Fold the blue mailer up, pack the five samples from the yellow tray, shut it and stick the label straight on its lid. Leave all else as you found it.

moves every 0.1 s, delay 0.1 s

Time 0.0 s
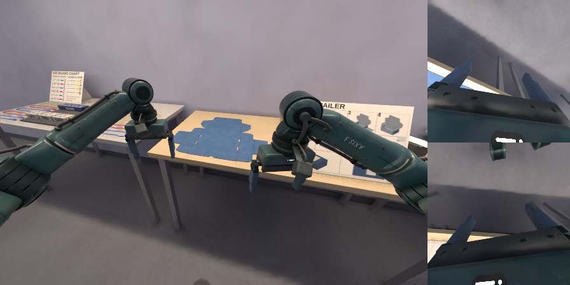C531 R539577319500600500400500493110e603554299 L446574351499600500400499492110e403550298

hold
R500498500 L500499500
R500494500e500494500 L500494500e500494500
R500489500e500488500 L500488500e500488500
R500484500e500484500 L500483500e500483500
R500479500e500481500 L500480500e500480500
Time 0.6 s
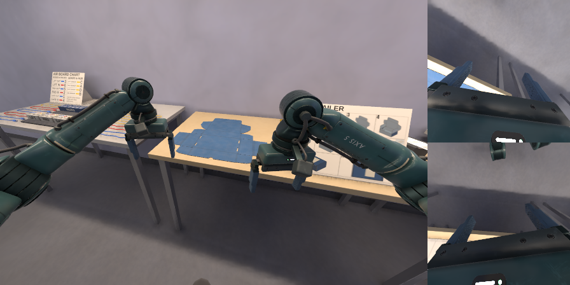C531 R539576319500600500400500493110e603553299 L446573351499600500400499492110e403550298

R500474500e499477501 L500475500e501477501
R500476500e499477501 L500475500e501478501
R500480500e500480500 L500479500e500480500
R500481500e500480500 L500481500e500480500
R500481500e500481500 L500482500e500481500
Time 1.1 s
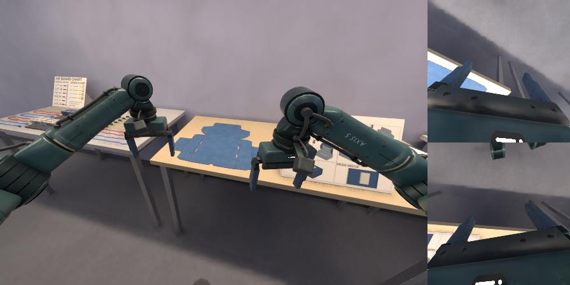C531 R539575319500600500400500493110e603554299 L446572351499600500400499492110e403550298

R500482500e500482500 L500482500e500482500
R500482500e500482500 L500482500e500482500
R500482500e500481500 L500481500e500482500
R500481500e500482500 L500481500e500482500
R500481500e500482500 L500482500e500482500
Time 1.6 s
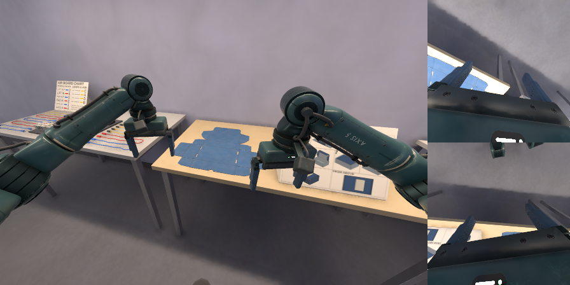C531 R539575319500600500400500493110e603553300 L446572351499600500400499492110e403549299

R500482500e500481500 L500482500e500481500
R500482500e500482500 L500482500e500482500
R500482500e500483500 L500482500e500482500
R500483500e500482500 L500483500e500482500
R500484500e500483500 L500484500e500483500
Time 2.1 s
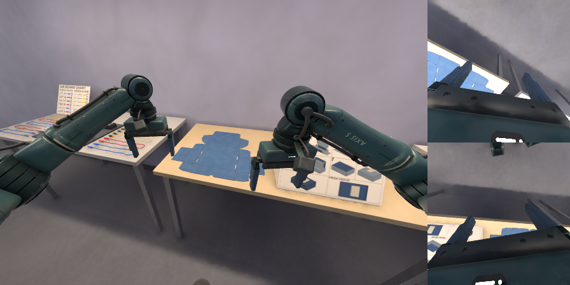C531 R539575319500600500400500493110e603554300 L446572351499600500400499492110e403550299

R500483500e500483500 L500483500e500483500
R500483500e500483500 L500483500e500483500
R500484500e500484500 L500484500e500484500
R500485500e500484500 L500485500e500485500
R500485500e500485500 L500484500e500485500
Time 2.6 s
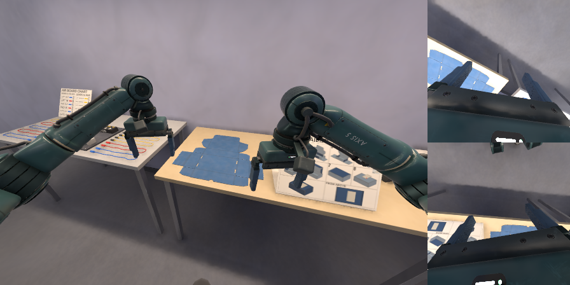C531 R539574319500600500400500493110e603552299 L446572351499600500400499492110e403549299

R500485500e500485500 L500485500e500485500
R500487500e500486499 L500487500e500486499
R500492500e501489498 L500493500e499489499
hold
hold
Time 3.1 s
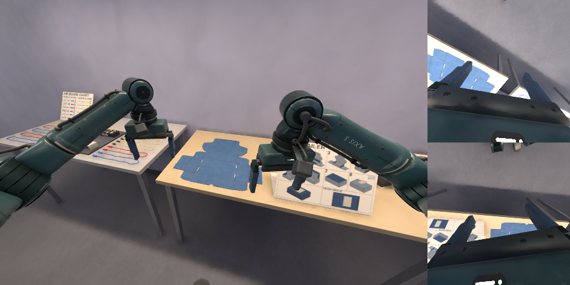C531 R539577319500600500400500493110e603554299 L446575351499600500400499492110e403551298

hold
L500498500
hold
B501501499
B506503497
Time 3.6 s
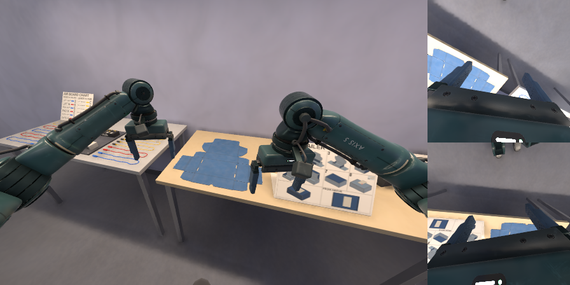C531 R539577319500600500400500493110e603554299 L446574351499600500400499492110e403551298

B514507494
B522512490
B530517485
B538520482
B545524479
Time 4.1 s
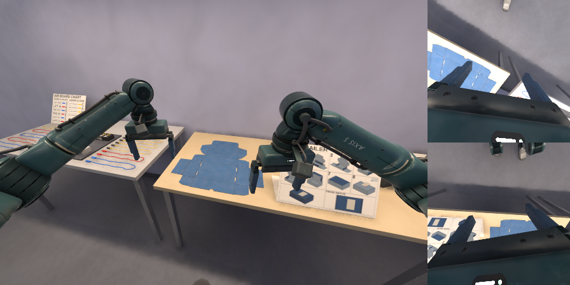C531 R539577319500600500400500493110e604554298 L446574351499600500400499492110e404551296

B550526476
B555529473
B558530472
B561532471
B562532471
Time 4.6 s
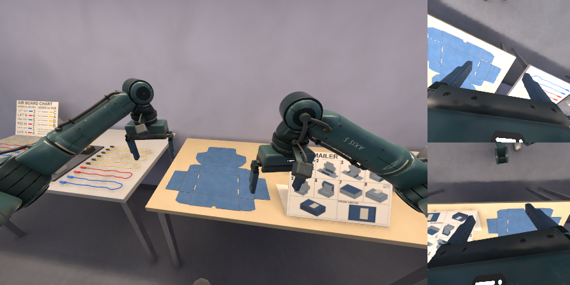C531 R539577319500600500400500493110e603554299 L446574351499600500400499492110e403551298

B563533470
B563533470
B560532471
B556529473
B553527474
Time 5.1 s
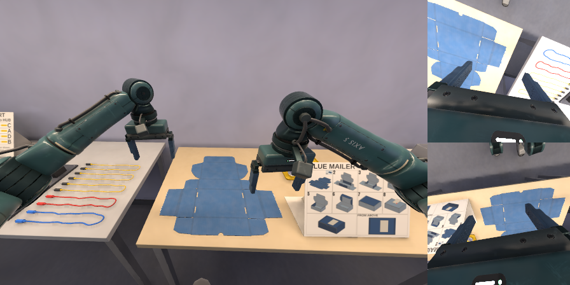C531 R539577319500600500400500493110e603554299 L446574351499600500400499492110e403551298

B548525477
B542522480
B534518484
B527515487
B519511491
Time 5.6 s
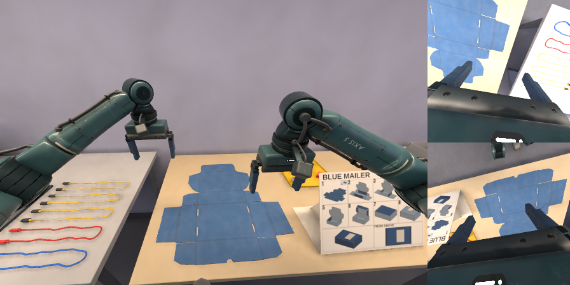C531 R539577319500600500400500493110e603554299 L446574351499600500400499492110e403551298

B511506494
hold
hold
hold
hold
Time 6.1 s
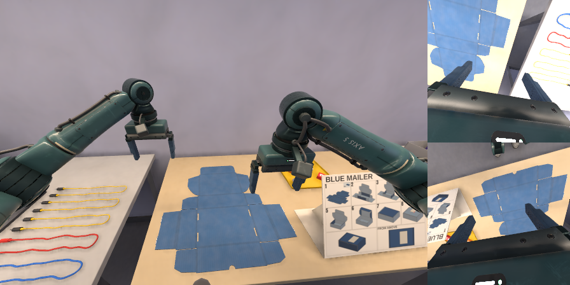C531 R539577319500600500400500493110e603554299 L446574351499600500400499492110e403551298

hold
hold
hold
R480501492493505509500e500494501 L497515491502500500488e485501491
R460501485486511519500e500491501 L494531481503500500473e470500481
R447496480481516524500e497501503 L491541474504500500500e464501474
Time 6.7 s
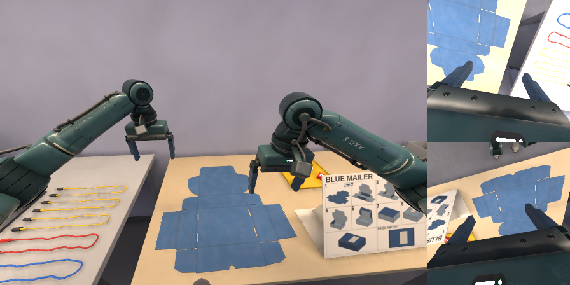C531 R534577317492599494400491498110e603552299 L445579348499600502400499492099e397551294

R443491479477518526500e492513504 L491544471504500500473e468509474
R444485481473519525500e490519504 L491546470504500500500e471516473
R447479484471520524500 L491547471504500500476
R452473488470521521500 L491546471505500500500
R456469492469521519500 L491546471505500500479
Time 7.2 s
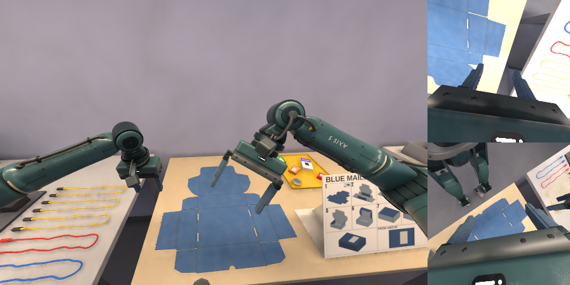C531 R505570307445575465419460542110e598561301 L441603333498599510400499492055e382558280

R461467498468520517500 L491545471504500500500
R465465504467519516500 L491546471504500500479
R469465510465519515500 L491546471505499500500
R474466515465518513496 L491545471505499500480
R478468521464518512500 L491546471504500500500
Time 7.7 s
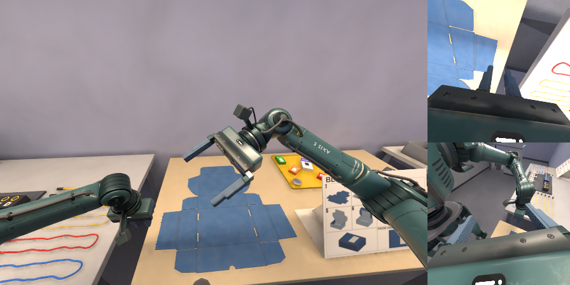C531 R487553309414530459452482586109e593569302 L436627318498598519400499491019e375567265

R482470526464517511500 L491545472504500500486
R485474531464516511500e497508498 L493538476504500500500
R488477535464516510500e497506499 L495528482503500500500
R492483539463516509500e498507498 L497516490
R495488541463515509500e498505499 L498505497501500500500
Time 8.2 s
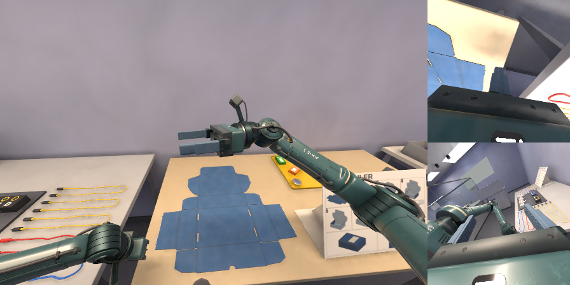C531 R478539323403494478477531592106e591573301 L433646306498597525400500491000e372571256

R497493544462514509500
R499498545463514509500
R502504546463514509500
R505510546463514508500
R507517546462514508500
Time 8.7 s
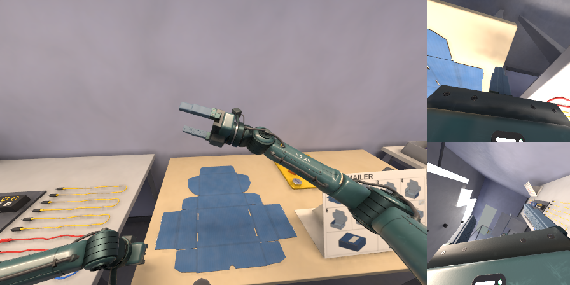C531 R477537349405475520488586550106e591572302 L432647305498596526400500491000e372571255

R509523545463515508500
R510530542463515508500
R512534539463515508500
R514541536463516507500
R516546532463516507494
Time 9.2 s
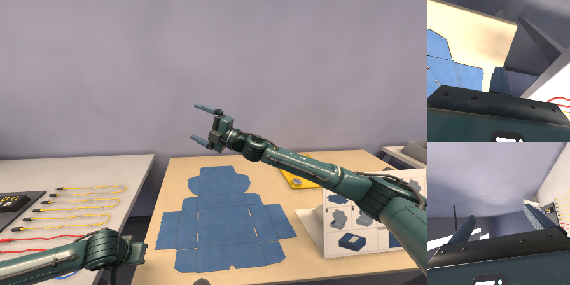C531 R483552371419488558478597489106e592565304 L432647305498596526400500491000e372571255

R518550526463517507500
R518553521463518506500
R519557514463518505500
R520558507464518505500
R521560500465520504500e495499503
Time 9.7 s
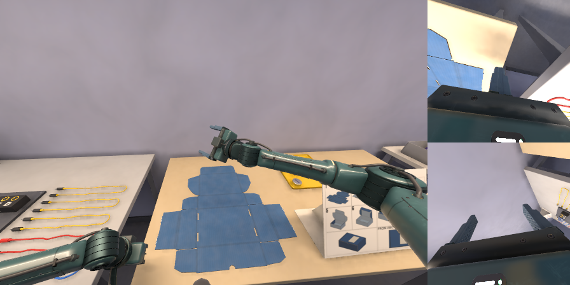C531 R493580382441527576455567441100e591561306 L432647305498596526400500491000e372571255

R522561493465521503500e494501503
R523560486465521502500e494503502
R523559480465521501500e494507501
R523557472465522499500e494507501
R524553465466523497500e494507501
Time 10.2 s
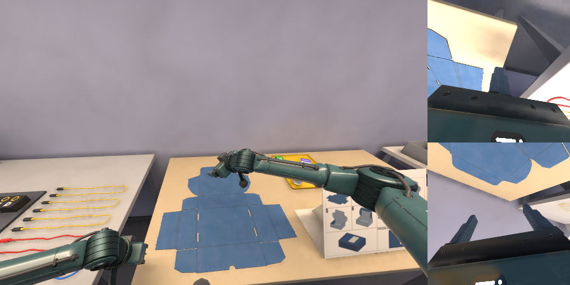C531 R504612376466571562427522435100e588564307 L432647305498596526400500491000e372571255

R525548459467523494500
R525545455467522493500
R520545460473518494500
R515546469480514495500
R508541483489508496500
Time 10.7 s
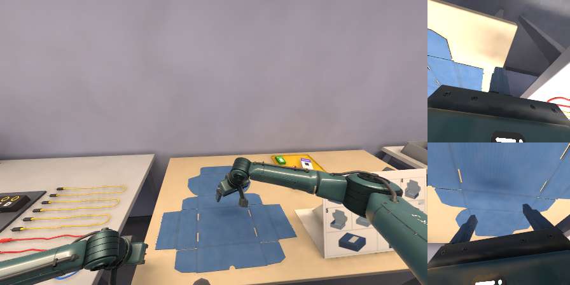C531 R516637355491597522408500462100e584571306 L432647305498596526400500491000e372571255

R502531494
R500517500e495505500
Re499499501
R500500501
hold
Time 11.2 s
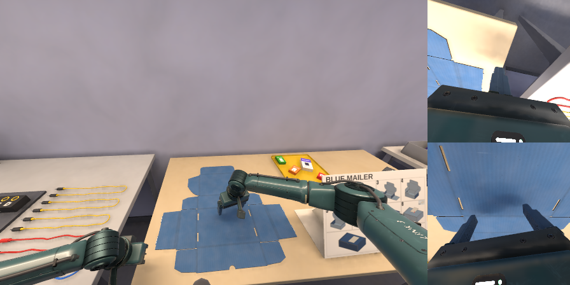C531 R518648352494598516406500466100e582574306 L432647305498597526400500491000e372571255

R500502500
R501511501
R502520501
R501520501
R500513501
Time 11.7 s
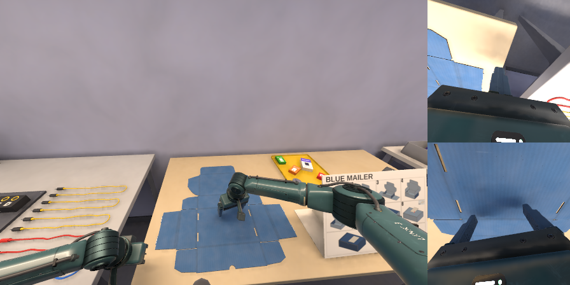C531 R518654352494599516406500466100e580577305 L432647305498596526400500491000e372571255

R500508500
R499506500
R492506499500500500500
R484506498
R479506498
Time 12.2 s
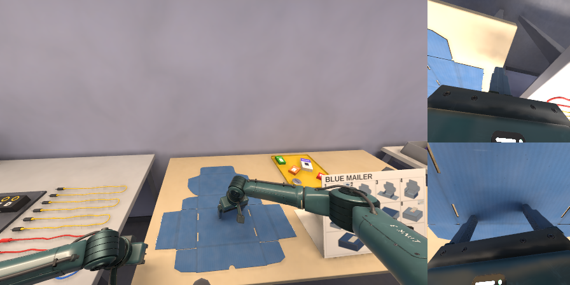C531 R516656353494598517406500466100e578578305 L432647305498596526400500491000e372571255

R478506497
R477506497
R478506496
R478506497e480502504
R478506498
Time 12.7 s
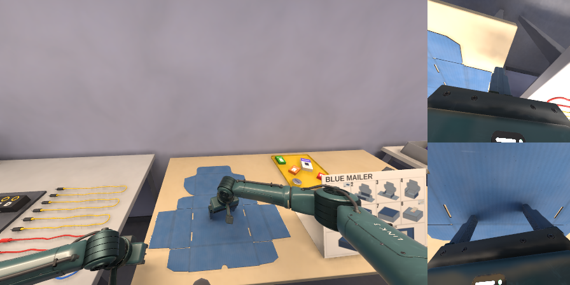C531 R506656352494598516406500466100e569579307 L432647305498596526400500491000e372571255

R478506498
R477506497
R477506497
R480504497
R488494493500501500500
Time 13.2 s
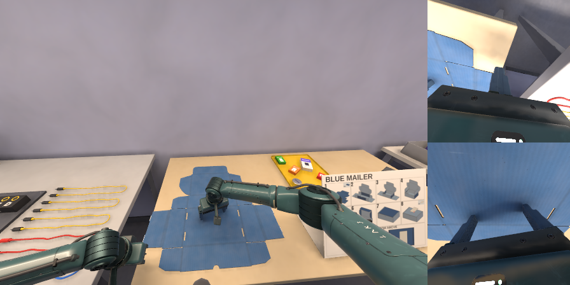C531 R496656351494598516406500466100e562580308 L432647305498596526400500491000e372571255

R496483487500502500500
R503481475501505500500
R506490460500508500500e520499498
R506496452500509500500
R506496451500510500500
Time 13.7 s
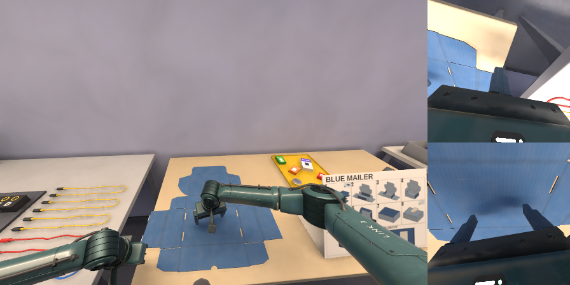C531 R494650337495598517403500474100e568579307 L432647305498597526400500491000e372571255

R506497450500510500500
R506497453499509500500
R505497461499507500500
R504498471500506500500e503504496
R502500484
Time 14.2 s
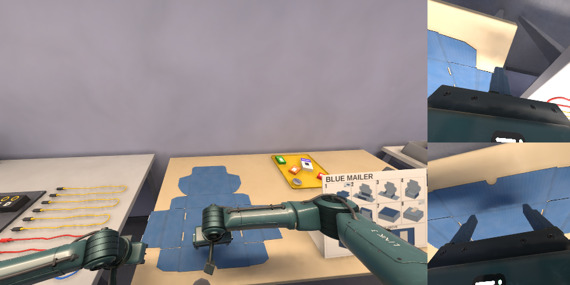C531 R497648314497598518401499489100e572584303 L432647305498596526400500491000e372571255

R501500495
hold
hold
R516501503499501500500 L516503507500501500500e510508516
R530504505499502500500 L529508514500502500500
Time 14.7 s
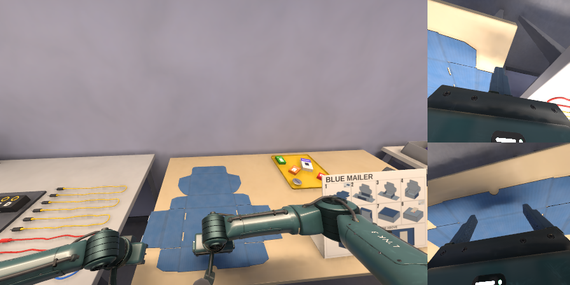C531 R498648311498598518400499491100e575584303 L433647305498597526400500491000e373572257

R526512505 L525516512
R512520502 L513523505
R502519500 L505520501
R500515499 L504513500
R500513500 L506507501
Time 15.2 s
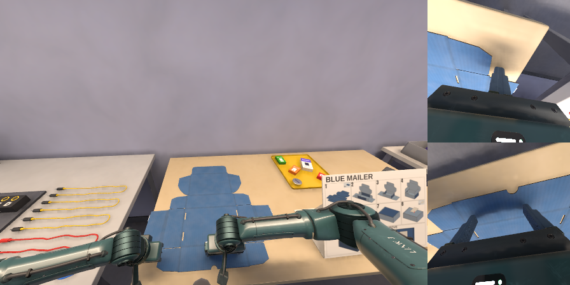C531 R507655313498599517400500493100e581585300 L442656310498597526400500493000e380579263

R500512500 L510507500
R500513500 L515508501
L517507501
L515506501
L511504501499501496500
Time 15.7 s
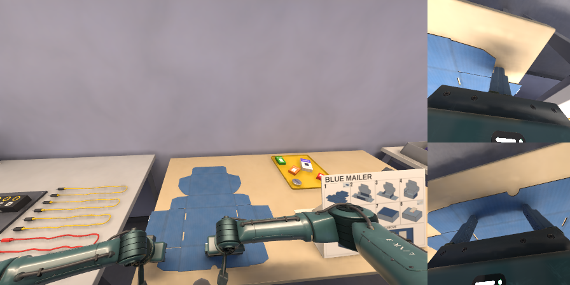C531 R507656313499598518400500493100e580586300 L444656311495596526400497493000e382582266

L510501501500502492500
L510498501501502487500
L510495501501503483500
L510493501501503480500
L510493501501503479500
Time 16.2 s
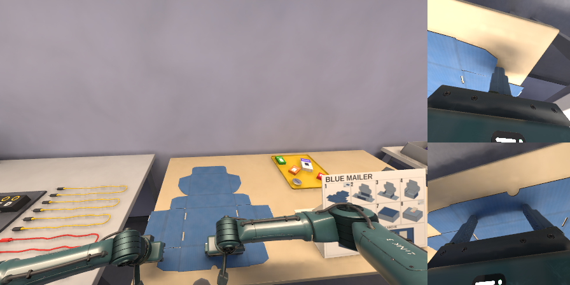C531 R507656313499599517400500493100e581586300 L445656310508596526401509494000e379579262

L510493501502503479500
L510492501502503479500
L512490501502503479500e491486491
L514487501501503481500e494488495
L518483502501503484500
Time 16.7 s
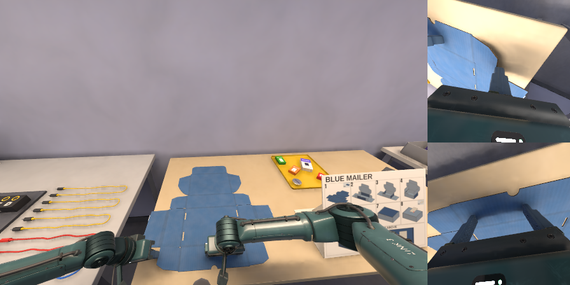C531 R507656313499599517400500493100e581586300 L446652310543586528411545500000e371570253

L525483502501502489500
L531486502
L538493502500500500500
L542504502499500505500
L542516501498500508500
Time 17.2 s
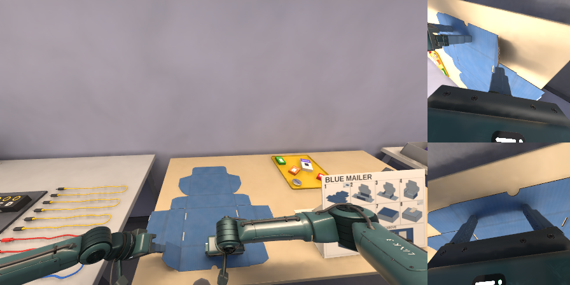C531 R507656314499598518400500493100e581586300 L455643312552580529416554502000e371570255

L539527501497500509500
L531532502498499509500
L523519503500499508500e525521520
L515519500500500506500
R501511501 L510516501499500506500
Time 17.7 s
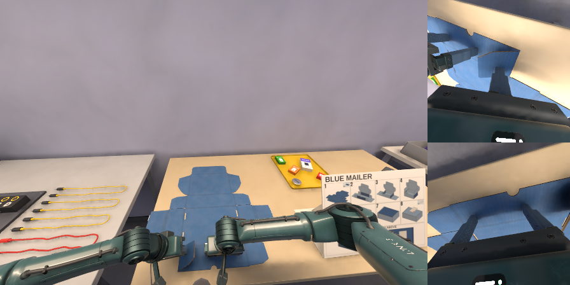C531 R507656313499598517400500493100e580586300 L472651312539588528409541499000e384585266

R500503501 L501495502497499508500
R500493503 L495475506496499511500
R499485512501498500500e500489507 L491470523498499513500
R498480521501496500500e498483511 L488476539500499512500
R497484529500494500500 L482485549501499511500
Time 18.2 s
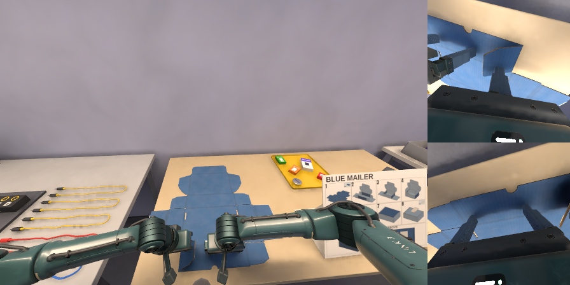C531 R507652316498598518400500491100e580582302 L471645318521594526403523497000e392582277

R496489534500494500500 L476493550501499509500
R496494536500493500500 L470499549501499509500
R496497536500493500500 L466503546500499508500e505488512
R496500536500493500500 L464505544500499507500e505489511
R496501536500493500500 L464506544500499507500e507491511
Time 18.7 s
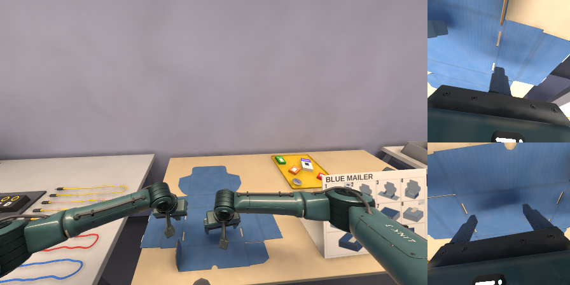C531 R505647334496599517402500479100e576577306 L456643343505596526400506495000e395576285

R497501534500494500500 L465509542500499505500
R497501533500494500500 L466511542501499503500
R497501526501495500500 L471511535
R498501519501496500500 L478509526
R499500510 L488506514
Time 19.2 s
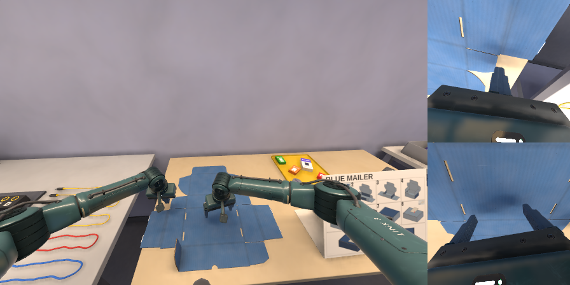C531 R503648350495599516405500469100e570575308 L439647364498597526400500493000e401575289

hold
hold
L500500500
hold
hold
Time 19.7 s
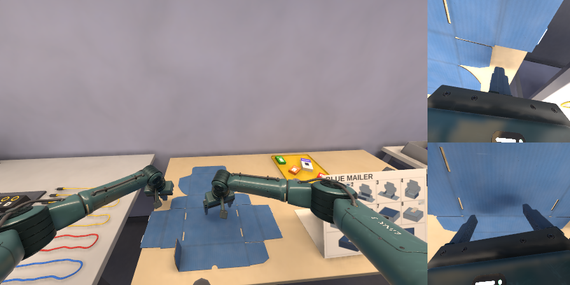C531 R503648352495598517405500468100e570575309 L437648366498596526400500493000e401576289

hold
R500501499
hold
R501501500
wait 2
R501508500
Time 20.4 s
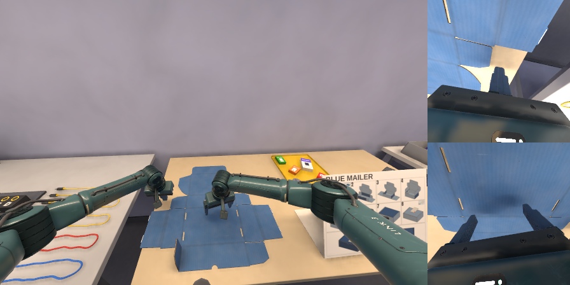C531 R503648352495598517405500468100e570575309 L437648366498596526400500493000e401576289

R502514501
R502516501
R502513501
R500511500e498502499
R500510500e497501500
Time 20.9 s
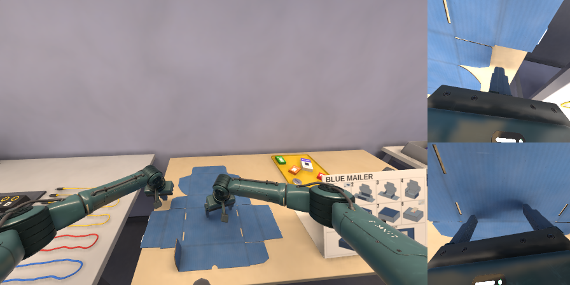C531 R504655352495598517405500468100e569578307 L437648366498596526400500493000e401576289

R499509500
R500509500 L499500500
R497509500 L494501500
R493509499 L487501499
R485509498 L483500499
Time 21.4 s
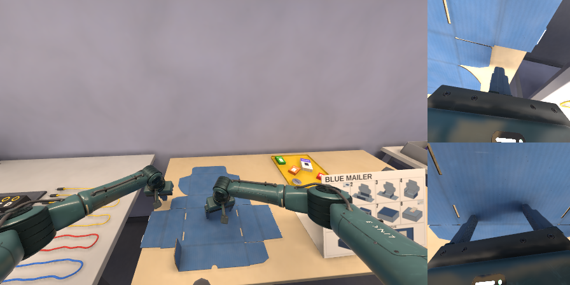C531 R503656353494598517405500467100e567579308 L435648366498596526400500493000e399576289

R478509497500500500500 L483500499
R473509497 L483500499
R474509497 L484500499
R500501501 L500501501
R501501502
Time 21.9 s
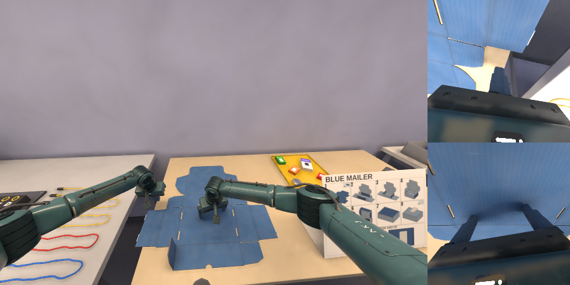C531 R497656352494598517406500467101e562579308 L427648365498596526400500493000e396575287

hold
hold
R500501500
hold
R502499500 L505504502
R504496500 L512509504
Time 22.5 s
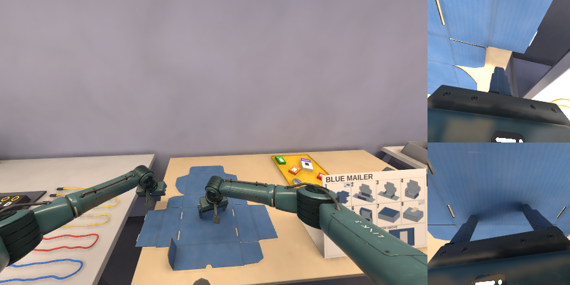C531 R497656353494598516405500467100e562579308 L429648365498596526400500493000e397575287

R506495501 L512514504
R506498501500501500500 L506517502
R504503500 L502516500
R501508500 L503512500
R501511500 L506508500
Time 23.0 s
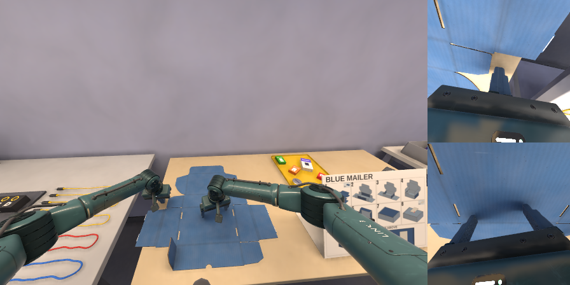C531 R499656353494598517405500468100e564579308 L434655366498596526400500493000e403579288

R500513500 L509506500
R500515500 L512506501
L515506501499501499500
L515505501
L512503501
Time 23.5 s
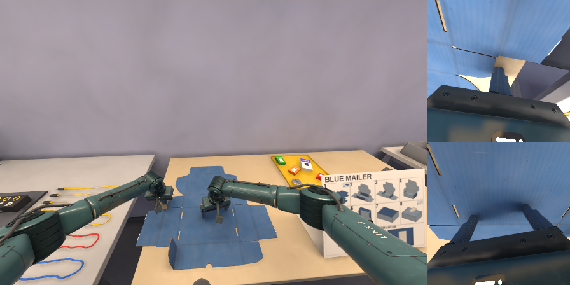C531 R499656354494598517405500468100e563580309 L436656368497596527400499493000e405580291

L510500501500501495500
L510497501500502490500
L510495501500503485500
L510494501501503481500
L509495501501503480500
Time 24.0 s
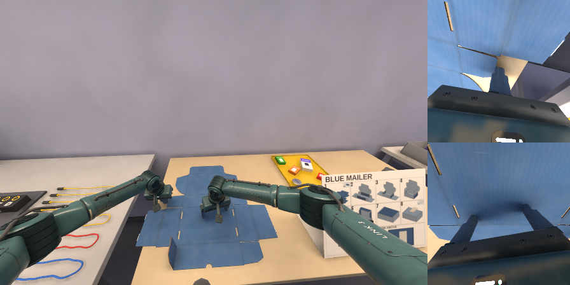C531 R499656354494598516405500468100e563580309 L436654367510596527401511495000e401580287

L509495501501503480500
L510495501501503480500e494505493
L510494501501503480500
L512491501501503481500
L516487502501503483500
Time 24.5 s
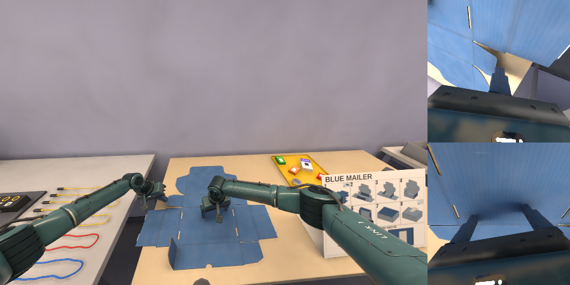C531 R499656354494598516405500468100e563580308 L438651367539588528409541500000e397582283

L523485502500502488500
L529487502500501494500
L535493502500501500500
L537501503499500504500
L532503504499499507500
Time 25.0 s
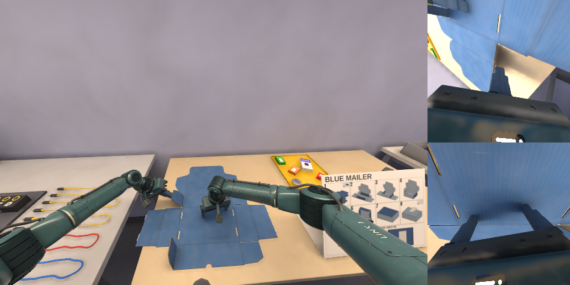C531 R499656353494598517405500468100e563580308 L450644368552581528416554502000e399583284

L531509503499499509500
L528515503499499509500
L523520502499499507500e520500512
L516522501499499506500
L511520502499499506500
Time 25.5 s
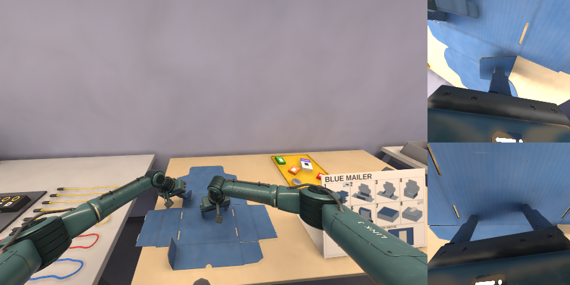C531 R499656354494598517405500468100e563580308 L463649369540587528409542500000e407583290

L504504500498499507500
L498481498497500510514
L493469488499499512507
L491469474502498512508
L491475462505498511500
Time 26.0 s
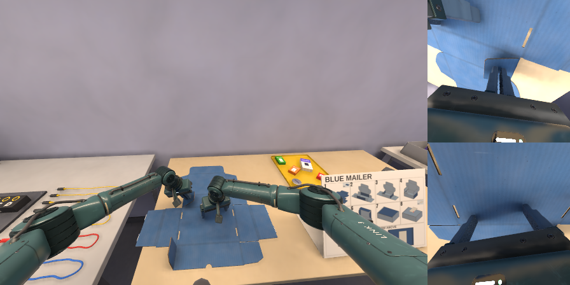C531 R499656353494598516405500468100e563580308 L464644365523593527403525497004e405578292

L492478457508498510508
L493483454510498509500
L494488453511498508506e476498482
L494491453512498507500e481501482
L494492452514497507506e485505482
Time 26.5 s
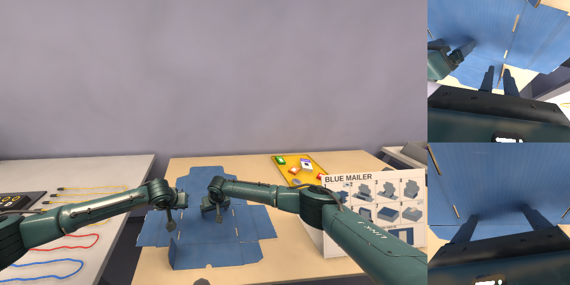C531 R499656354494598517405500468100e563579309 L461634341505589545400508496022e391575282

L496495453515498506500
L497498453516498505500
L498500459514499503500
L500502468512499502500
L500502482508499501500
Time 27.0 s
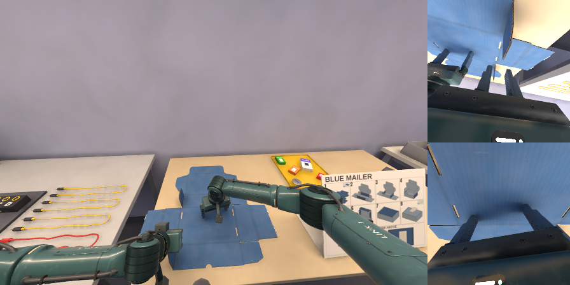C531 R499656354494598517405500468100e563580309 L459631317497574567400501494028e387583272

L500502493
hold
hold
hold
hold
L500502503
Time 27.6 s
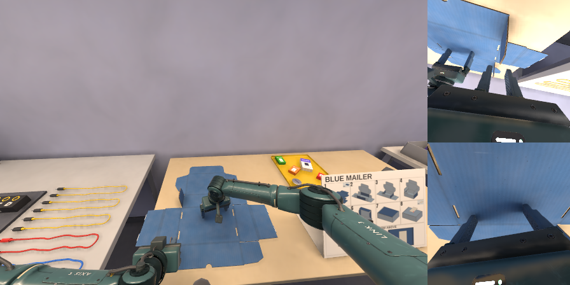C531 R499656354494598517405500468100e563580308 L460631313496570571400501493028e387585271

L499503504
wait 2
L500501502
hold
L500502502
L500510502e502500502
L501521502
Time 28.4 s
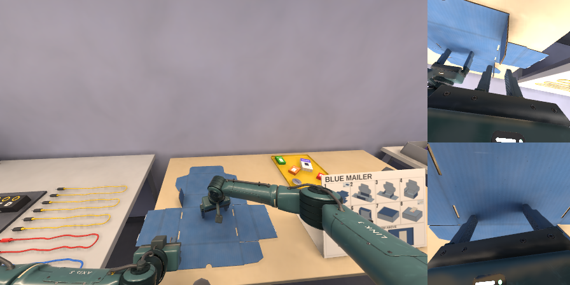C531 R499656354494598517405500468100e563580308 L459632314496570571400500493028e387585271

L501526503
L501525503
L501516502
hold
L500502501
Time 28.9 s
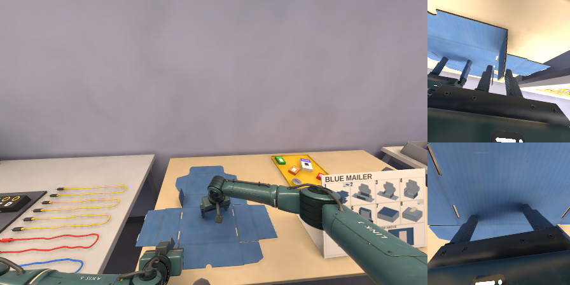C531 R499656353494598517405500468100e563580308 L460643314496570571400500493028e389588270

L499501502499500500494
hold
L500501502500500500494
hold
L500501501500500500494
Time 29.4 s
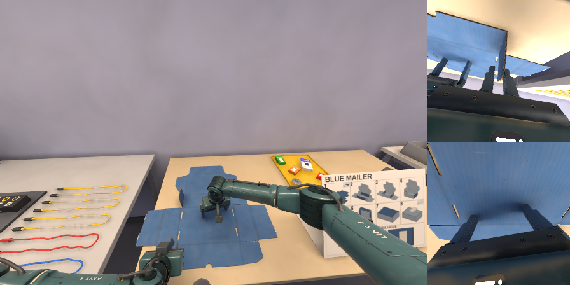C531 R499656354494598517405500468100e563580308 L460643314496570571400500494018e389588270

hold
L500501501499500500496
hold
L500501502500500500497
hold
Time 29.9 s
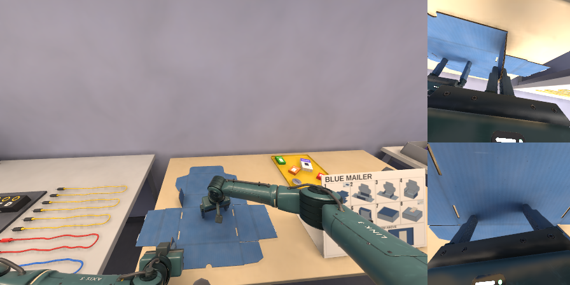C531 R499656354494598517405500468100e563580308 L460642314496571571400500494003e390588270

L498501502499500501500
L498501506493500500500
L498500510486500500500
L497499514482500500500e499483516
L497499517482500500500
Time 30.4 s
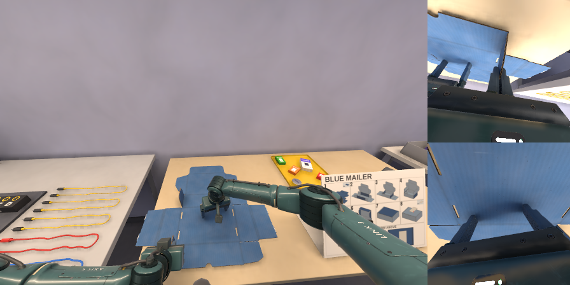C531 R499656354494598517405500469100e563580309 L460642316497580560400500494002e389584274

L498500522488500500500
L498502527494499499500
L498507531499499499504
L498512531
L498517527
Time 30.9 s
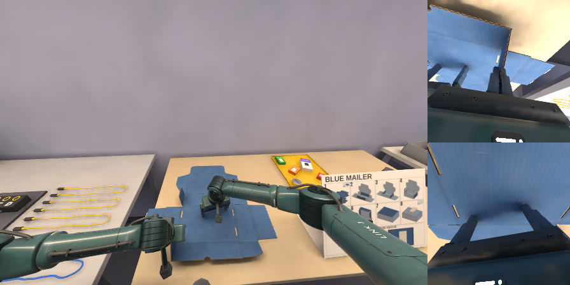C531 R499656354494598517405500469100e563580309 L459642327497589546400500494003e391580279

L498521525
L499525522e509505505
L499527518
L500525513
L499522509
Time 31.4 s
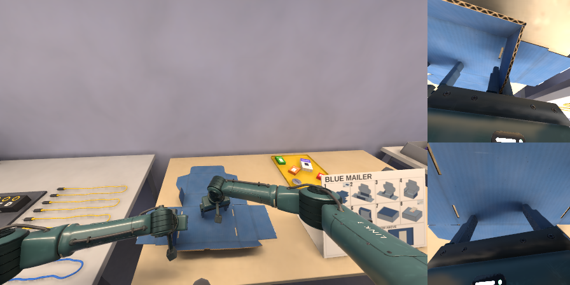C531 R499656354494598518405500469100e563580309 L459649336497588547400500494003e394581282

L500520506
L499520504501500500540
L499520505502500500540
L498519506502499500540
L497517509502499501540
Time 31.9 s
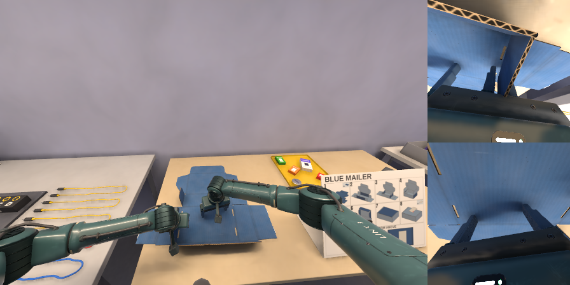C531 R499656354494598518405500469100e563580309 L459652341498589545400501494023e397582283

L497516511503499501540
L497515512503500501540
L497514511503500501535
L497512508
R502514498 L498511505
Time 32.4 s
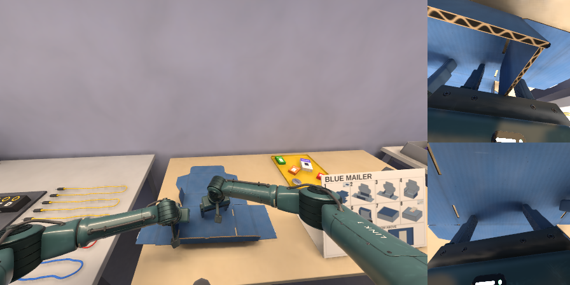C531 R499656354494598517405500469100e563580309 L458654346497589545400500494068e399583285

R503503499 L499510502502500500500
R506489500499499499494
R515477505500501500500 L498510498
R523472510502503501494 L498512498
R530481513502505500500e525487500 L498514497
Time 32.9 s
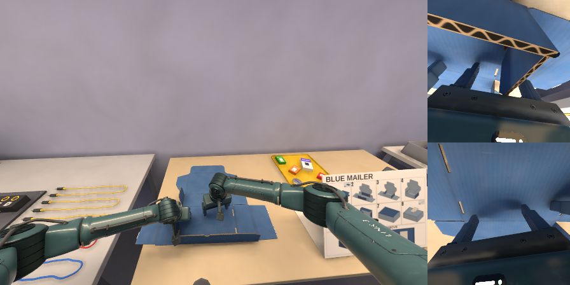C531 R502651354495598517405500470094e567577308 L458654347497589546400500494080e400583284

R530489515501505500494e522489499 L499516497
R530496515501505500500e519493497
R531499515501505500494
R530501514501505500500
R531503514502505500494
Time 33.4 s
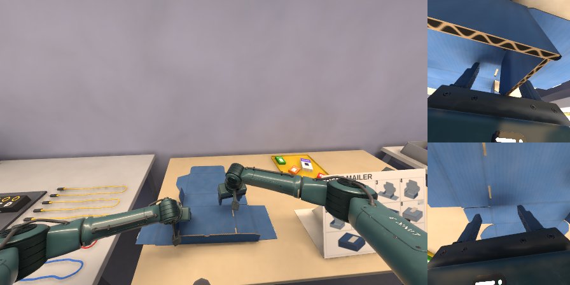C531 R520645362496598521402500479077e580573307 L458655348497589546400499494080e400583285

R530503515502505501500
R531502515501505501494
R531503515501505500500
R530506515502505500494
R528507513502505500500e510498496
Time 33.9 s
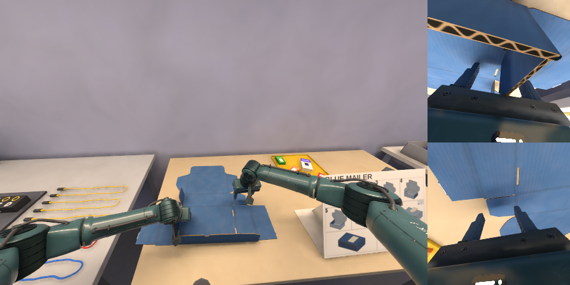C531 R536646369497597524401500488061e588573304 L458655348497589546400499494080e400583285

R526508512501505500494
R517505509
R505503504500501500494
R500501501
R500502500500500500494
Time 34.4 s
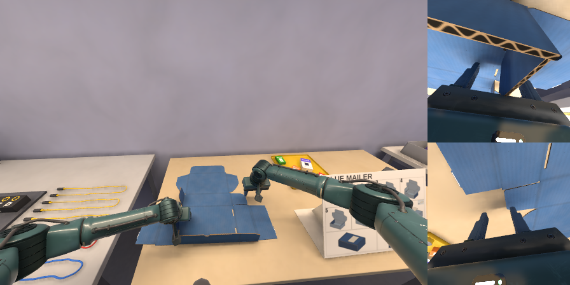C531 R545648373498597526400500494047e590572303 L458655348497589545400499494080e400583285

R500502501
R499501501500500500494
hold
R500501501500500500494
hold
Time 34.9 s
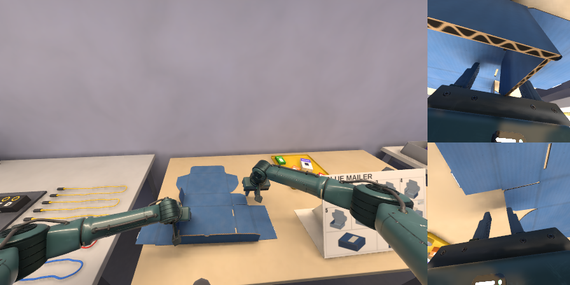C531 R545648373498596526400500494035e590572303 L458655348496589545400499494080e400583285

R500501501500500500494
hold
R499501501500500500494
hold
R500502501499500500494
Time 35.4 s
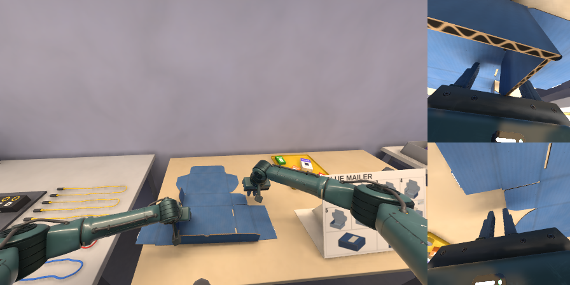C531 R545648373498596527400500494017e590572303 L458655348496589546400499494080e400583285

hold
R499501501500500500497
hold
R500502501500500499495
R501509501
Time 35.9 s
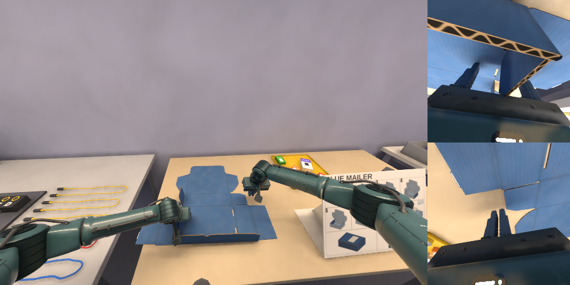C531 R545648373498596526400500494001e590572303 L458655348496589546400499494080e400583285

R501515500500501500500
R501517499500502500500
R501515500
R499513500
R497511501
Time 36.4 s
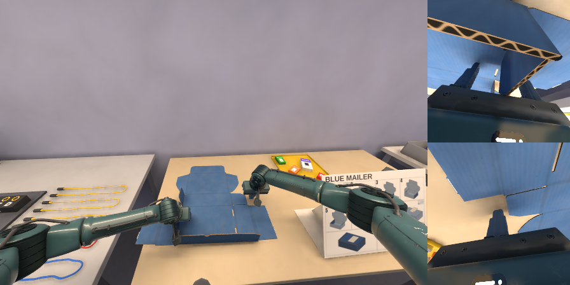C531 R546655372499596526400500496000e588576302 L458655348496589546400499494080e400583285

R493508501
R490506500
R487505500
R485505500499500501500
R487503500 L499516497
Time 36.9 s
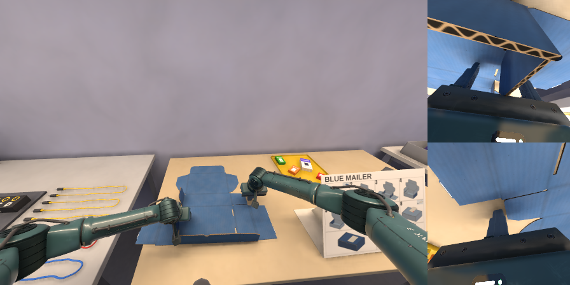C531 R543657373500596527400501496000e584577304 L458655348496589546400499493080e400583285

R491501500
R492498500500499507500
R492495500499498512500
R491494499499497516500
R492495499499497518500e515501491
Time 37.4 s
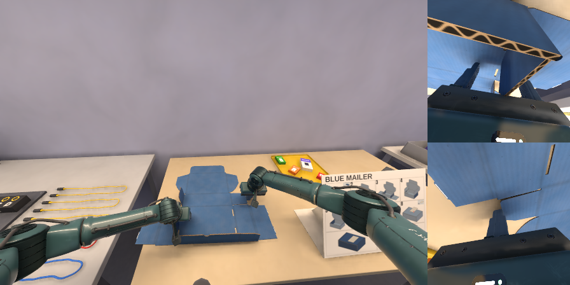C531 R542655373491596526400492496000e588577301 L458655347496589545400499493080e400583285

R491496499499497520500e514502491
R491496499499497520500
R490495499499496519500
R490493499499497519500
R486489499499497518500
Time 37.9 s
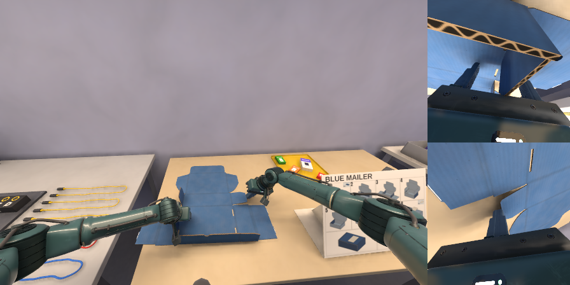C531 R541652373463589524407464492000e594578297 L458655347496589545400499493080e400583285

R482485499499497516500
R475485498499498511500
R470489497
R464496497500499498500
R466500500500500493500
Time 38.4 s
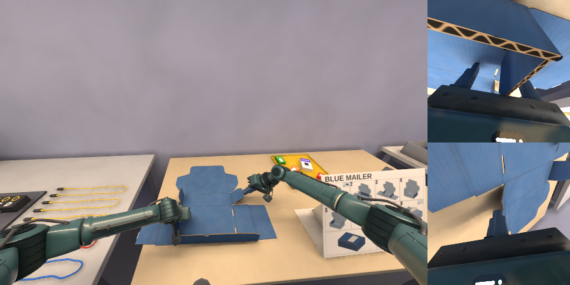C531 R534645372443579522418444489000e594580296 L458655348496589546400499493080e400583285

R468504500500501492500
R469510500500502491500
R473517500500501492500
R479520500500501493500e477501511
R486521500500501494500
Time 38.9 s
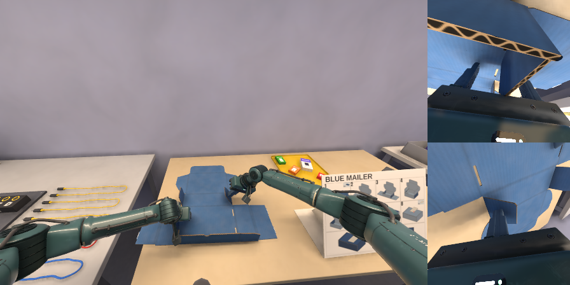C531 R517648372455586524411456490000e585580302 L458655348496589546400499493080e400583285

R491517501500501494500
R498500501499501492500
R503480501497500490514
R506466502495500487508
R507462503493501485517
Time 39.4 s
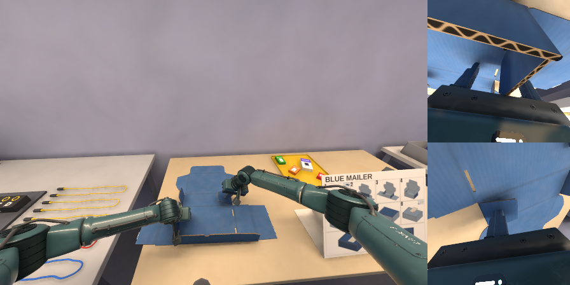C531 R514648371470593522405471493003e578575307 L458655348496589546400499493080e400583285

R510465506492501484500
R514470508491500484516
R517481510493500486500
R516492510496501489500
R511499506498501494500
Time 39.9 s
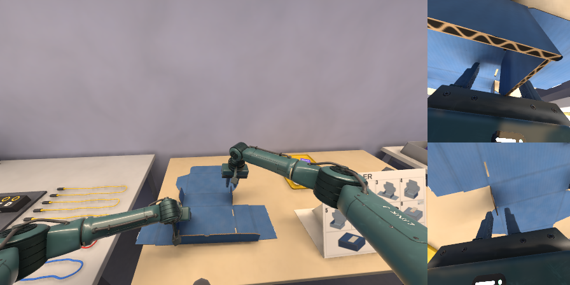C531 R521633375496599510400496496026e569565313 L458655348496589546400499493080e400583285

R504500503499500498500
hold
hold
hold
hold
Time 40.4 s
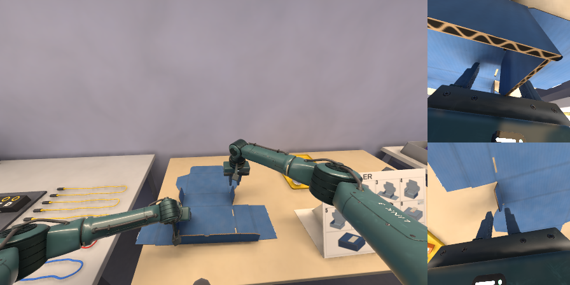C531 R523633375499600509400500496026e569565313 L458655348496589545400499493080e400583285

R498502502
R498503503
hold
hold
hold
R498513501
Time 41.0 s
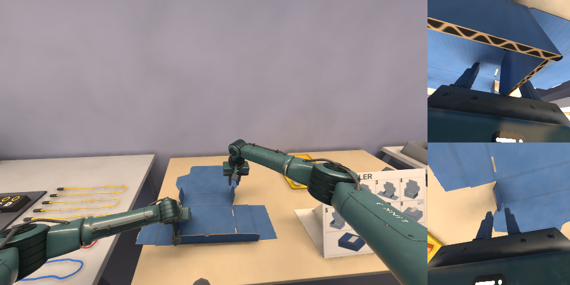C531 R522633376499600509400500496026e568565313 L458655348496589545400499493080e400583285

R496524502
R495528502
R496524502500500500494
R498515501e494503500
R499506501500499500494
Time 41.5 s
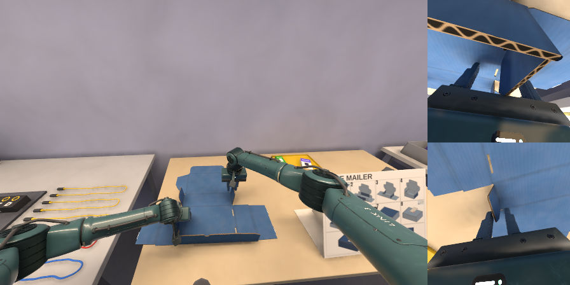C531 R521644376499600509400500496021e563570313 L458655347496589545400499493080e400583285

R500501502500500500494
hold
R499501501500500500495
hold
R500501501500500500497
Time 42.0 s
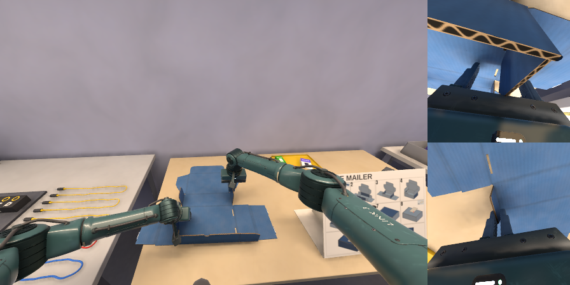C531 R521644376499600509400500496009e562569313 L458655348496589545400499493080e400583285

hold
R500501501500500500497
hold
hold
R500501501501500499504
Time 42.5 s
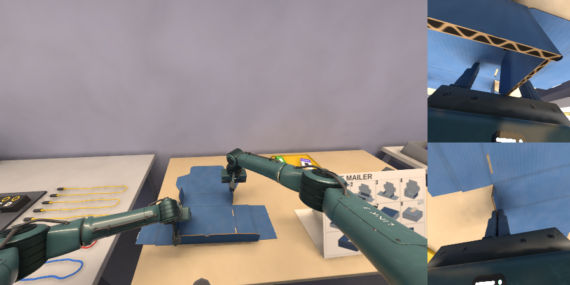C531 R521644376499600509400500496002e563569313 L458655348496589545400499493080e400583285

R500499498507500499500
R501497494515500500500
R501496490520500501500
R501496488522500501500
R501497486522500501500
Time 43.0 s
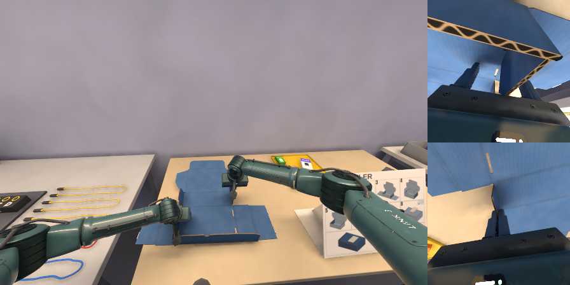C531 R521641373499595532400501496003e574569311 L458655348496589545400499494080e400583285

R501499485521500501500
R500501483517499501500
R499504480512499501500
R499509475506499501500e510507492
R498515470 L498515498
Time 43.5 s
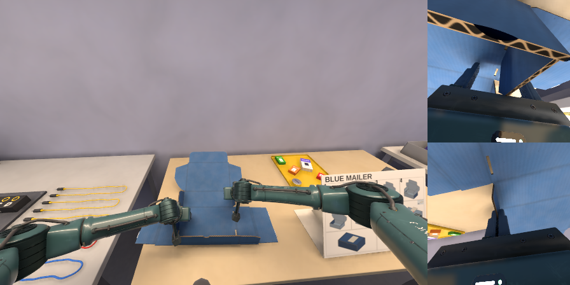C531 R522639365498578563400500497003e587572304 L458655348497589546400499494080e400583285

R498523469496498499504 L498513498
R498529470495498499500 L498510498501500499494
R499534473 L498508498
R498534481494498500504 L500507497501500499494
R499528489496498500504 L500506498
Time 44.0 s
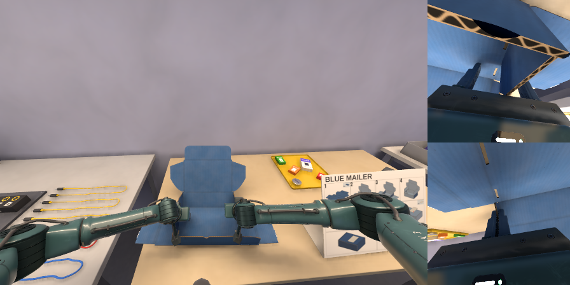C531 R522647351498578563400500497003e591578300 L458655347496589546400499493070e400583284

R499522493 L500506499502500499494
R500517496
L500507499501500500494
R500508500498500500500
R500507501 L501507498500501499494
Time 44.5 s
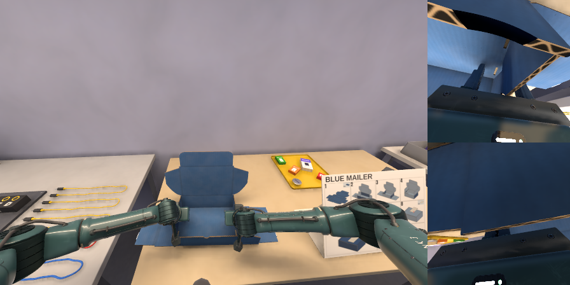C531 R522652349497578563400500496003e590580298 L458655347496588547400499493058e400583284

hold
L501507498501500499494
hold
L502507498500500500494
hold
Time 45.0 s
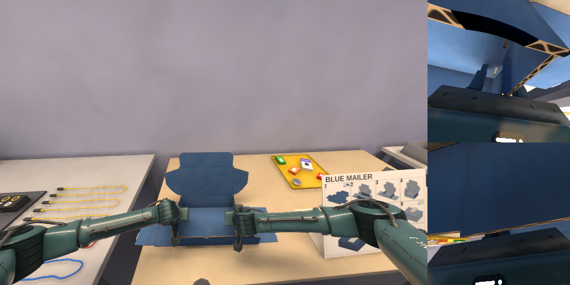C531 R522652349497578563400500496003e590580298 L458655347496588547400499493042e399583284

L502507498500501499494
Le500500500
hold
hold
R500509500498500500492
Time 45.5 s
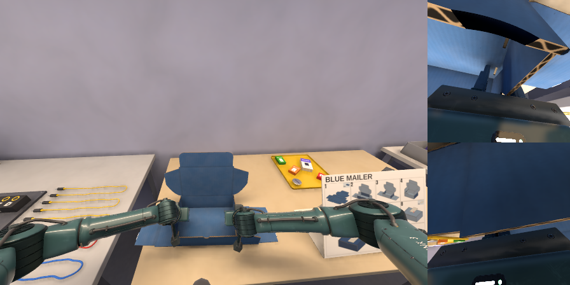C531 R522652349497578563400500496003e590580298 L458655347497588547400500494036e399582284

R500512499 L502506498500500499491
R500512499
L502507499501500500491
hold
L501507499500500500491
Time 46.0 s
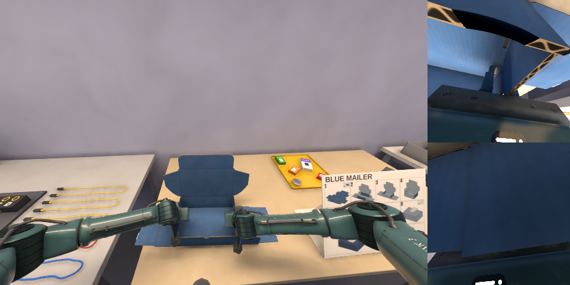C531 R522653349498577563400500496003e590581298 L458655347497588547400500494019e399582284

hold
L501506498500500499495
hold
L500507499501500500497
hold
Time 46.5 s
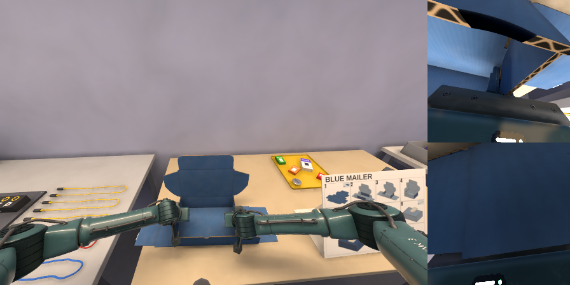C531 R522653348497578563400500496002e590581298 L458655347497589546400500494003e399582284

R500506501498500500520
R500501501
R501494499e502493503
R501480491e508487503 L499508499
R503468482498500500500 L498509499
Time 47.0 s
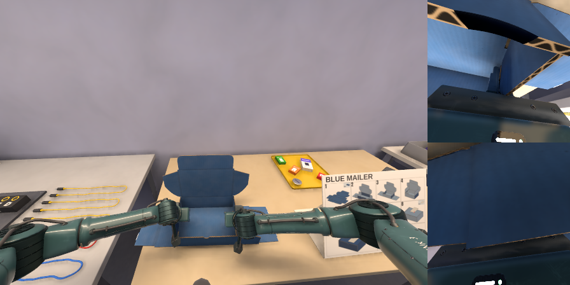C531 R522651348498578563400500496011e590580298 L458655347497588546400500494002e399582284

R506463474496499501500 L498511499
R508464468492499503491 L499513499
R512474465485499505500
R516486463479498507500e531477484
R518491461476497509495e533476479
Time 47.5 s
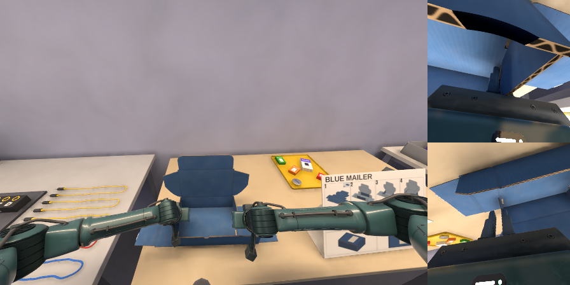C531 R526634332492586550400493495013e601571295 L458655347497588547400500494002e400583285

R517495461476497510500e531479476
R512513469480497511497
R508531479484497511500
R506540493489498509500
R505538507494499506500
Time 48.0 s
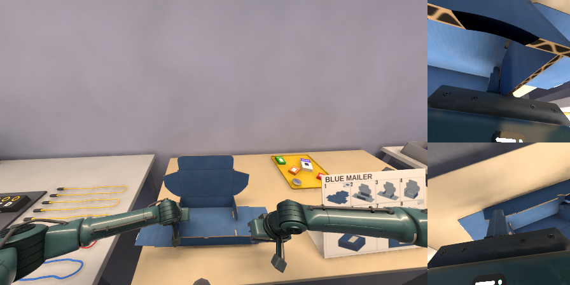C531 R533640315473595517404473495000e615565284 L458655347497588547400500494002e399583285

R503527520
R500515528
R493505531
R486500531500500500500e482502520
R478498526e479502522
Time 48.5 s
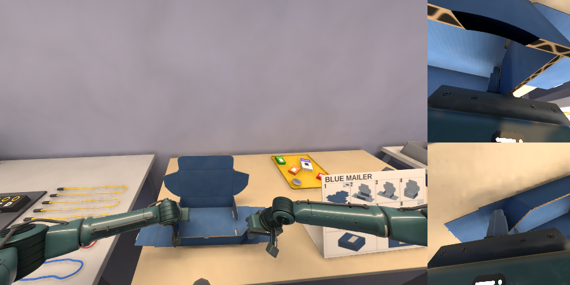C531 R532650327469594513405469495000e611569287 L458655347497588547400500494002e400583285

R472499519e477504521
R469500509
R468500500
R470501491
R474502485
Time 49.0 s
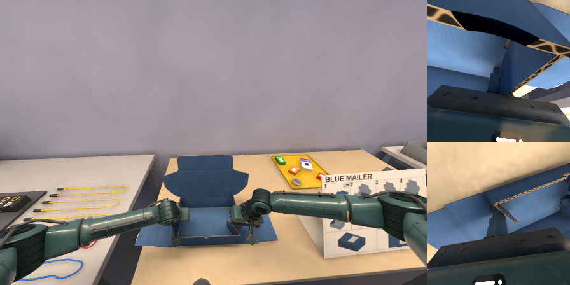C531 R517649332469594513405469495000e600572297 L458655347497588547400500494002e399583284

R481502483
R488500485
R497489498502500497500
R506475512503501494500
R511462518504501491500e500476511
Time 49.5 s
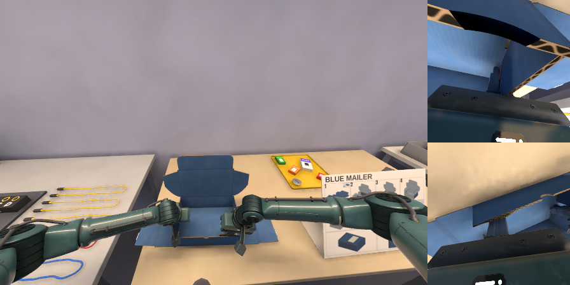C531 R511646327471595515404472495000e595574298 L458655347498588547400500495002e399583284

R516459517504501489500e501472511
R527467514504501488500
R540480512503502490500
R549492510502501492500
R551500509502501493500
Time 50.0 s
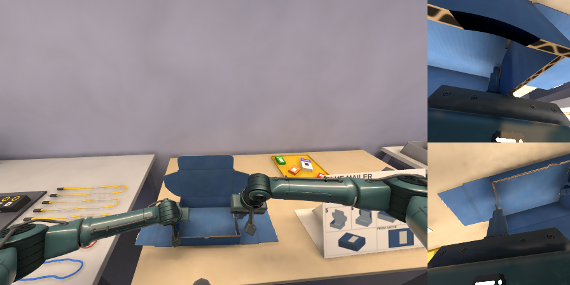C531 R525630334489597523401490496000e599562301 L459655347497588547400500494002e400583285

R551506509502501494500
R550510509502501495500e524492478
R547517508501501496500
R545523508
R541529507500500499500
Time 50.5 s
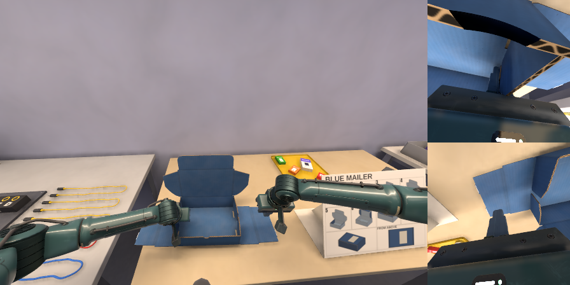C531 R554636338499597526400499497000e615558287 L459655347497588547400500494002e399583285

R537531507
R529527506
R522521504
R512512502
hold
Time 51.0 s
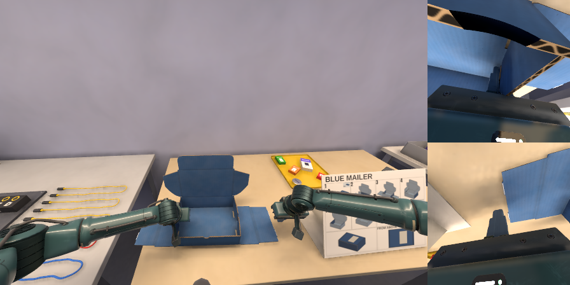C531 R568648340499597526400500497000e618560282 L458655347497588547400500494002e399583284

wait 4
R499500502
hold
hold
hold
R499508501
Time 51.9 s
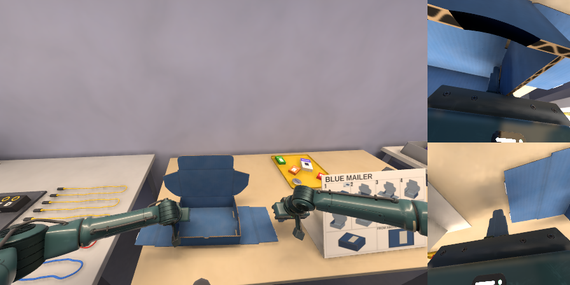C531 R568648340499597526400500497000e618561282 L459655347497588547400500494002e399583285

R497516501
R497518501e494506506
R497515501e494505506
R497511501e495504505
R495510500
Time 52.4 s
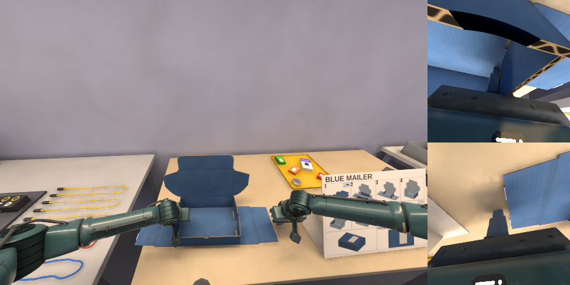C531 R568655340499597526400500497000e615564284 L459655347497588547400500494002e400583285

R492508501
R490506501
R486505501 L498513499
R483504500
R485503500
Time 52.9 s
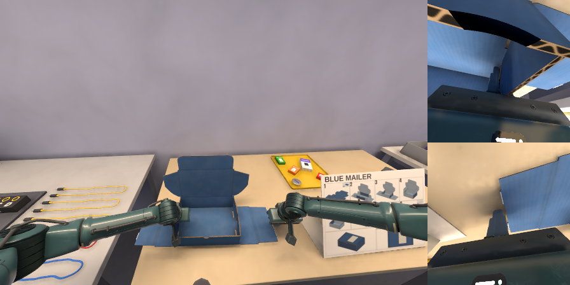C531 R564656341500597526400501498000e613565286 L458655347497588547400500494002e399583285

R490501501
R490497501500498507500
R490494501500498512500
R490493501499497517500
R490493500499497520500
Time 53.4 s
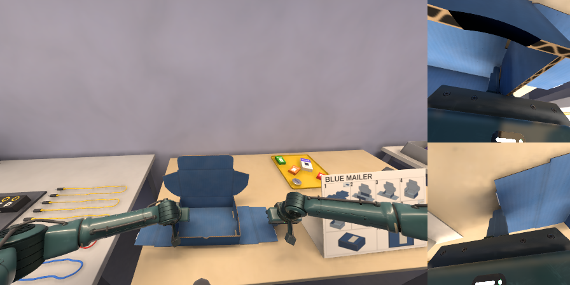C531 R563655340495596526400495497000e615564284 L458655347497588547400500494002e399583284

R490492500499497522500
R488490501500497521500
R485486501500497516500
R481481501500498511500
R475480500500499505500
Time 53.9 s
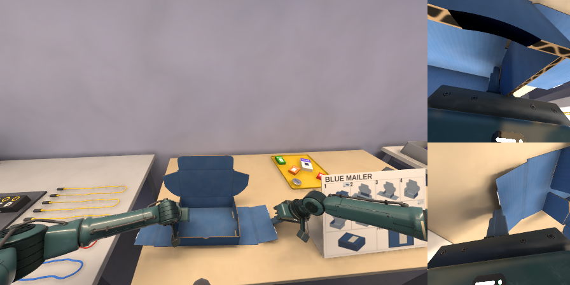C531 R562650340464590524407464493000e620562277 L458655347497588547400499494002e399583285

R471483500500499499500
R470494500500500496500e491499516
R478503501500501494500
R487504500500500495500
hold
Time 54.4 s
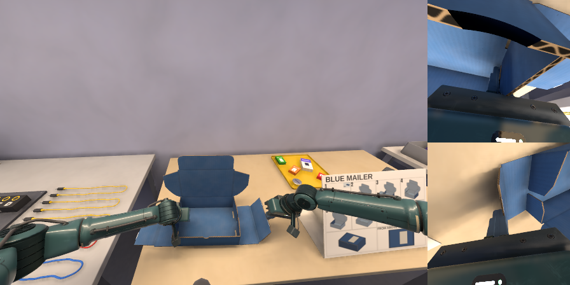C531 R550644340467591525406467493000e617561282 L458655347497588547400499494002e399583285

hold
hold
R496491500502500500515
R493481501504501500530
R487478502504501501500
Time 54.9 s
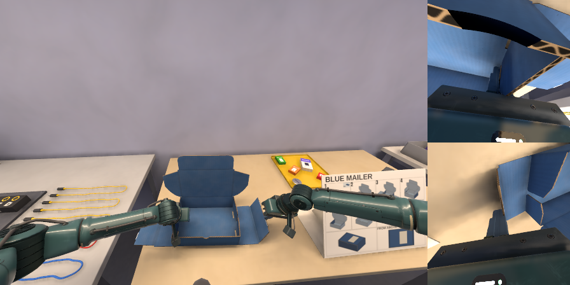C531 R549643340468591526405469493002e618560282 L458655347497588547400499494002e399583284

R482481503504500502534
R479485504505500504500
R479489505505500505531
R478493505505500505500
R476496506505500505526
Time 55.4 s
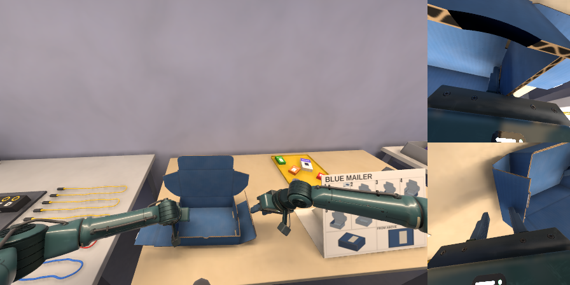C531 R540633341464587534407464491052e617560283 L458655347497588547400499494002e399583285

R475501505504500505500
R474505505504500504500
R474508504503501501491
R473510502502501500482e484511515
R473510500502501499500e482512515
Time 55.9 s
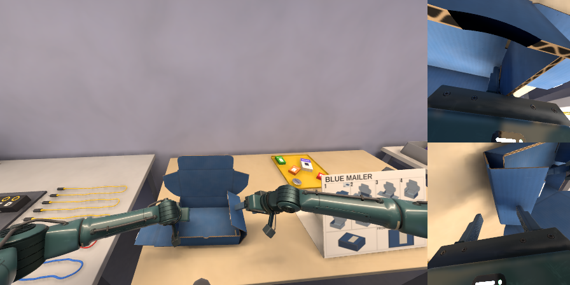C531 R528634343458582540409459489070e613565287 L458655347497588547400499494002e400583285

R475510500501501497504
R480510499501502492500
R486509500501503487500
R491511500502503484500
R497515500502504482491
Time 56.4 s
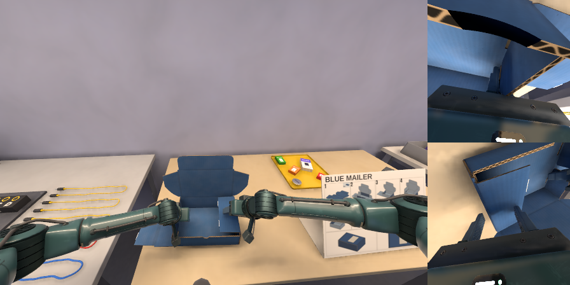C531 R517638342468584544405469491065e602571295 L458655347497588547400499494002e399583285

R502518501502505482500
R504517503502504484479
R507515505502503488500
R507514505501502493490
R507514505500501497490
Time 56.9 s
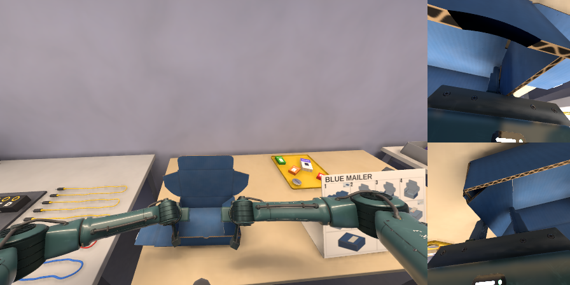C531 R518646343497587549400498498040e589577301 L458655347497588547400499494002e400583285

R507513505500500499490
R508511504500500498480
R510510504499501497500
hold
hold
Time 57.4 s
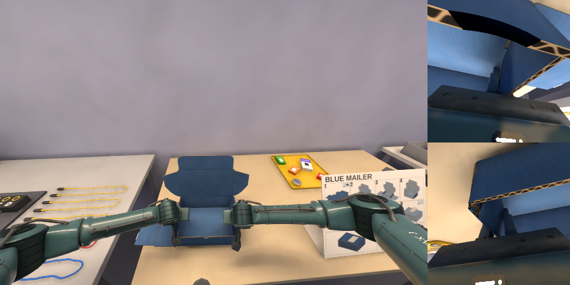C531 R521650344500588548400501498016e589578301 L458655347497588547400499494002e400583285

hold
hold
hold
hold
hold
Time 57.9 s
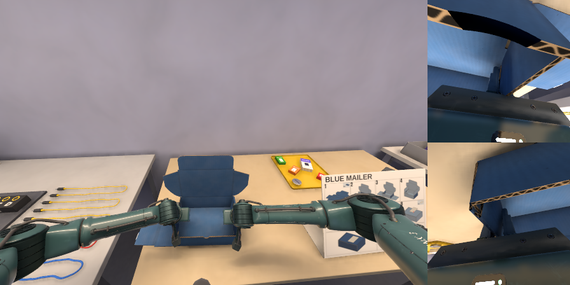C531 R521651344500588548400501498016e589578301 L458655347497588547400499494002e400583285

hold
hold
hold
hold
R502502502500500499492 L499513498500500499521
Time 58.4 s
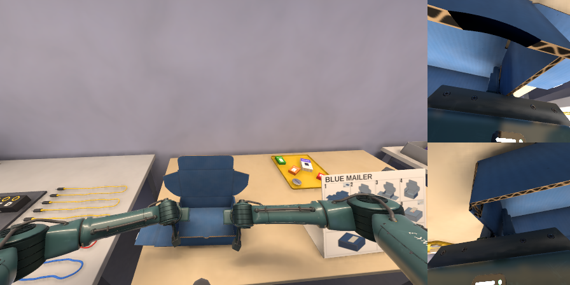C531 R521651344500588548400502498015e589578301 L458655347497588547400499494002e400583285

R502502502500500499492e499497502
R501502502500500499495
hold
hold
hold
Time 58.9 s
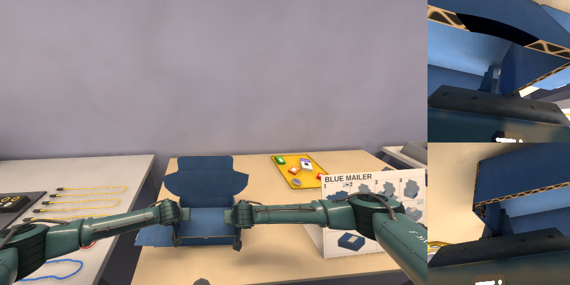C531 R521651344500588548400501497010e589577301 L460655347499588547400501495022e400583285

R501503502 L493511498
R500507502 L493504498
R500511502 L493495496
R500513502 L497483491
R501514501500501499503 L500473487
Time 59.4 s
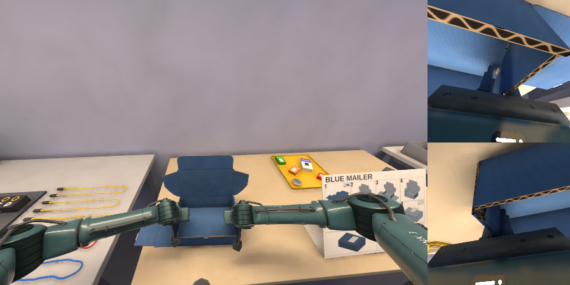C531 R521652344500587549400501497010e589578300 L458654346497589546400500494023e399582284

R501515500500501498497 L501471485e488488499
R501517500500501498497 L496472486499500500494e487485499
R501518500 L484473490496501500500
R501520500 L472479496494502500487
R501520501 L462491502491502500500
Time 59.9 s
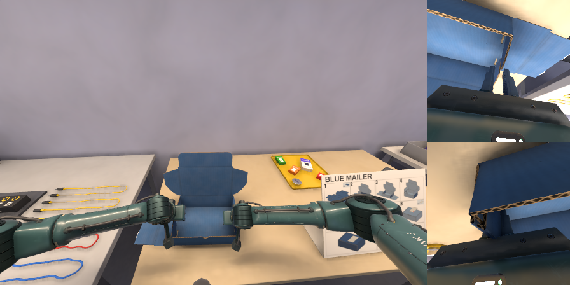C531 R521654345499588548400501498010e588579301 L454637339498590544400500495013e388573281

R501520501 L460505505490502500491
L465519505490501500500
R501516501 L471526505491501500500
R501510502503500500500 L478527504493500500500
R501504502503500501500 L483521503495500500500
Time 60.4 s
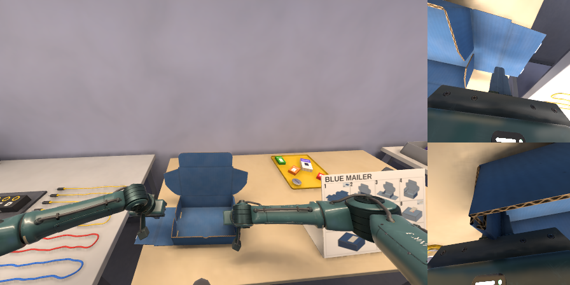C531 R521654344500589546400501498010e589578301 L436643340499596529400500498000e383571276

R501500502
R501499502 L498502501
R501499502
hold
hold
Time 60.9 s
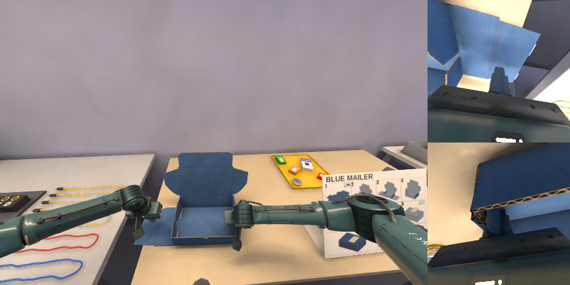C531 R521653344499588547400500498009e589578300 L433647340499597526400500497000e383571275

R500502501501499500495
R500502501501499500495 L500501500
R500502500501500501495
hold
hold
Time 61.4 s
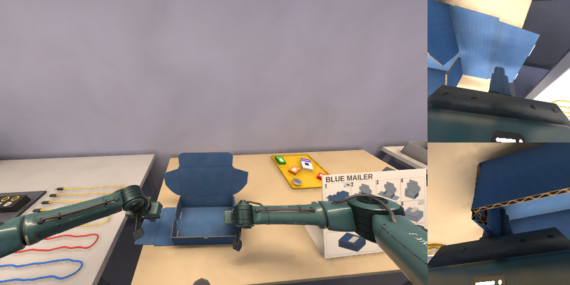C531 R521653344499588548400500498009e590578300 L433647340499597526400500497000e383571275

hold
R504502500e503497500
R515502501
R525502501
R529502501
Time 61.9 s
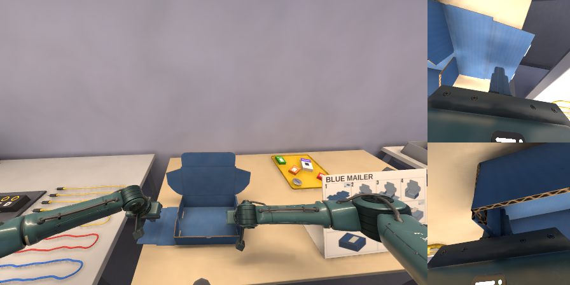C531 R527653344499588548400500498009e594576298 L433647340499597526400500497000e383571275

R529502501
R529502501
R527503501
R523506501e513494491
R517508501
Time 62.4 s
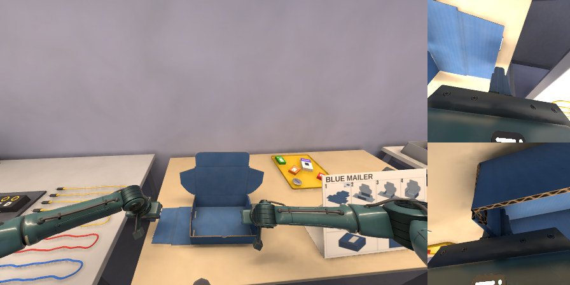C531 R539653345499588548400500498009e602574293 L433647340499597526400500497000e383571275

R511509501
hold
hold
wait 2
L502499500
hold
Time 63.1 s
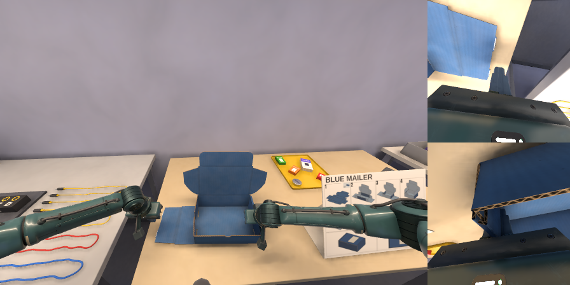C531 R542653345498588548400499497009e604572292 L433648340499597526400500497000e383572275

hold
hold
R503507500501501497515 L498507504
R502506501501501496500 L497513507500501500500
R500505501 L499517505
R500505501501500499489 L501517502
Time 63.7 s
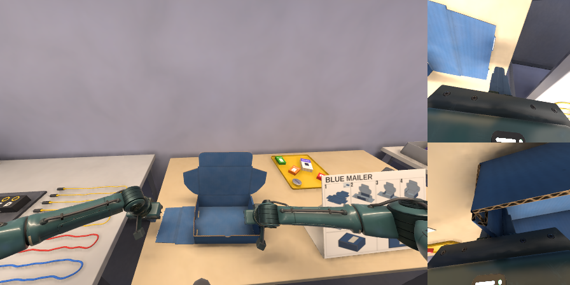C531 R542653345501588548400502498020e603573293 L432650341499597526400500498000e384572275

R500507501 L503514500
R500509501 L505511500
R500511501 L508508501e506502506
R500514501 L511506501
R500516501 L513503501
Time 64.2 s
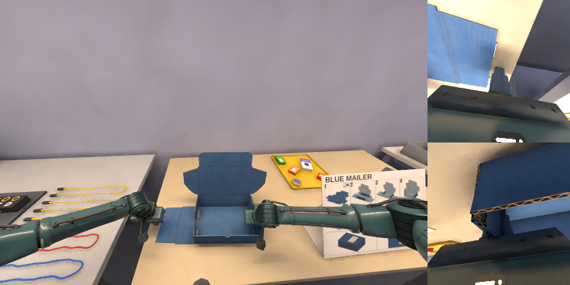C531 R542654345501588548400502498010e603573293 L434656341499596526400500498000e387575277

R500517501 L513503501
R500518502 L511501501
R500518502502501499500 L510499501499501498500
R500519502 L509496501499501493500
R500520502 L509493501500502488500
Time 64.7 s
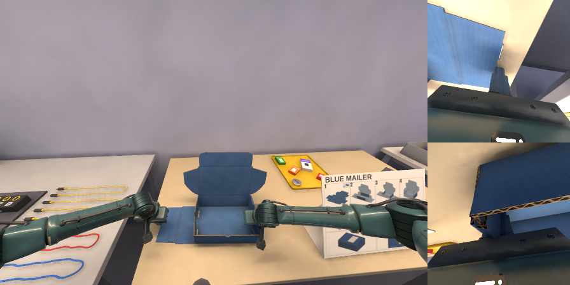C531 R542654345501588547400502498010e603573294 L437656342498596526400498498000e389576279

R500521502 L509492501500503483500
L509493501500503480500
L510493501500503479500
L511491501500503480500
R501521503 L515487501500503484500
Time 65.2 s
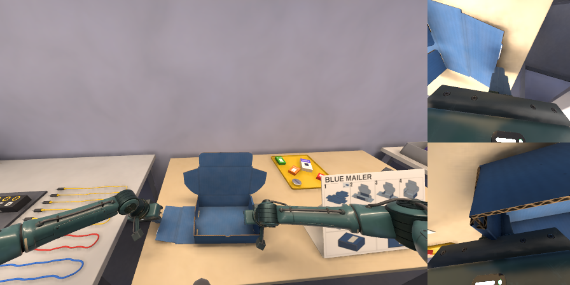C531 R542655345500589546400501498010e603573294 L438652342528592527404528502000e381574271

L519483501500502489500
L525481501500501495500
L528485501499500500500
L528495501499500505500
L524506501499500507500e513502517
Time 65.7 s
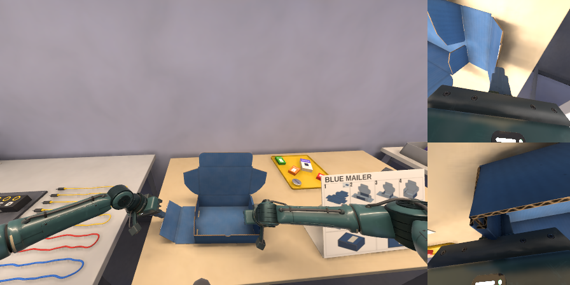C531 R542655346501589546400501499010e603573294 L446642343537589527407537503000e382573273

L516509502
hold
hold
hold
R500517503 L504491502501500501515
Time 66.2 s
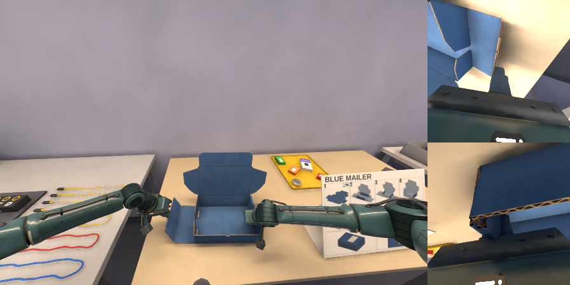C531 R542655345501589546400502499010e603573294 L451644342532591527405532503000e384573276

R500514502 L507482503503500501530
R500511503 L512479503504500500500
R500508503 L516481503505500498534
R500508503 L518485503505500496500
L520489503505499495531
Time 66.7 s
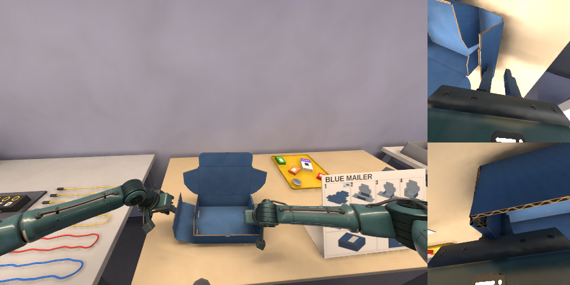C531 R542654345501589546400502499010e603573293 L456635342532589533406533505033e383571276

L521494503504499495500
L523497503504500495526
L524502503504501496500
L525505502504500497500
L526509501503500498492e514510509
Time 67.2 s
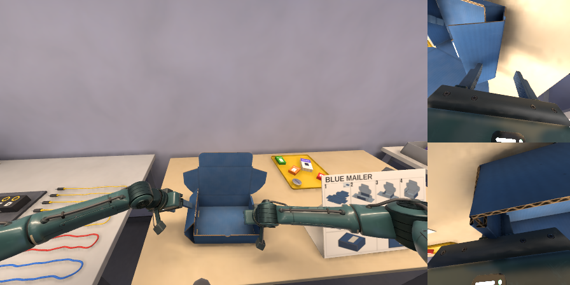C531 R542654345501589547400502499010e603573293 L466632343539583539408540507073e386574277

L527510500502500500482
L527510500
L525511499500499503500
L519511499501498508510
L514510499501497513500
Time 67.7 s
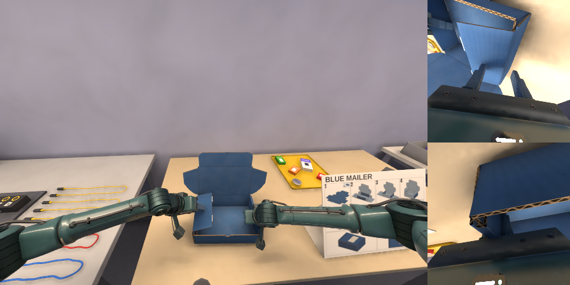C531 R542654345501588547400502499010e603573293 L481636343537582544408538507055e397581284

L508513500501496516500
L503516501501496518491
L498519502501496519500
L496517503502496517478
L493516504501497512500e516501507
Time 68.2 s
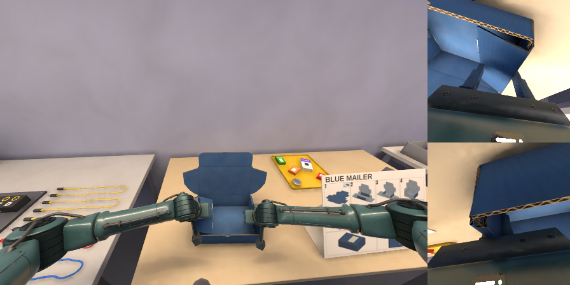C531 R542654345501588547400502499010e603573293 L483643343508588547400509501053e411584290

L494515504500498507490e508500504
L493515505500499503485
L493513505500500501475
L492511504500500501500
L493511503500499502490
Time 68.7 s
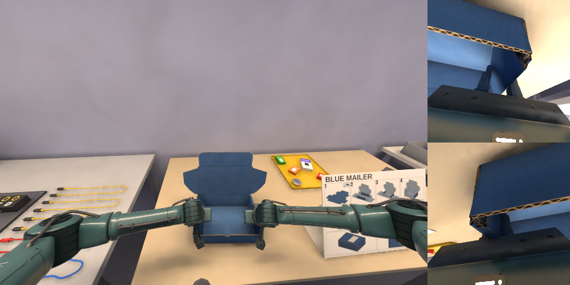C531 R542654345501588547400502499010e603573294 L480648344498587549400499498021e413585291

L495509503499499501491
L496507503499500501491
hold
hold
hold
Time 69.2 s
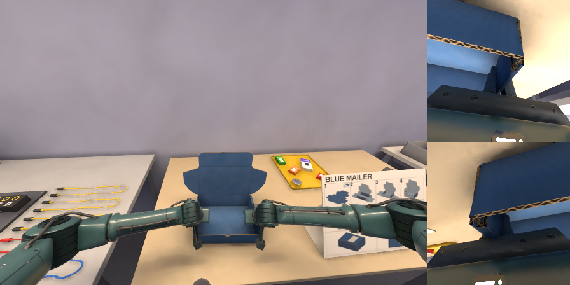C531 R542654345501588547400502499010e603573293 L478650345498587549400498498011e412585291

hold
L499504502500499501496
hold
hold
L500504502
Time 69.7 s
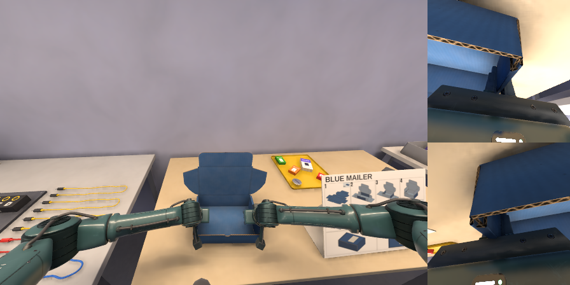C531 R542654345501588547400502499010e603573293 L478650345497587548400498498009e412585291

L500507502
L500510501
L500514501
L500517501
L500519501
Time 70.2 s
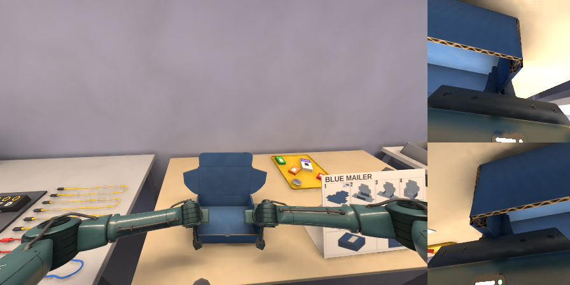C531 R542654345501588547400502499010e603573294 L478651345498587549400498498009e412586290

L500519500
L500518500
L500520500
L500521500
L500522500
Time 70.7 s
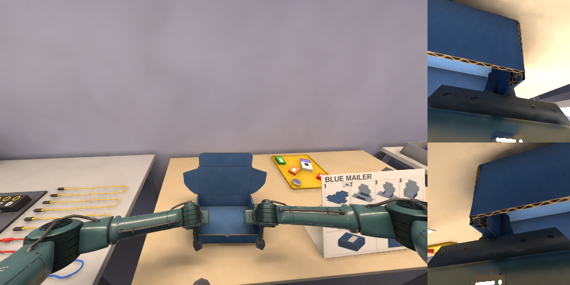C531 R542654346501588547400502499010e603573294 L478653346498587549400498498009e413587290

L500523500
L500523500500500501508
hold
R500509501 L500519501
R500508501 L500512501
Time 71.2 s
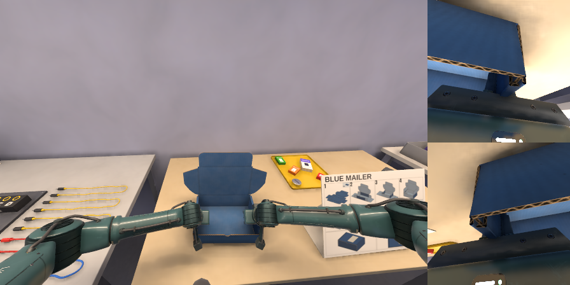C531 R542654346501588547400502499010e603573294 L478654345498588547400498498010e413587291

R500506501502500499516 L500505501502500501516
R500502501 L500500502e499498501
R500498501 L500497502
L500497502
R500499501 L500498501
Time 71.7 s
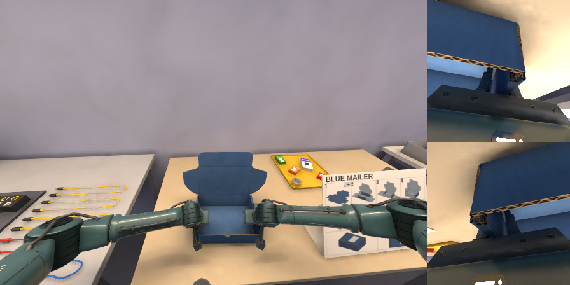C531 R542653345502588547400502499026e603573293 L478653344497588547400497499026e413586290

hold
hold
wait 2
R500501500
L499501499
hold
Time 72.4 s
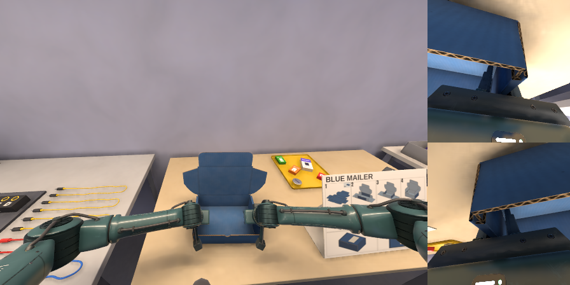C531 R542653345502588548400503499026e603573292 L478652344497588548400497498026e413586290

hold
hold
R500491493e504494499 L500493496
R500479487e509489497 L500484491
R500466482e513485495 L501475487
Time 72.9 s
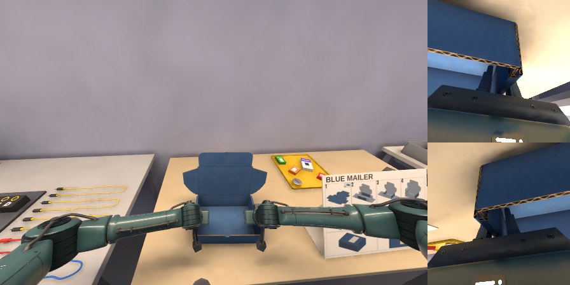C531 R542649342502587548400503499026e605571292 L478649342497588548400497498026e411585289

R500460478500500500506e514484494 L501470483
R500456480498500500500e513481495 L500467482
R501454484496500501512e511478496 L500466481
R503453491493500501500 L498467481
R504454496491500501509 L496469482
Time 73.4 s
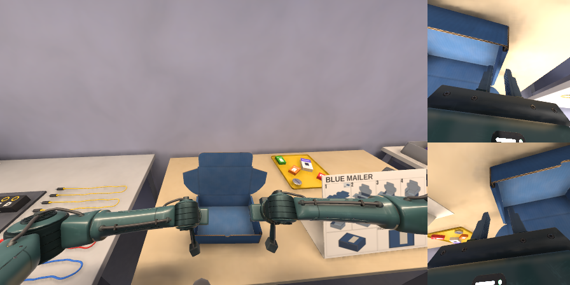C531 R542625333501590544400501499043e612560289 L478632332497587548400498498026e406580290

R503461499491500501500 L494476486
R502470499493500501500 L495483489
R502484500496500500500 L498491494
hold
hold
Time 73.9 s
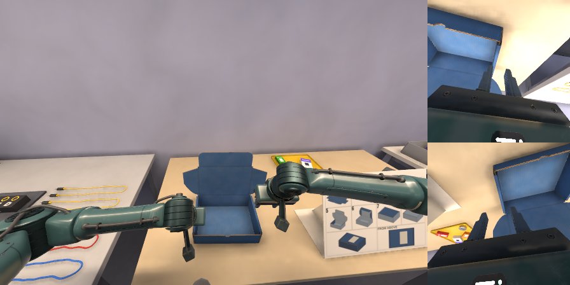C531 R543612332500594535400500499050e614554289 L476624327497587548400498498026e404577290

hold
hold
L500500500 B499498502
B497496507
L500500500 B495492512
B492489518
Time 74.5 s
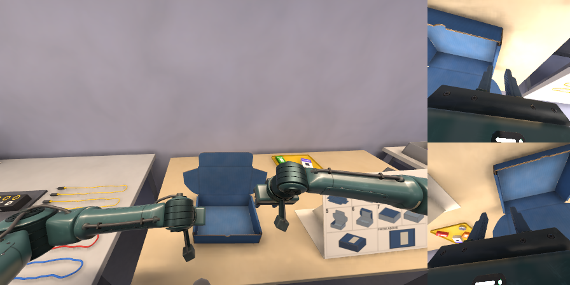C531 R543612332500594535400500499050e614554289 L476624327497588548400497498026e404577290

B490486522
B488483527
B486480532
B484477537
B483474541
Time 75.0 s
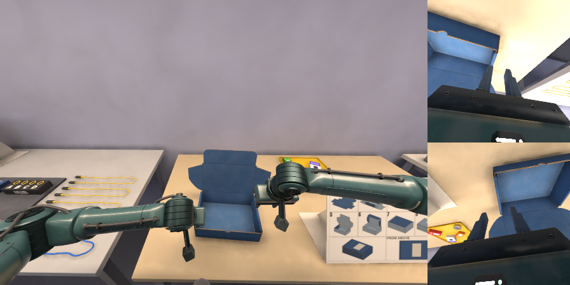C531 R543612332500594535400500499050e614554290 L476624327497588548400497498026e404577288

B482472544
R500500500 B480469548
B478467551
B477465554
B476463558
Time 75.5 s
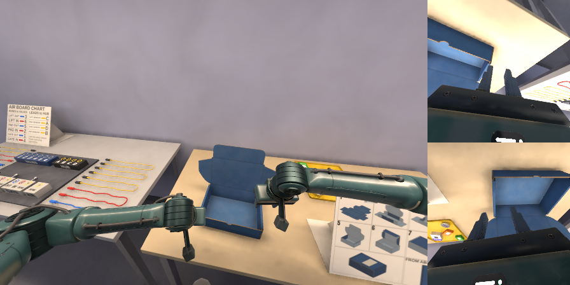C531 R543612332500594535400500499050e614554290 L476624327497588548400498498026e404577287

B476462560
B475460562
B475460562
B474459564
B473458565
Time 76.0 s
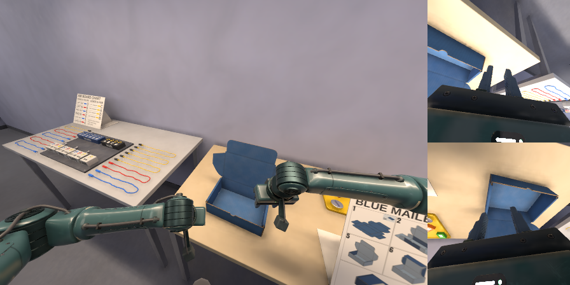C531 R543612332500594535400500499050e614554291 L476624327497588548400498498026e404577286

B473458565
B473458565
B474458565
B474459564
B474460563
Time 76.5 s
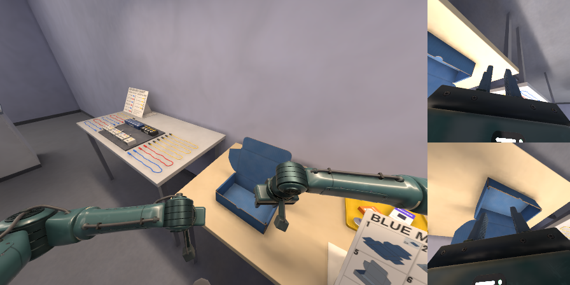C531 R543612333500594535400500499050e614554291 L476624327497588548400498498026e404577287

B475461561
B476463559
B477464556
B478466553
B479468550
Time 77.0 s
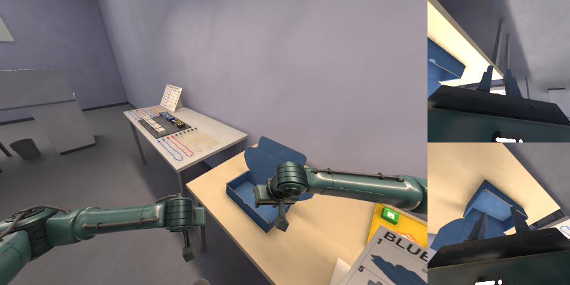C531 R543612332500594535400500499050e614554290 L476624327497588548400498498026e404577287

B480471546
B482472544
B483475540
B485478534
B487481530
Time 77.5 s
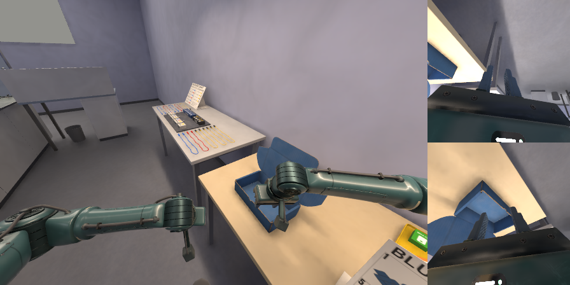C531 R543612332500594535400500499050e614554290 L476624327497588548400497498026e404577288

B490484525
B491488521
B493490516
B495493511
hold
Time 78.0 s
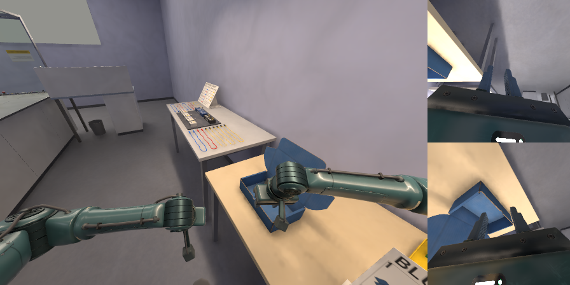C531 R543612332500594535400500499050e613554289 L476624327497588548400497498026e404577290

hold
hold
hold
hold
R517503496500506500500
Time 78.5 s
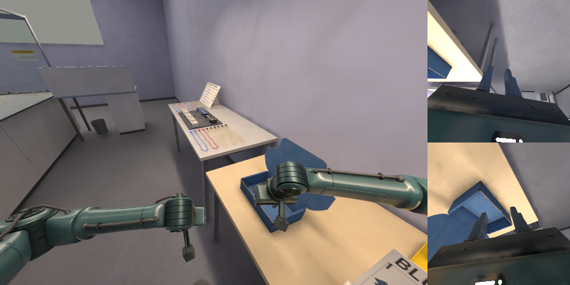C531 R543612332500594535400500499050e613554289 L476624327497588548400497498026e404577290

R535506493501512499504
R547508490501516499500
R551508489501518499500
R553509489501519499500
R553509489501519499505
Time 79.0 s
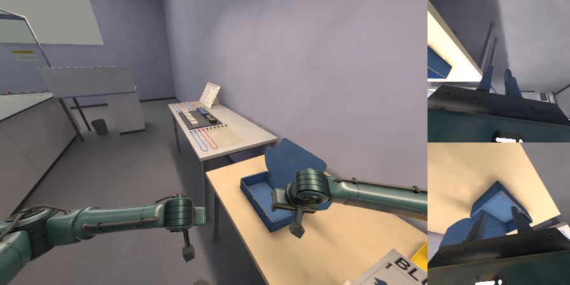C531 R564616328510593535403501524054e625552272 L476624327497588548400497498026e404577290

R553509489501519499500
R553508489501520499500
R553507489501520499500
R553506489501520499505
R554506489501521499500
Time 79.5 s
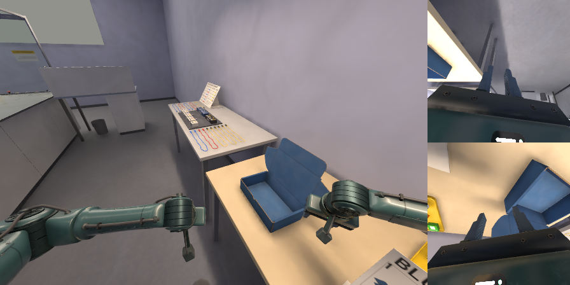C531 R593620322523592531418502557063e631547253 L476624327497588548400497498026e404577290

R553505490501522499500
R554504490500523499500
R553503489501522499504
R552505485501520499500
R550507481501519499500e501495481
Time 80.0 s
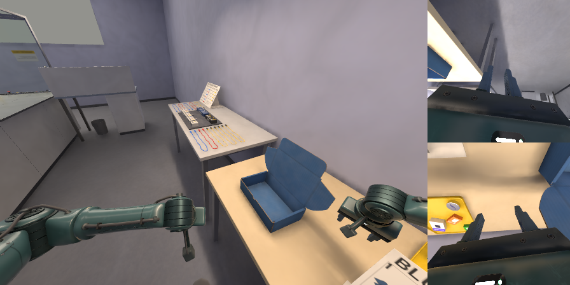C531 R621622316535591521446502584068e632542242 L476624327497588548400497498026e404577290

R549509477501516499500e500495481
R546510475501514499500e500495479
R545511472500512499500
R544512471500510499504
R543513469500509499500
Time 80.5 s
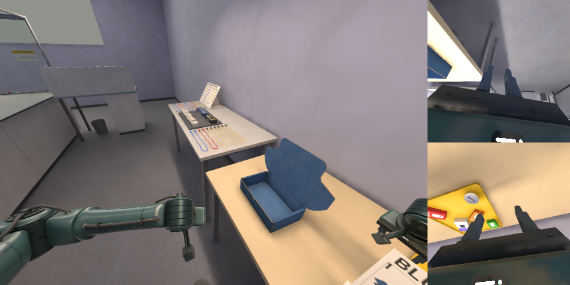C531 R647628303541591511471501596068e632540232 L476624327497588548400497498026e404577290

R541513469501509500500
R541513469501509500500
R542513468500509499500
R541513469500509499500
R541513468500509500500
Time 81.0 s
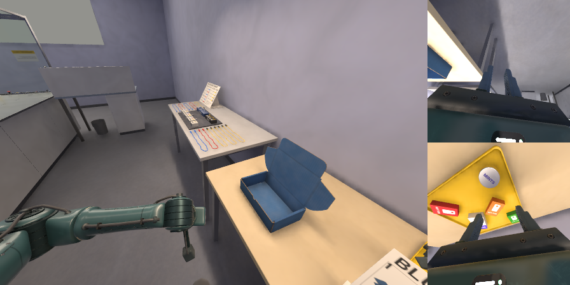C531 R669634286543590505487501599072e631537228 L476624327497588548400497498026e404577290

R541513469501509500500
R540512469501509499503e501506502
R533510475500507499500
R526508481500505499500
R514504490500503500500
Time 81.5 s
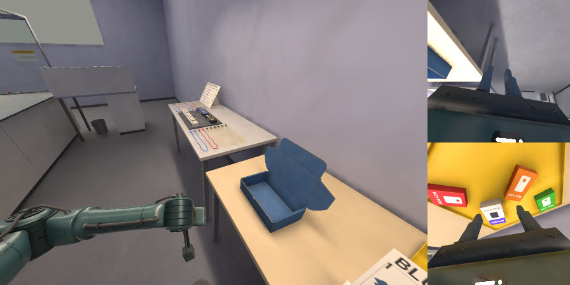C531 R689641271544590499502500600075e632539230 L476624327497588548400497498026e404577290

hold
R500500500
hold
R502502500
R511509498500499500500
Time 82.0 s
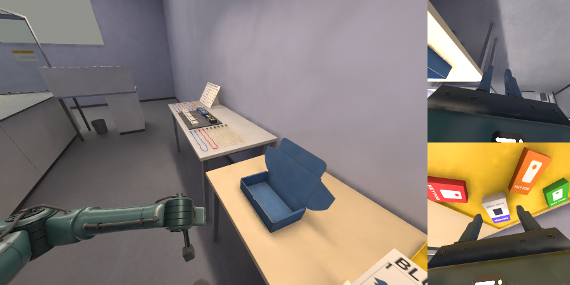C531 R692641269544590498504500600075e632540231 L476624327497588548400497498026e404577290

R521517495500498500500
R525522495
R522521497500499500500
R515518499
R510515499
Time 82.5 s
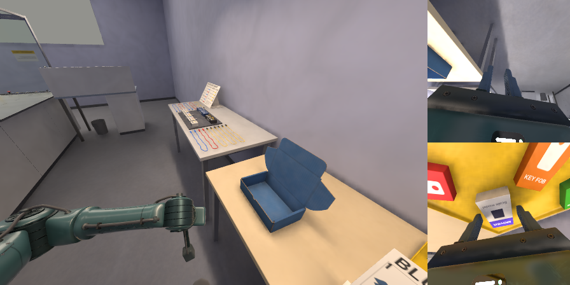C531 R701651267543590499502500600075e632546242 L476624327497588548400497498026e404577290

R505510499
hold
hold
R500500500500500500475
hold
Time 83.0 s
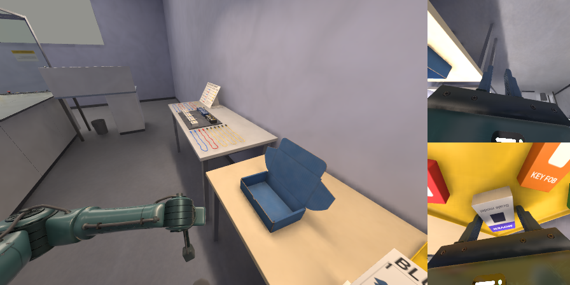C531 R703654267544590499502500600072e632550249 L476624327497588548400497498026e404577290

hold
hold
hold
hold
R499498500
R498487501
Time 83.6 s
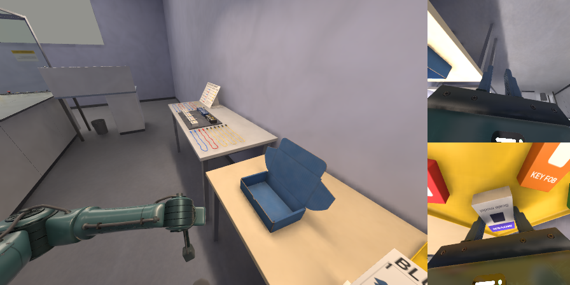C531 R703654267544590499502500600057e632550248 L476624327497588548400497498026e404577290

R497474502500500500490e503480476 Le500500500
R492464505
R487459509
R487464511
R490475508
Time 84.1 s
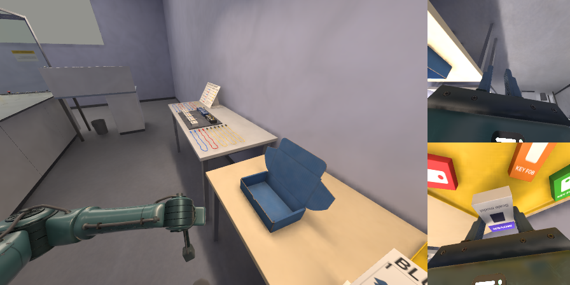C531 R700640270544590499502500600057e632540236 L476624327497588548400497498026e404577290

R494487505
hold
hold
hold
R484499509500499500500
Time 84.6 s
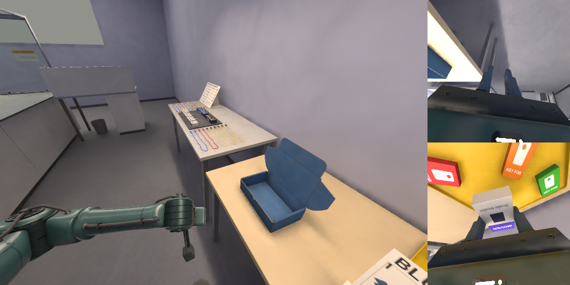C531 R697633272544590499502500600057e632536232 L476624327497588548400497498026e404577290

R467497518500498500500
R457495524500497501500
R454496526500497502500
R452497527500497501500
R451496528500498501500
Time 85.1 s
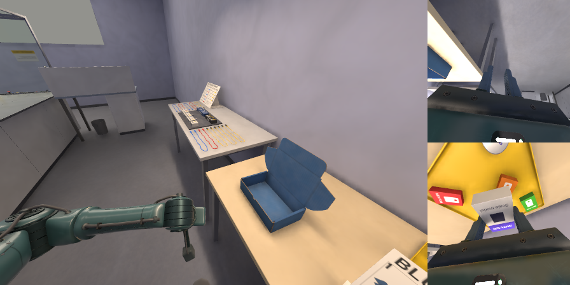C531 R676631284543590501497500600057e631534230 L476624327497588548400497498026e404577290

R451495528500498501500
R451496528500497502500
R451496527499497502500
R451494527499497501500
R452491527500497501500
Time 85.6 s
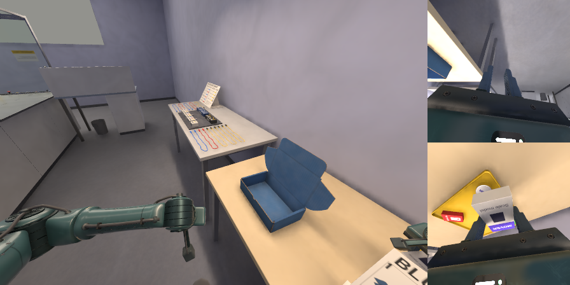C531 R649629299540591503492501600057e632537236 L476624327497588548400497498026e404577290

R452489526500496502500
R452485524500496502500
R452481523500496502500
R454477521499496501500
R455474520499496501500
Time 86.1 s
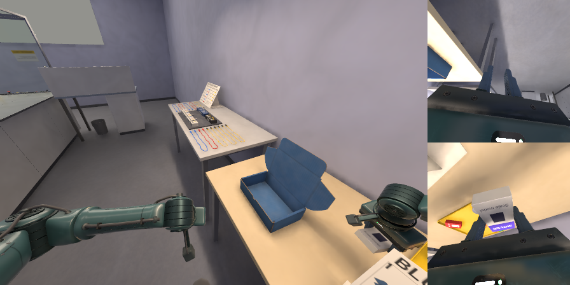C531 R624620311538593505485501599057e632543245 L476624327497588548400497498026e404577290

R456471519500496502500
R456470518500495502500
R456470519499495502500
R456473520499495502500e492509536
R456481524500495502500
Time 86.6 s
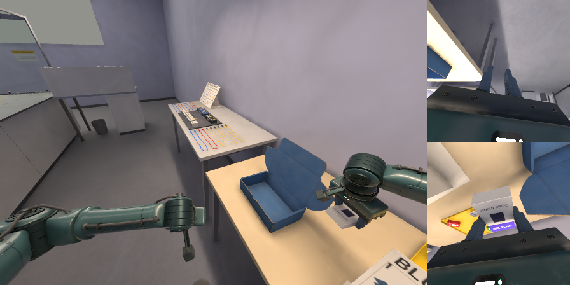C531 R600605321533594507477501597057e629549260 L476624327497588548400497498026e404577290

R456491529500495502500
R460508532499495502500
R465521534500496502500
R472533534500496501500
R478540532500497501500
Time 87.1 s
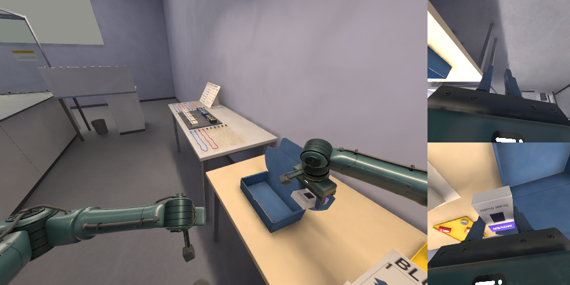C531 R580611338530595509469501595057e618557282 L476624327497588548400497498026e404577290

R481544532501497502500e478516524
R484543530501497502500e478516521
R487536526501497501500
R490528520
R495516511
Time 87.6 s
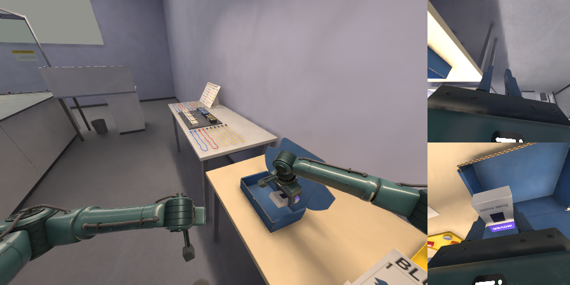C531 R572629352528596510465501594057e608564292 L476624327497588548400497498026e404577290

hold
R500500500
R500500500
hold
Re501492502
Re501483505
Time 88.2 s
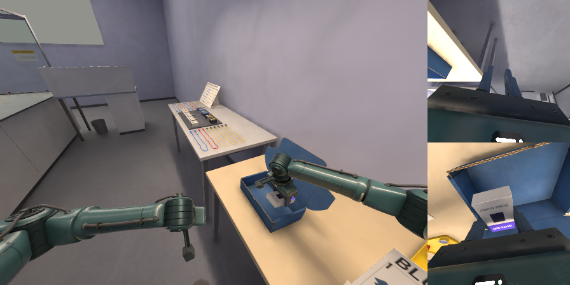C531 R571632354528596511465500594057e606566293 L476624327497588548400497498026e404577290

R501499500e501482505
Re500483505
Re500482505
hold
R500499500e499494502
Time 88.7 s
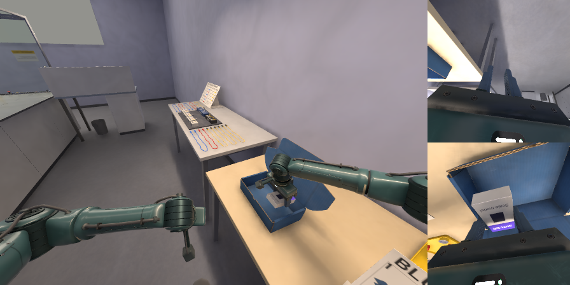C531 R571632353528596511465500594057e606557296 L476624327497588548400497498026e404577290

Re499495502
hold
hold
hold
R502518500
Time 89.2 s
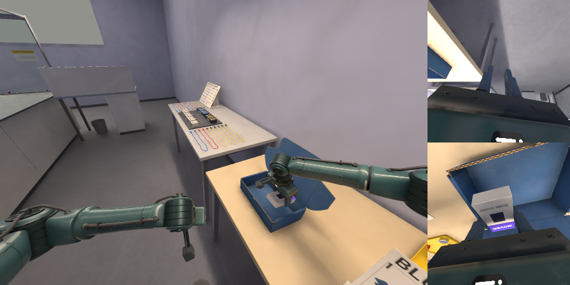C531 R571632353527596510465500594057e605555297 L476624327497588548400497498026e404577290

R504536500
R505545500
R504543501
R502534500
R501524500
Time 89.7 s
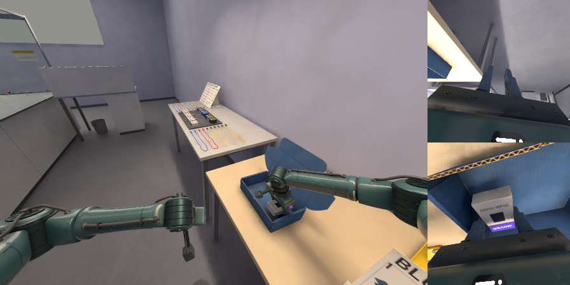C531 R573648354528596510465500594057e602563297 L476624327497588548400497498026e404577290

R500512500
hold
hold
R500503499
R500503499499500501515
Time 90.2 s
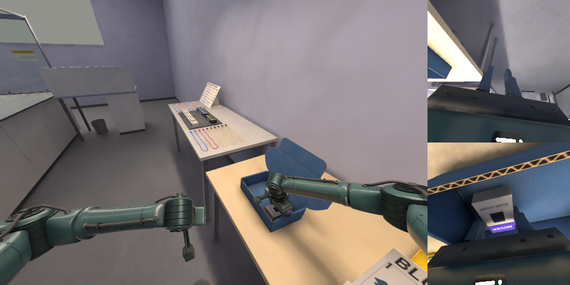C531 R573654354529595511465500594057e600566298 L476624327497588548400497498026e404577290

R500503499499500501509
hold
hold
R500497500
R500484500e505489500
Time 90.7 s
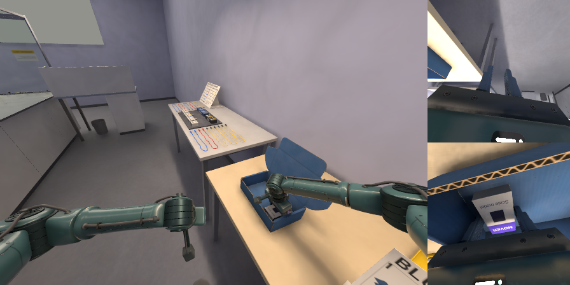C531 R573655354528595510465500594066e600567298 L476624327497588548400497498026e404577290

R500468500e510482498
R499456499e512478497
R498452496
R505457487500503500500
R513466476500506500500
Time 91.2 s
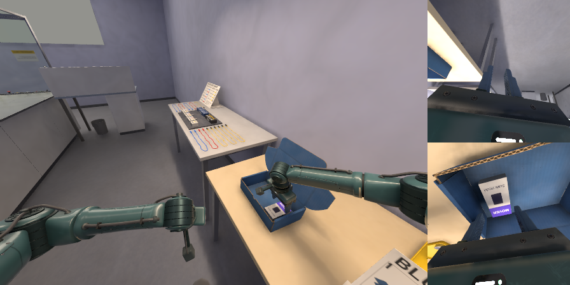C531 R573636352527596511465500594066e608556295 L476624327497588548400497498026e404577290

R522480465499508499500
R527492459499509499500
R530497456500510499500
R531498456500510500500e525492462
R534499458499510500500e523491460
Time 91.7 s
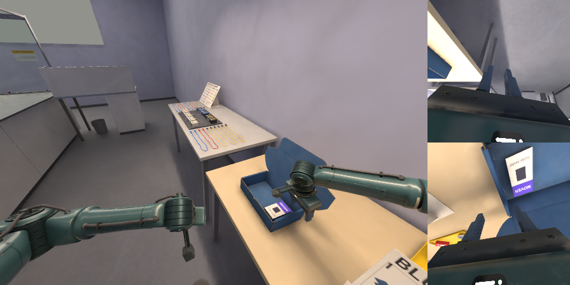C531 R586628332530595507480500598066e622552277 L476624327497588548400497498026e404577290

R536499461499511499500e520490460
R540500465499511499500
R543500471500511499500
R546502476500511500500
R549502481499510500500
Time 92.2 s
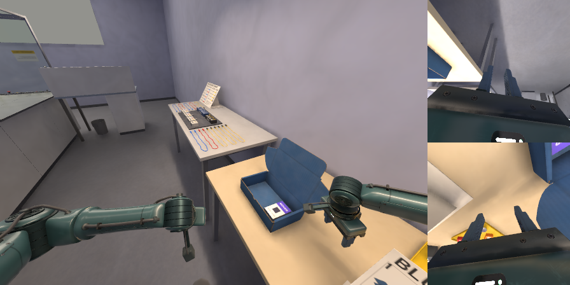C531 R607628314531595500500500600066e631547256 L476624327497588548400497498026e404578290

R550503484499510499500
R550505485500510499500
R550507485500511499500
R550508485500511499500
R549510484500511499500
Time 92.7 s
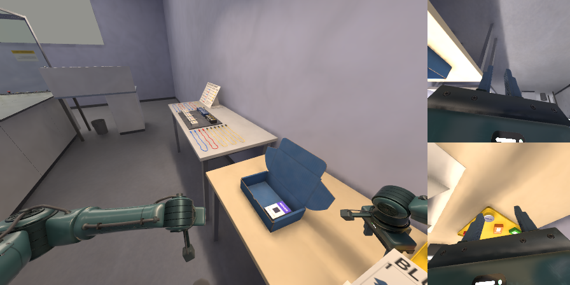C531 R634630305532595493519500598066e632544244 L476624327497588548400497498026e404578290

R548511484500511499500
R548511483500511499500
R548512483500511499497
R548512482500510499507
R546512483500510499500
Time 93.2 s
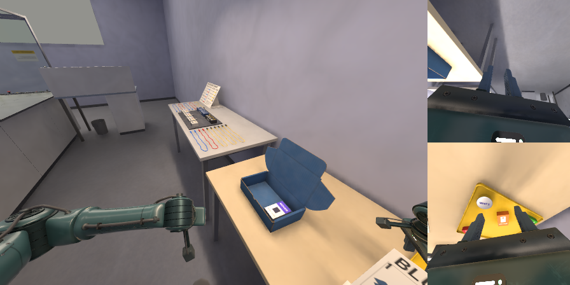C531 R657635297531594487537500593063e632544242 L476624327497588548400497498026e404577290

R539510486500509499500
R528507490500506500500
R516503494500503500500
R505501498
hold
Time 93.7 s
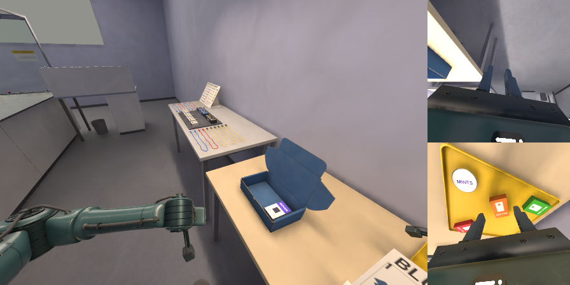C531 R675640290529594483549500587063e632545245 L476624327497588548400497498026e404577290

hold
hold
R507511497
R514523493500501500500
R515527492
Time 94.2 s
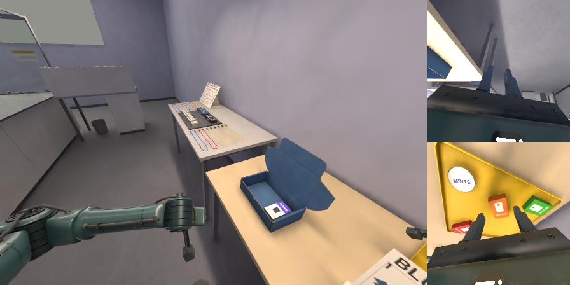C531 R678644289530594483549500587063e632547248 L476624327497588548400497498026e404578290

R512524494
R509520495
R506516497
R503509499
R501503499
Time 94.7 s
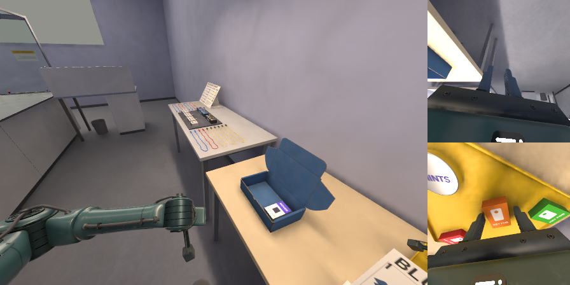C531 R682654287530594483549500587063e631551254 L476624327497588548400497498026e404577290

hold
R500500500500500500474
hold
hold
hold
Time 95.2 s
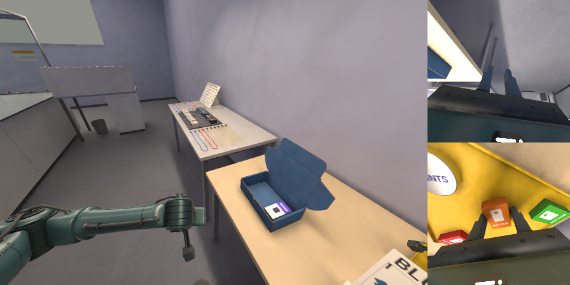C531 R682654287530594483549500587045e631552254 L476624327497588548400497498026e404578290

hold
hold
R499498500
R498486501500500500490
R497472502
R492463505
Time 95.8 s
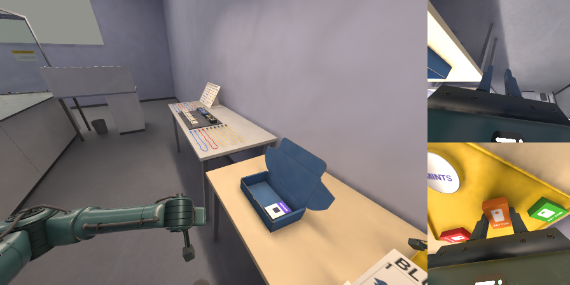C531 R681648287530594483549500587043e631549250 L476624327497588548400497498026e404577290

R487461509
R487466509500500500500e502491480
R490474507e501497485 Le500502500
R494486504
hold
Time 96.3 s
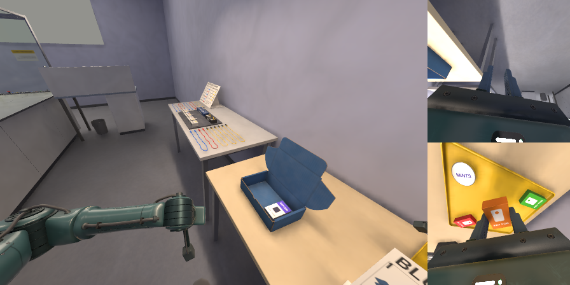C531 R676633291530594484549500587043e632544242 L476623327497588548400497498026e404577290

hold
hold
R483499506500495500500
R466498514500491500500
R455497518500488499500
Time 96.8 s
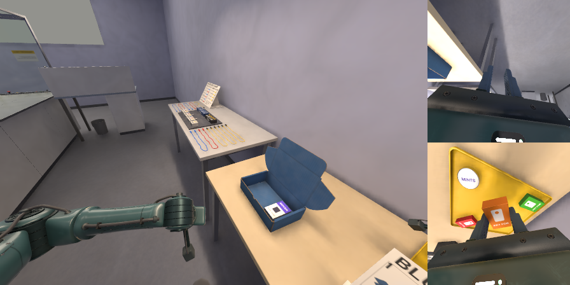C531 R671632293530594485545500589043e632544241 L476623327497588548400497498026e404578290

R451497519500487500500
R448497521500486500500
R448497521500487501500
R448497521500488501500
R448496519500489500500
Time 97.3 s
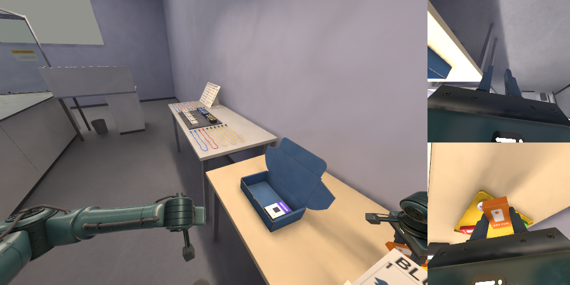C531 R642631305533594493521500598043e632544243 L476623327497588548400497498026e404578290

R448495518500491500500
R448495517500493500500
R448494515
R447492514e495506532
R447491515e491504537
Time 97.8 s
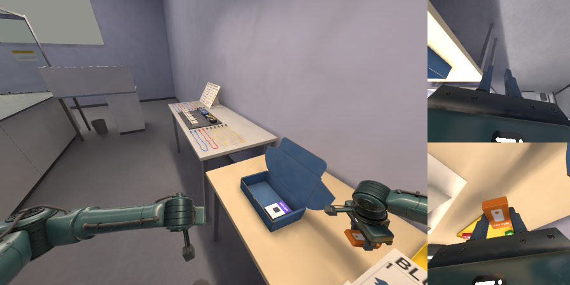C531 R614628313534594497511500599043e630548256 L476624327497588548400497498026e404578290

R449491518
R452495525499498500500
R457498532500496500500
R463501540500493500500
R469503545500490500500e474504542
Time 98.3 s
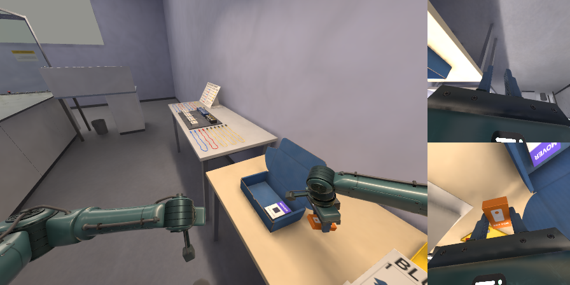C531 R590626328534594498505500600043e621552279 L476624327497588548400497498026e404578290

R473505550500487500500
R477506552501486500500
R479508552501485501500
R481508553501485500500
R481509554501485500500
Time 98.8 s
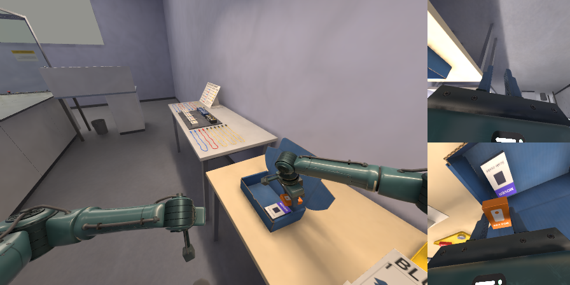C531 R577630356534594506480501598043e604555298 L476624327497588548400497498026e404578290

R482511550501486500500e465506524
R488524537501489500500e468511519
R495537524501493500500e474518511
R500545511e481523504
R503543504e485522501
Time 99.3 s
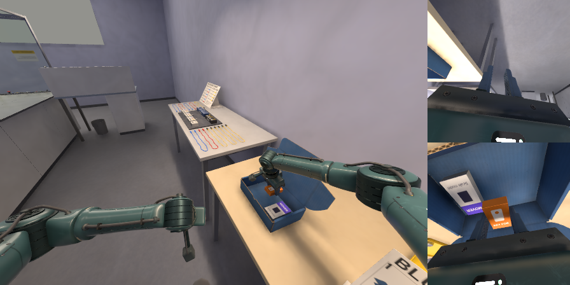C531 R571642372532594512465500594043e590561306 L476624327497588548400497498026e404578290

R503535500
R502524500
R501512500
hold
R500500500
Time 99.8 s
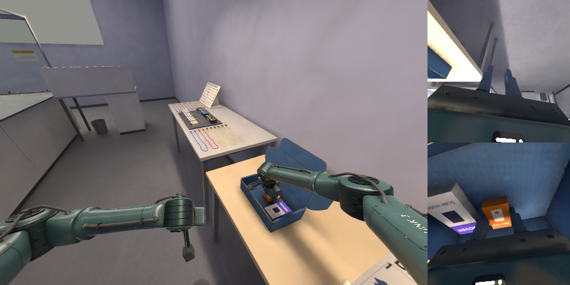C531 R572655373532594512465500594043e584569306 L476624327497588548400497498026e404578290

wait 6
R500500500500500500514
R500500500500500500510
hold
hold
R500491500
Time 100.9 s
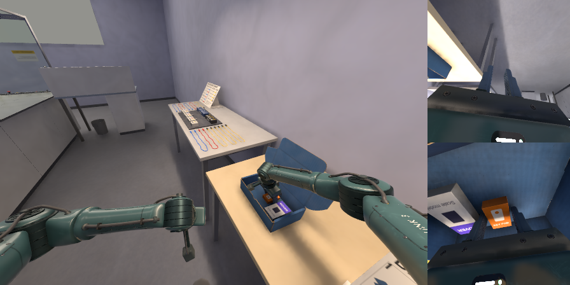C531 R572655373532594512465500594053e584569306 L476624327497588548400497498026e404578290

R500476500
R500461500
R498453498e516474500
R501453492499498501500
R508460480498494502500
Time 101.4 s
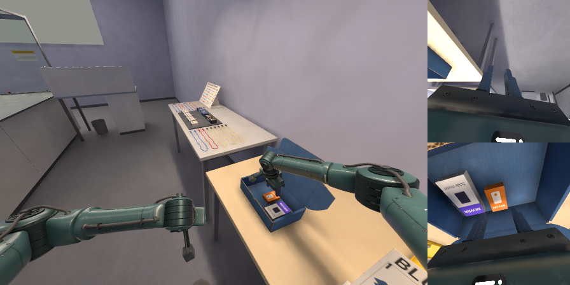C531 R572636371532594513463499593053e593559305 L476624327497588548400497498026e404578290

R516472468497491503500
R522485460496489503500
R525493455495487504500
R527496453495487504500e540488459
R527496453495487504504
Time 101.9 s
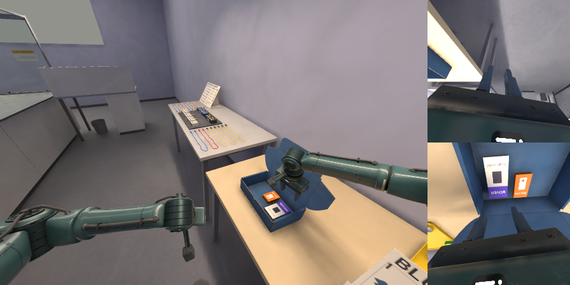C531 R581627353524596513447502585053e611553292 L476624327497588548400497498026e404578290

R526495453495486505500
R527495454495486505500
R529496455496487504500
R533497459496489504500
R538499465496490503500
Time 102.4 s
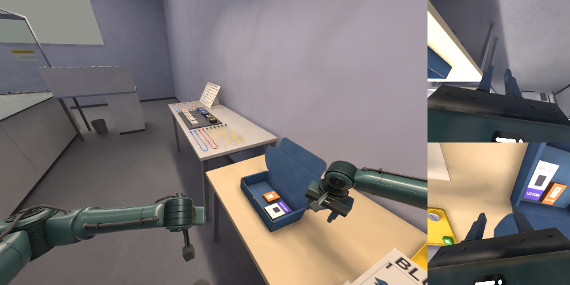C531 R598623327513599510427503568057e629547261 L476624327497588548400497498026e404578290

R543501474497493503500
R548503483498496502500
R550505486499498501500
R548507481499498500500
R543508473499498500500
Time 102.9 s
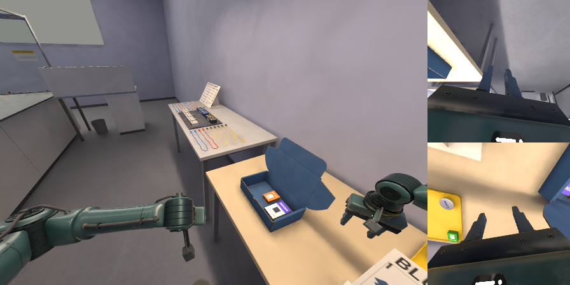C531 R621625317509599508421502562057e632545246 L476624327497588548400497498026e404578290

R538508466499497501500
R535508461499497501500
R532508458499497501500e497495464
R530508456499496501500
R529508456499496501500
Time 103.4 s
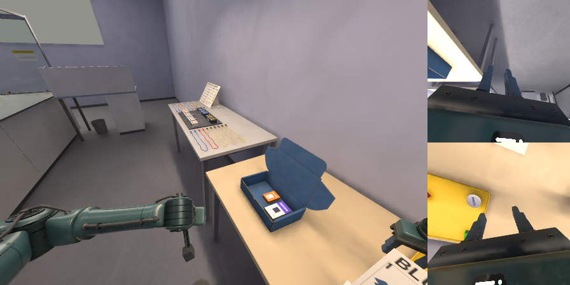C531 R642630295507599507417502556057e631541225 L476624327497588548400497498026e404578290

R529508456499496501500
R529508456499497502500
R529508456499497502505e492499475
R529508456499496501500
R529508456499496501500
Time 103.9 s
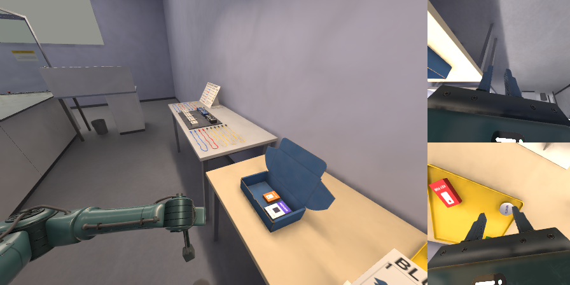C531 R657634272504600506414501550062e627539212 L476624327497588548400497498026e404578290

R529507457499496501500
R530507456499496501500
R529508457499496501500e495509488
R527507460499497501500e496512490
R521506469499497501500
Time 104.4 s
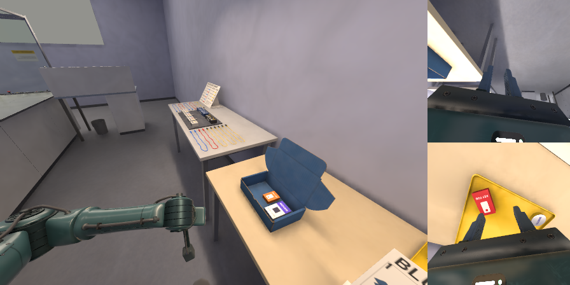C531 R672638249502600504411500545062e624543205 L476624327497588548400497498026e404578290

R514503479
R506501491
hold
hold
R500500500
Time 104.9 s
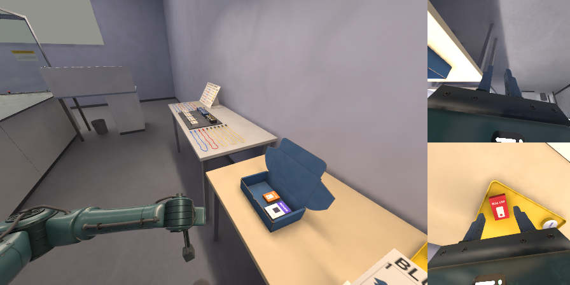C531 R676639243501600503410500543062e624544204 L476624327497588548400497498026e404578290

R500502501
R502513505
R504525509
R504530509
R503527506
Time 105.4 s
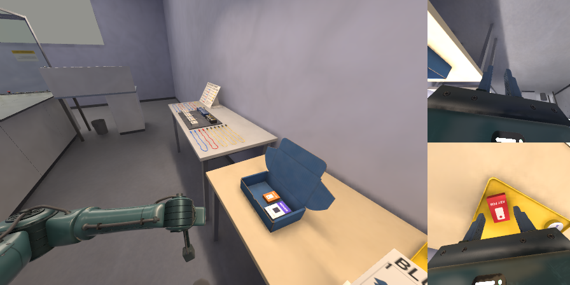C531 R677647246501600503410499543062e626549210 L476624327497588548400497498026e404578290

R502522503500500499500
R501516502
R501509500
hold
R500500500
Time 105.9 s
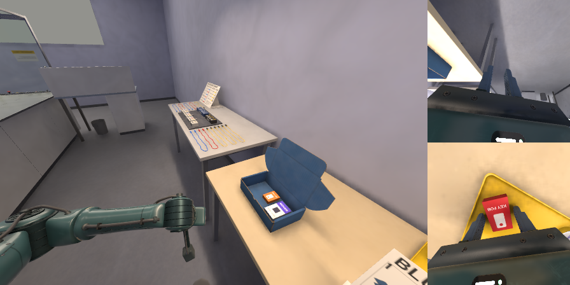C531 R678655247502600503410500543062e627554213 L476624327497588548400497498026e404578290

R500500501500500500475
R500500500
hold
hold
hold
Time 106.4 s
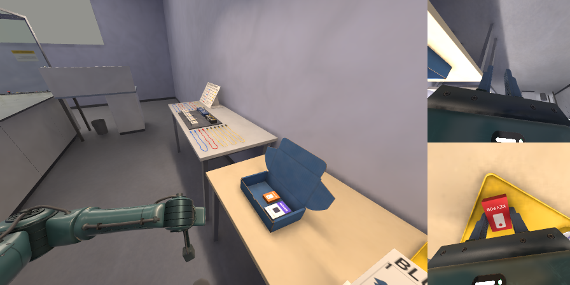C531 R678655247502600503410500543044e627553214 L476624327497588548400497498026e404578290

hold
R500498500
R499486501500500500490
R496472503
R492462507
R488460511
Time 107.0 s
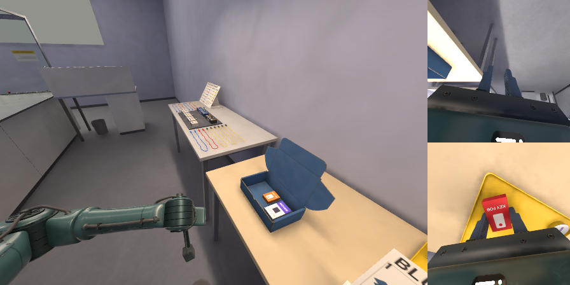C531 R677647248502600503410500543043e627549211 L476624327497588548400497498026e404578290

R489465511
R491474509
R495486505
hold
hold
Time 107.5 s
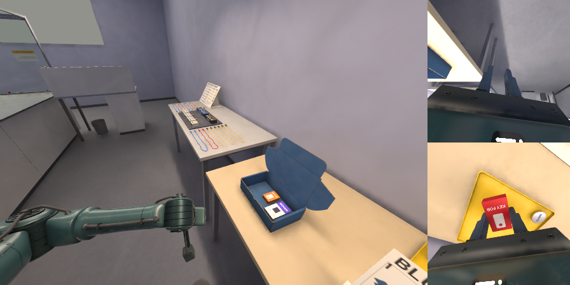C531 R673633252502600503410500543043e625540206 L476624327497588548400497498026e404578290

hold
hold
R488495512500502500500
R476489525500504500500
R469485533500505499500
R466484535500506500500e501492504
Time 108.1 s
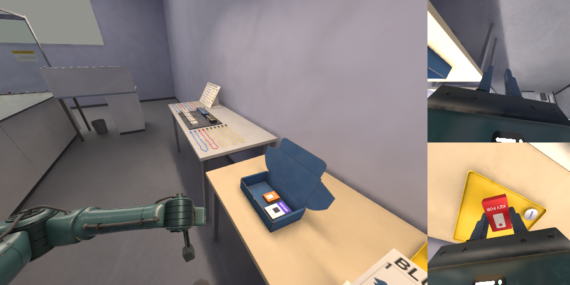C531 R666630259502600503411501546043e625538206 L476624327497588548400497498026e404578290

R465484536501506500500e502497505
R464483537501506500500
R464483538501506499500
R464483537500506499500
R465484537500507500500
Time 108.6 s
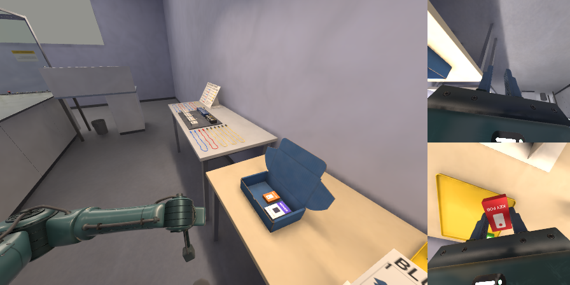C531 R645620281505600504418501557043e627535212 L476624327497588548400497498026e404578290

R464485537501507500500
R462487537501506500500
R461489535501506499500
R459493533500506499500e508512530
R457498532500506499500
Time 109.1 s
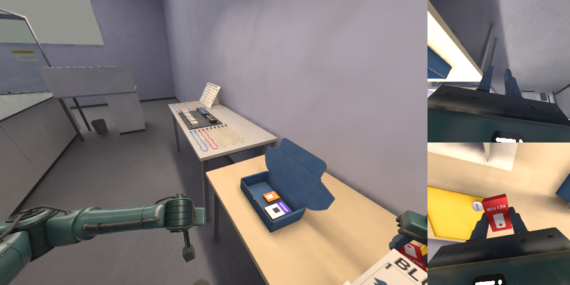C531 R625614300506600505425501566043e631539226 L476624327497588548400497498026e404578290

R456503529501505500500
R455508526501505500500
R455511527501506500500
R457513529501506499500
R461513533501507499500
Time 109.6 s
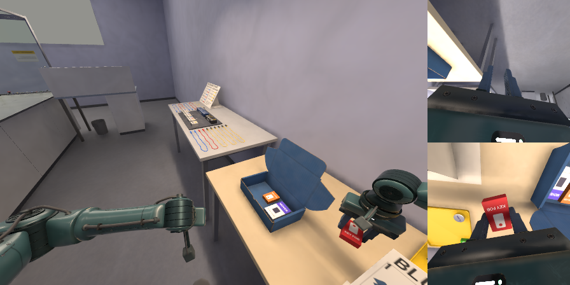C531 R603618313507600505432501573043e632543244 L476624327497588548400497498026e404578290

R465512538501507499500
R469512543501508499500
R472511545501509499500
R476510547501509499500
R478510548502509499500
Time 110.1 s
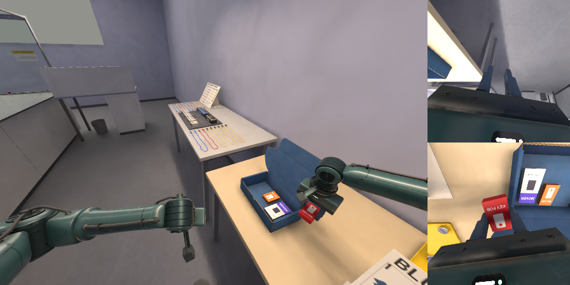C531 R586625335509599505443501582043e625552271 L476624327497588548400497498026e404578290

R480510549502509499500
R480509549502509499500e467510541
R480509550502509499500e463507540
R481510549502509499500
R485518543501508499500
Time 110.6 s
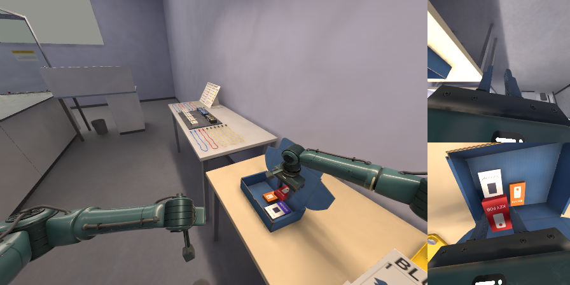C531 R574630364512599505460501592043e603559298 L476624327497588548400497498026e404578290

R490528533501506499500
R497536520
R502538508
R503532501
R502523500501500500500
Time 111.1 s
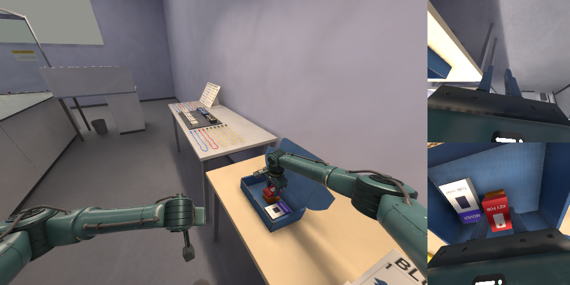C531 R572648373513599504465501594043e589568304 L476624327497588548400497498026e404578290

R501512500
hold
hold
R501503500500500499515
R501503500500500499510
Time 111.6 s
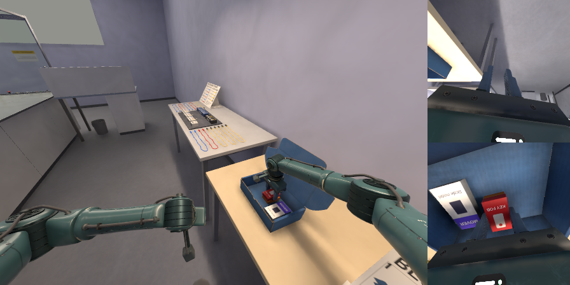C531 R572650373513599505465500594045e588570304 L476624327497588548400497498026e404578290

hold
R501499500500500500500
R500496499
R500484500
R500470499e512483500
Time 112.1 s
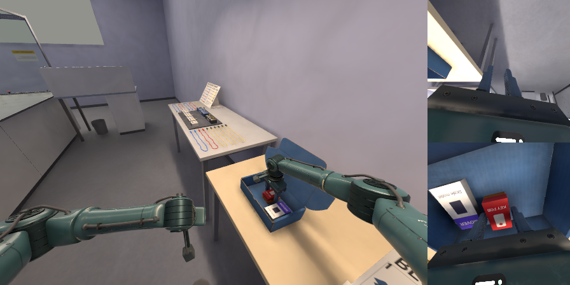C531 R572648373513599505465500594053e589569304 L476624327497588548400497498026e404578290

R499457498e517476498
R500454492500499500500
R507464479499497500500
R517477465499496500500
R523487456499495501500
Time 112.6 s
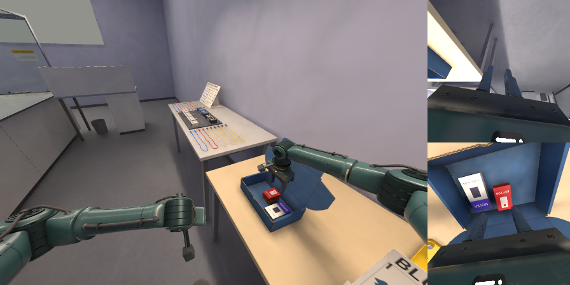C531 R575629364513599506462500592053e604558298 L476624327497588548400497498026e404578290

R524492453498494501500
R524494453498494501500
R524494453499494501500e533488458
R525494453499494501500e530486456
R527495454498494501503
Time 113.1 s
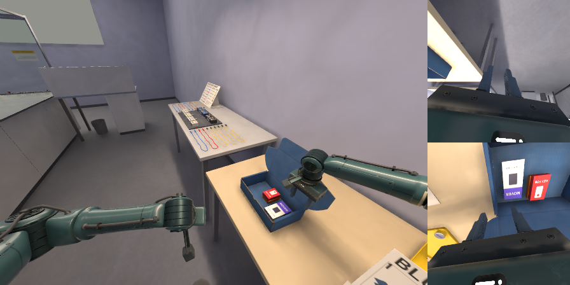C531 R587624340511599507452500588053e622553277 L476624327497588548400497498026e404578290

R529497456498494501500
R532498459499494501500
R537500463499495501500
R541502469499496501500
R545506476499496500500
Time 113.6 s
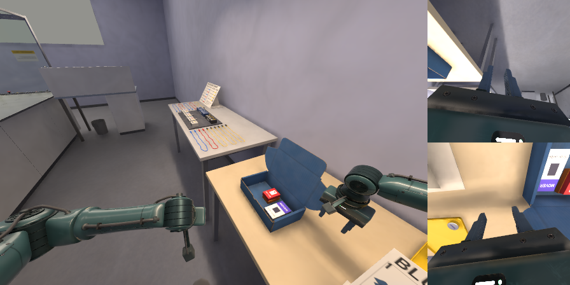C531 R603623321509599506444500583056e630548257 L476624327497588548400497498026e404578290

R547508481499496500500
R548510482499495501500
R546512479499493501504
R543513474499490501500
R540513471499487501500
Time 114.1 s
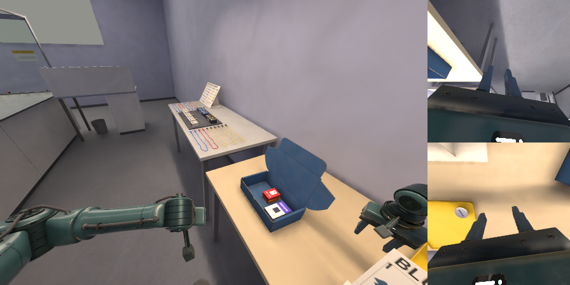C531 R630629308507600505433501575060e632541239 L476624327497588548400497498026e404578290

R537514467499485501500e499494477
R534515464499483502506
R532514463499482502500
R531514462498482502500
R526512468498485501500
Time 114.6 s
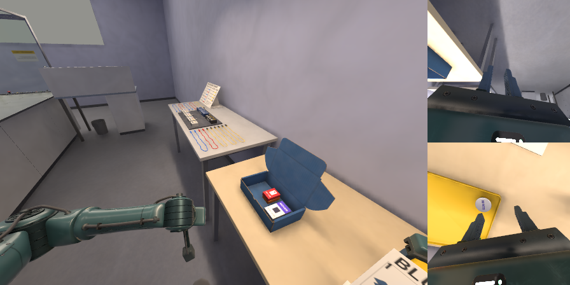C531 R647636291503600505416500554066e632538230 L476624327497588548400497498026e404578290

R519509477499489501500
R510504487500493500500
R504501495500497500500
R500500500
hold
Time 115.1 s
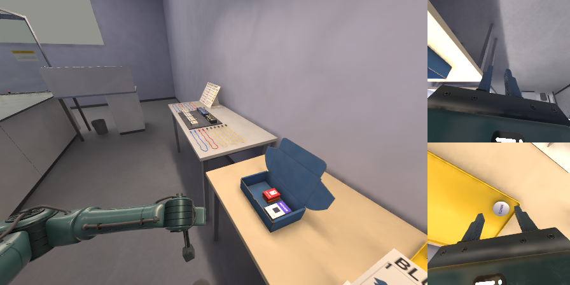C531 R654639282501600504409500541066e631537227 L476624327497588548400497498026e404578290

hold
hold
R501513506500500500493
R503526511
R503531511
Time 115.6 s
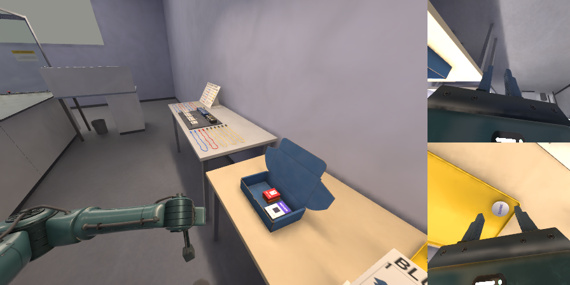C531 R654644285501600504409500541066e632540232 L476624327497588548400497498026e404578290

R502527507
R501522504
R501517502
R501510500
R500503500
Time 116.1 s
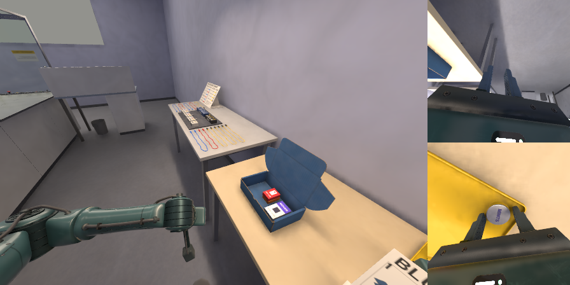C531 R655655287501600504409500541059e632544241 L476624327497588548400497498026e404578290

hold
R500499500500500500482
hold
R500500500
hold
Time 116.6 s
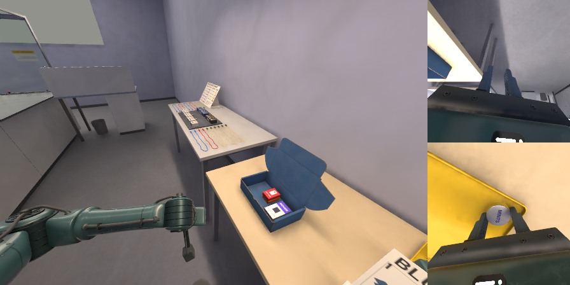C531 R655655287501600504409500541048e632544241 L476624327497588548400497498026e404578290

R500498500
R499486501
R497472502500500500490
R492462507
R488459511e498492477
R488464511
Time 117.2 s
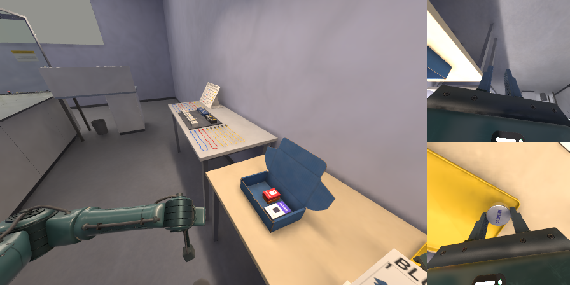C531 R653642289502600504409500541047e632540232 L476624327497588548400497498026e404578290

R491474508
R495487505
R498496502
hold
hold
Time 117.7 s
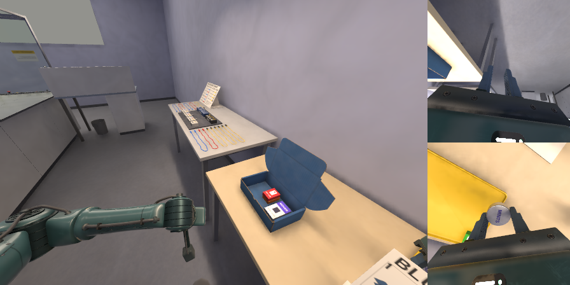C531 R650633292501600503409500541047e632539229 L476624327497588548400497498026e404578290

R487496512500508499500
R474492524501516498500
R465490531502520497500
R463489532502522498500
R459489532502522498500
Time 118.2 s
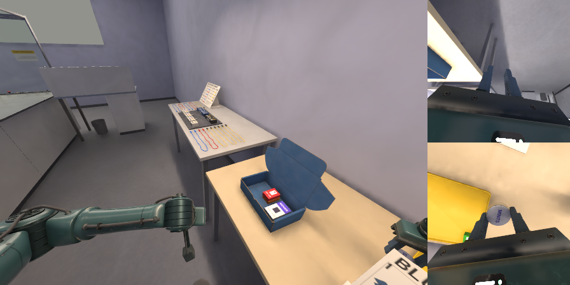C531 R636629304506600505424501564047e632540235 L476624327497588548400497498026e404578290

R458490530502520498500
R455490527502517498500
R452491523501513499500
R451494518501509499500
R449496516501506500500
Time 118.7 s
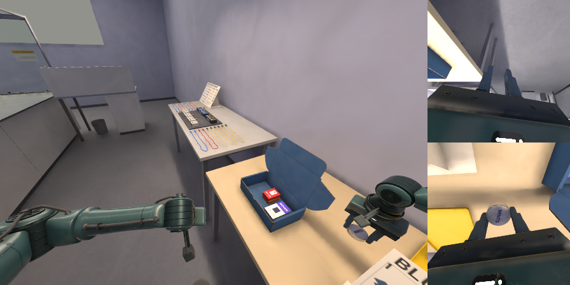C531 R612625317510599506444501583047e632545248 L476624327497588548400497498026e404578290

R450497519500505500500
R452499523500505500500
R455502528501504499500e486512545
R458504532501504499500
R461505536501504500500
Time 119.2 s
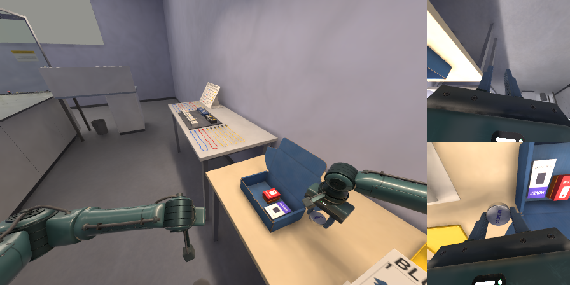C531 R589625329511599506451501587047e628551265 L476624327497588548400497498026e404578290

R463507538500504500500
R464507540501504500500
R465507540501505499500
R465507540501505499500e463508540
R465508540501504500500e460505538
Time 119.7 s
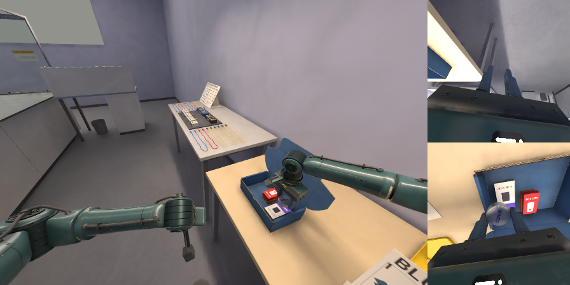C531 R569629349512599505459501591047e612558289 L476624327497588548400497498026e404578290

R466509540502504500500e458506534
R468512537502504500500e457511528
R479525527e465517518
R491540514501501500500e475520509
R500545505
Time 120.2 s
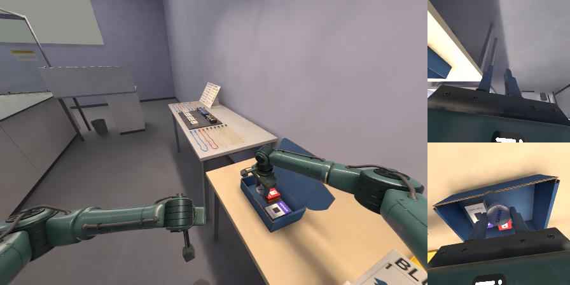C531 R555638367513599505464500593047e591563305 L476624327497588548400497498026e404578290

R502542502
R503533501
R502523500
R501511500
R500504499
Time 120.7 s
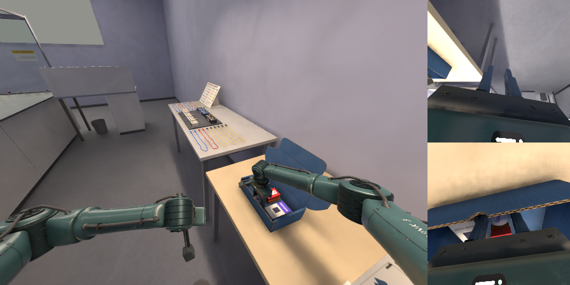C531 R555655368513599505464499593047e584572306 L476624327497588548400497498026e404578290

hold
hold
R500501500499500500514
R500501500499500500510
hold
hold
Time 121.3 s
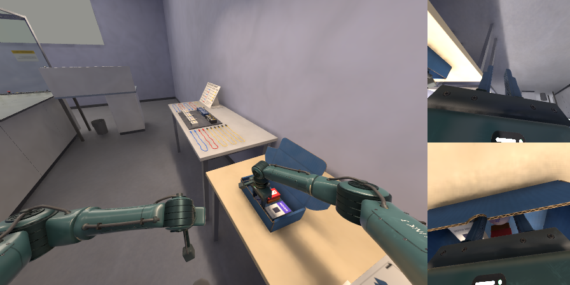C531 R555656368513599505465500594057e583572306 L476624327497588548400497498026e404578290

R500491500
R500475500
R500459499e515477502
R498450498500500499500e515475501
R503452492e520477496
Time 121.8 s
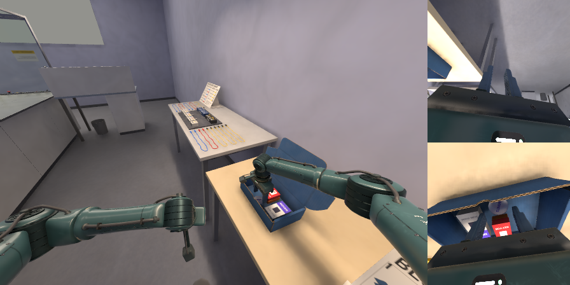C531 R554640367513599505464500593057e589565306 L476624327497588548400497498026e404578290

R514462480
R526476469
R533488462
R536496458
R537499457
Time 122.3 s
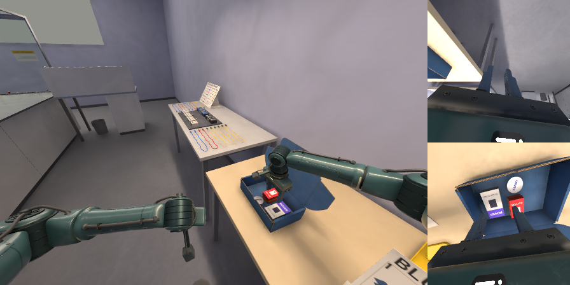C531 R567628351513599506464499593057e608558294 L476624327497588548400497498026e404578290

R538499456
R537499457
R538499458
R539499460500500499500
R543500462500500498500
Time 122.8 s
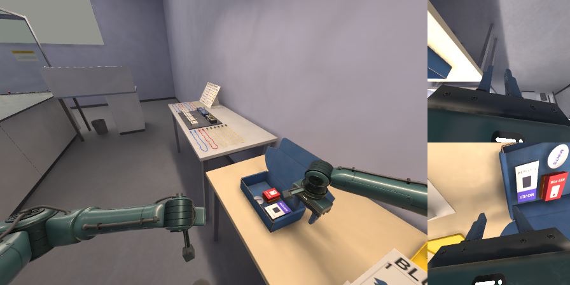C531 R585627331514599506464499593057e623555275 L476624327497588548400497498026e404578290

R546502466500500497500
R549503472501500496500
R551504478501500496500
R553505484502500495500
R556506488503500493500
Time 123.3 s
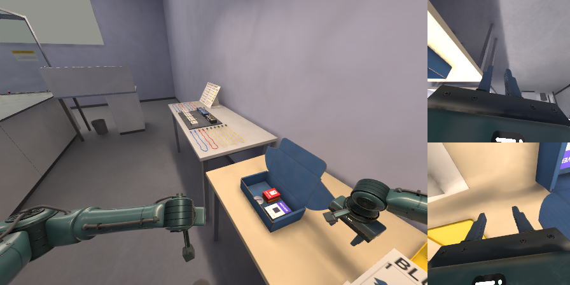C531 R614629315521597509464500593057e632546249 L476624327497588548400497498026e404578290

R556507491503499492500
R556508493503499493500
R556509493503500493500e501497487
R556509492502500493500e501498489
R555508492502500494505e501499493
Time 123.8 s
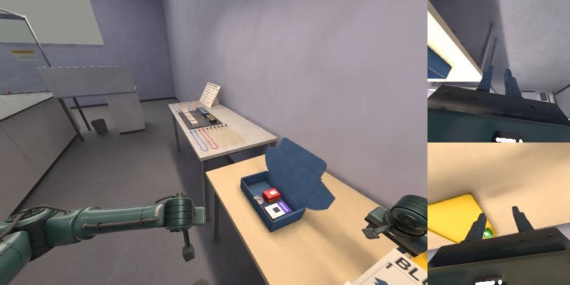C531 R644632311534593513463500593057e632542240 L476623327497588548400497498026e404577290

R555509492503499494500e500498496
R555511491503499494500e500499498
R555511490503500494500e501502501
R555511490502500494500
R555510490502500494500
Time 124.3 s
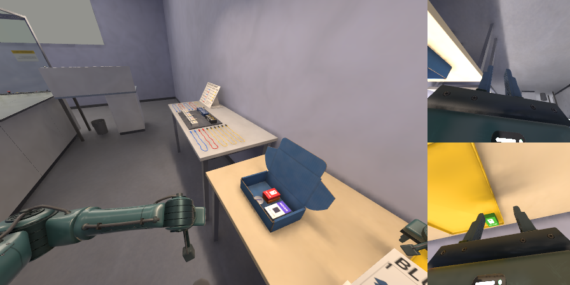C531 R673638306543588518462500593062e632543240 L476624327497588548400497498026e404578290

R549510490502500495500
R540508493502500496500
R527505496501499497500
R511502498501500498500
hold
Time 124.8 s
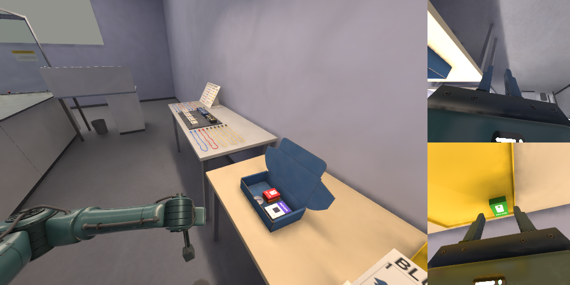C531 R691641303549585520461500592062e632545245 L476624327497588548400497498026e404578290

R500500500
hold
hold
R508510504500499500494
R516520507
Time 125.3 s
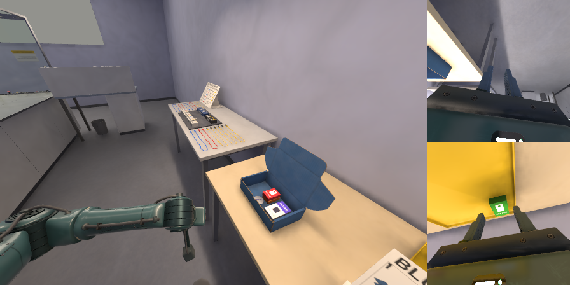C531 R693643303549585521462500592057e632547247 L476624327497588548400497498026e404578290

R518524508
R515520507
R512516505
R509514504
R505509503
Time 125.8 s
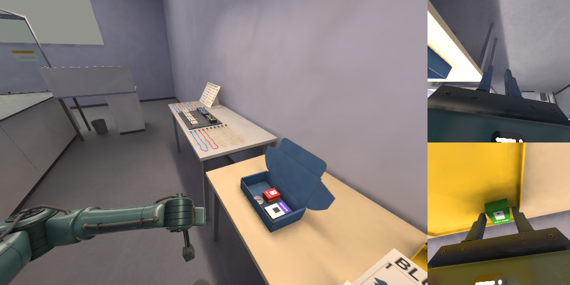C531 R700653306549585521461500592056e628558259 L476624327497588548400497498026e404578290

hold
hold
R500501500500500500481
hold
hold
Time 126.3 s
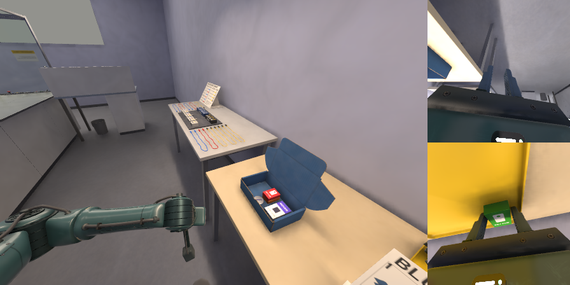C531 R701653306549585521461500592049e628559260 L476624327497588548400497498026e404578290

hold
R499498501
R498487501
R498473501500500500490
R492462503
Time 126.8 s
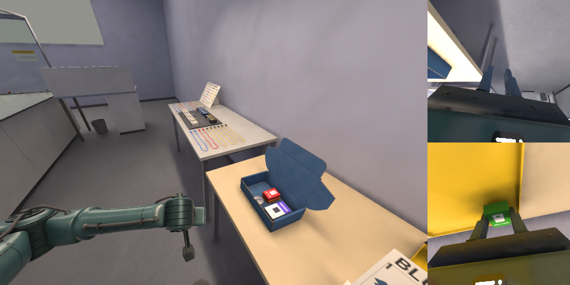C531 R700648307549585521461500592044e630554256 L476624327497588548400497498026e404578290

R485460506
R485466507
R489476506
R494487504
hold
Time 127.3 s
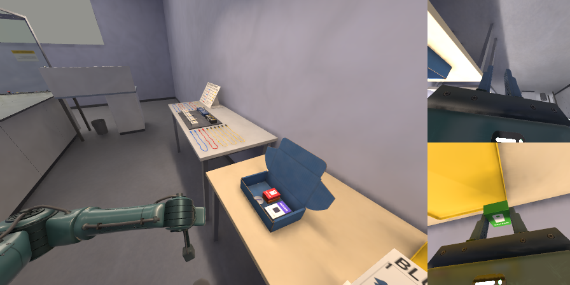C531 R694633309549585521461500592043e632546246 L476624327497588548400497498026e404578290

hold
hold
hold
R483498502
R465495505500500501500
R453491508
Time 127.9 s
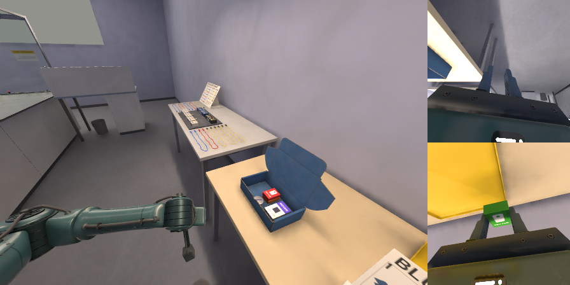C531 R689633310549585521461500592043e632544243 L476624327497588548400497498026e404578290

R449491509499500501500
R447492509499501501500
R447492509499501502500e501501496
R447492509
R446492508
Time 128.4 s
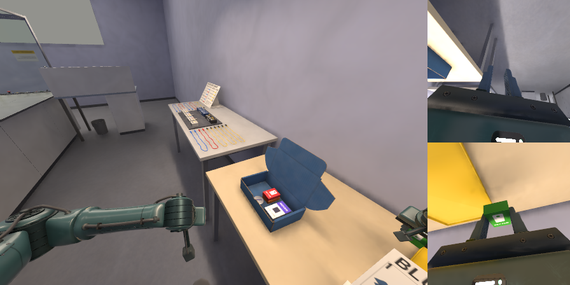C531 R662627315547586520462500592043e632542240 L476623327497588548400497498026e404578290

R447492507499500501500
R447492505499501502500
R446492503
R446492501
R446492500499500501500
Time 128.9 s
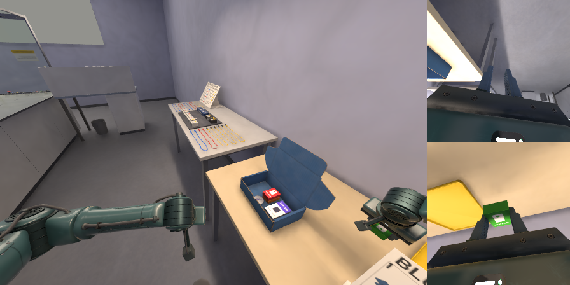C531 R633623318546587519463500593043e632544245 L476623327497588548400497498026e404577290

R446492498
R447493497499501502500
R447494497e495508530
R447497503e492507538
R448500511499500501500e487511545
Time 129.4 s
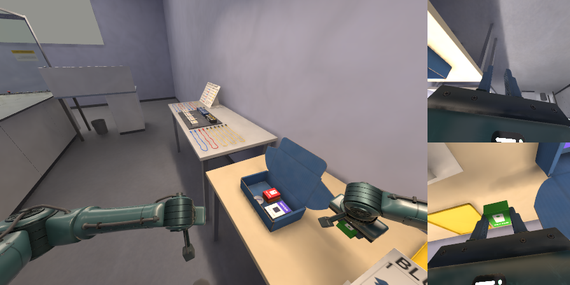C531 R604620317544588517464500593043e629549260 L476624327497588548400497498026e404578290

R453505520e481515549
R458509529e476515550
R464511537500500501500
R469514542
R474516545500500502500
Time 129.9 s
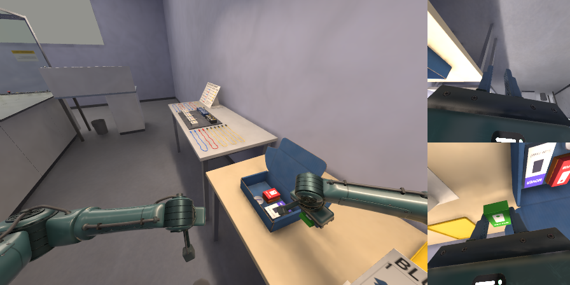C531 R581624331542589516464501593043e616557285 L476624327497588548400497498026e404578290

R477517545
R480522542e469511529
R484528536
R493534522
R501538509
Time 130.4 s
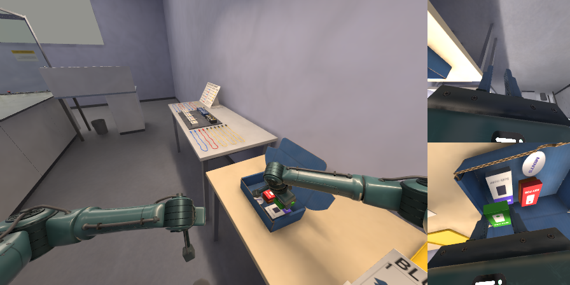C531 R570636352541590515465501594043e601564298 L476624327497588548400497498026e404578290

R504533502
R502524500
R500512500
hold
hold
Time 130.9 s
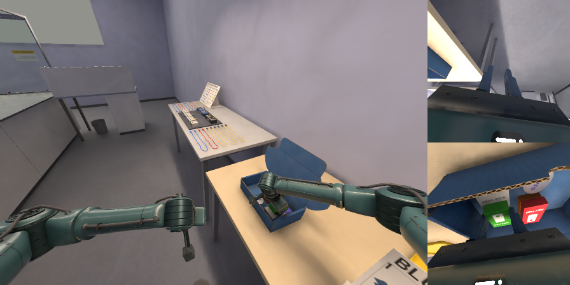C531 R571648354542589516464500593043e598569298 L476624327497588548400497498026e404578290

hold
R501502499500500501515
R501502499500500501510
R501502500
R500500500
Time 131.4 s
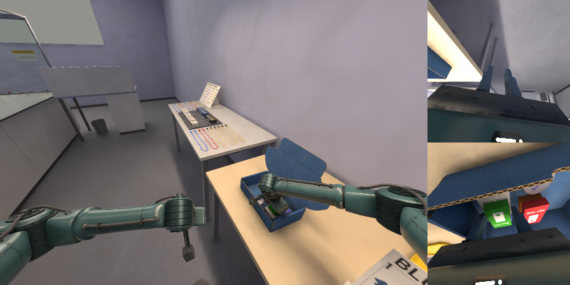C531 R571649353541590516464500593053e599569298 L476624327497588548400497498026e404578290

R499491500 L496497503501505499500
R499475499e506486501 L489494509502514497500
R497459499500499500500 L482491514502521495500
R494451498499497500500 L479489516502525495500
R491453499499488501500 L478487517503527494500
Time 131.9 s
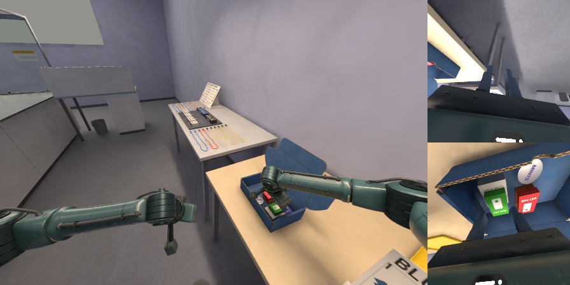C531 R570634353541590517462500593053e602562298 L470621332515586549403503525026e390571283

R488464502500475501500 L478487517503527494500
R487475504500465501494e515483491 L478487517503527494500
R487483505499461502500 L478486517504527494500
R487488505499461502500 L477486516504527494500
R487489504500462502500 L477487515503526494500
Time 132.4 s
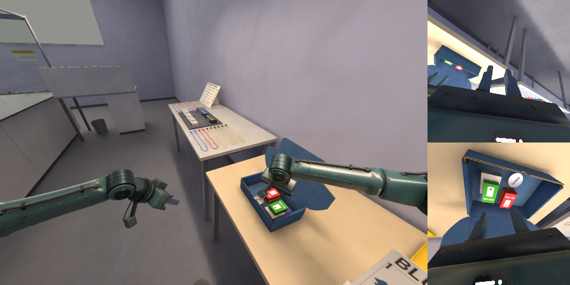C531 R563620355522591536417498555047e610555293 L457613341546580538428509569026e376561271

R487489504500462502495 L477488515503526494500
R486489504500461502500e513489487 L478488515504527494500
R486489503500460502500 L477487514504528494500e505502507
R486488501500460502500 L477487514503528494500
R486488501500460502495 L478487513503526495500
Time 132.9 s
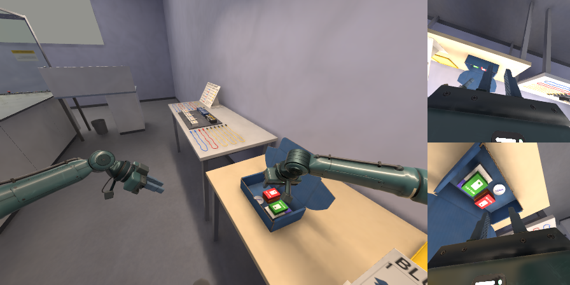C531 R556614356490591541401495487042e616550286 L445607349567573514469511595026e378561273

R487488501500460502500 L482490510503522495500
R486488500500460502500 L487493507502515497500
R487488499500460502500 L494497503501507499500
R487488498500460502495
R487488498500459502500
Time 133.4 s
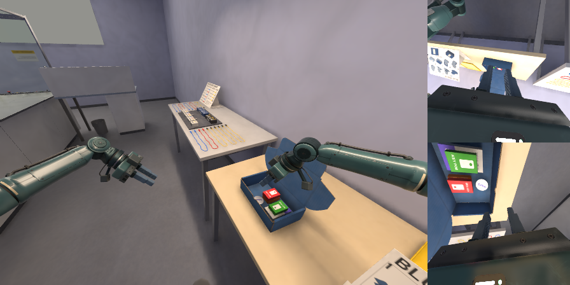C531 R549608356463590523435492424032e616549287 L439603352573569499493509599026e383562279

R488488498500459502500 L500501500500500500500
R489488498500460502500
R491488498500463501496e482499519 L500500500
R492490498500469501500e483496517
R495493498501479501500
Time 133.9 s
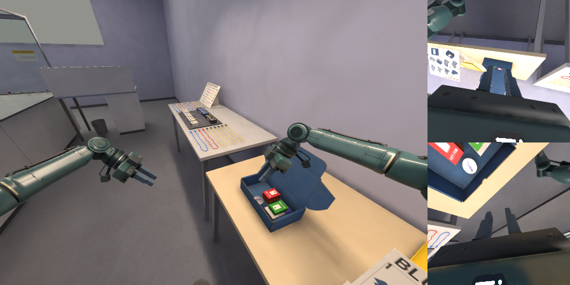C531 R544602355454589495493491401028e609550294 L439603352573569499493509599026e383562279

R498497499500490501500
R500499500500497500500
hold
hold
hold
hold
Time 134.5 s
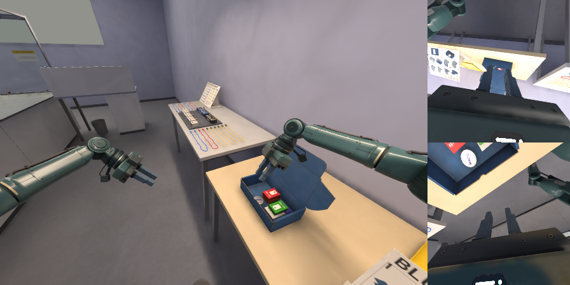C531 R543601355455589489507491401028e606549297 L439603352573569499493509599026e383562279

hold
L499499500
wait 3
B501501499
B502503495
B504506490
L500501500 B506509484
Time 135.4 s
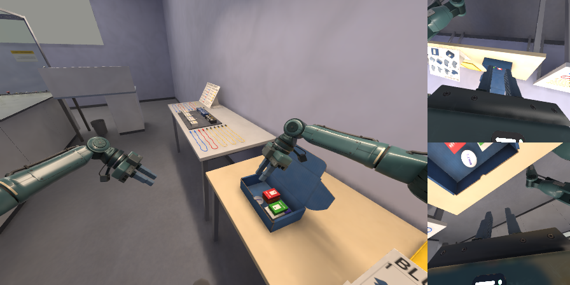C531 R543601355455589489507491401028e606549297 L439603352573569499493509599026e382561280

B509512478
B511515472
B513519466
B515521461
B518524457
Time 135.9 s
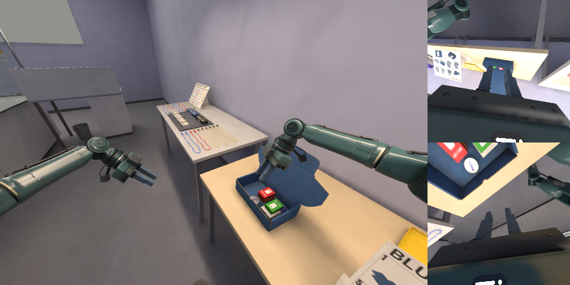C531 R543601355455589489507491401028e606549296 L439603352573569499493509599026e382562282

B520526452
B521528448
B522530444
B524532441
B526534437
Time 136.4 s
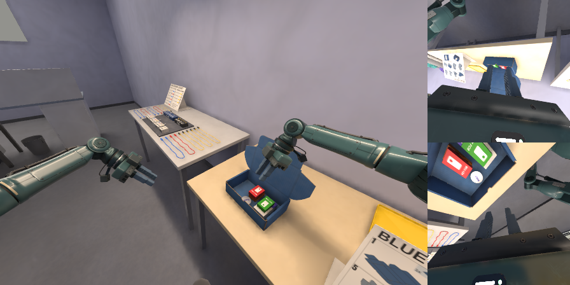C531 R543601355455589489507491401028e606549296 L439603352573569499493509599026e382562283

B527535435
B528537432
B529537430
B529538430
B530538428
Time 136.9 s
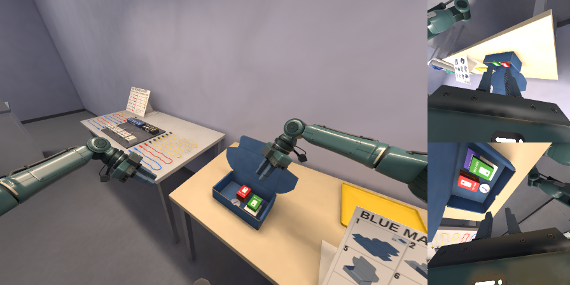C531 R543601355455589489507491401028e606549296 L439603352573569499493509599026e382562284

B530538428
B529538429
B529538430
B529537431
B528536433
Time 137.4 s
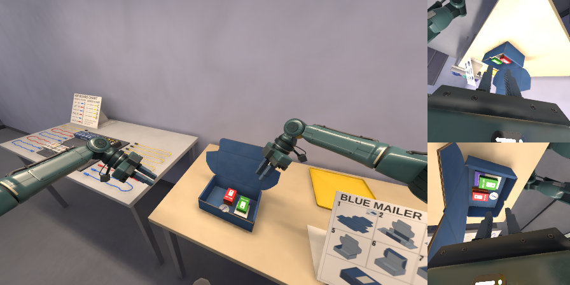C531 R543601355455589489507491401028e606549296 L439603352573569499493509599026e382562284

B527535435
B526534437
B524532440
B523530444
B521529447
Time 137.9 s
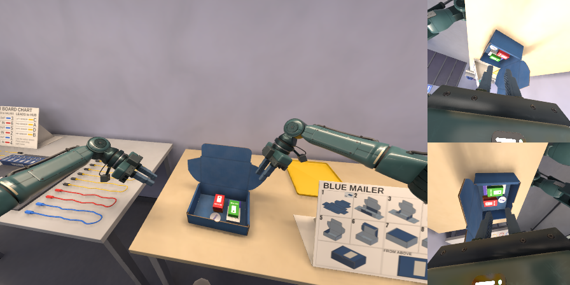C531 R543601355455589489507491401028e606549296 L439603352573569499493509599026e382562283

B519526453
B517523457
B515521462
B513518466
B511515473
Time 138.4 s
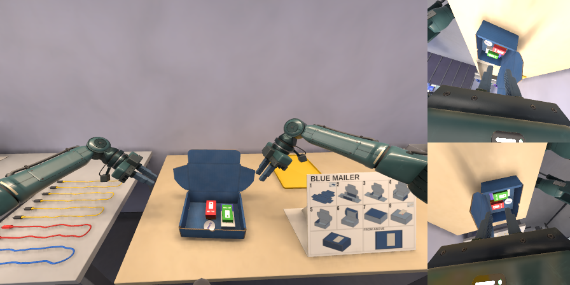C531 R543601355455589489507491401028e606549296 L439603352573569499493509599026e382562281

B509512478
B506509484
B504506490
hold
hold
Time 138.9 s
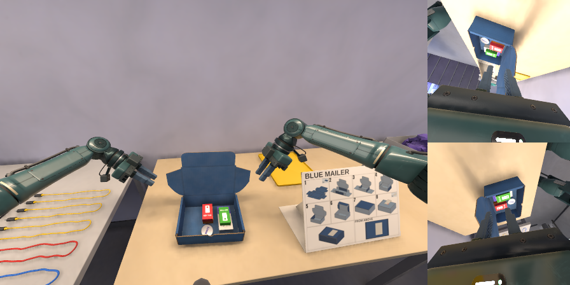C531 R543601355455589489507491401028e606549297 L439603352573569499493509599026e383562279

hold
hold
hold
R496504518499500500500 L501505516499500500500
R492508534498501500500 L504510530498501500500
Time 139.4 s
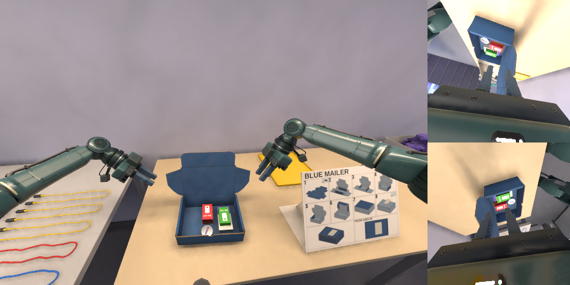C531 R543601355455589489507491401028e606549297 L439603352573569499493509599026e383562279

R488516537 L512516530
R486522530499501500500 L518520521499501500500
R484527515 L522522509
R483530502500500500497 L523523502500500500497
R485529496e492511503 L521521499
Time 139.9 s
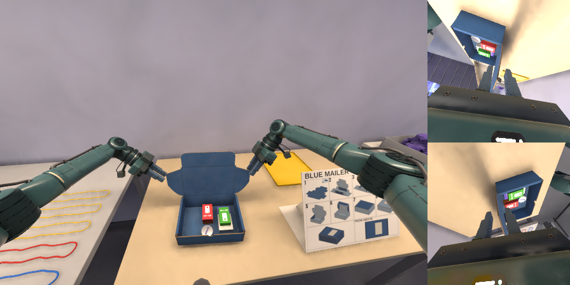C531 R536611369455588487506488401028e589556308 L447613363573568496495511599025e398567291

R488523496500501500500 L518516499500498501497
R493513496500506499497 L511510497500493501500
R497505495500512498500 L504502495500488501497e479499485
R499500493501516498497 L500499494500484502500
R499499492501518498500 L501498493500483502497
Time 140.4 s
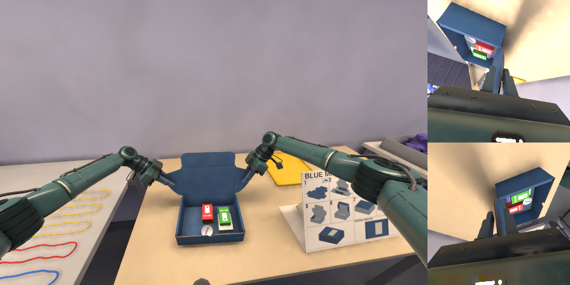C531 R531620367455589492494488401019e592558306 L453619362572570505482511598017e393568287

R500500493500518498497 L502500492500482502500
R498499493500518498500 L503499493500482502497
R497499493501518498497 L503499493500482502500
R498499493501518498500e512491493 L503499493501482502497
R498500493501518499497 L504499493501482501500
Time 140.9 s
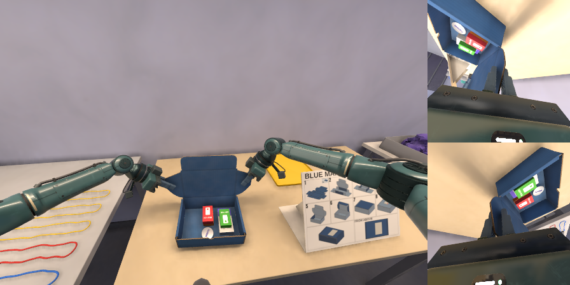C531 R531619363458591508462491408014e600555301 L454619358563573528451509586009e383565278

R497500493501518499500 L504499494501482501497
R496500493502519498497 L505499494501481501500
R496500494502519498500 L505499494501481501500e496491498
R496501494502519498497 L506500493501482501500
R496501494502519498500 L506500493501482501497
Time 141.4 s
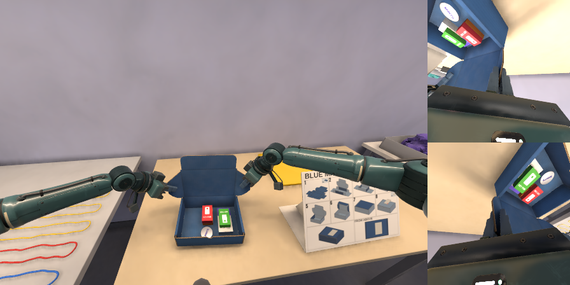C531 R529619360466591523433494426005e603552300 L457618355547573549425505566004e380561275

R496501494502519499500 L506501494501482500500
R496502494502518500500 L506501496502481499500
R495502494503518500500 L506502496503481499506
R494502494503519500500 L507502495503482499500
R494503494503519501497e493502505 L507502495503483499500
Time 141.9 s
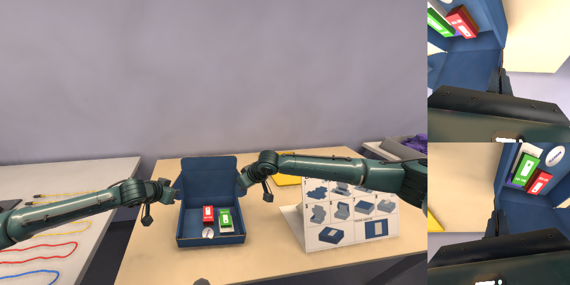C531 R526619357479590538413500452003e601553301 L460618352526571566407500537003e383571276

R493503493504518501500 L508502495503483499500e515515509
R493503493505517501500 L508503495504483499500
R492504493506517502506 L508504495505483499500
R492505493507515502500 L508505494507485498500
R492506492509514502500 L508506494508486498500
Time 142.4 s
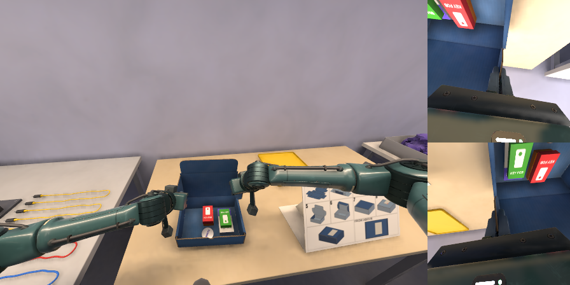C531 R523620354492585552401501483003e596556304 L463619349502563578400498504003e393581279

R493508491512511503500 L508508492511489498500
R494510490514507503500 L507509491514493498500
R496512490516503502500e496519497 L505511490516497499500
R497514490516500502500e496519496 L504512491516500500500
R497515490517499501500e496521495 L504513491517502501500e504513490
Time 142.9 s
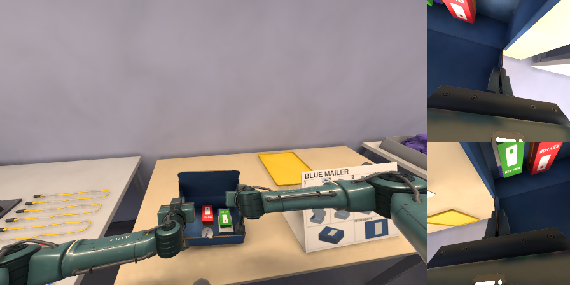C531 R522623349499568574400498500003e594566303 L464623345489540591401502487003e399592275

R497515491516499501500 L504513492516502501500e505512491
R497514492513499501500 L504512493513502501500e506511493
R497511494509498501500 L504509494510502501500e505508495
R497508496504498500500 L504506497505502501500
L504503499
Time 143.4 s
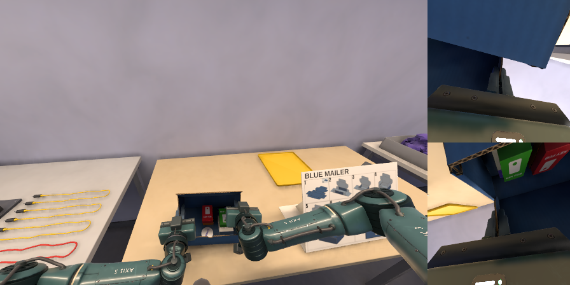C531 R522628346498547588400497500003e592574300 L465627341489516598401503488003e401597272

R497504498
hold
R497504498499498500523
R497503497
R498501494
R500493483
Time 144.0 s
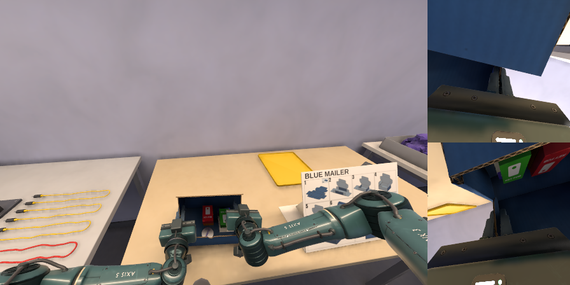C531 R522629345497546589400496498018e592575300 L465628341489515598401504489003e402597272

R502484470499499499507
R509477468497495496500e516487495
R518475478494490492507
R527477498490482488500
R530479514486477485507
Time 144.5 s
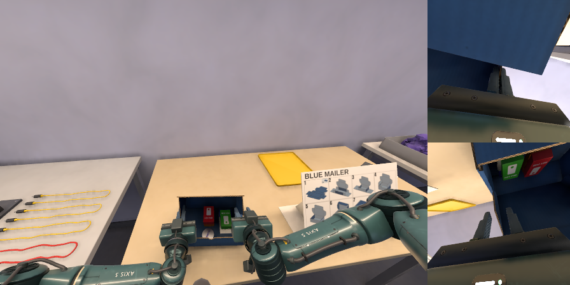C531 R526619332491552585401503487036e605564295 L466628341491515598401503490003e401597272

R523476519485475484500
R512471518485475484507
R499467515486475484500e504450497 Le501501500
R490464513486475484507e490450508
R484463511486475484500
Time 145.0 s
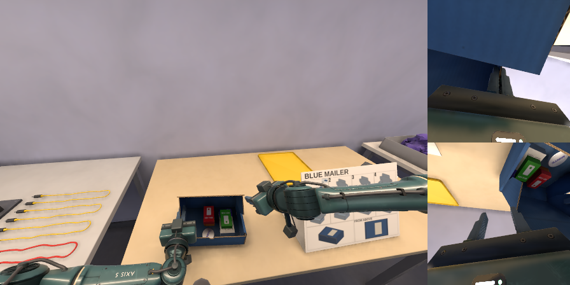C531 R533606341476574563418520446050e615542288 L466628341491515598401503490003e401597272

R482463509485475484507
R476468508485475484500
R469476507485474484507
R461489505485475484500
R454500503486476485509
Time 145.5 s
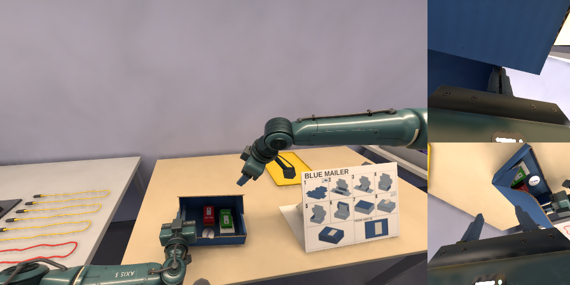C531 R520587346480594527463518409071e594520302 L466628341491515598401503490003e401597272

R450509501487477486500
R451514501489479488500e431507526
R458514501491483490500e439507517
R468510501494487492500
R482506500496493496500
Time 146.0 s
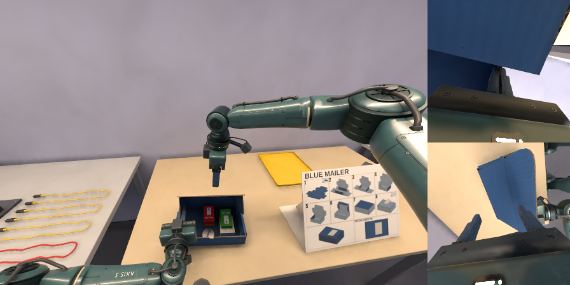C531 R496592347497600502501502400080e561523314 L466628341491515598401503490003e402597272

R494502500499497499500
R500500501
hold
R500501500500501500500 L500502500499500500490
R503507490
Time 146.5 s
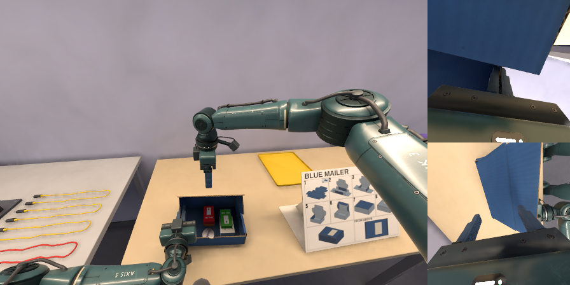C531 R493593347500600500506500400080e559524314 L466628341491515598401503490003e401597272

R505514480499502500500
R505522477497501500500
R503527479494501499500
R502532485492500499500
R501536492492500499489e495521504
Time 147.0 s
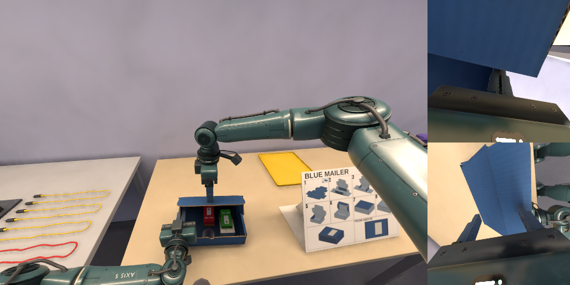C531 R494602338500600494504494400080e562527315 L466628341491514599401503490002e402597272

R501536499493500499500e491522504
R500532506495499500476e491520503
R500523508502500500500 L500500500
R500517510511500500478
R501513506516500500500
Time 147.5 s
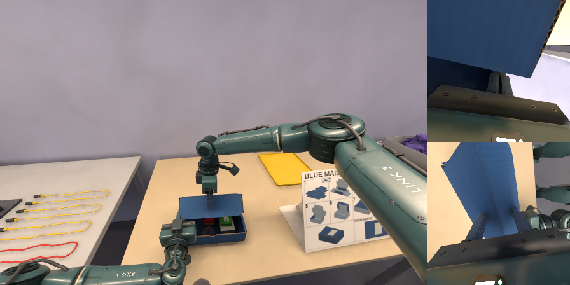C531 R494615339500600491504491400049e559535316 L465629341490514599401502490002e402597272

R501510504518500501490
R501507503516500501490
R501504503513500501490 L501498500499501499520
R501503502508500500492
L500499497
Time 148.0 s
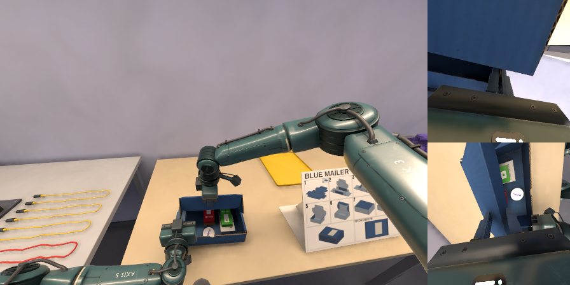C531 R494616340499598518505518402029e560530315 L466628341490515598401502490013e401597272

L501499484
L503497470
L503496466
R501503500500501500500 L500495471500499500500e497503492
R502508496507501500504 L487494482e487494493
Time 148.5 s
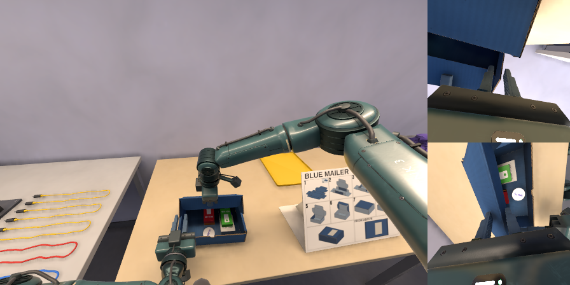C531 R494616340499598518504518402029e560530315 L467626328490515598401503490022e400599267

R502515491516501500500 L471492493e473485490
R502521487522500500494 L457490498e462475486
R501524487525500500500 L452489499499502501500e458468482
R501525488525500501500 L456490499494506504500e456459480
R500525490525499502500e483538505 L462492498488510508500
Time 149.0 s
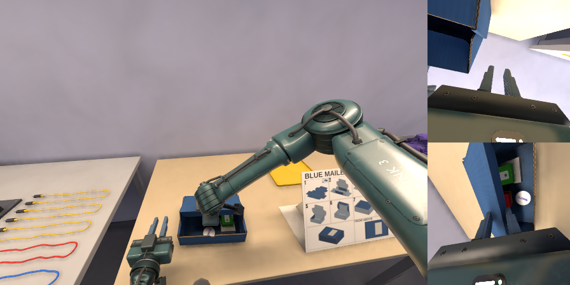C531 R495626334499584554504554416029e552531316 L446621325494519598400500493022e381584259

R499521492521499502500e491549504 L474495497484513511500
R499517494516500501505e496545501 L485499496482515513500
R499511494503500500500e510531500 L489500496481516514500
R499505496489500500510e520512500 L489499496480516514500
R501502496480500499500 L489500495480516513500
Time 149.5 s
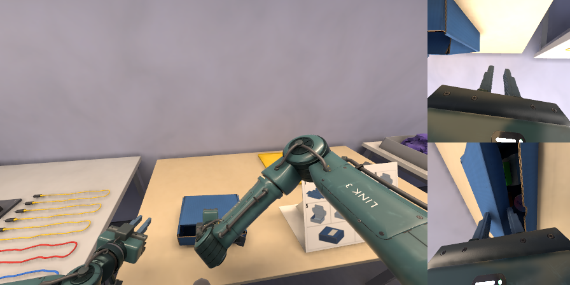C531 R495634331497575566503566425044e553549317 L436620323510551586405480523022e368562250

R501502495477500498511 L488500494480517513500
R501502493475500498500 L487500494481516513500
R501501493476501499514 L487499494481516513500
R501501492476501499500 L487499493480516513500
R500501491476500499512 L487499493480516513500
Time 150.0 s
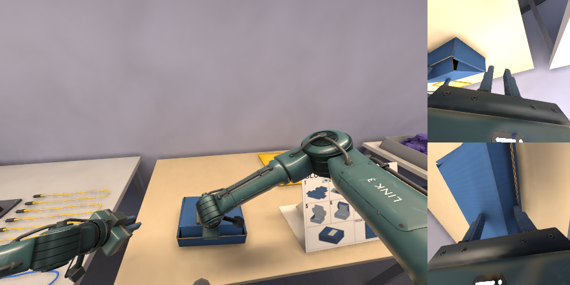C531 R495634327499596529504529404067e561545317 L429619320516580558422474557022e365550245

R500502491475500499500 L487499492480517514500
R500503493476500499500 L486499492480517514500
R499507494480500500500 L486498492480516513500
R499511495485500500500e497513499 L486498492480516513500
R500514497491500500500e494510500 L487497494483514511500
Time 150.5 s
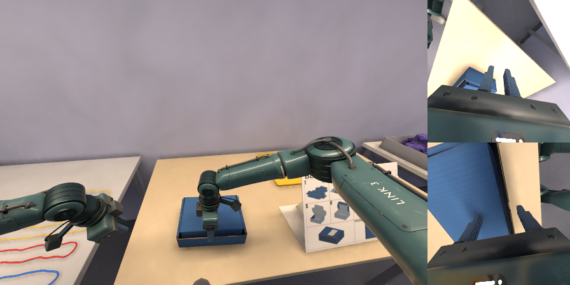C531 R495635324500600494504494400076e562549316 L423618316508597525446483583022e366547251

R501514498496500499500e494508500 L490497495487511509500
R501511498e496507500 L494499497493506505500
R501509498e500507499 L497500500497502502500
R501496498e501500500
R503481498497499500493e507490500
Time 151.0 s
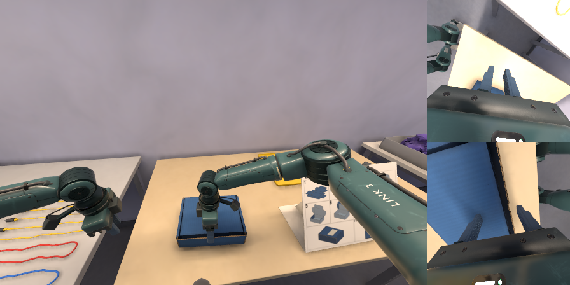C531 R495637324500599489504489401076e561551316 L419617315500600508459492591022e368545258

R514471497499496500500e518481499
R528469494501493500484
R541478491502491500500
R548485490503489501488
R551489489503488501500
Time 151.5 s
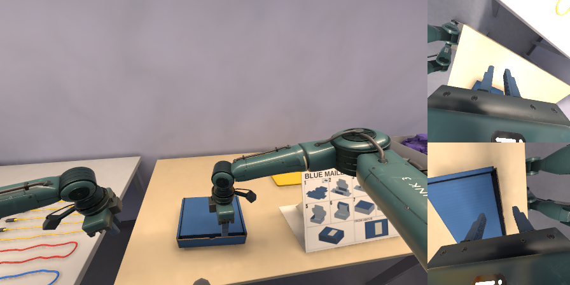C531 R511624320500600492517492402050e579542313 L419617315500600508459492591022e368545258

R552489489504488501488e548485478
R551490489503488500500
R550490490503488500493
R543492491503490500500
R532494493502493500500
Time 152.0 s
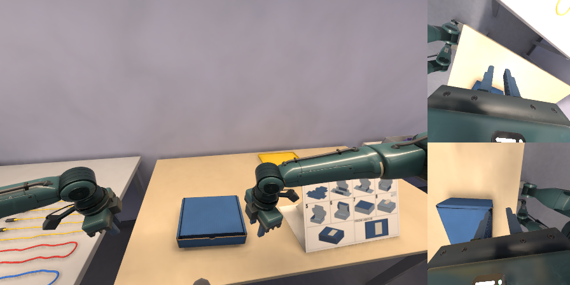C531 R536619315500600499537499407032e604536299 L419617315500600508459492591022e368545258

R518496496501496500500 L500500500
hold
R501500500
hold
hold
B500499500
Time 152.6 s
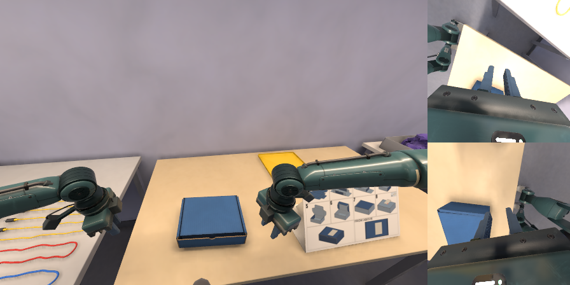C531 R541618314500600500541500409032e609536295 L419617315500600508459492591022e368545258

B500497500
B500494500
B500492500
B500489500
B500487500
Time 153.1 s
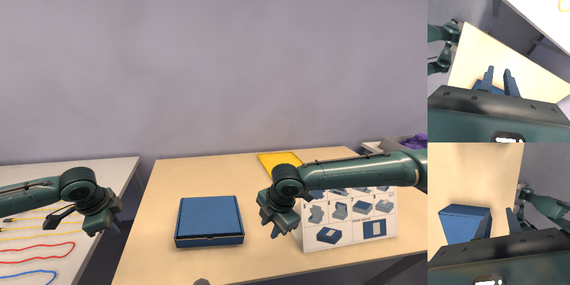C531 R541618314500600500541500409032e608536295 L419617315500600508459492591022e368545258

B500485501
B500483501
B500481500
B500479500
B501476500
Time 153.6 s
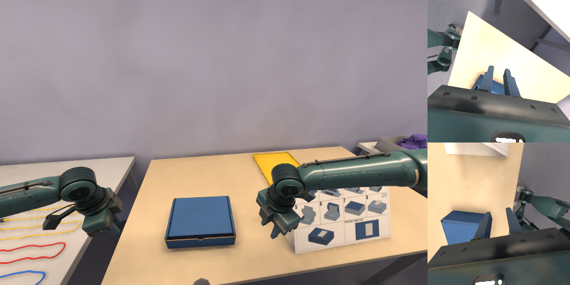C531 R541618314500600500541500409032e609536295 L419617315500600508459492591022e368545258

B501474500
B500473500
B500471501
B500469501
B501467500
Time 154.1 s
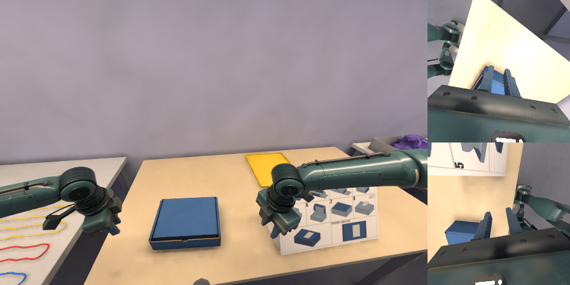C531 R541618314500600500541500409032e609536295 L419617315500600508459492591022e368545259

B501466500
B500465501
B500464501
B500463500
B501462500
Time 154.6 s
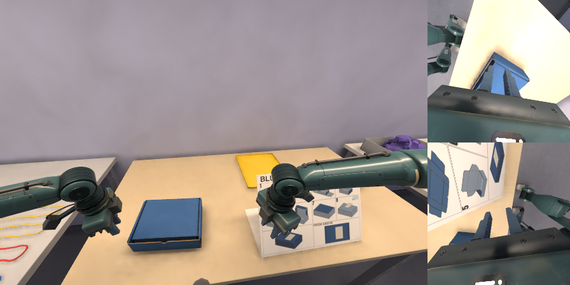C531 R541618314500600500541500409032e609536295 L419617315500600508459492591022e368545259

B501461501
B500460501
B500459500
B500459500
B501459501
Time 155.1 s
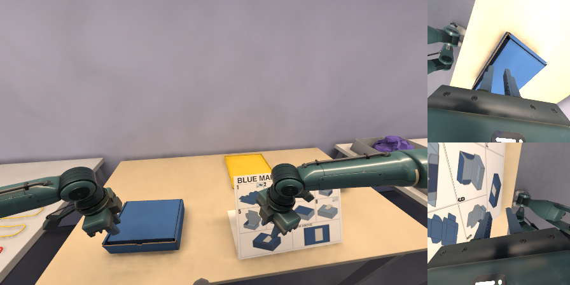C531 R541618314500600500541500409032e609536295 L419617315500600508459492591022e368545259

B501459501
B501459501
B500459500
B500459500
B500460500
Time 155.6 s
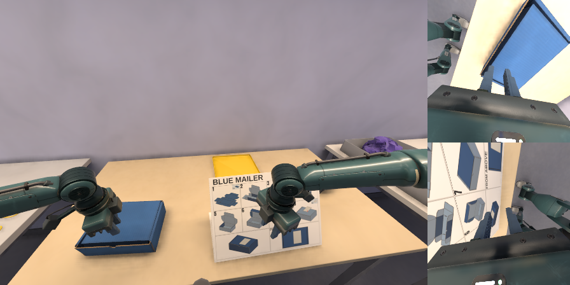C531 R541618314500600500541500409032e608536295 L419617315500600508459492591022e368545258

B501461501
B501461501
B500462501
B500463500
B500464500
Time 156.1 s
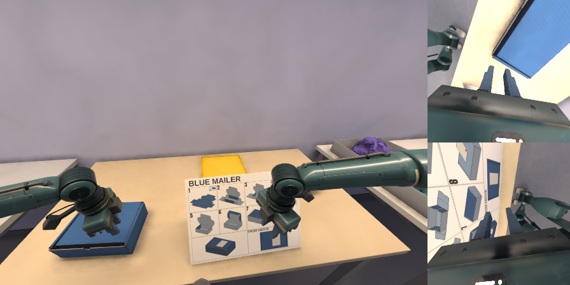C531 R541618314500600500541500409032e608536295 L419617315500600508459492591022e368545258

B501465500
B501467501
B500469501
B500470501
B500472500
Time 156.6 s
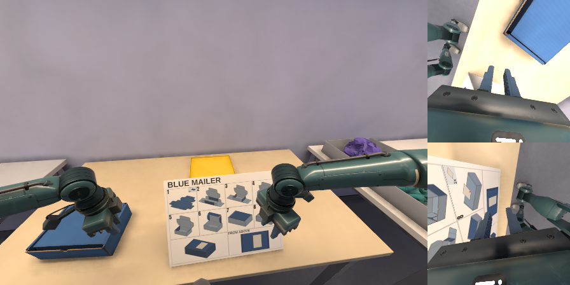C531 R541618314500600500541500409032e609536295 L419617315500600508459492591022e368545258

B500473500
B500475500
B501477500
B501480500
B500482500
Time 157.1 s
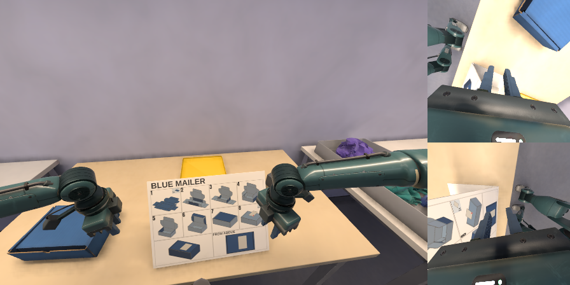C531 R541618314500600500541500409032e609536295 L419617315500600508459492591022e368545258

B500484501
B500486501
B500489500
B500491500
B500493500
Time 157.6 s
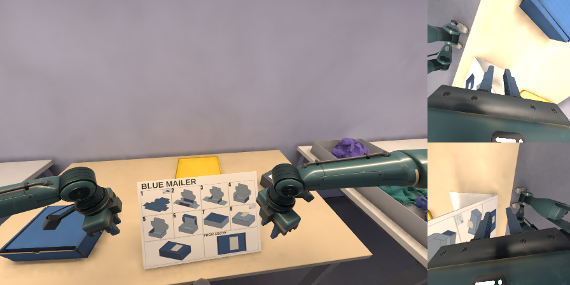C531 R541618314500600500541500409032e608536295 L419617315500600508459492591022e367545258

B500496500
hold
hold
R506503506506501502500
R513506512512501505500
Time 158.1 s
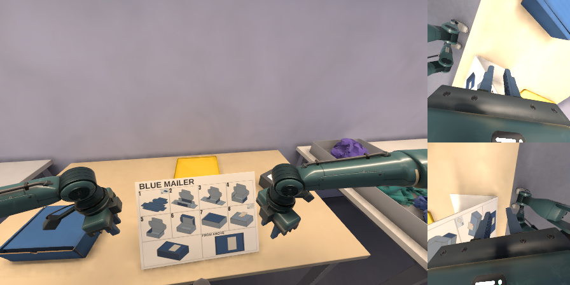C531 R542618315499600503540504409032e610537293 L419617315500600508459492591022e368545258

R517508514516501506500
R518508515518502506500
R518508516518502507500
R518508517518502507500
R518508517518502507500
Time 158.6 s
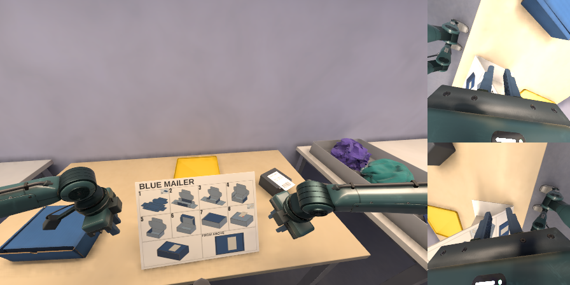C531 R551622322489594531536533413032e620541281 L419617315500600508459492591022e368545258

R518507517519502507500
R519506517519501507500
R519506517519501507500
R519506517519502507500
R519505516519502506500
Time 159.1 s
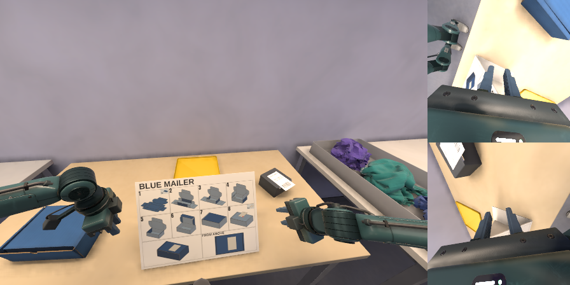C531 R561626331479577561527564428032e628547265 L419617315500600508459492591022e368545258

R520505516518502506500
R520505516518502507500
R520504516519501507500
R521503517519501507500
R526501521518499507500
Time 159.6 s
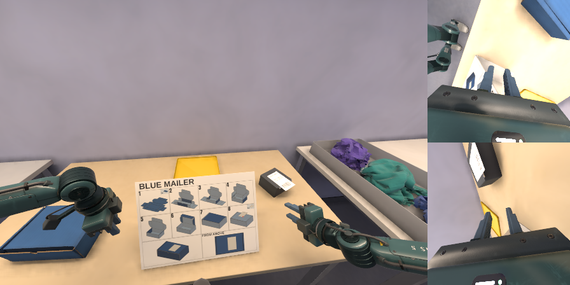C531 R572629340474550583517587453032e630552258 L419617315500600508459492591022e368545258

R530500524517497507500
R534498528513494506500
R537497531509491505500
R540495532505489503500
R539494531502488501500
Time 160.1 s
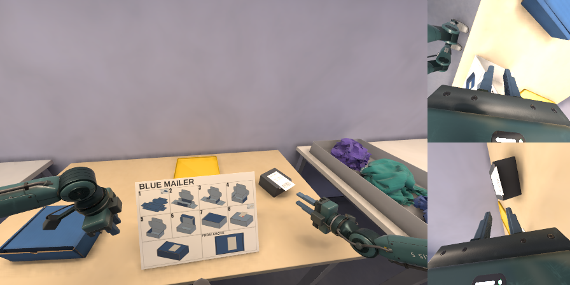C531 R592628356460526588511597477032e628556262 L419617315500600508459492591022e368545258

R534494527500490500500
R527495521499492500500
R515497512499495500500
R506499505
hold
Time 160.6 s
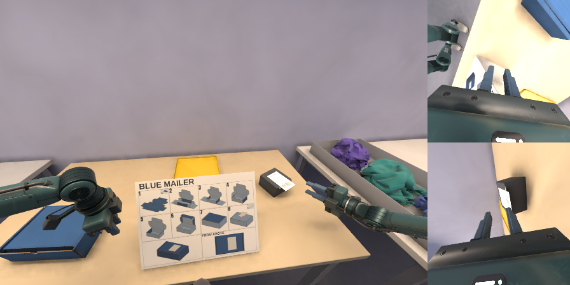C531 R604626365449526582514597478032e625557269 L419617315500600508459492591022e368545258

hold
R492510505500501500500
R485521511e489513518
R479526515500501500500e485518523
R480524516501502500500e484519519
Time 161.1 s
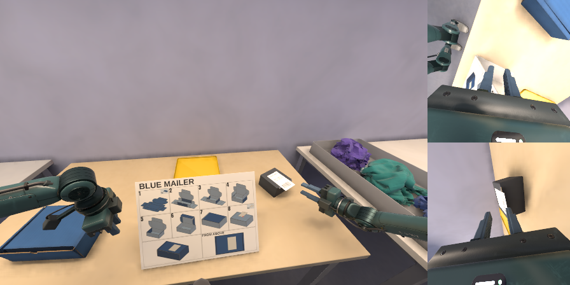C531 R600632368450526583513597478032e623559273 L419617315500600508459492591022e368545258

R483517516e485516517
R487510517
R490505517
R491503514
R495502508
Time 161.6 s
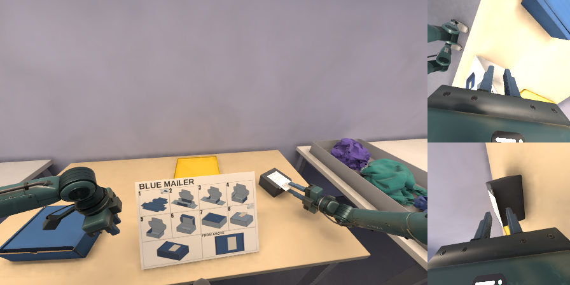C531 R592639377451525583513597478032e614568283 L419617315500600508459492591022e368545258

hold
R500500500
R500500500500500500468
hold
R500500500
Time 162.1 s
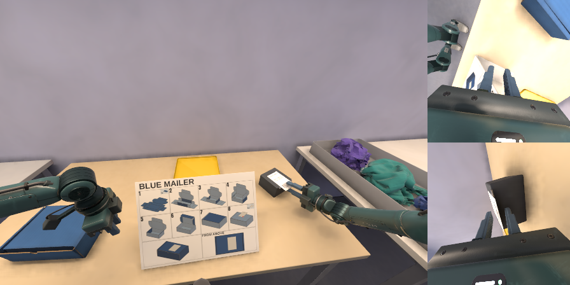C531 R591639378451525584513597478023e614568283 L419617315500600508459492591022e368545258

hold
hold
hold
R501506498
R505502492497501499500
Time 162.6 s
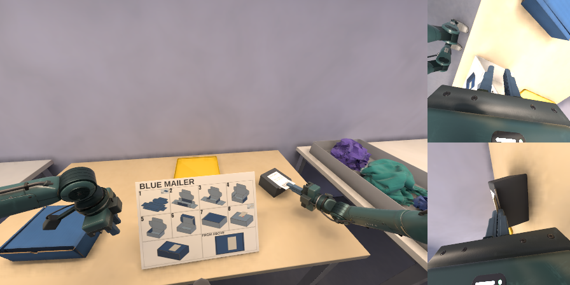C531 R591637378451524584513597480000e614568284 L419617315500600508459492591022e368545259

R509498485496501499500
R514492477496500499500
R514484477497500499500
R513479478498500499500
R512476478498500498500
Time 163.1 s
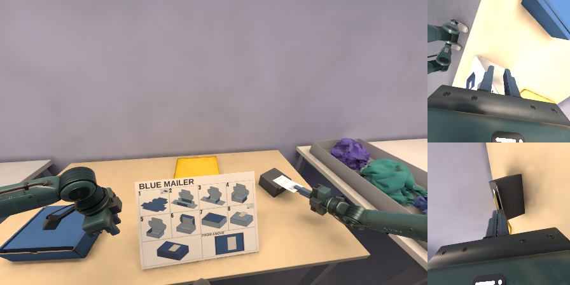C531 R597632368452529583514596475000e623559274 L419617315500600508459492591022e368545258

R512471478497500498500
R510467481497499499500
R508469486498499499500
R506476490498500499500
R504487495
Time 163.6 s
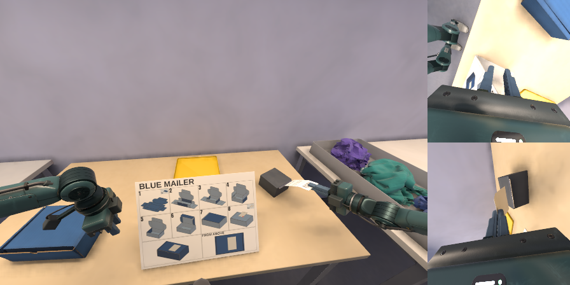C531 R602616359453534582517594471000e630549258 L419617315500600508459492591022e368545258

hold
R500500500
hold
R497498500501500500500
R486489500505501502500
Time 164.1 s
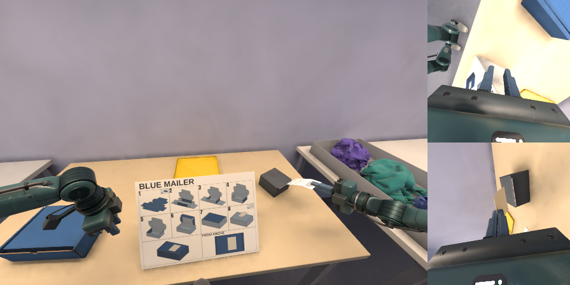C531 R602615359453534582517594471000e630548257 L419617315500600508459492591022e368545258

R474478500509502505500
R464471500512503507500
R459467500514504507500
R459467500514504507500
R459466500514504507500
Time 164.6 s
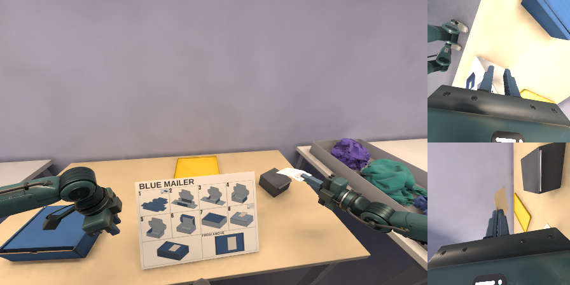C531 R586602359455513588507599489000e631549255 L419617315500600508459492591022e368545258

R459466500513506506500
R460466500511508505500
R461468501508510503500e495502520
R461467502506512502500
R463468502503514501500
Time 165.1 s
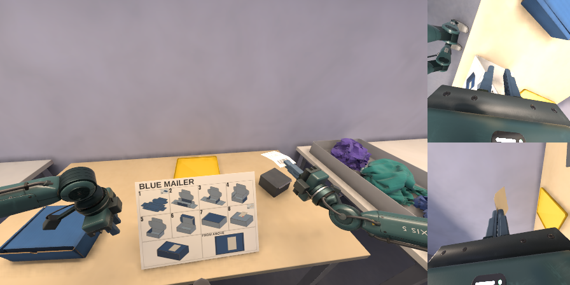C531 R562582359469490595497599510000e628551264 L419617315500600508459492591022e368545258

R465470501501515500500
R471476501500513500500
R478482501499510500500
R489490501499506500500
R496496500
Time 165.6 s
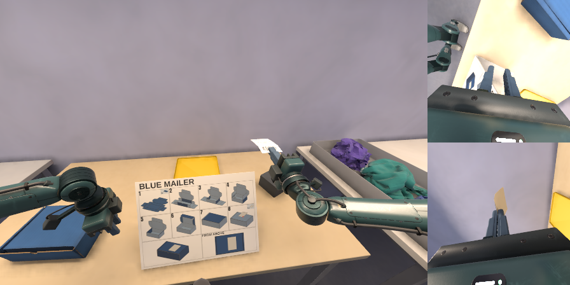C531 R548570360489490599499599510000e621553279 L419617315500600508459492591022e368545258

hold
hold
hold
B500501500
B500503500
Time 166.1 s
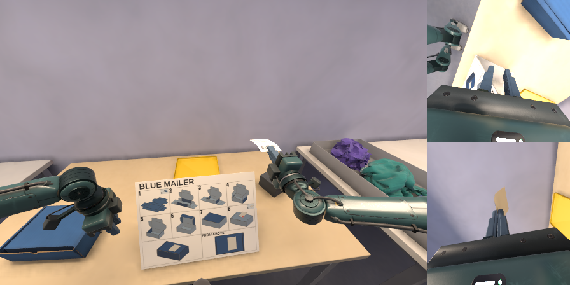C531 R548570360489490599499599510000e620553280 L419617315500600508459492591022e368545258

B500507500
B500510500
B500512500
B500515500
B499518500
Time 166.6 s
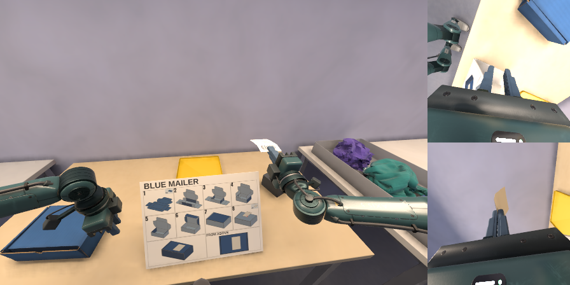C531 R548570360489490599498599510000e620553280 L419617315500600508459492591022e368545258

B499520500
B500522500
B500525499
B500527499
B499529500
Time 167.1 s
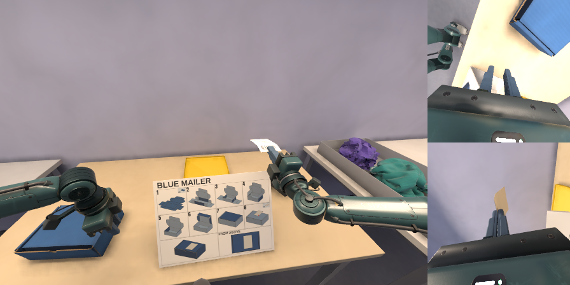C531 R548570360489490599499599510000e620553280 L419617315500600508459492591022e368545258

B499530500
B499533500
B500534500
B500536500
B499537499
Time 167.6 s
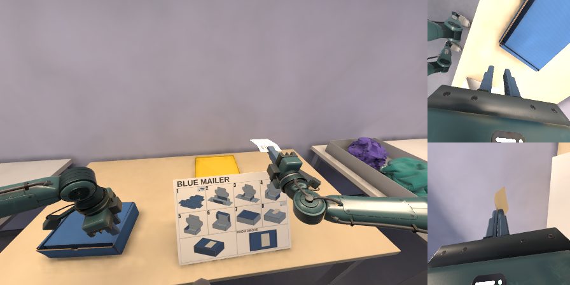C531 R548570360489490599499599510000e622553280 L419617315500600508459492591022e370545259

B499538499
B499539500
B499540500
B499540500
B500540499
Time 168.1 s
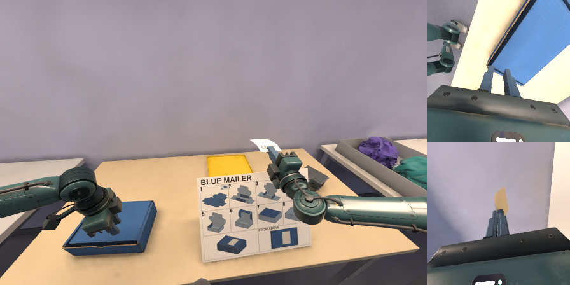C531 R548570360489490599499599510000e621553280 L419617315500600508459492591022e368545258

B500540500
B499541500
B499540500
B499540499
B499540499
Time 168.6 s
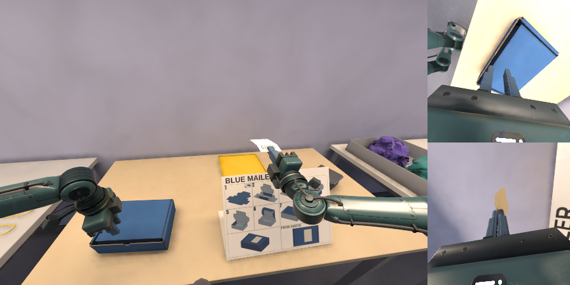C531 R548570360489490599499599510000e620553280 L419617315500600508459492591022e368545259

B499539500
B500537500
B500536500
B499535499
B499533500
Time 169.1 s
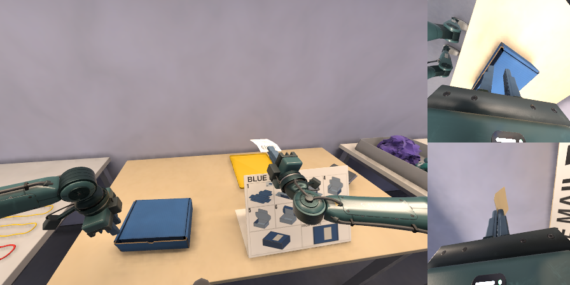C531 R548570360489490599499599510000e622553280 L419617315500600508459492591022e370545258

B499532500
B500530500
B500528499
B500525500
B499523500
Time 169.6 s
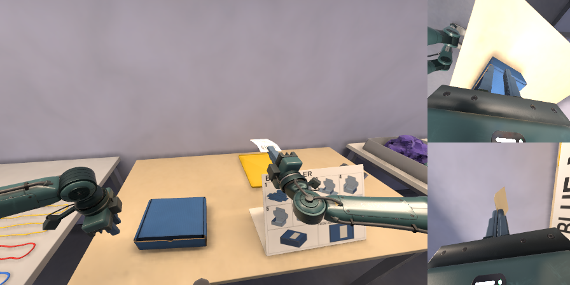C531 R548570360489490599499599510000e621553280 L419617315500600508459492591022e368545258

B499521500
B500519500
B500516500
B500514500
B500511500
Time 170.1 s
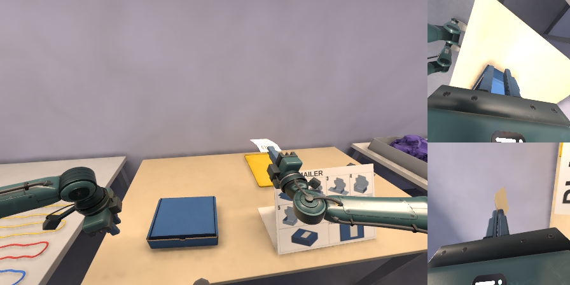C531 R548570360489490599499599510000e620553280 L419617315500600508459492591022e368545258

B500508500
B500505500
hold
hold
hold
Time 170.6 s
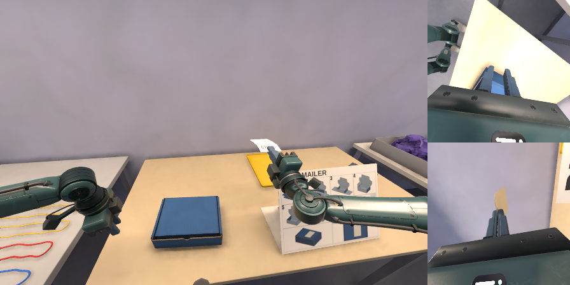C531 R548570360489490599499599510000e620553280 L419617315500600508459492591022e368545258

R486510495497500500500 L503500505
R470520489495501499500 L505501510
R459528486493501499500 L507502514
R455531484492501499500e466521535 L508502516
R453533483492501499500e459523535 L510502518
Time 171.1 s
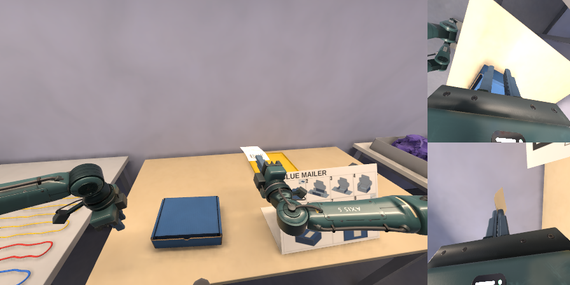C531 R533581354491499600499600501000e610560292 L422618320500600508459492591022e371545264

R452533483491501499500e455526531 L510502519500501500500
R453533483491501499500e452528525 L510502519
R453532482492501499500e452528520 L510501519
R453532482492500500500e451528513 L511501519
R453532482491500500500e450528508 L511502519
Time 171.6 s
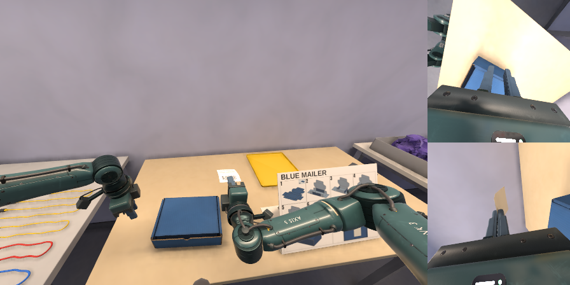C531 R510597346492513599501599487000e589572303 L427618329500600508460492591022e375546272

R453532483491501499500e450527504 L510502519
R453532482492501499500e449526499 L509502518501501500500
R453532482492501499500e451523495 L508501515
R455531482492500500500e453520492 L507501512
R463525486493500500500 L506501510
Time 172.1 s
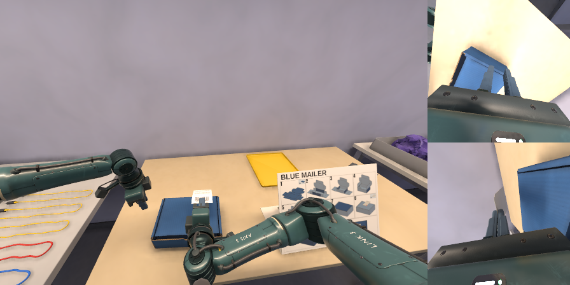C531 R483616336494529595501596471000e557588303 L432619339500600509461492592022e382547282

R472519489495500500500 L504501508
R485510494497500500500 L502501504
hold
hold
hold
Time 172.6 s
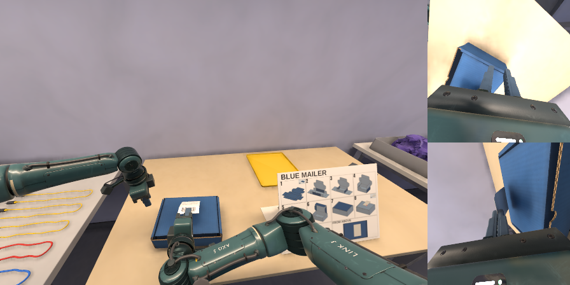C531 R475621332495534594501594466000e549591300 L433620341500600509461492592022e384547283

R502509503 L515501503499505500500
R502517504 L531503506497510500500
R503521501 L543506508496513501500
R501520496 L546506509497514501500e537503529
R500518493 L547507509497514500500
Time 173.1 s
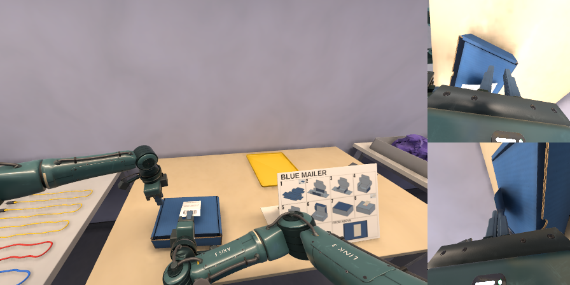C531 R476629333495534594502594466000e550594298 L449622344500600504477496597022e395549293

R500517493 L545508508497514500500
R500516496 L540512506498511500500
R500514497 L536516505499508500500
R500508498 L529520503499504500500
L524522502
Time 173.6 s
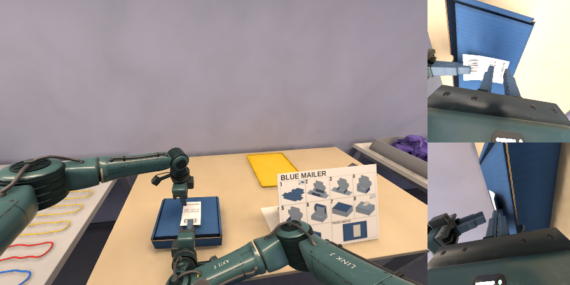C531 R476637330495534594502594466000e549598295 L469630348500600500495500600022e413555302

L518522501
L512520500e513508503
L506517500
L501514500
L500511500
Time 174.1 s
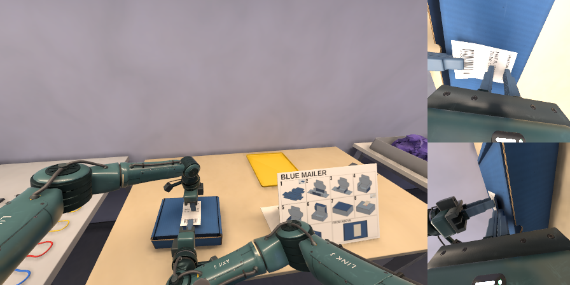C531 R476636331495534594502594466000e549597296 L475637348500600500495500600021e420559304

hold
hold
R500497499500500500514
R500495496500500500511
R501495486e498500500
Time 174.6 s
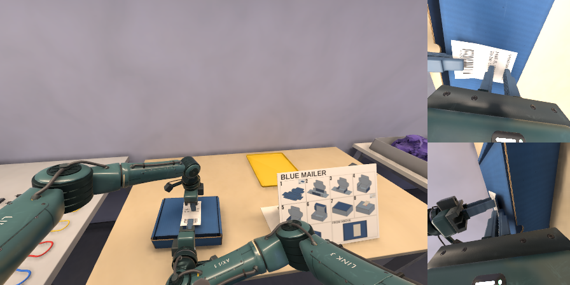C531 R476635331495534594501594466011e550597296 L475637348499600500495500600022e420559304

R503495474500499500511 L500509500
R513489476500500500500 L500499495
R523485483500500499519 L500488489
R531480488 L501485478
R534478492500501500517 L501491467
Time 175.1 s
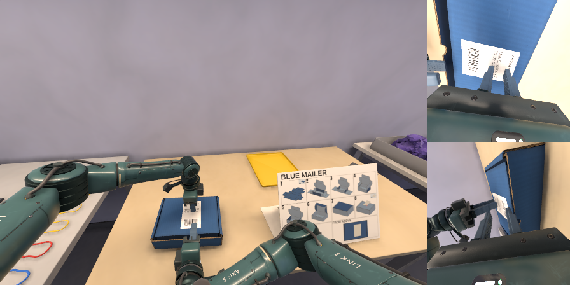C531 R485628320494535594502594466035e556597296 L475634343500600500495500600022e416556303

R534478494e536501495 L501503468
R534478495500500500518e540506486 L501510478
R535478495e541507483 L501515487
R534478495501501500513e539505481 L500515494e502505500
R530482495e533504481 L499510499
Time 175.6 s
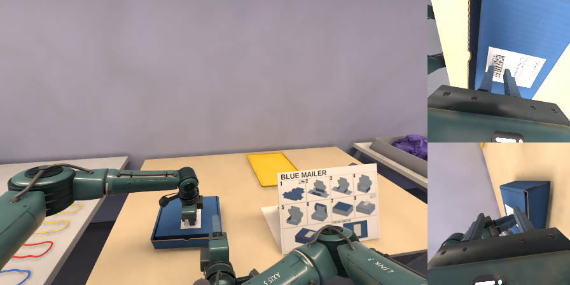C531 R503616317494535594502594465069e577598290 L476638333500600500495500600022e413558302

R524486496e526502484 L499505500
R513493499500500500500e515502491 L499494500
R504497501 L497481499499500500506
L489469498501499500500
L478467495501497500518
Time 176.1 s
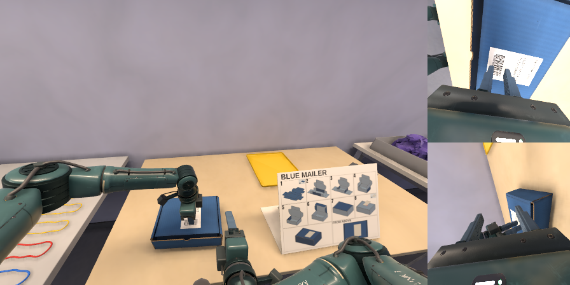C531 R510612315494535594502594465070e584599286 L475632333500600500494500600022e412556301

L467471493502496500500
L461474492502495500530e464481481
L458475491502494500500e462482476
L458475491502494500534e463485473
L459476492503494500500e466486470
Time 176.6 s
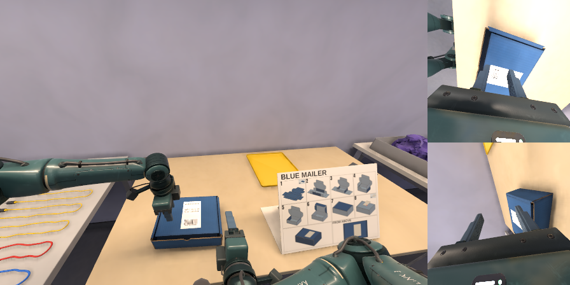C531 R510613316495534594502594466070e584599286 L454617328500600505485495599047e390545290

L460478492503495500523
L466481493502496500500
L475486494501497500500
L487492497
L496498499500499501500
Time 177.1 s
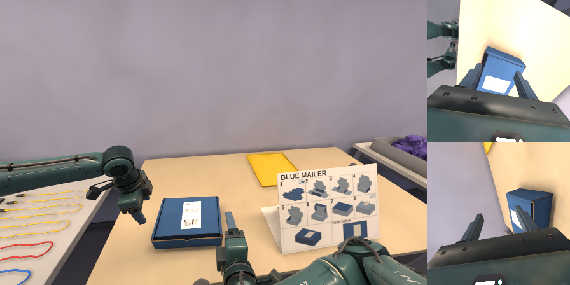C531 R510613315495534594502594466070e584599286 L439608324500600509478491597070e378541277

hold
hold
hold
hold
L500500500
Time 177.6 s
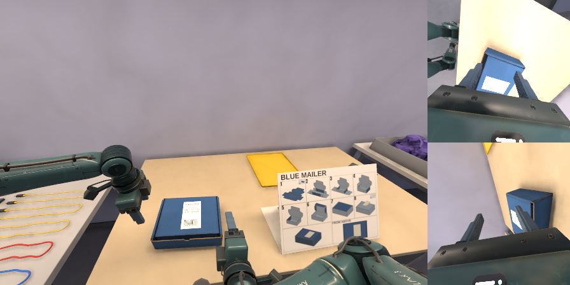C531 R510613315495534594502594466070e584599286 L439608324499600509477491597070e379541277

hold
hold
hold
hold
hold
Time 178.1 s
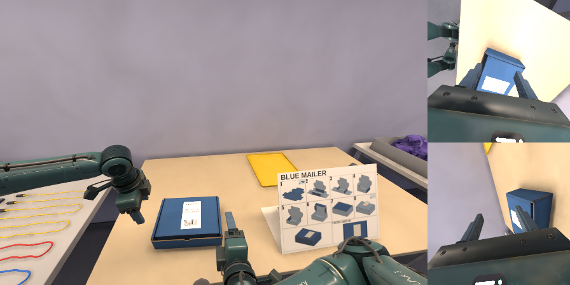C531 R510613315495534594502594466070e584599286 L439608324499600509477491597070e379541277

done
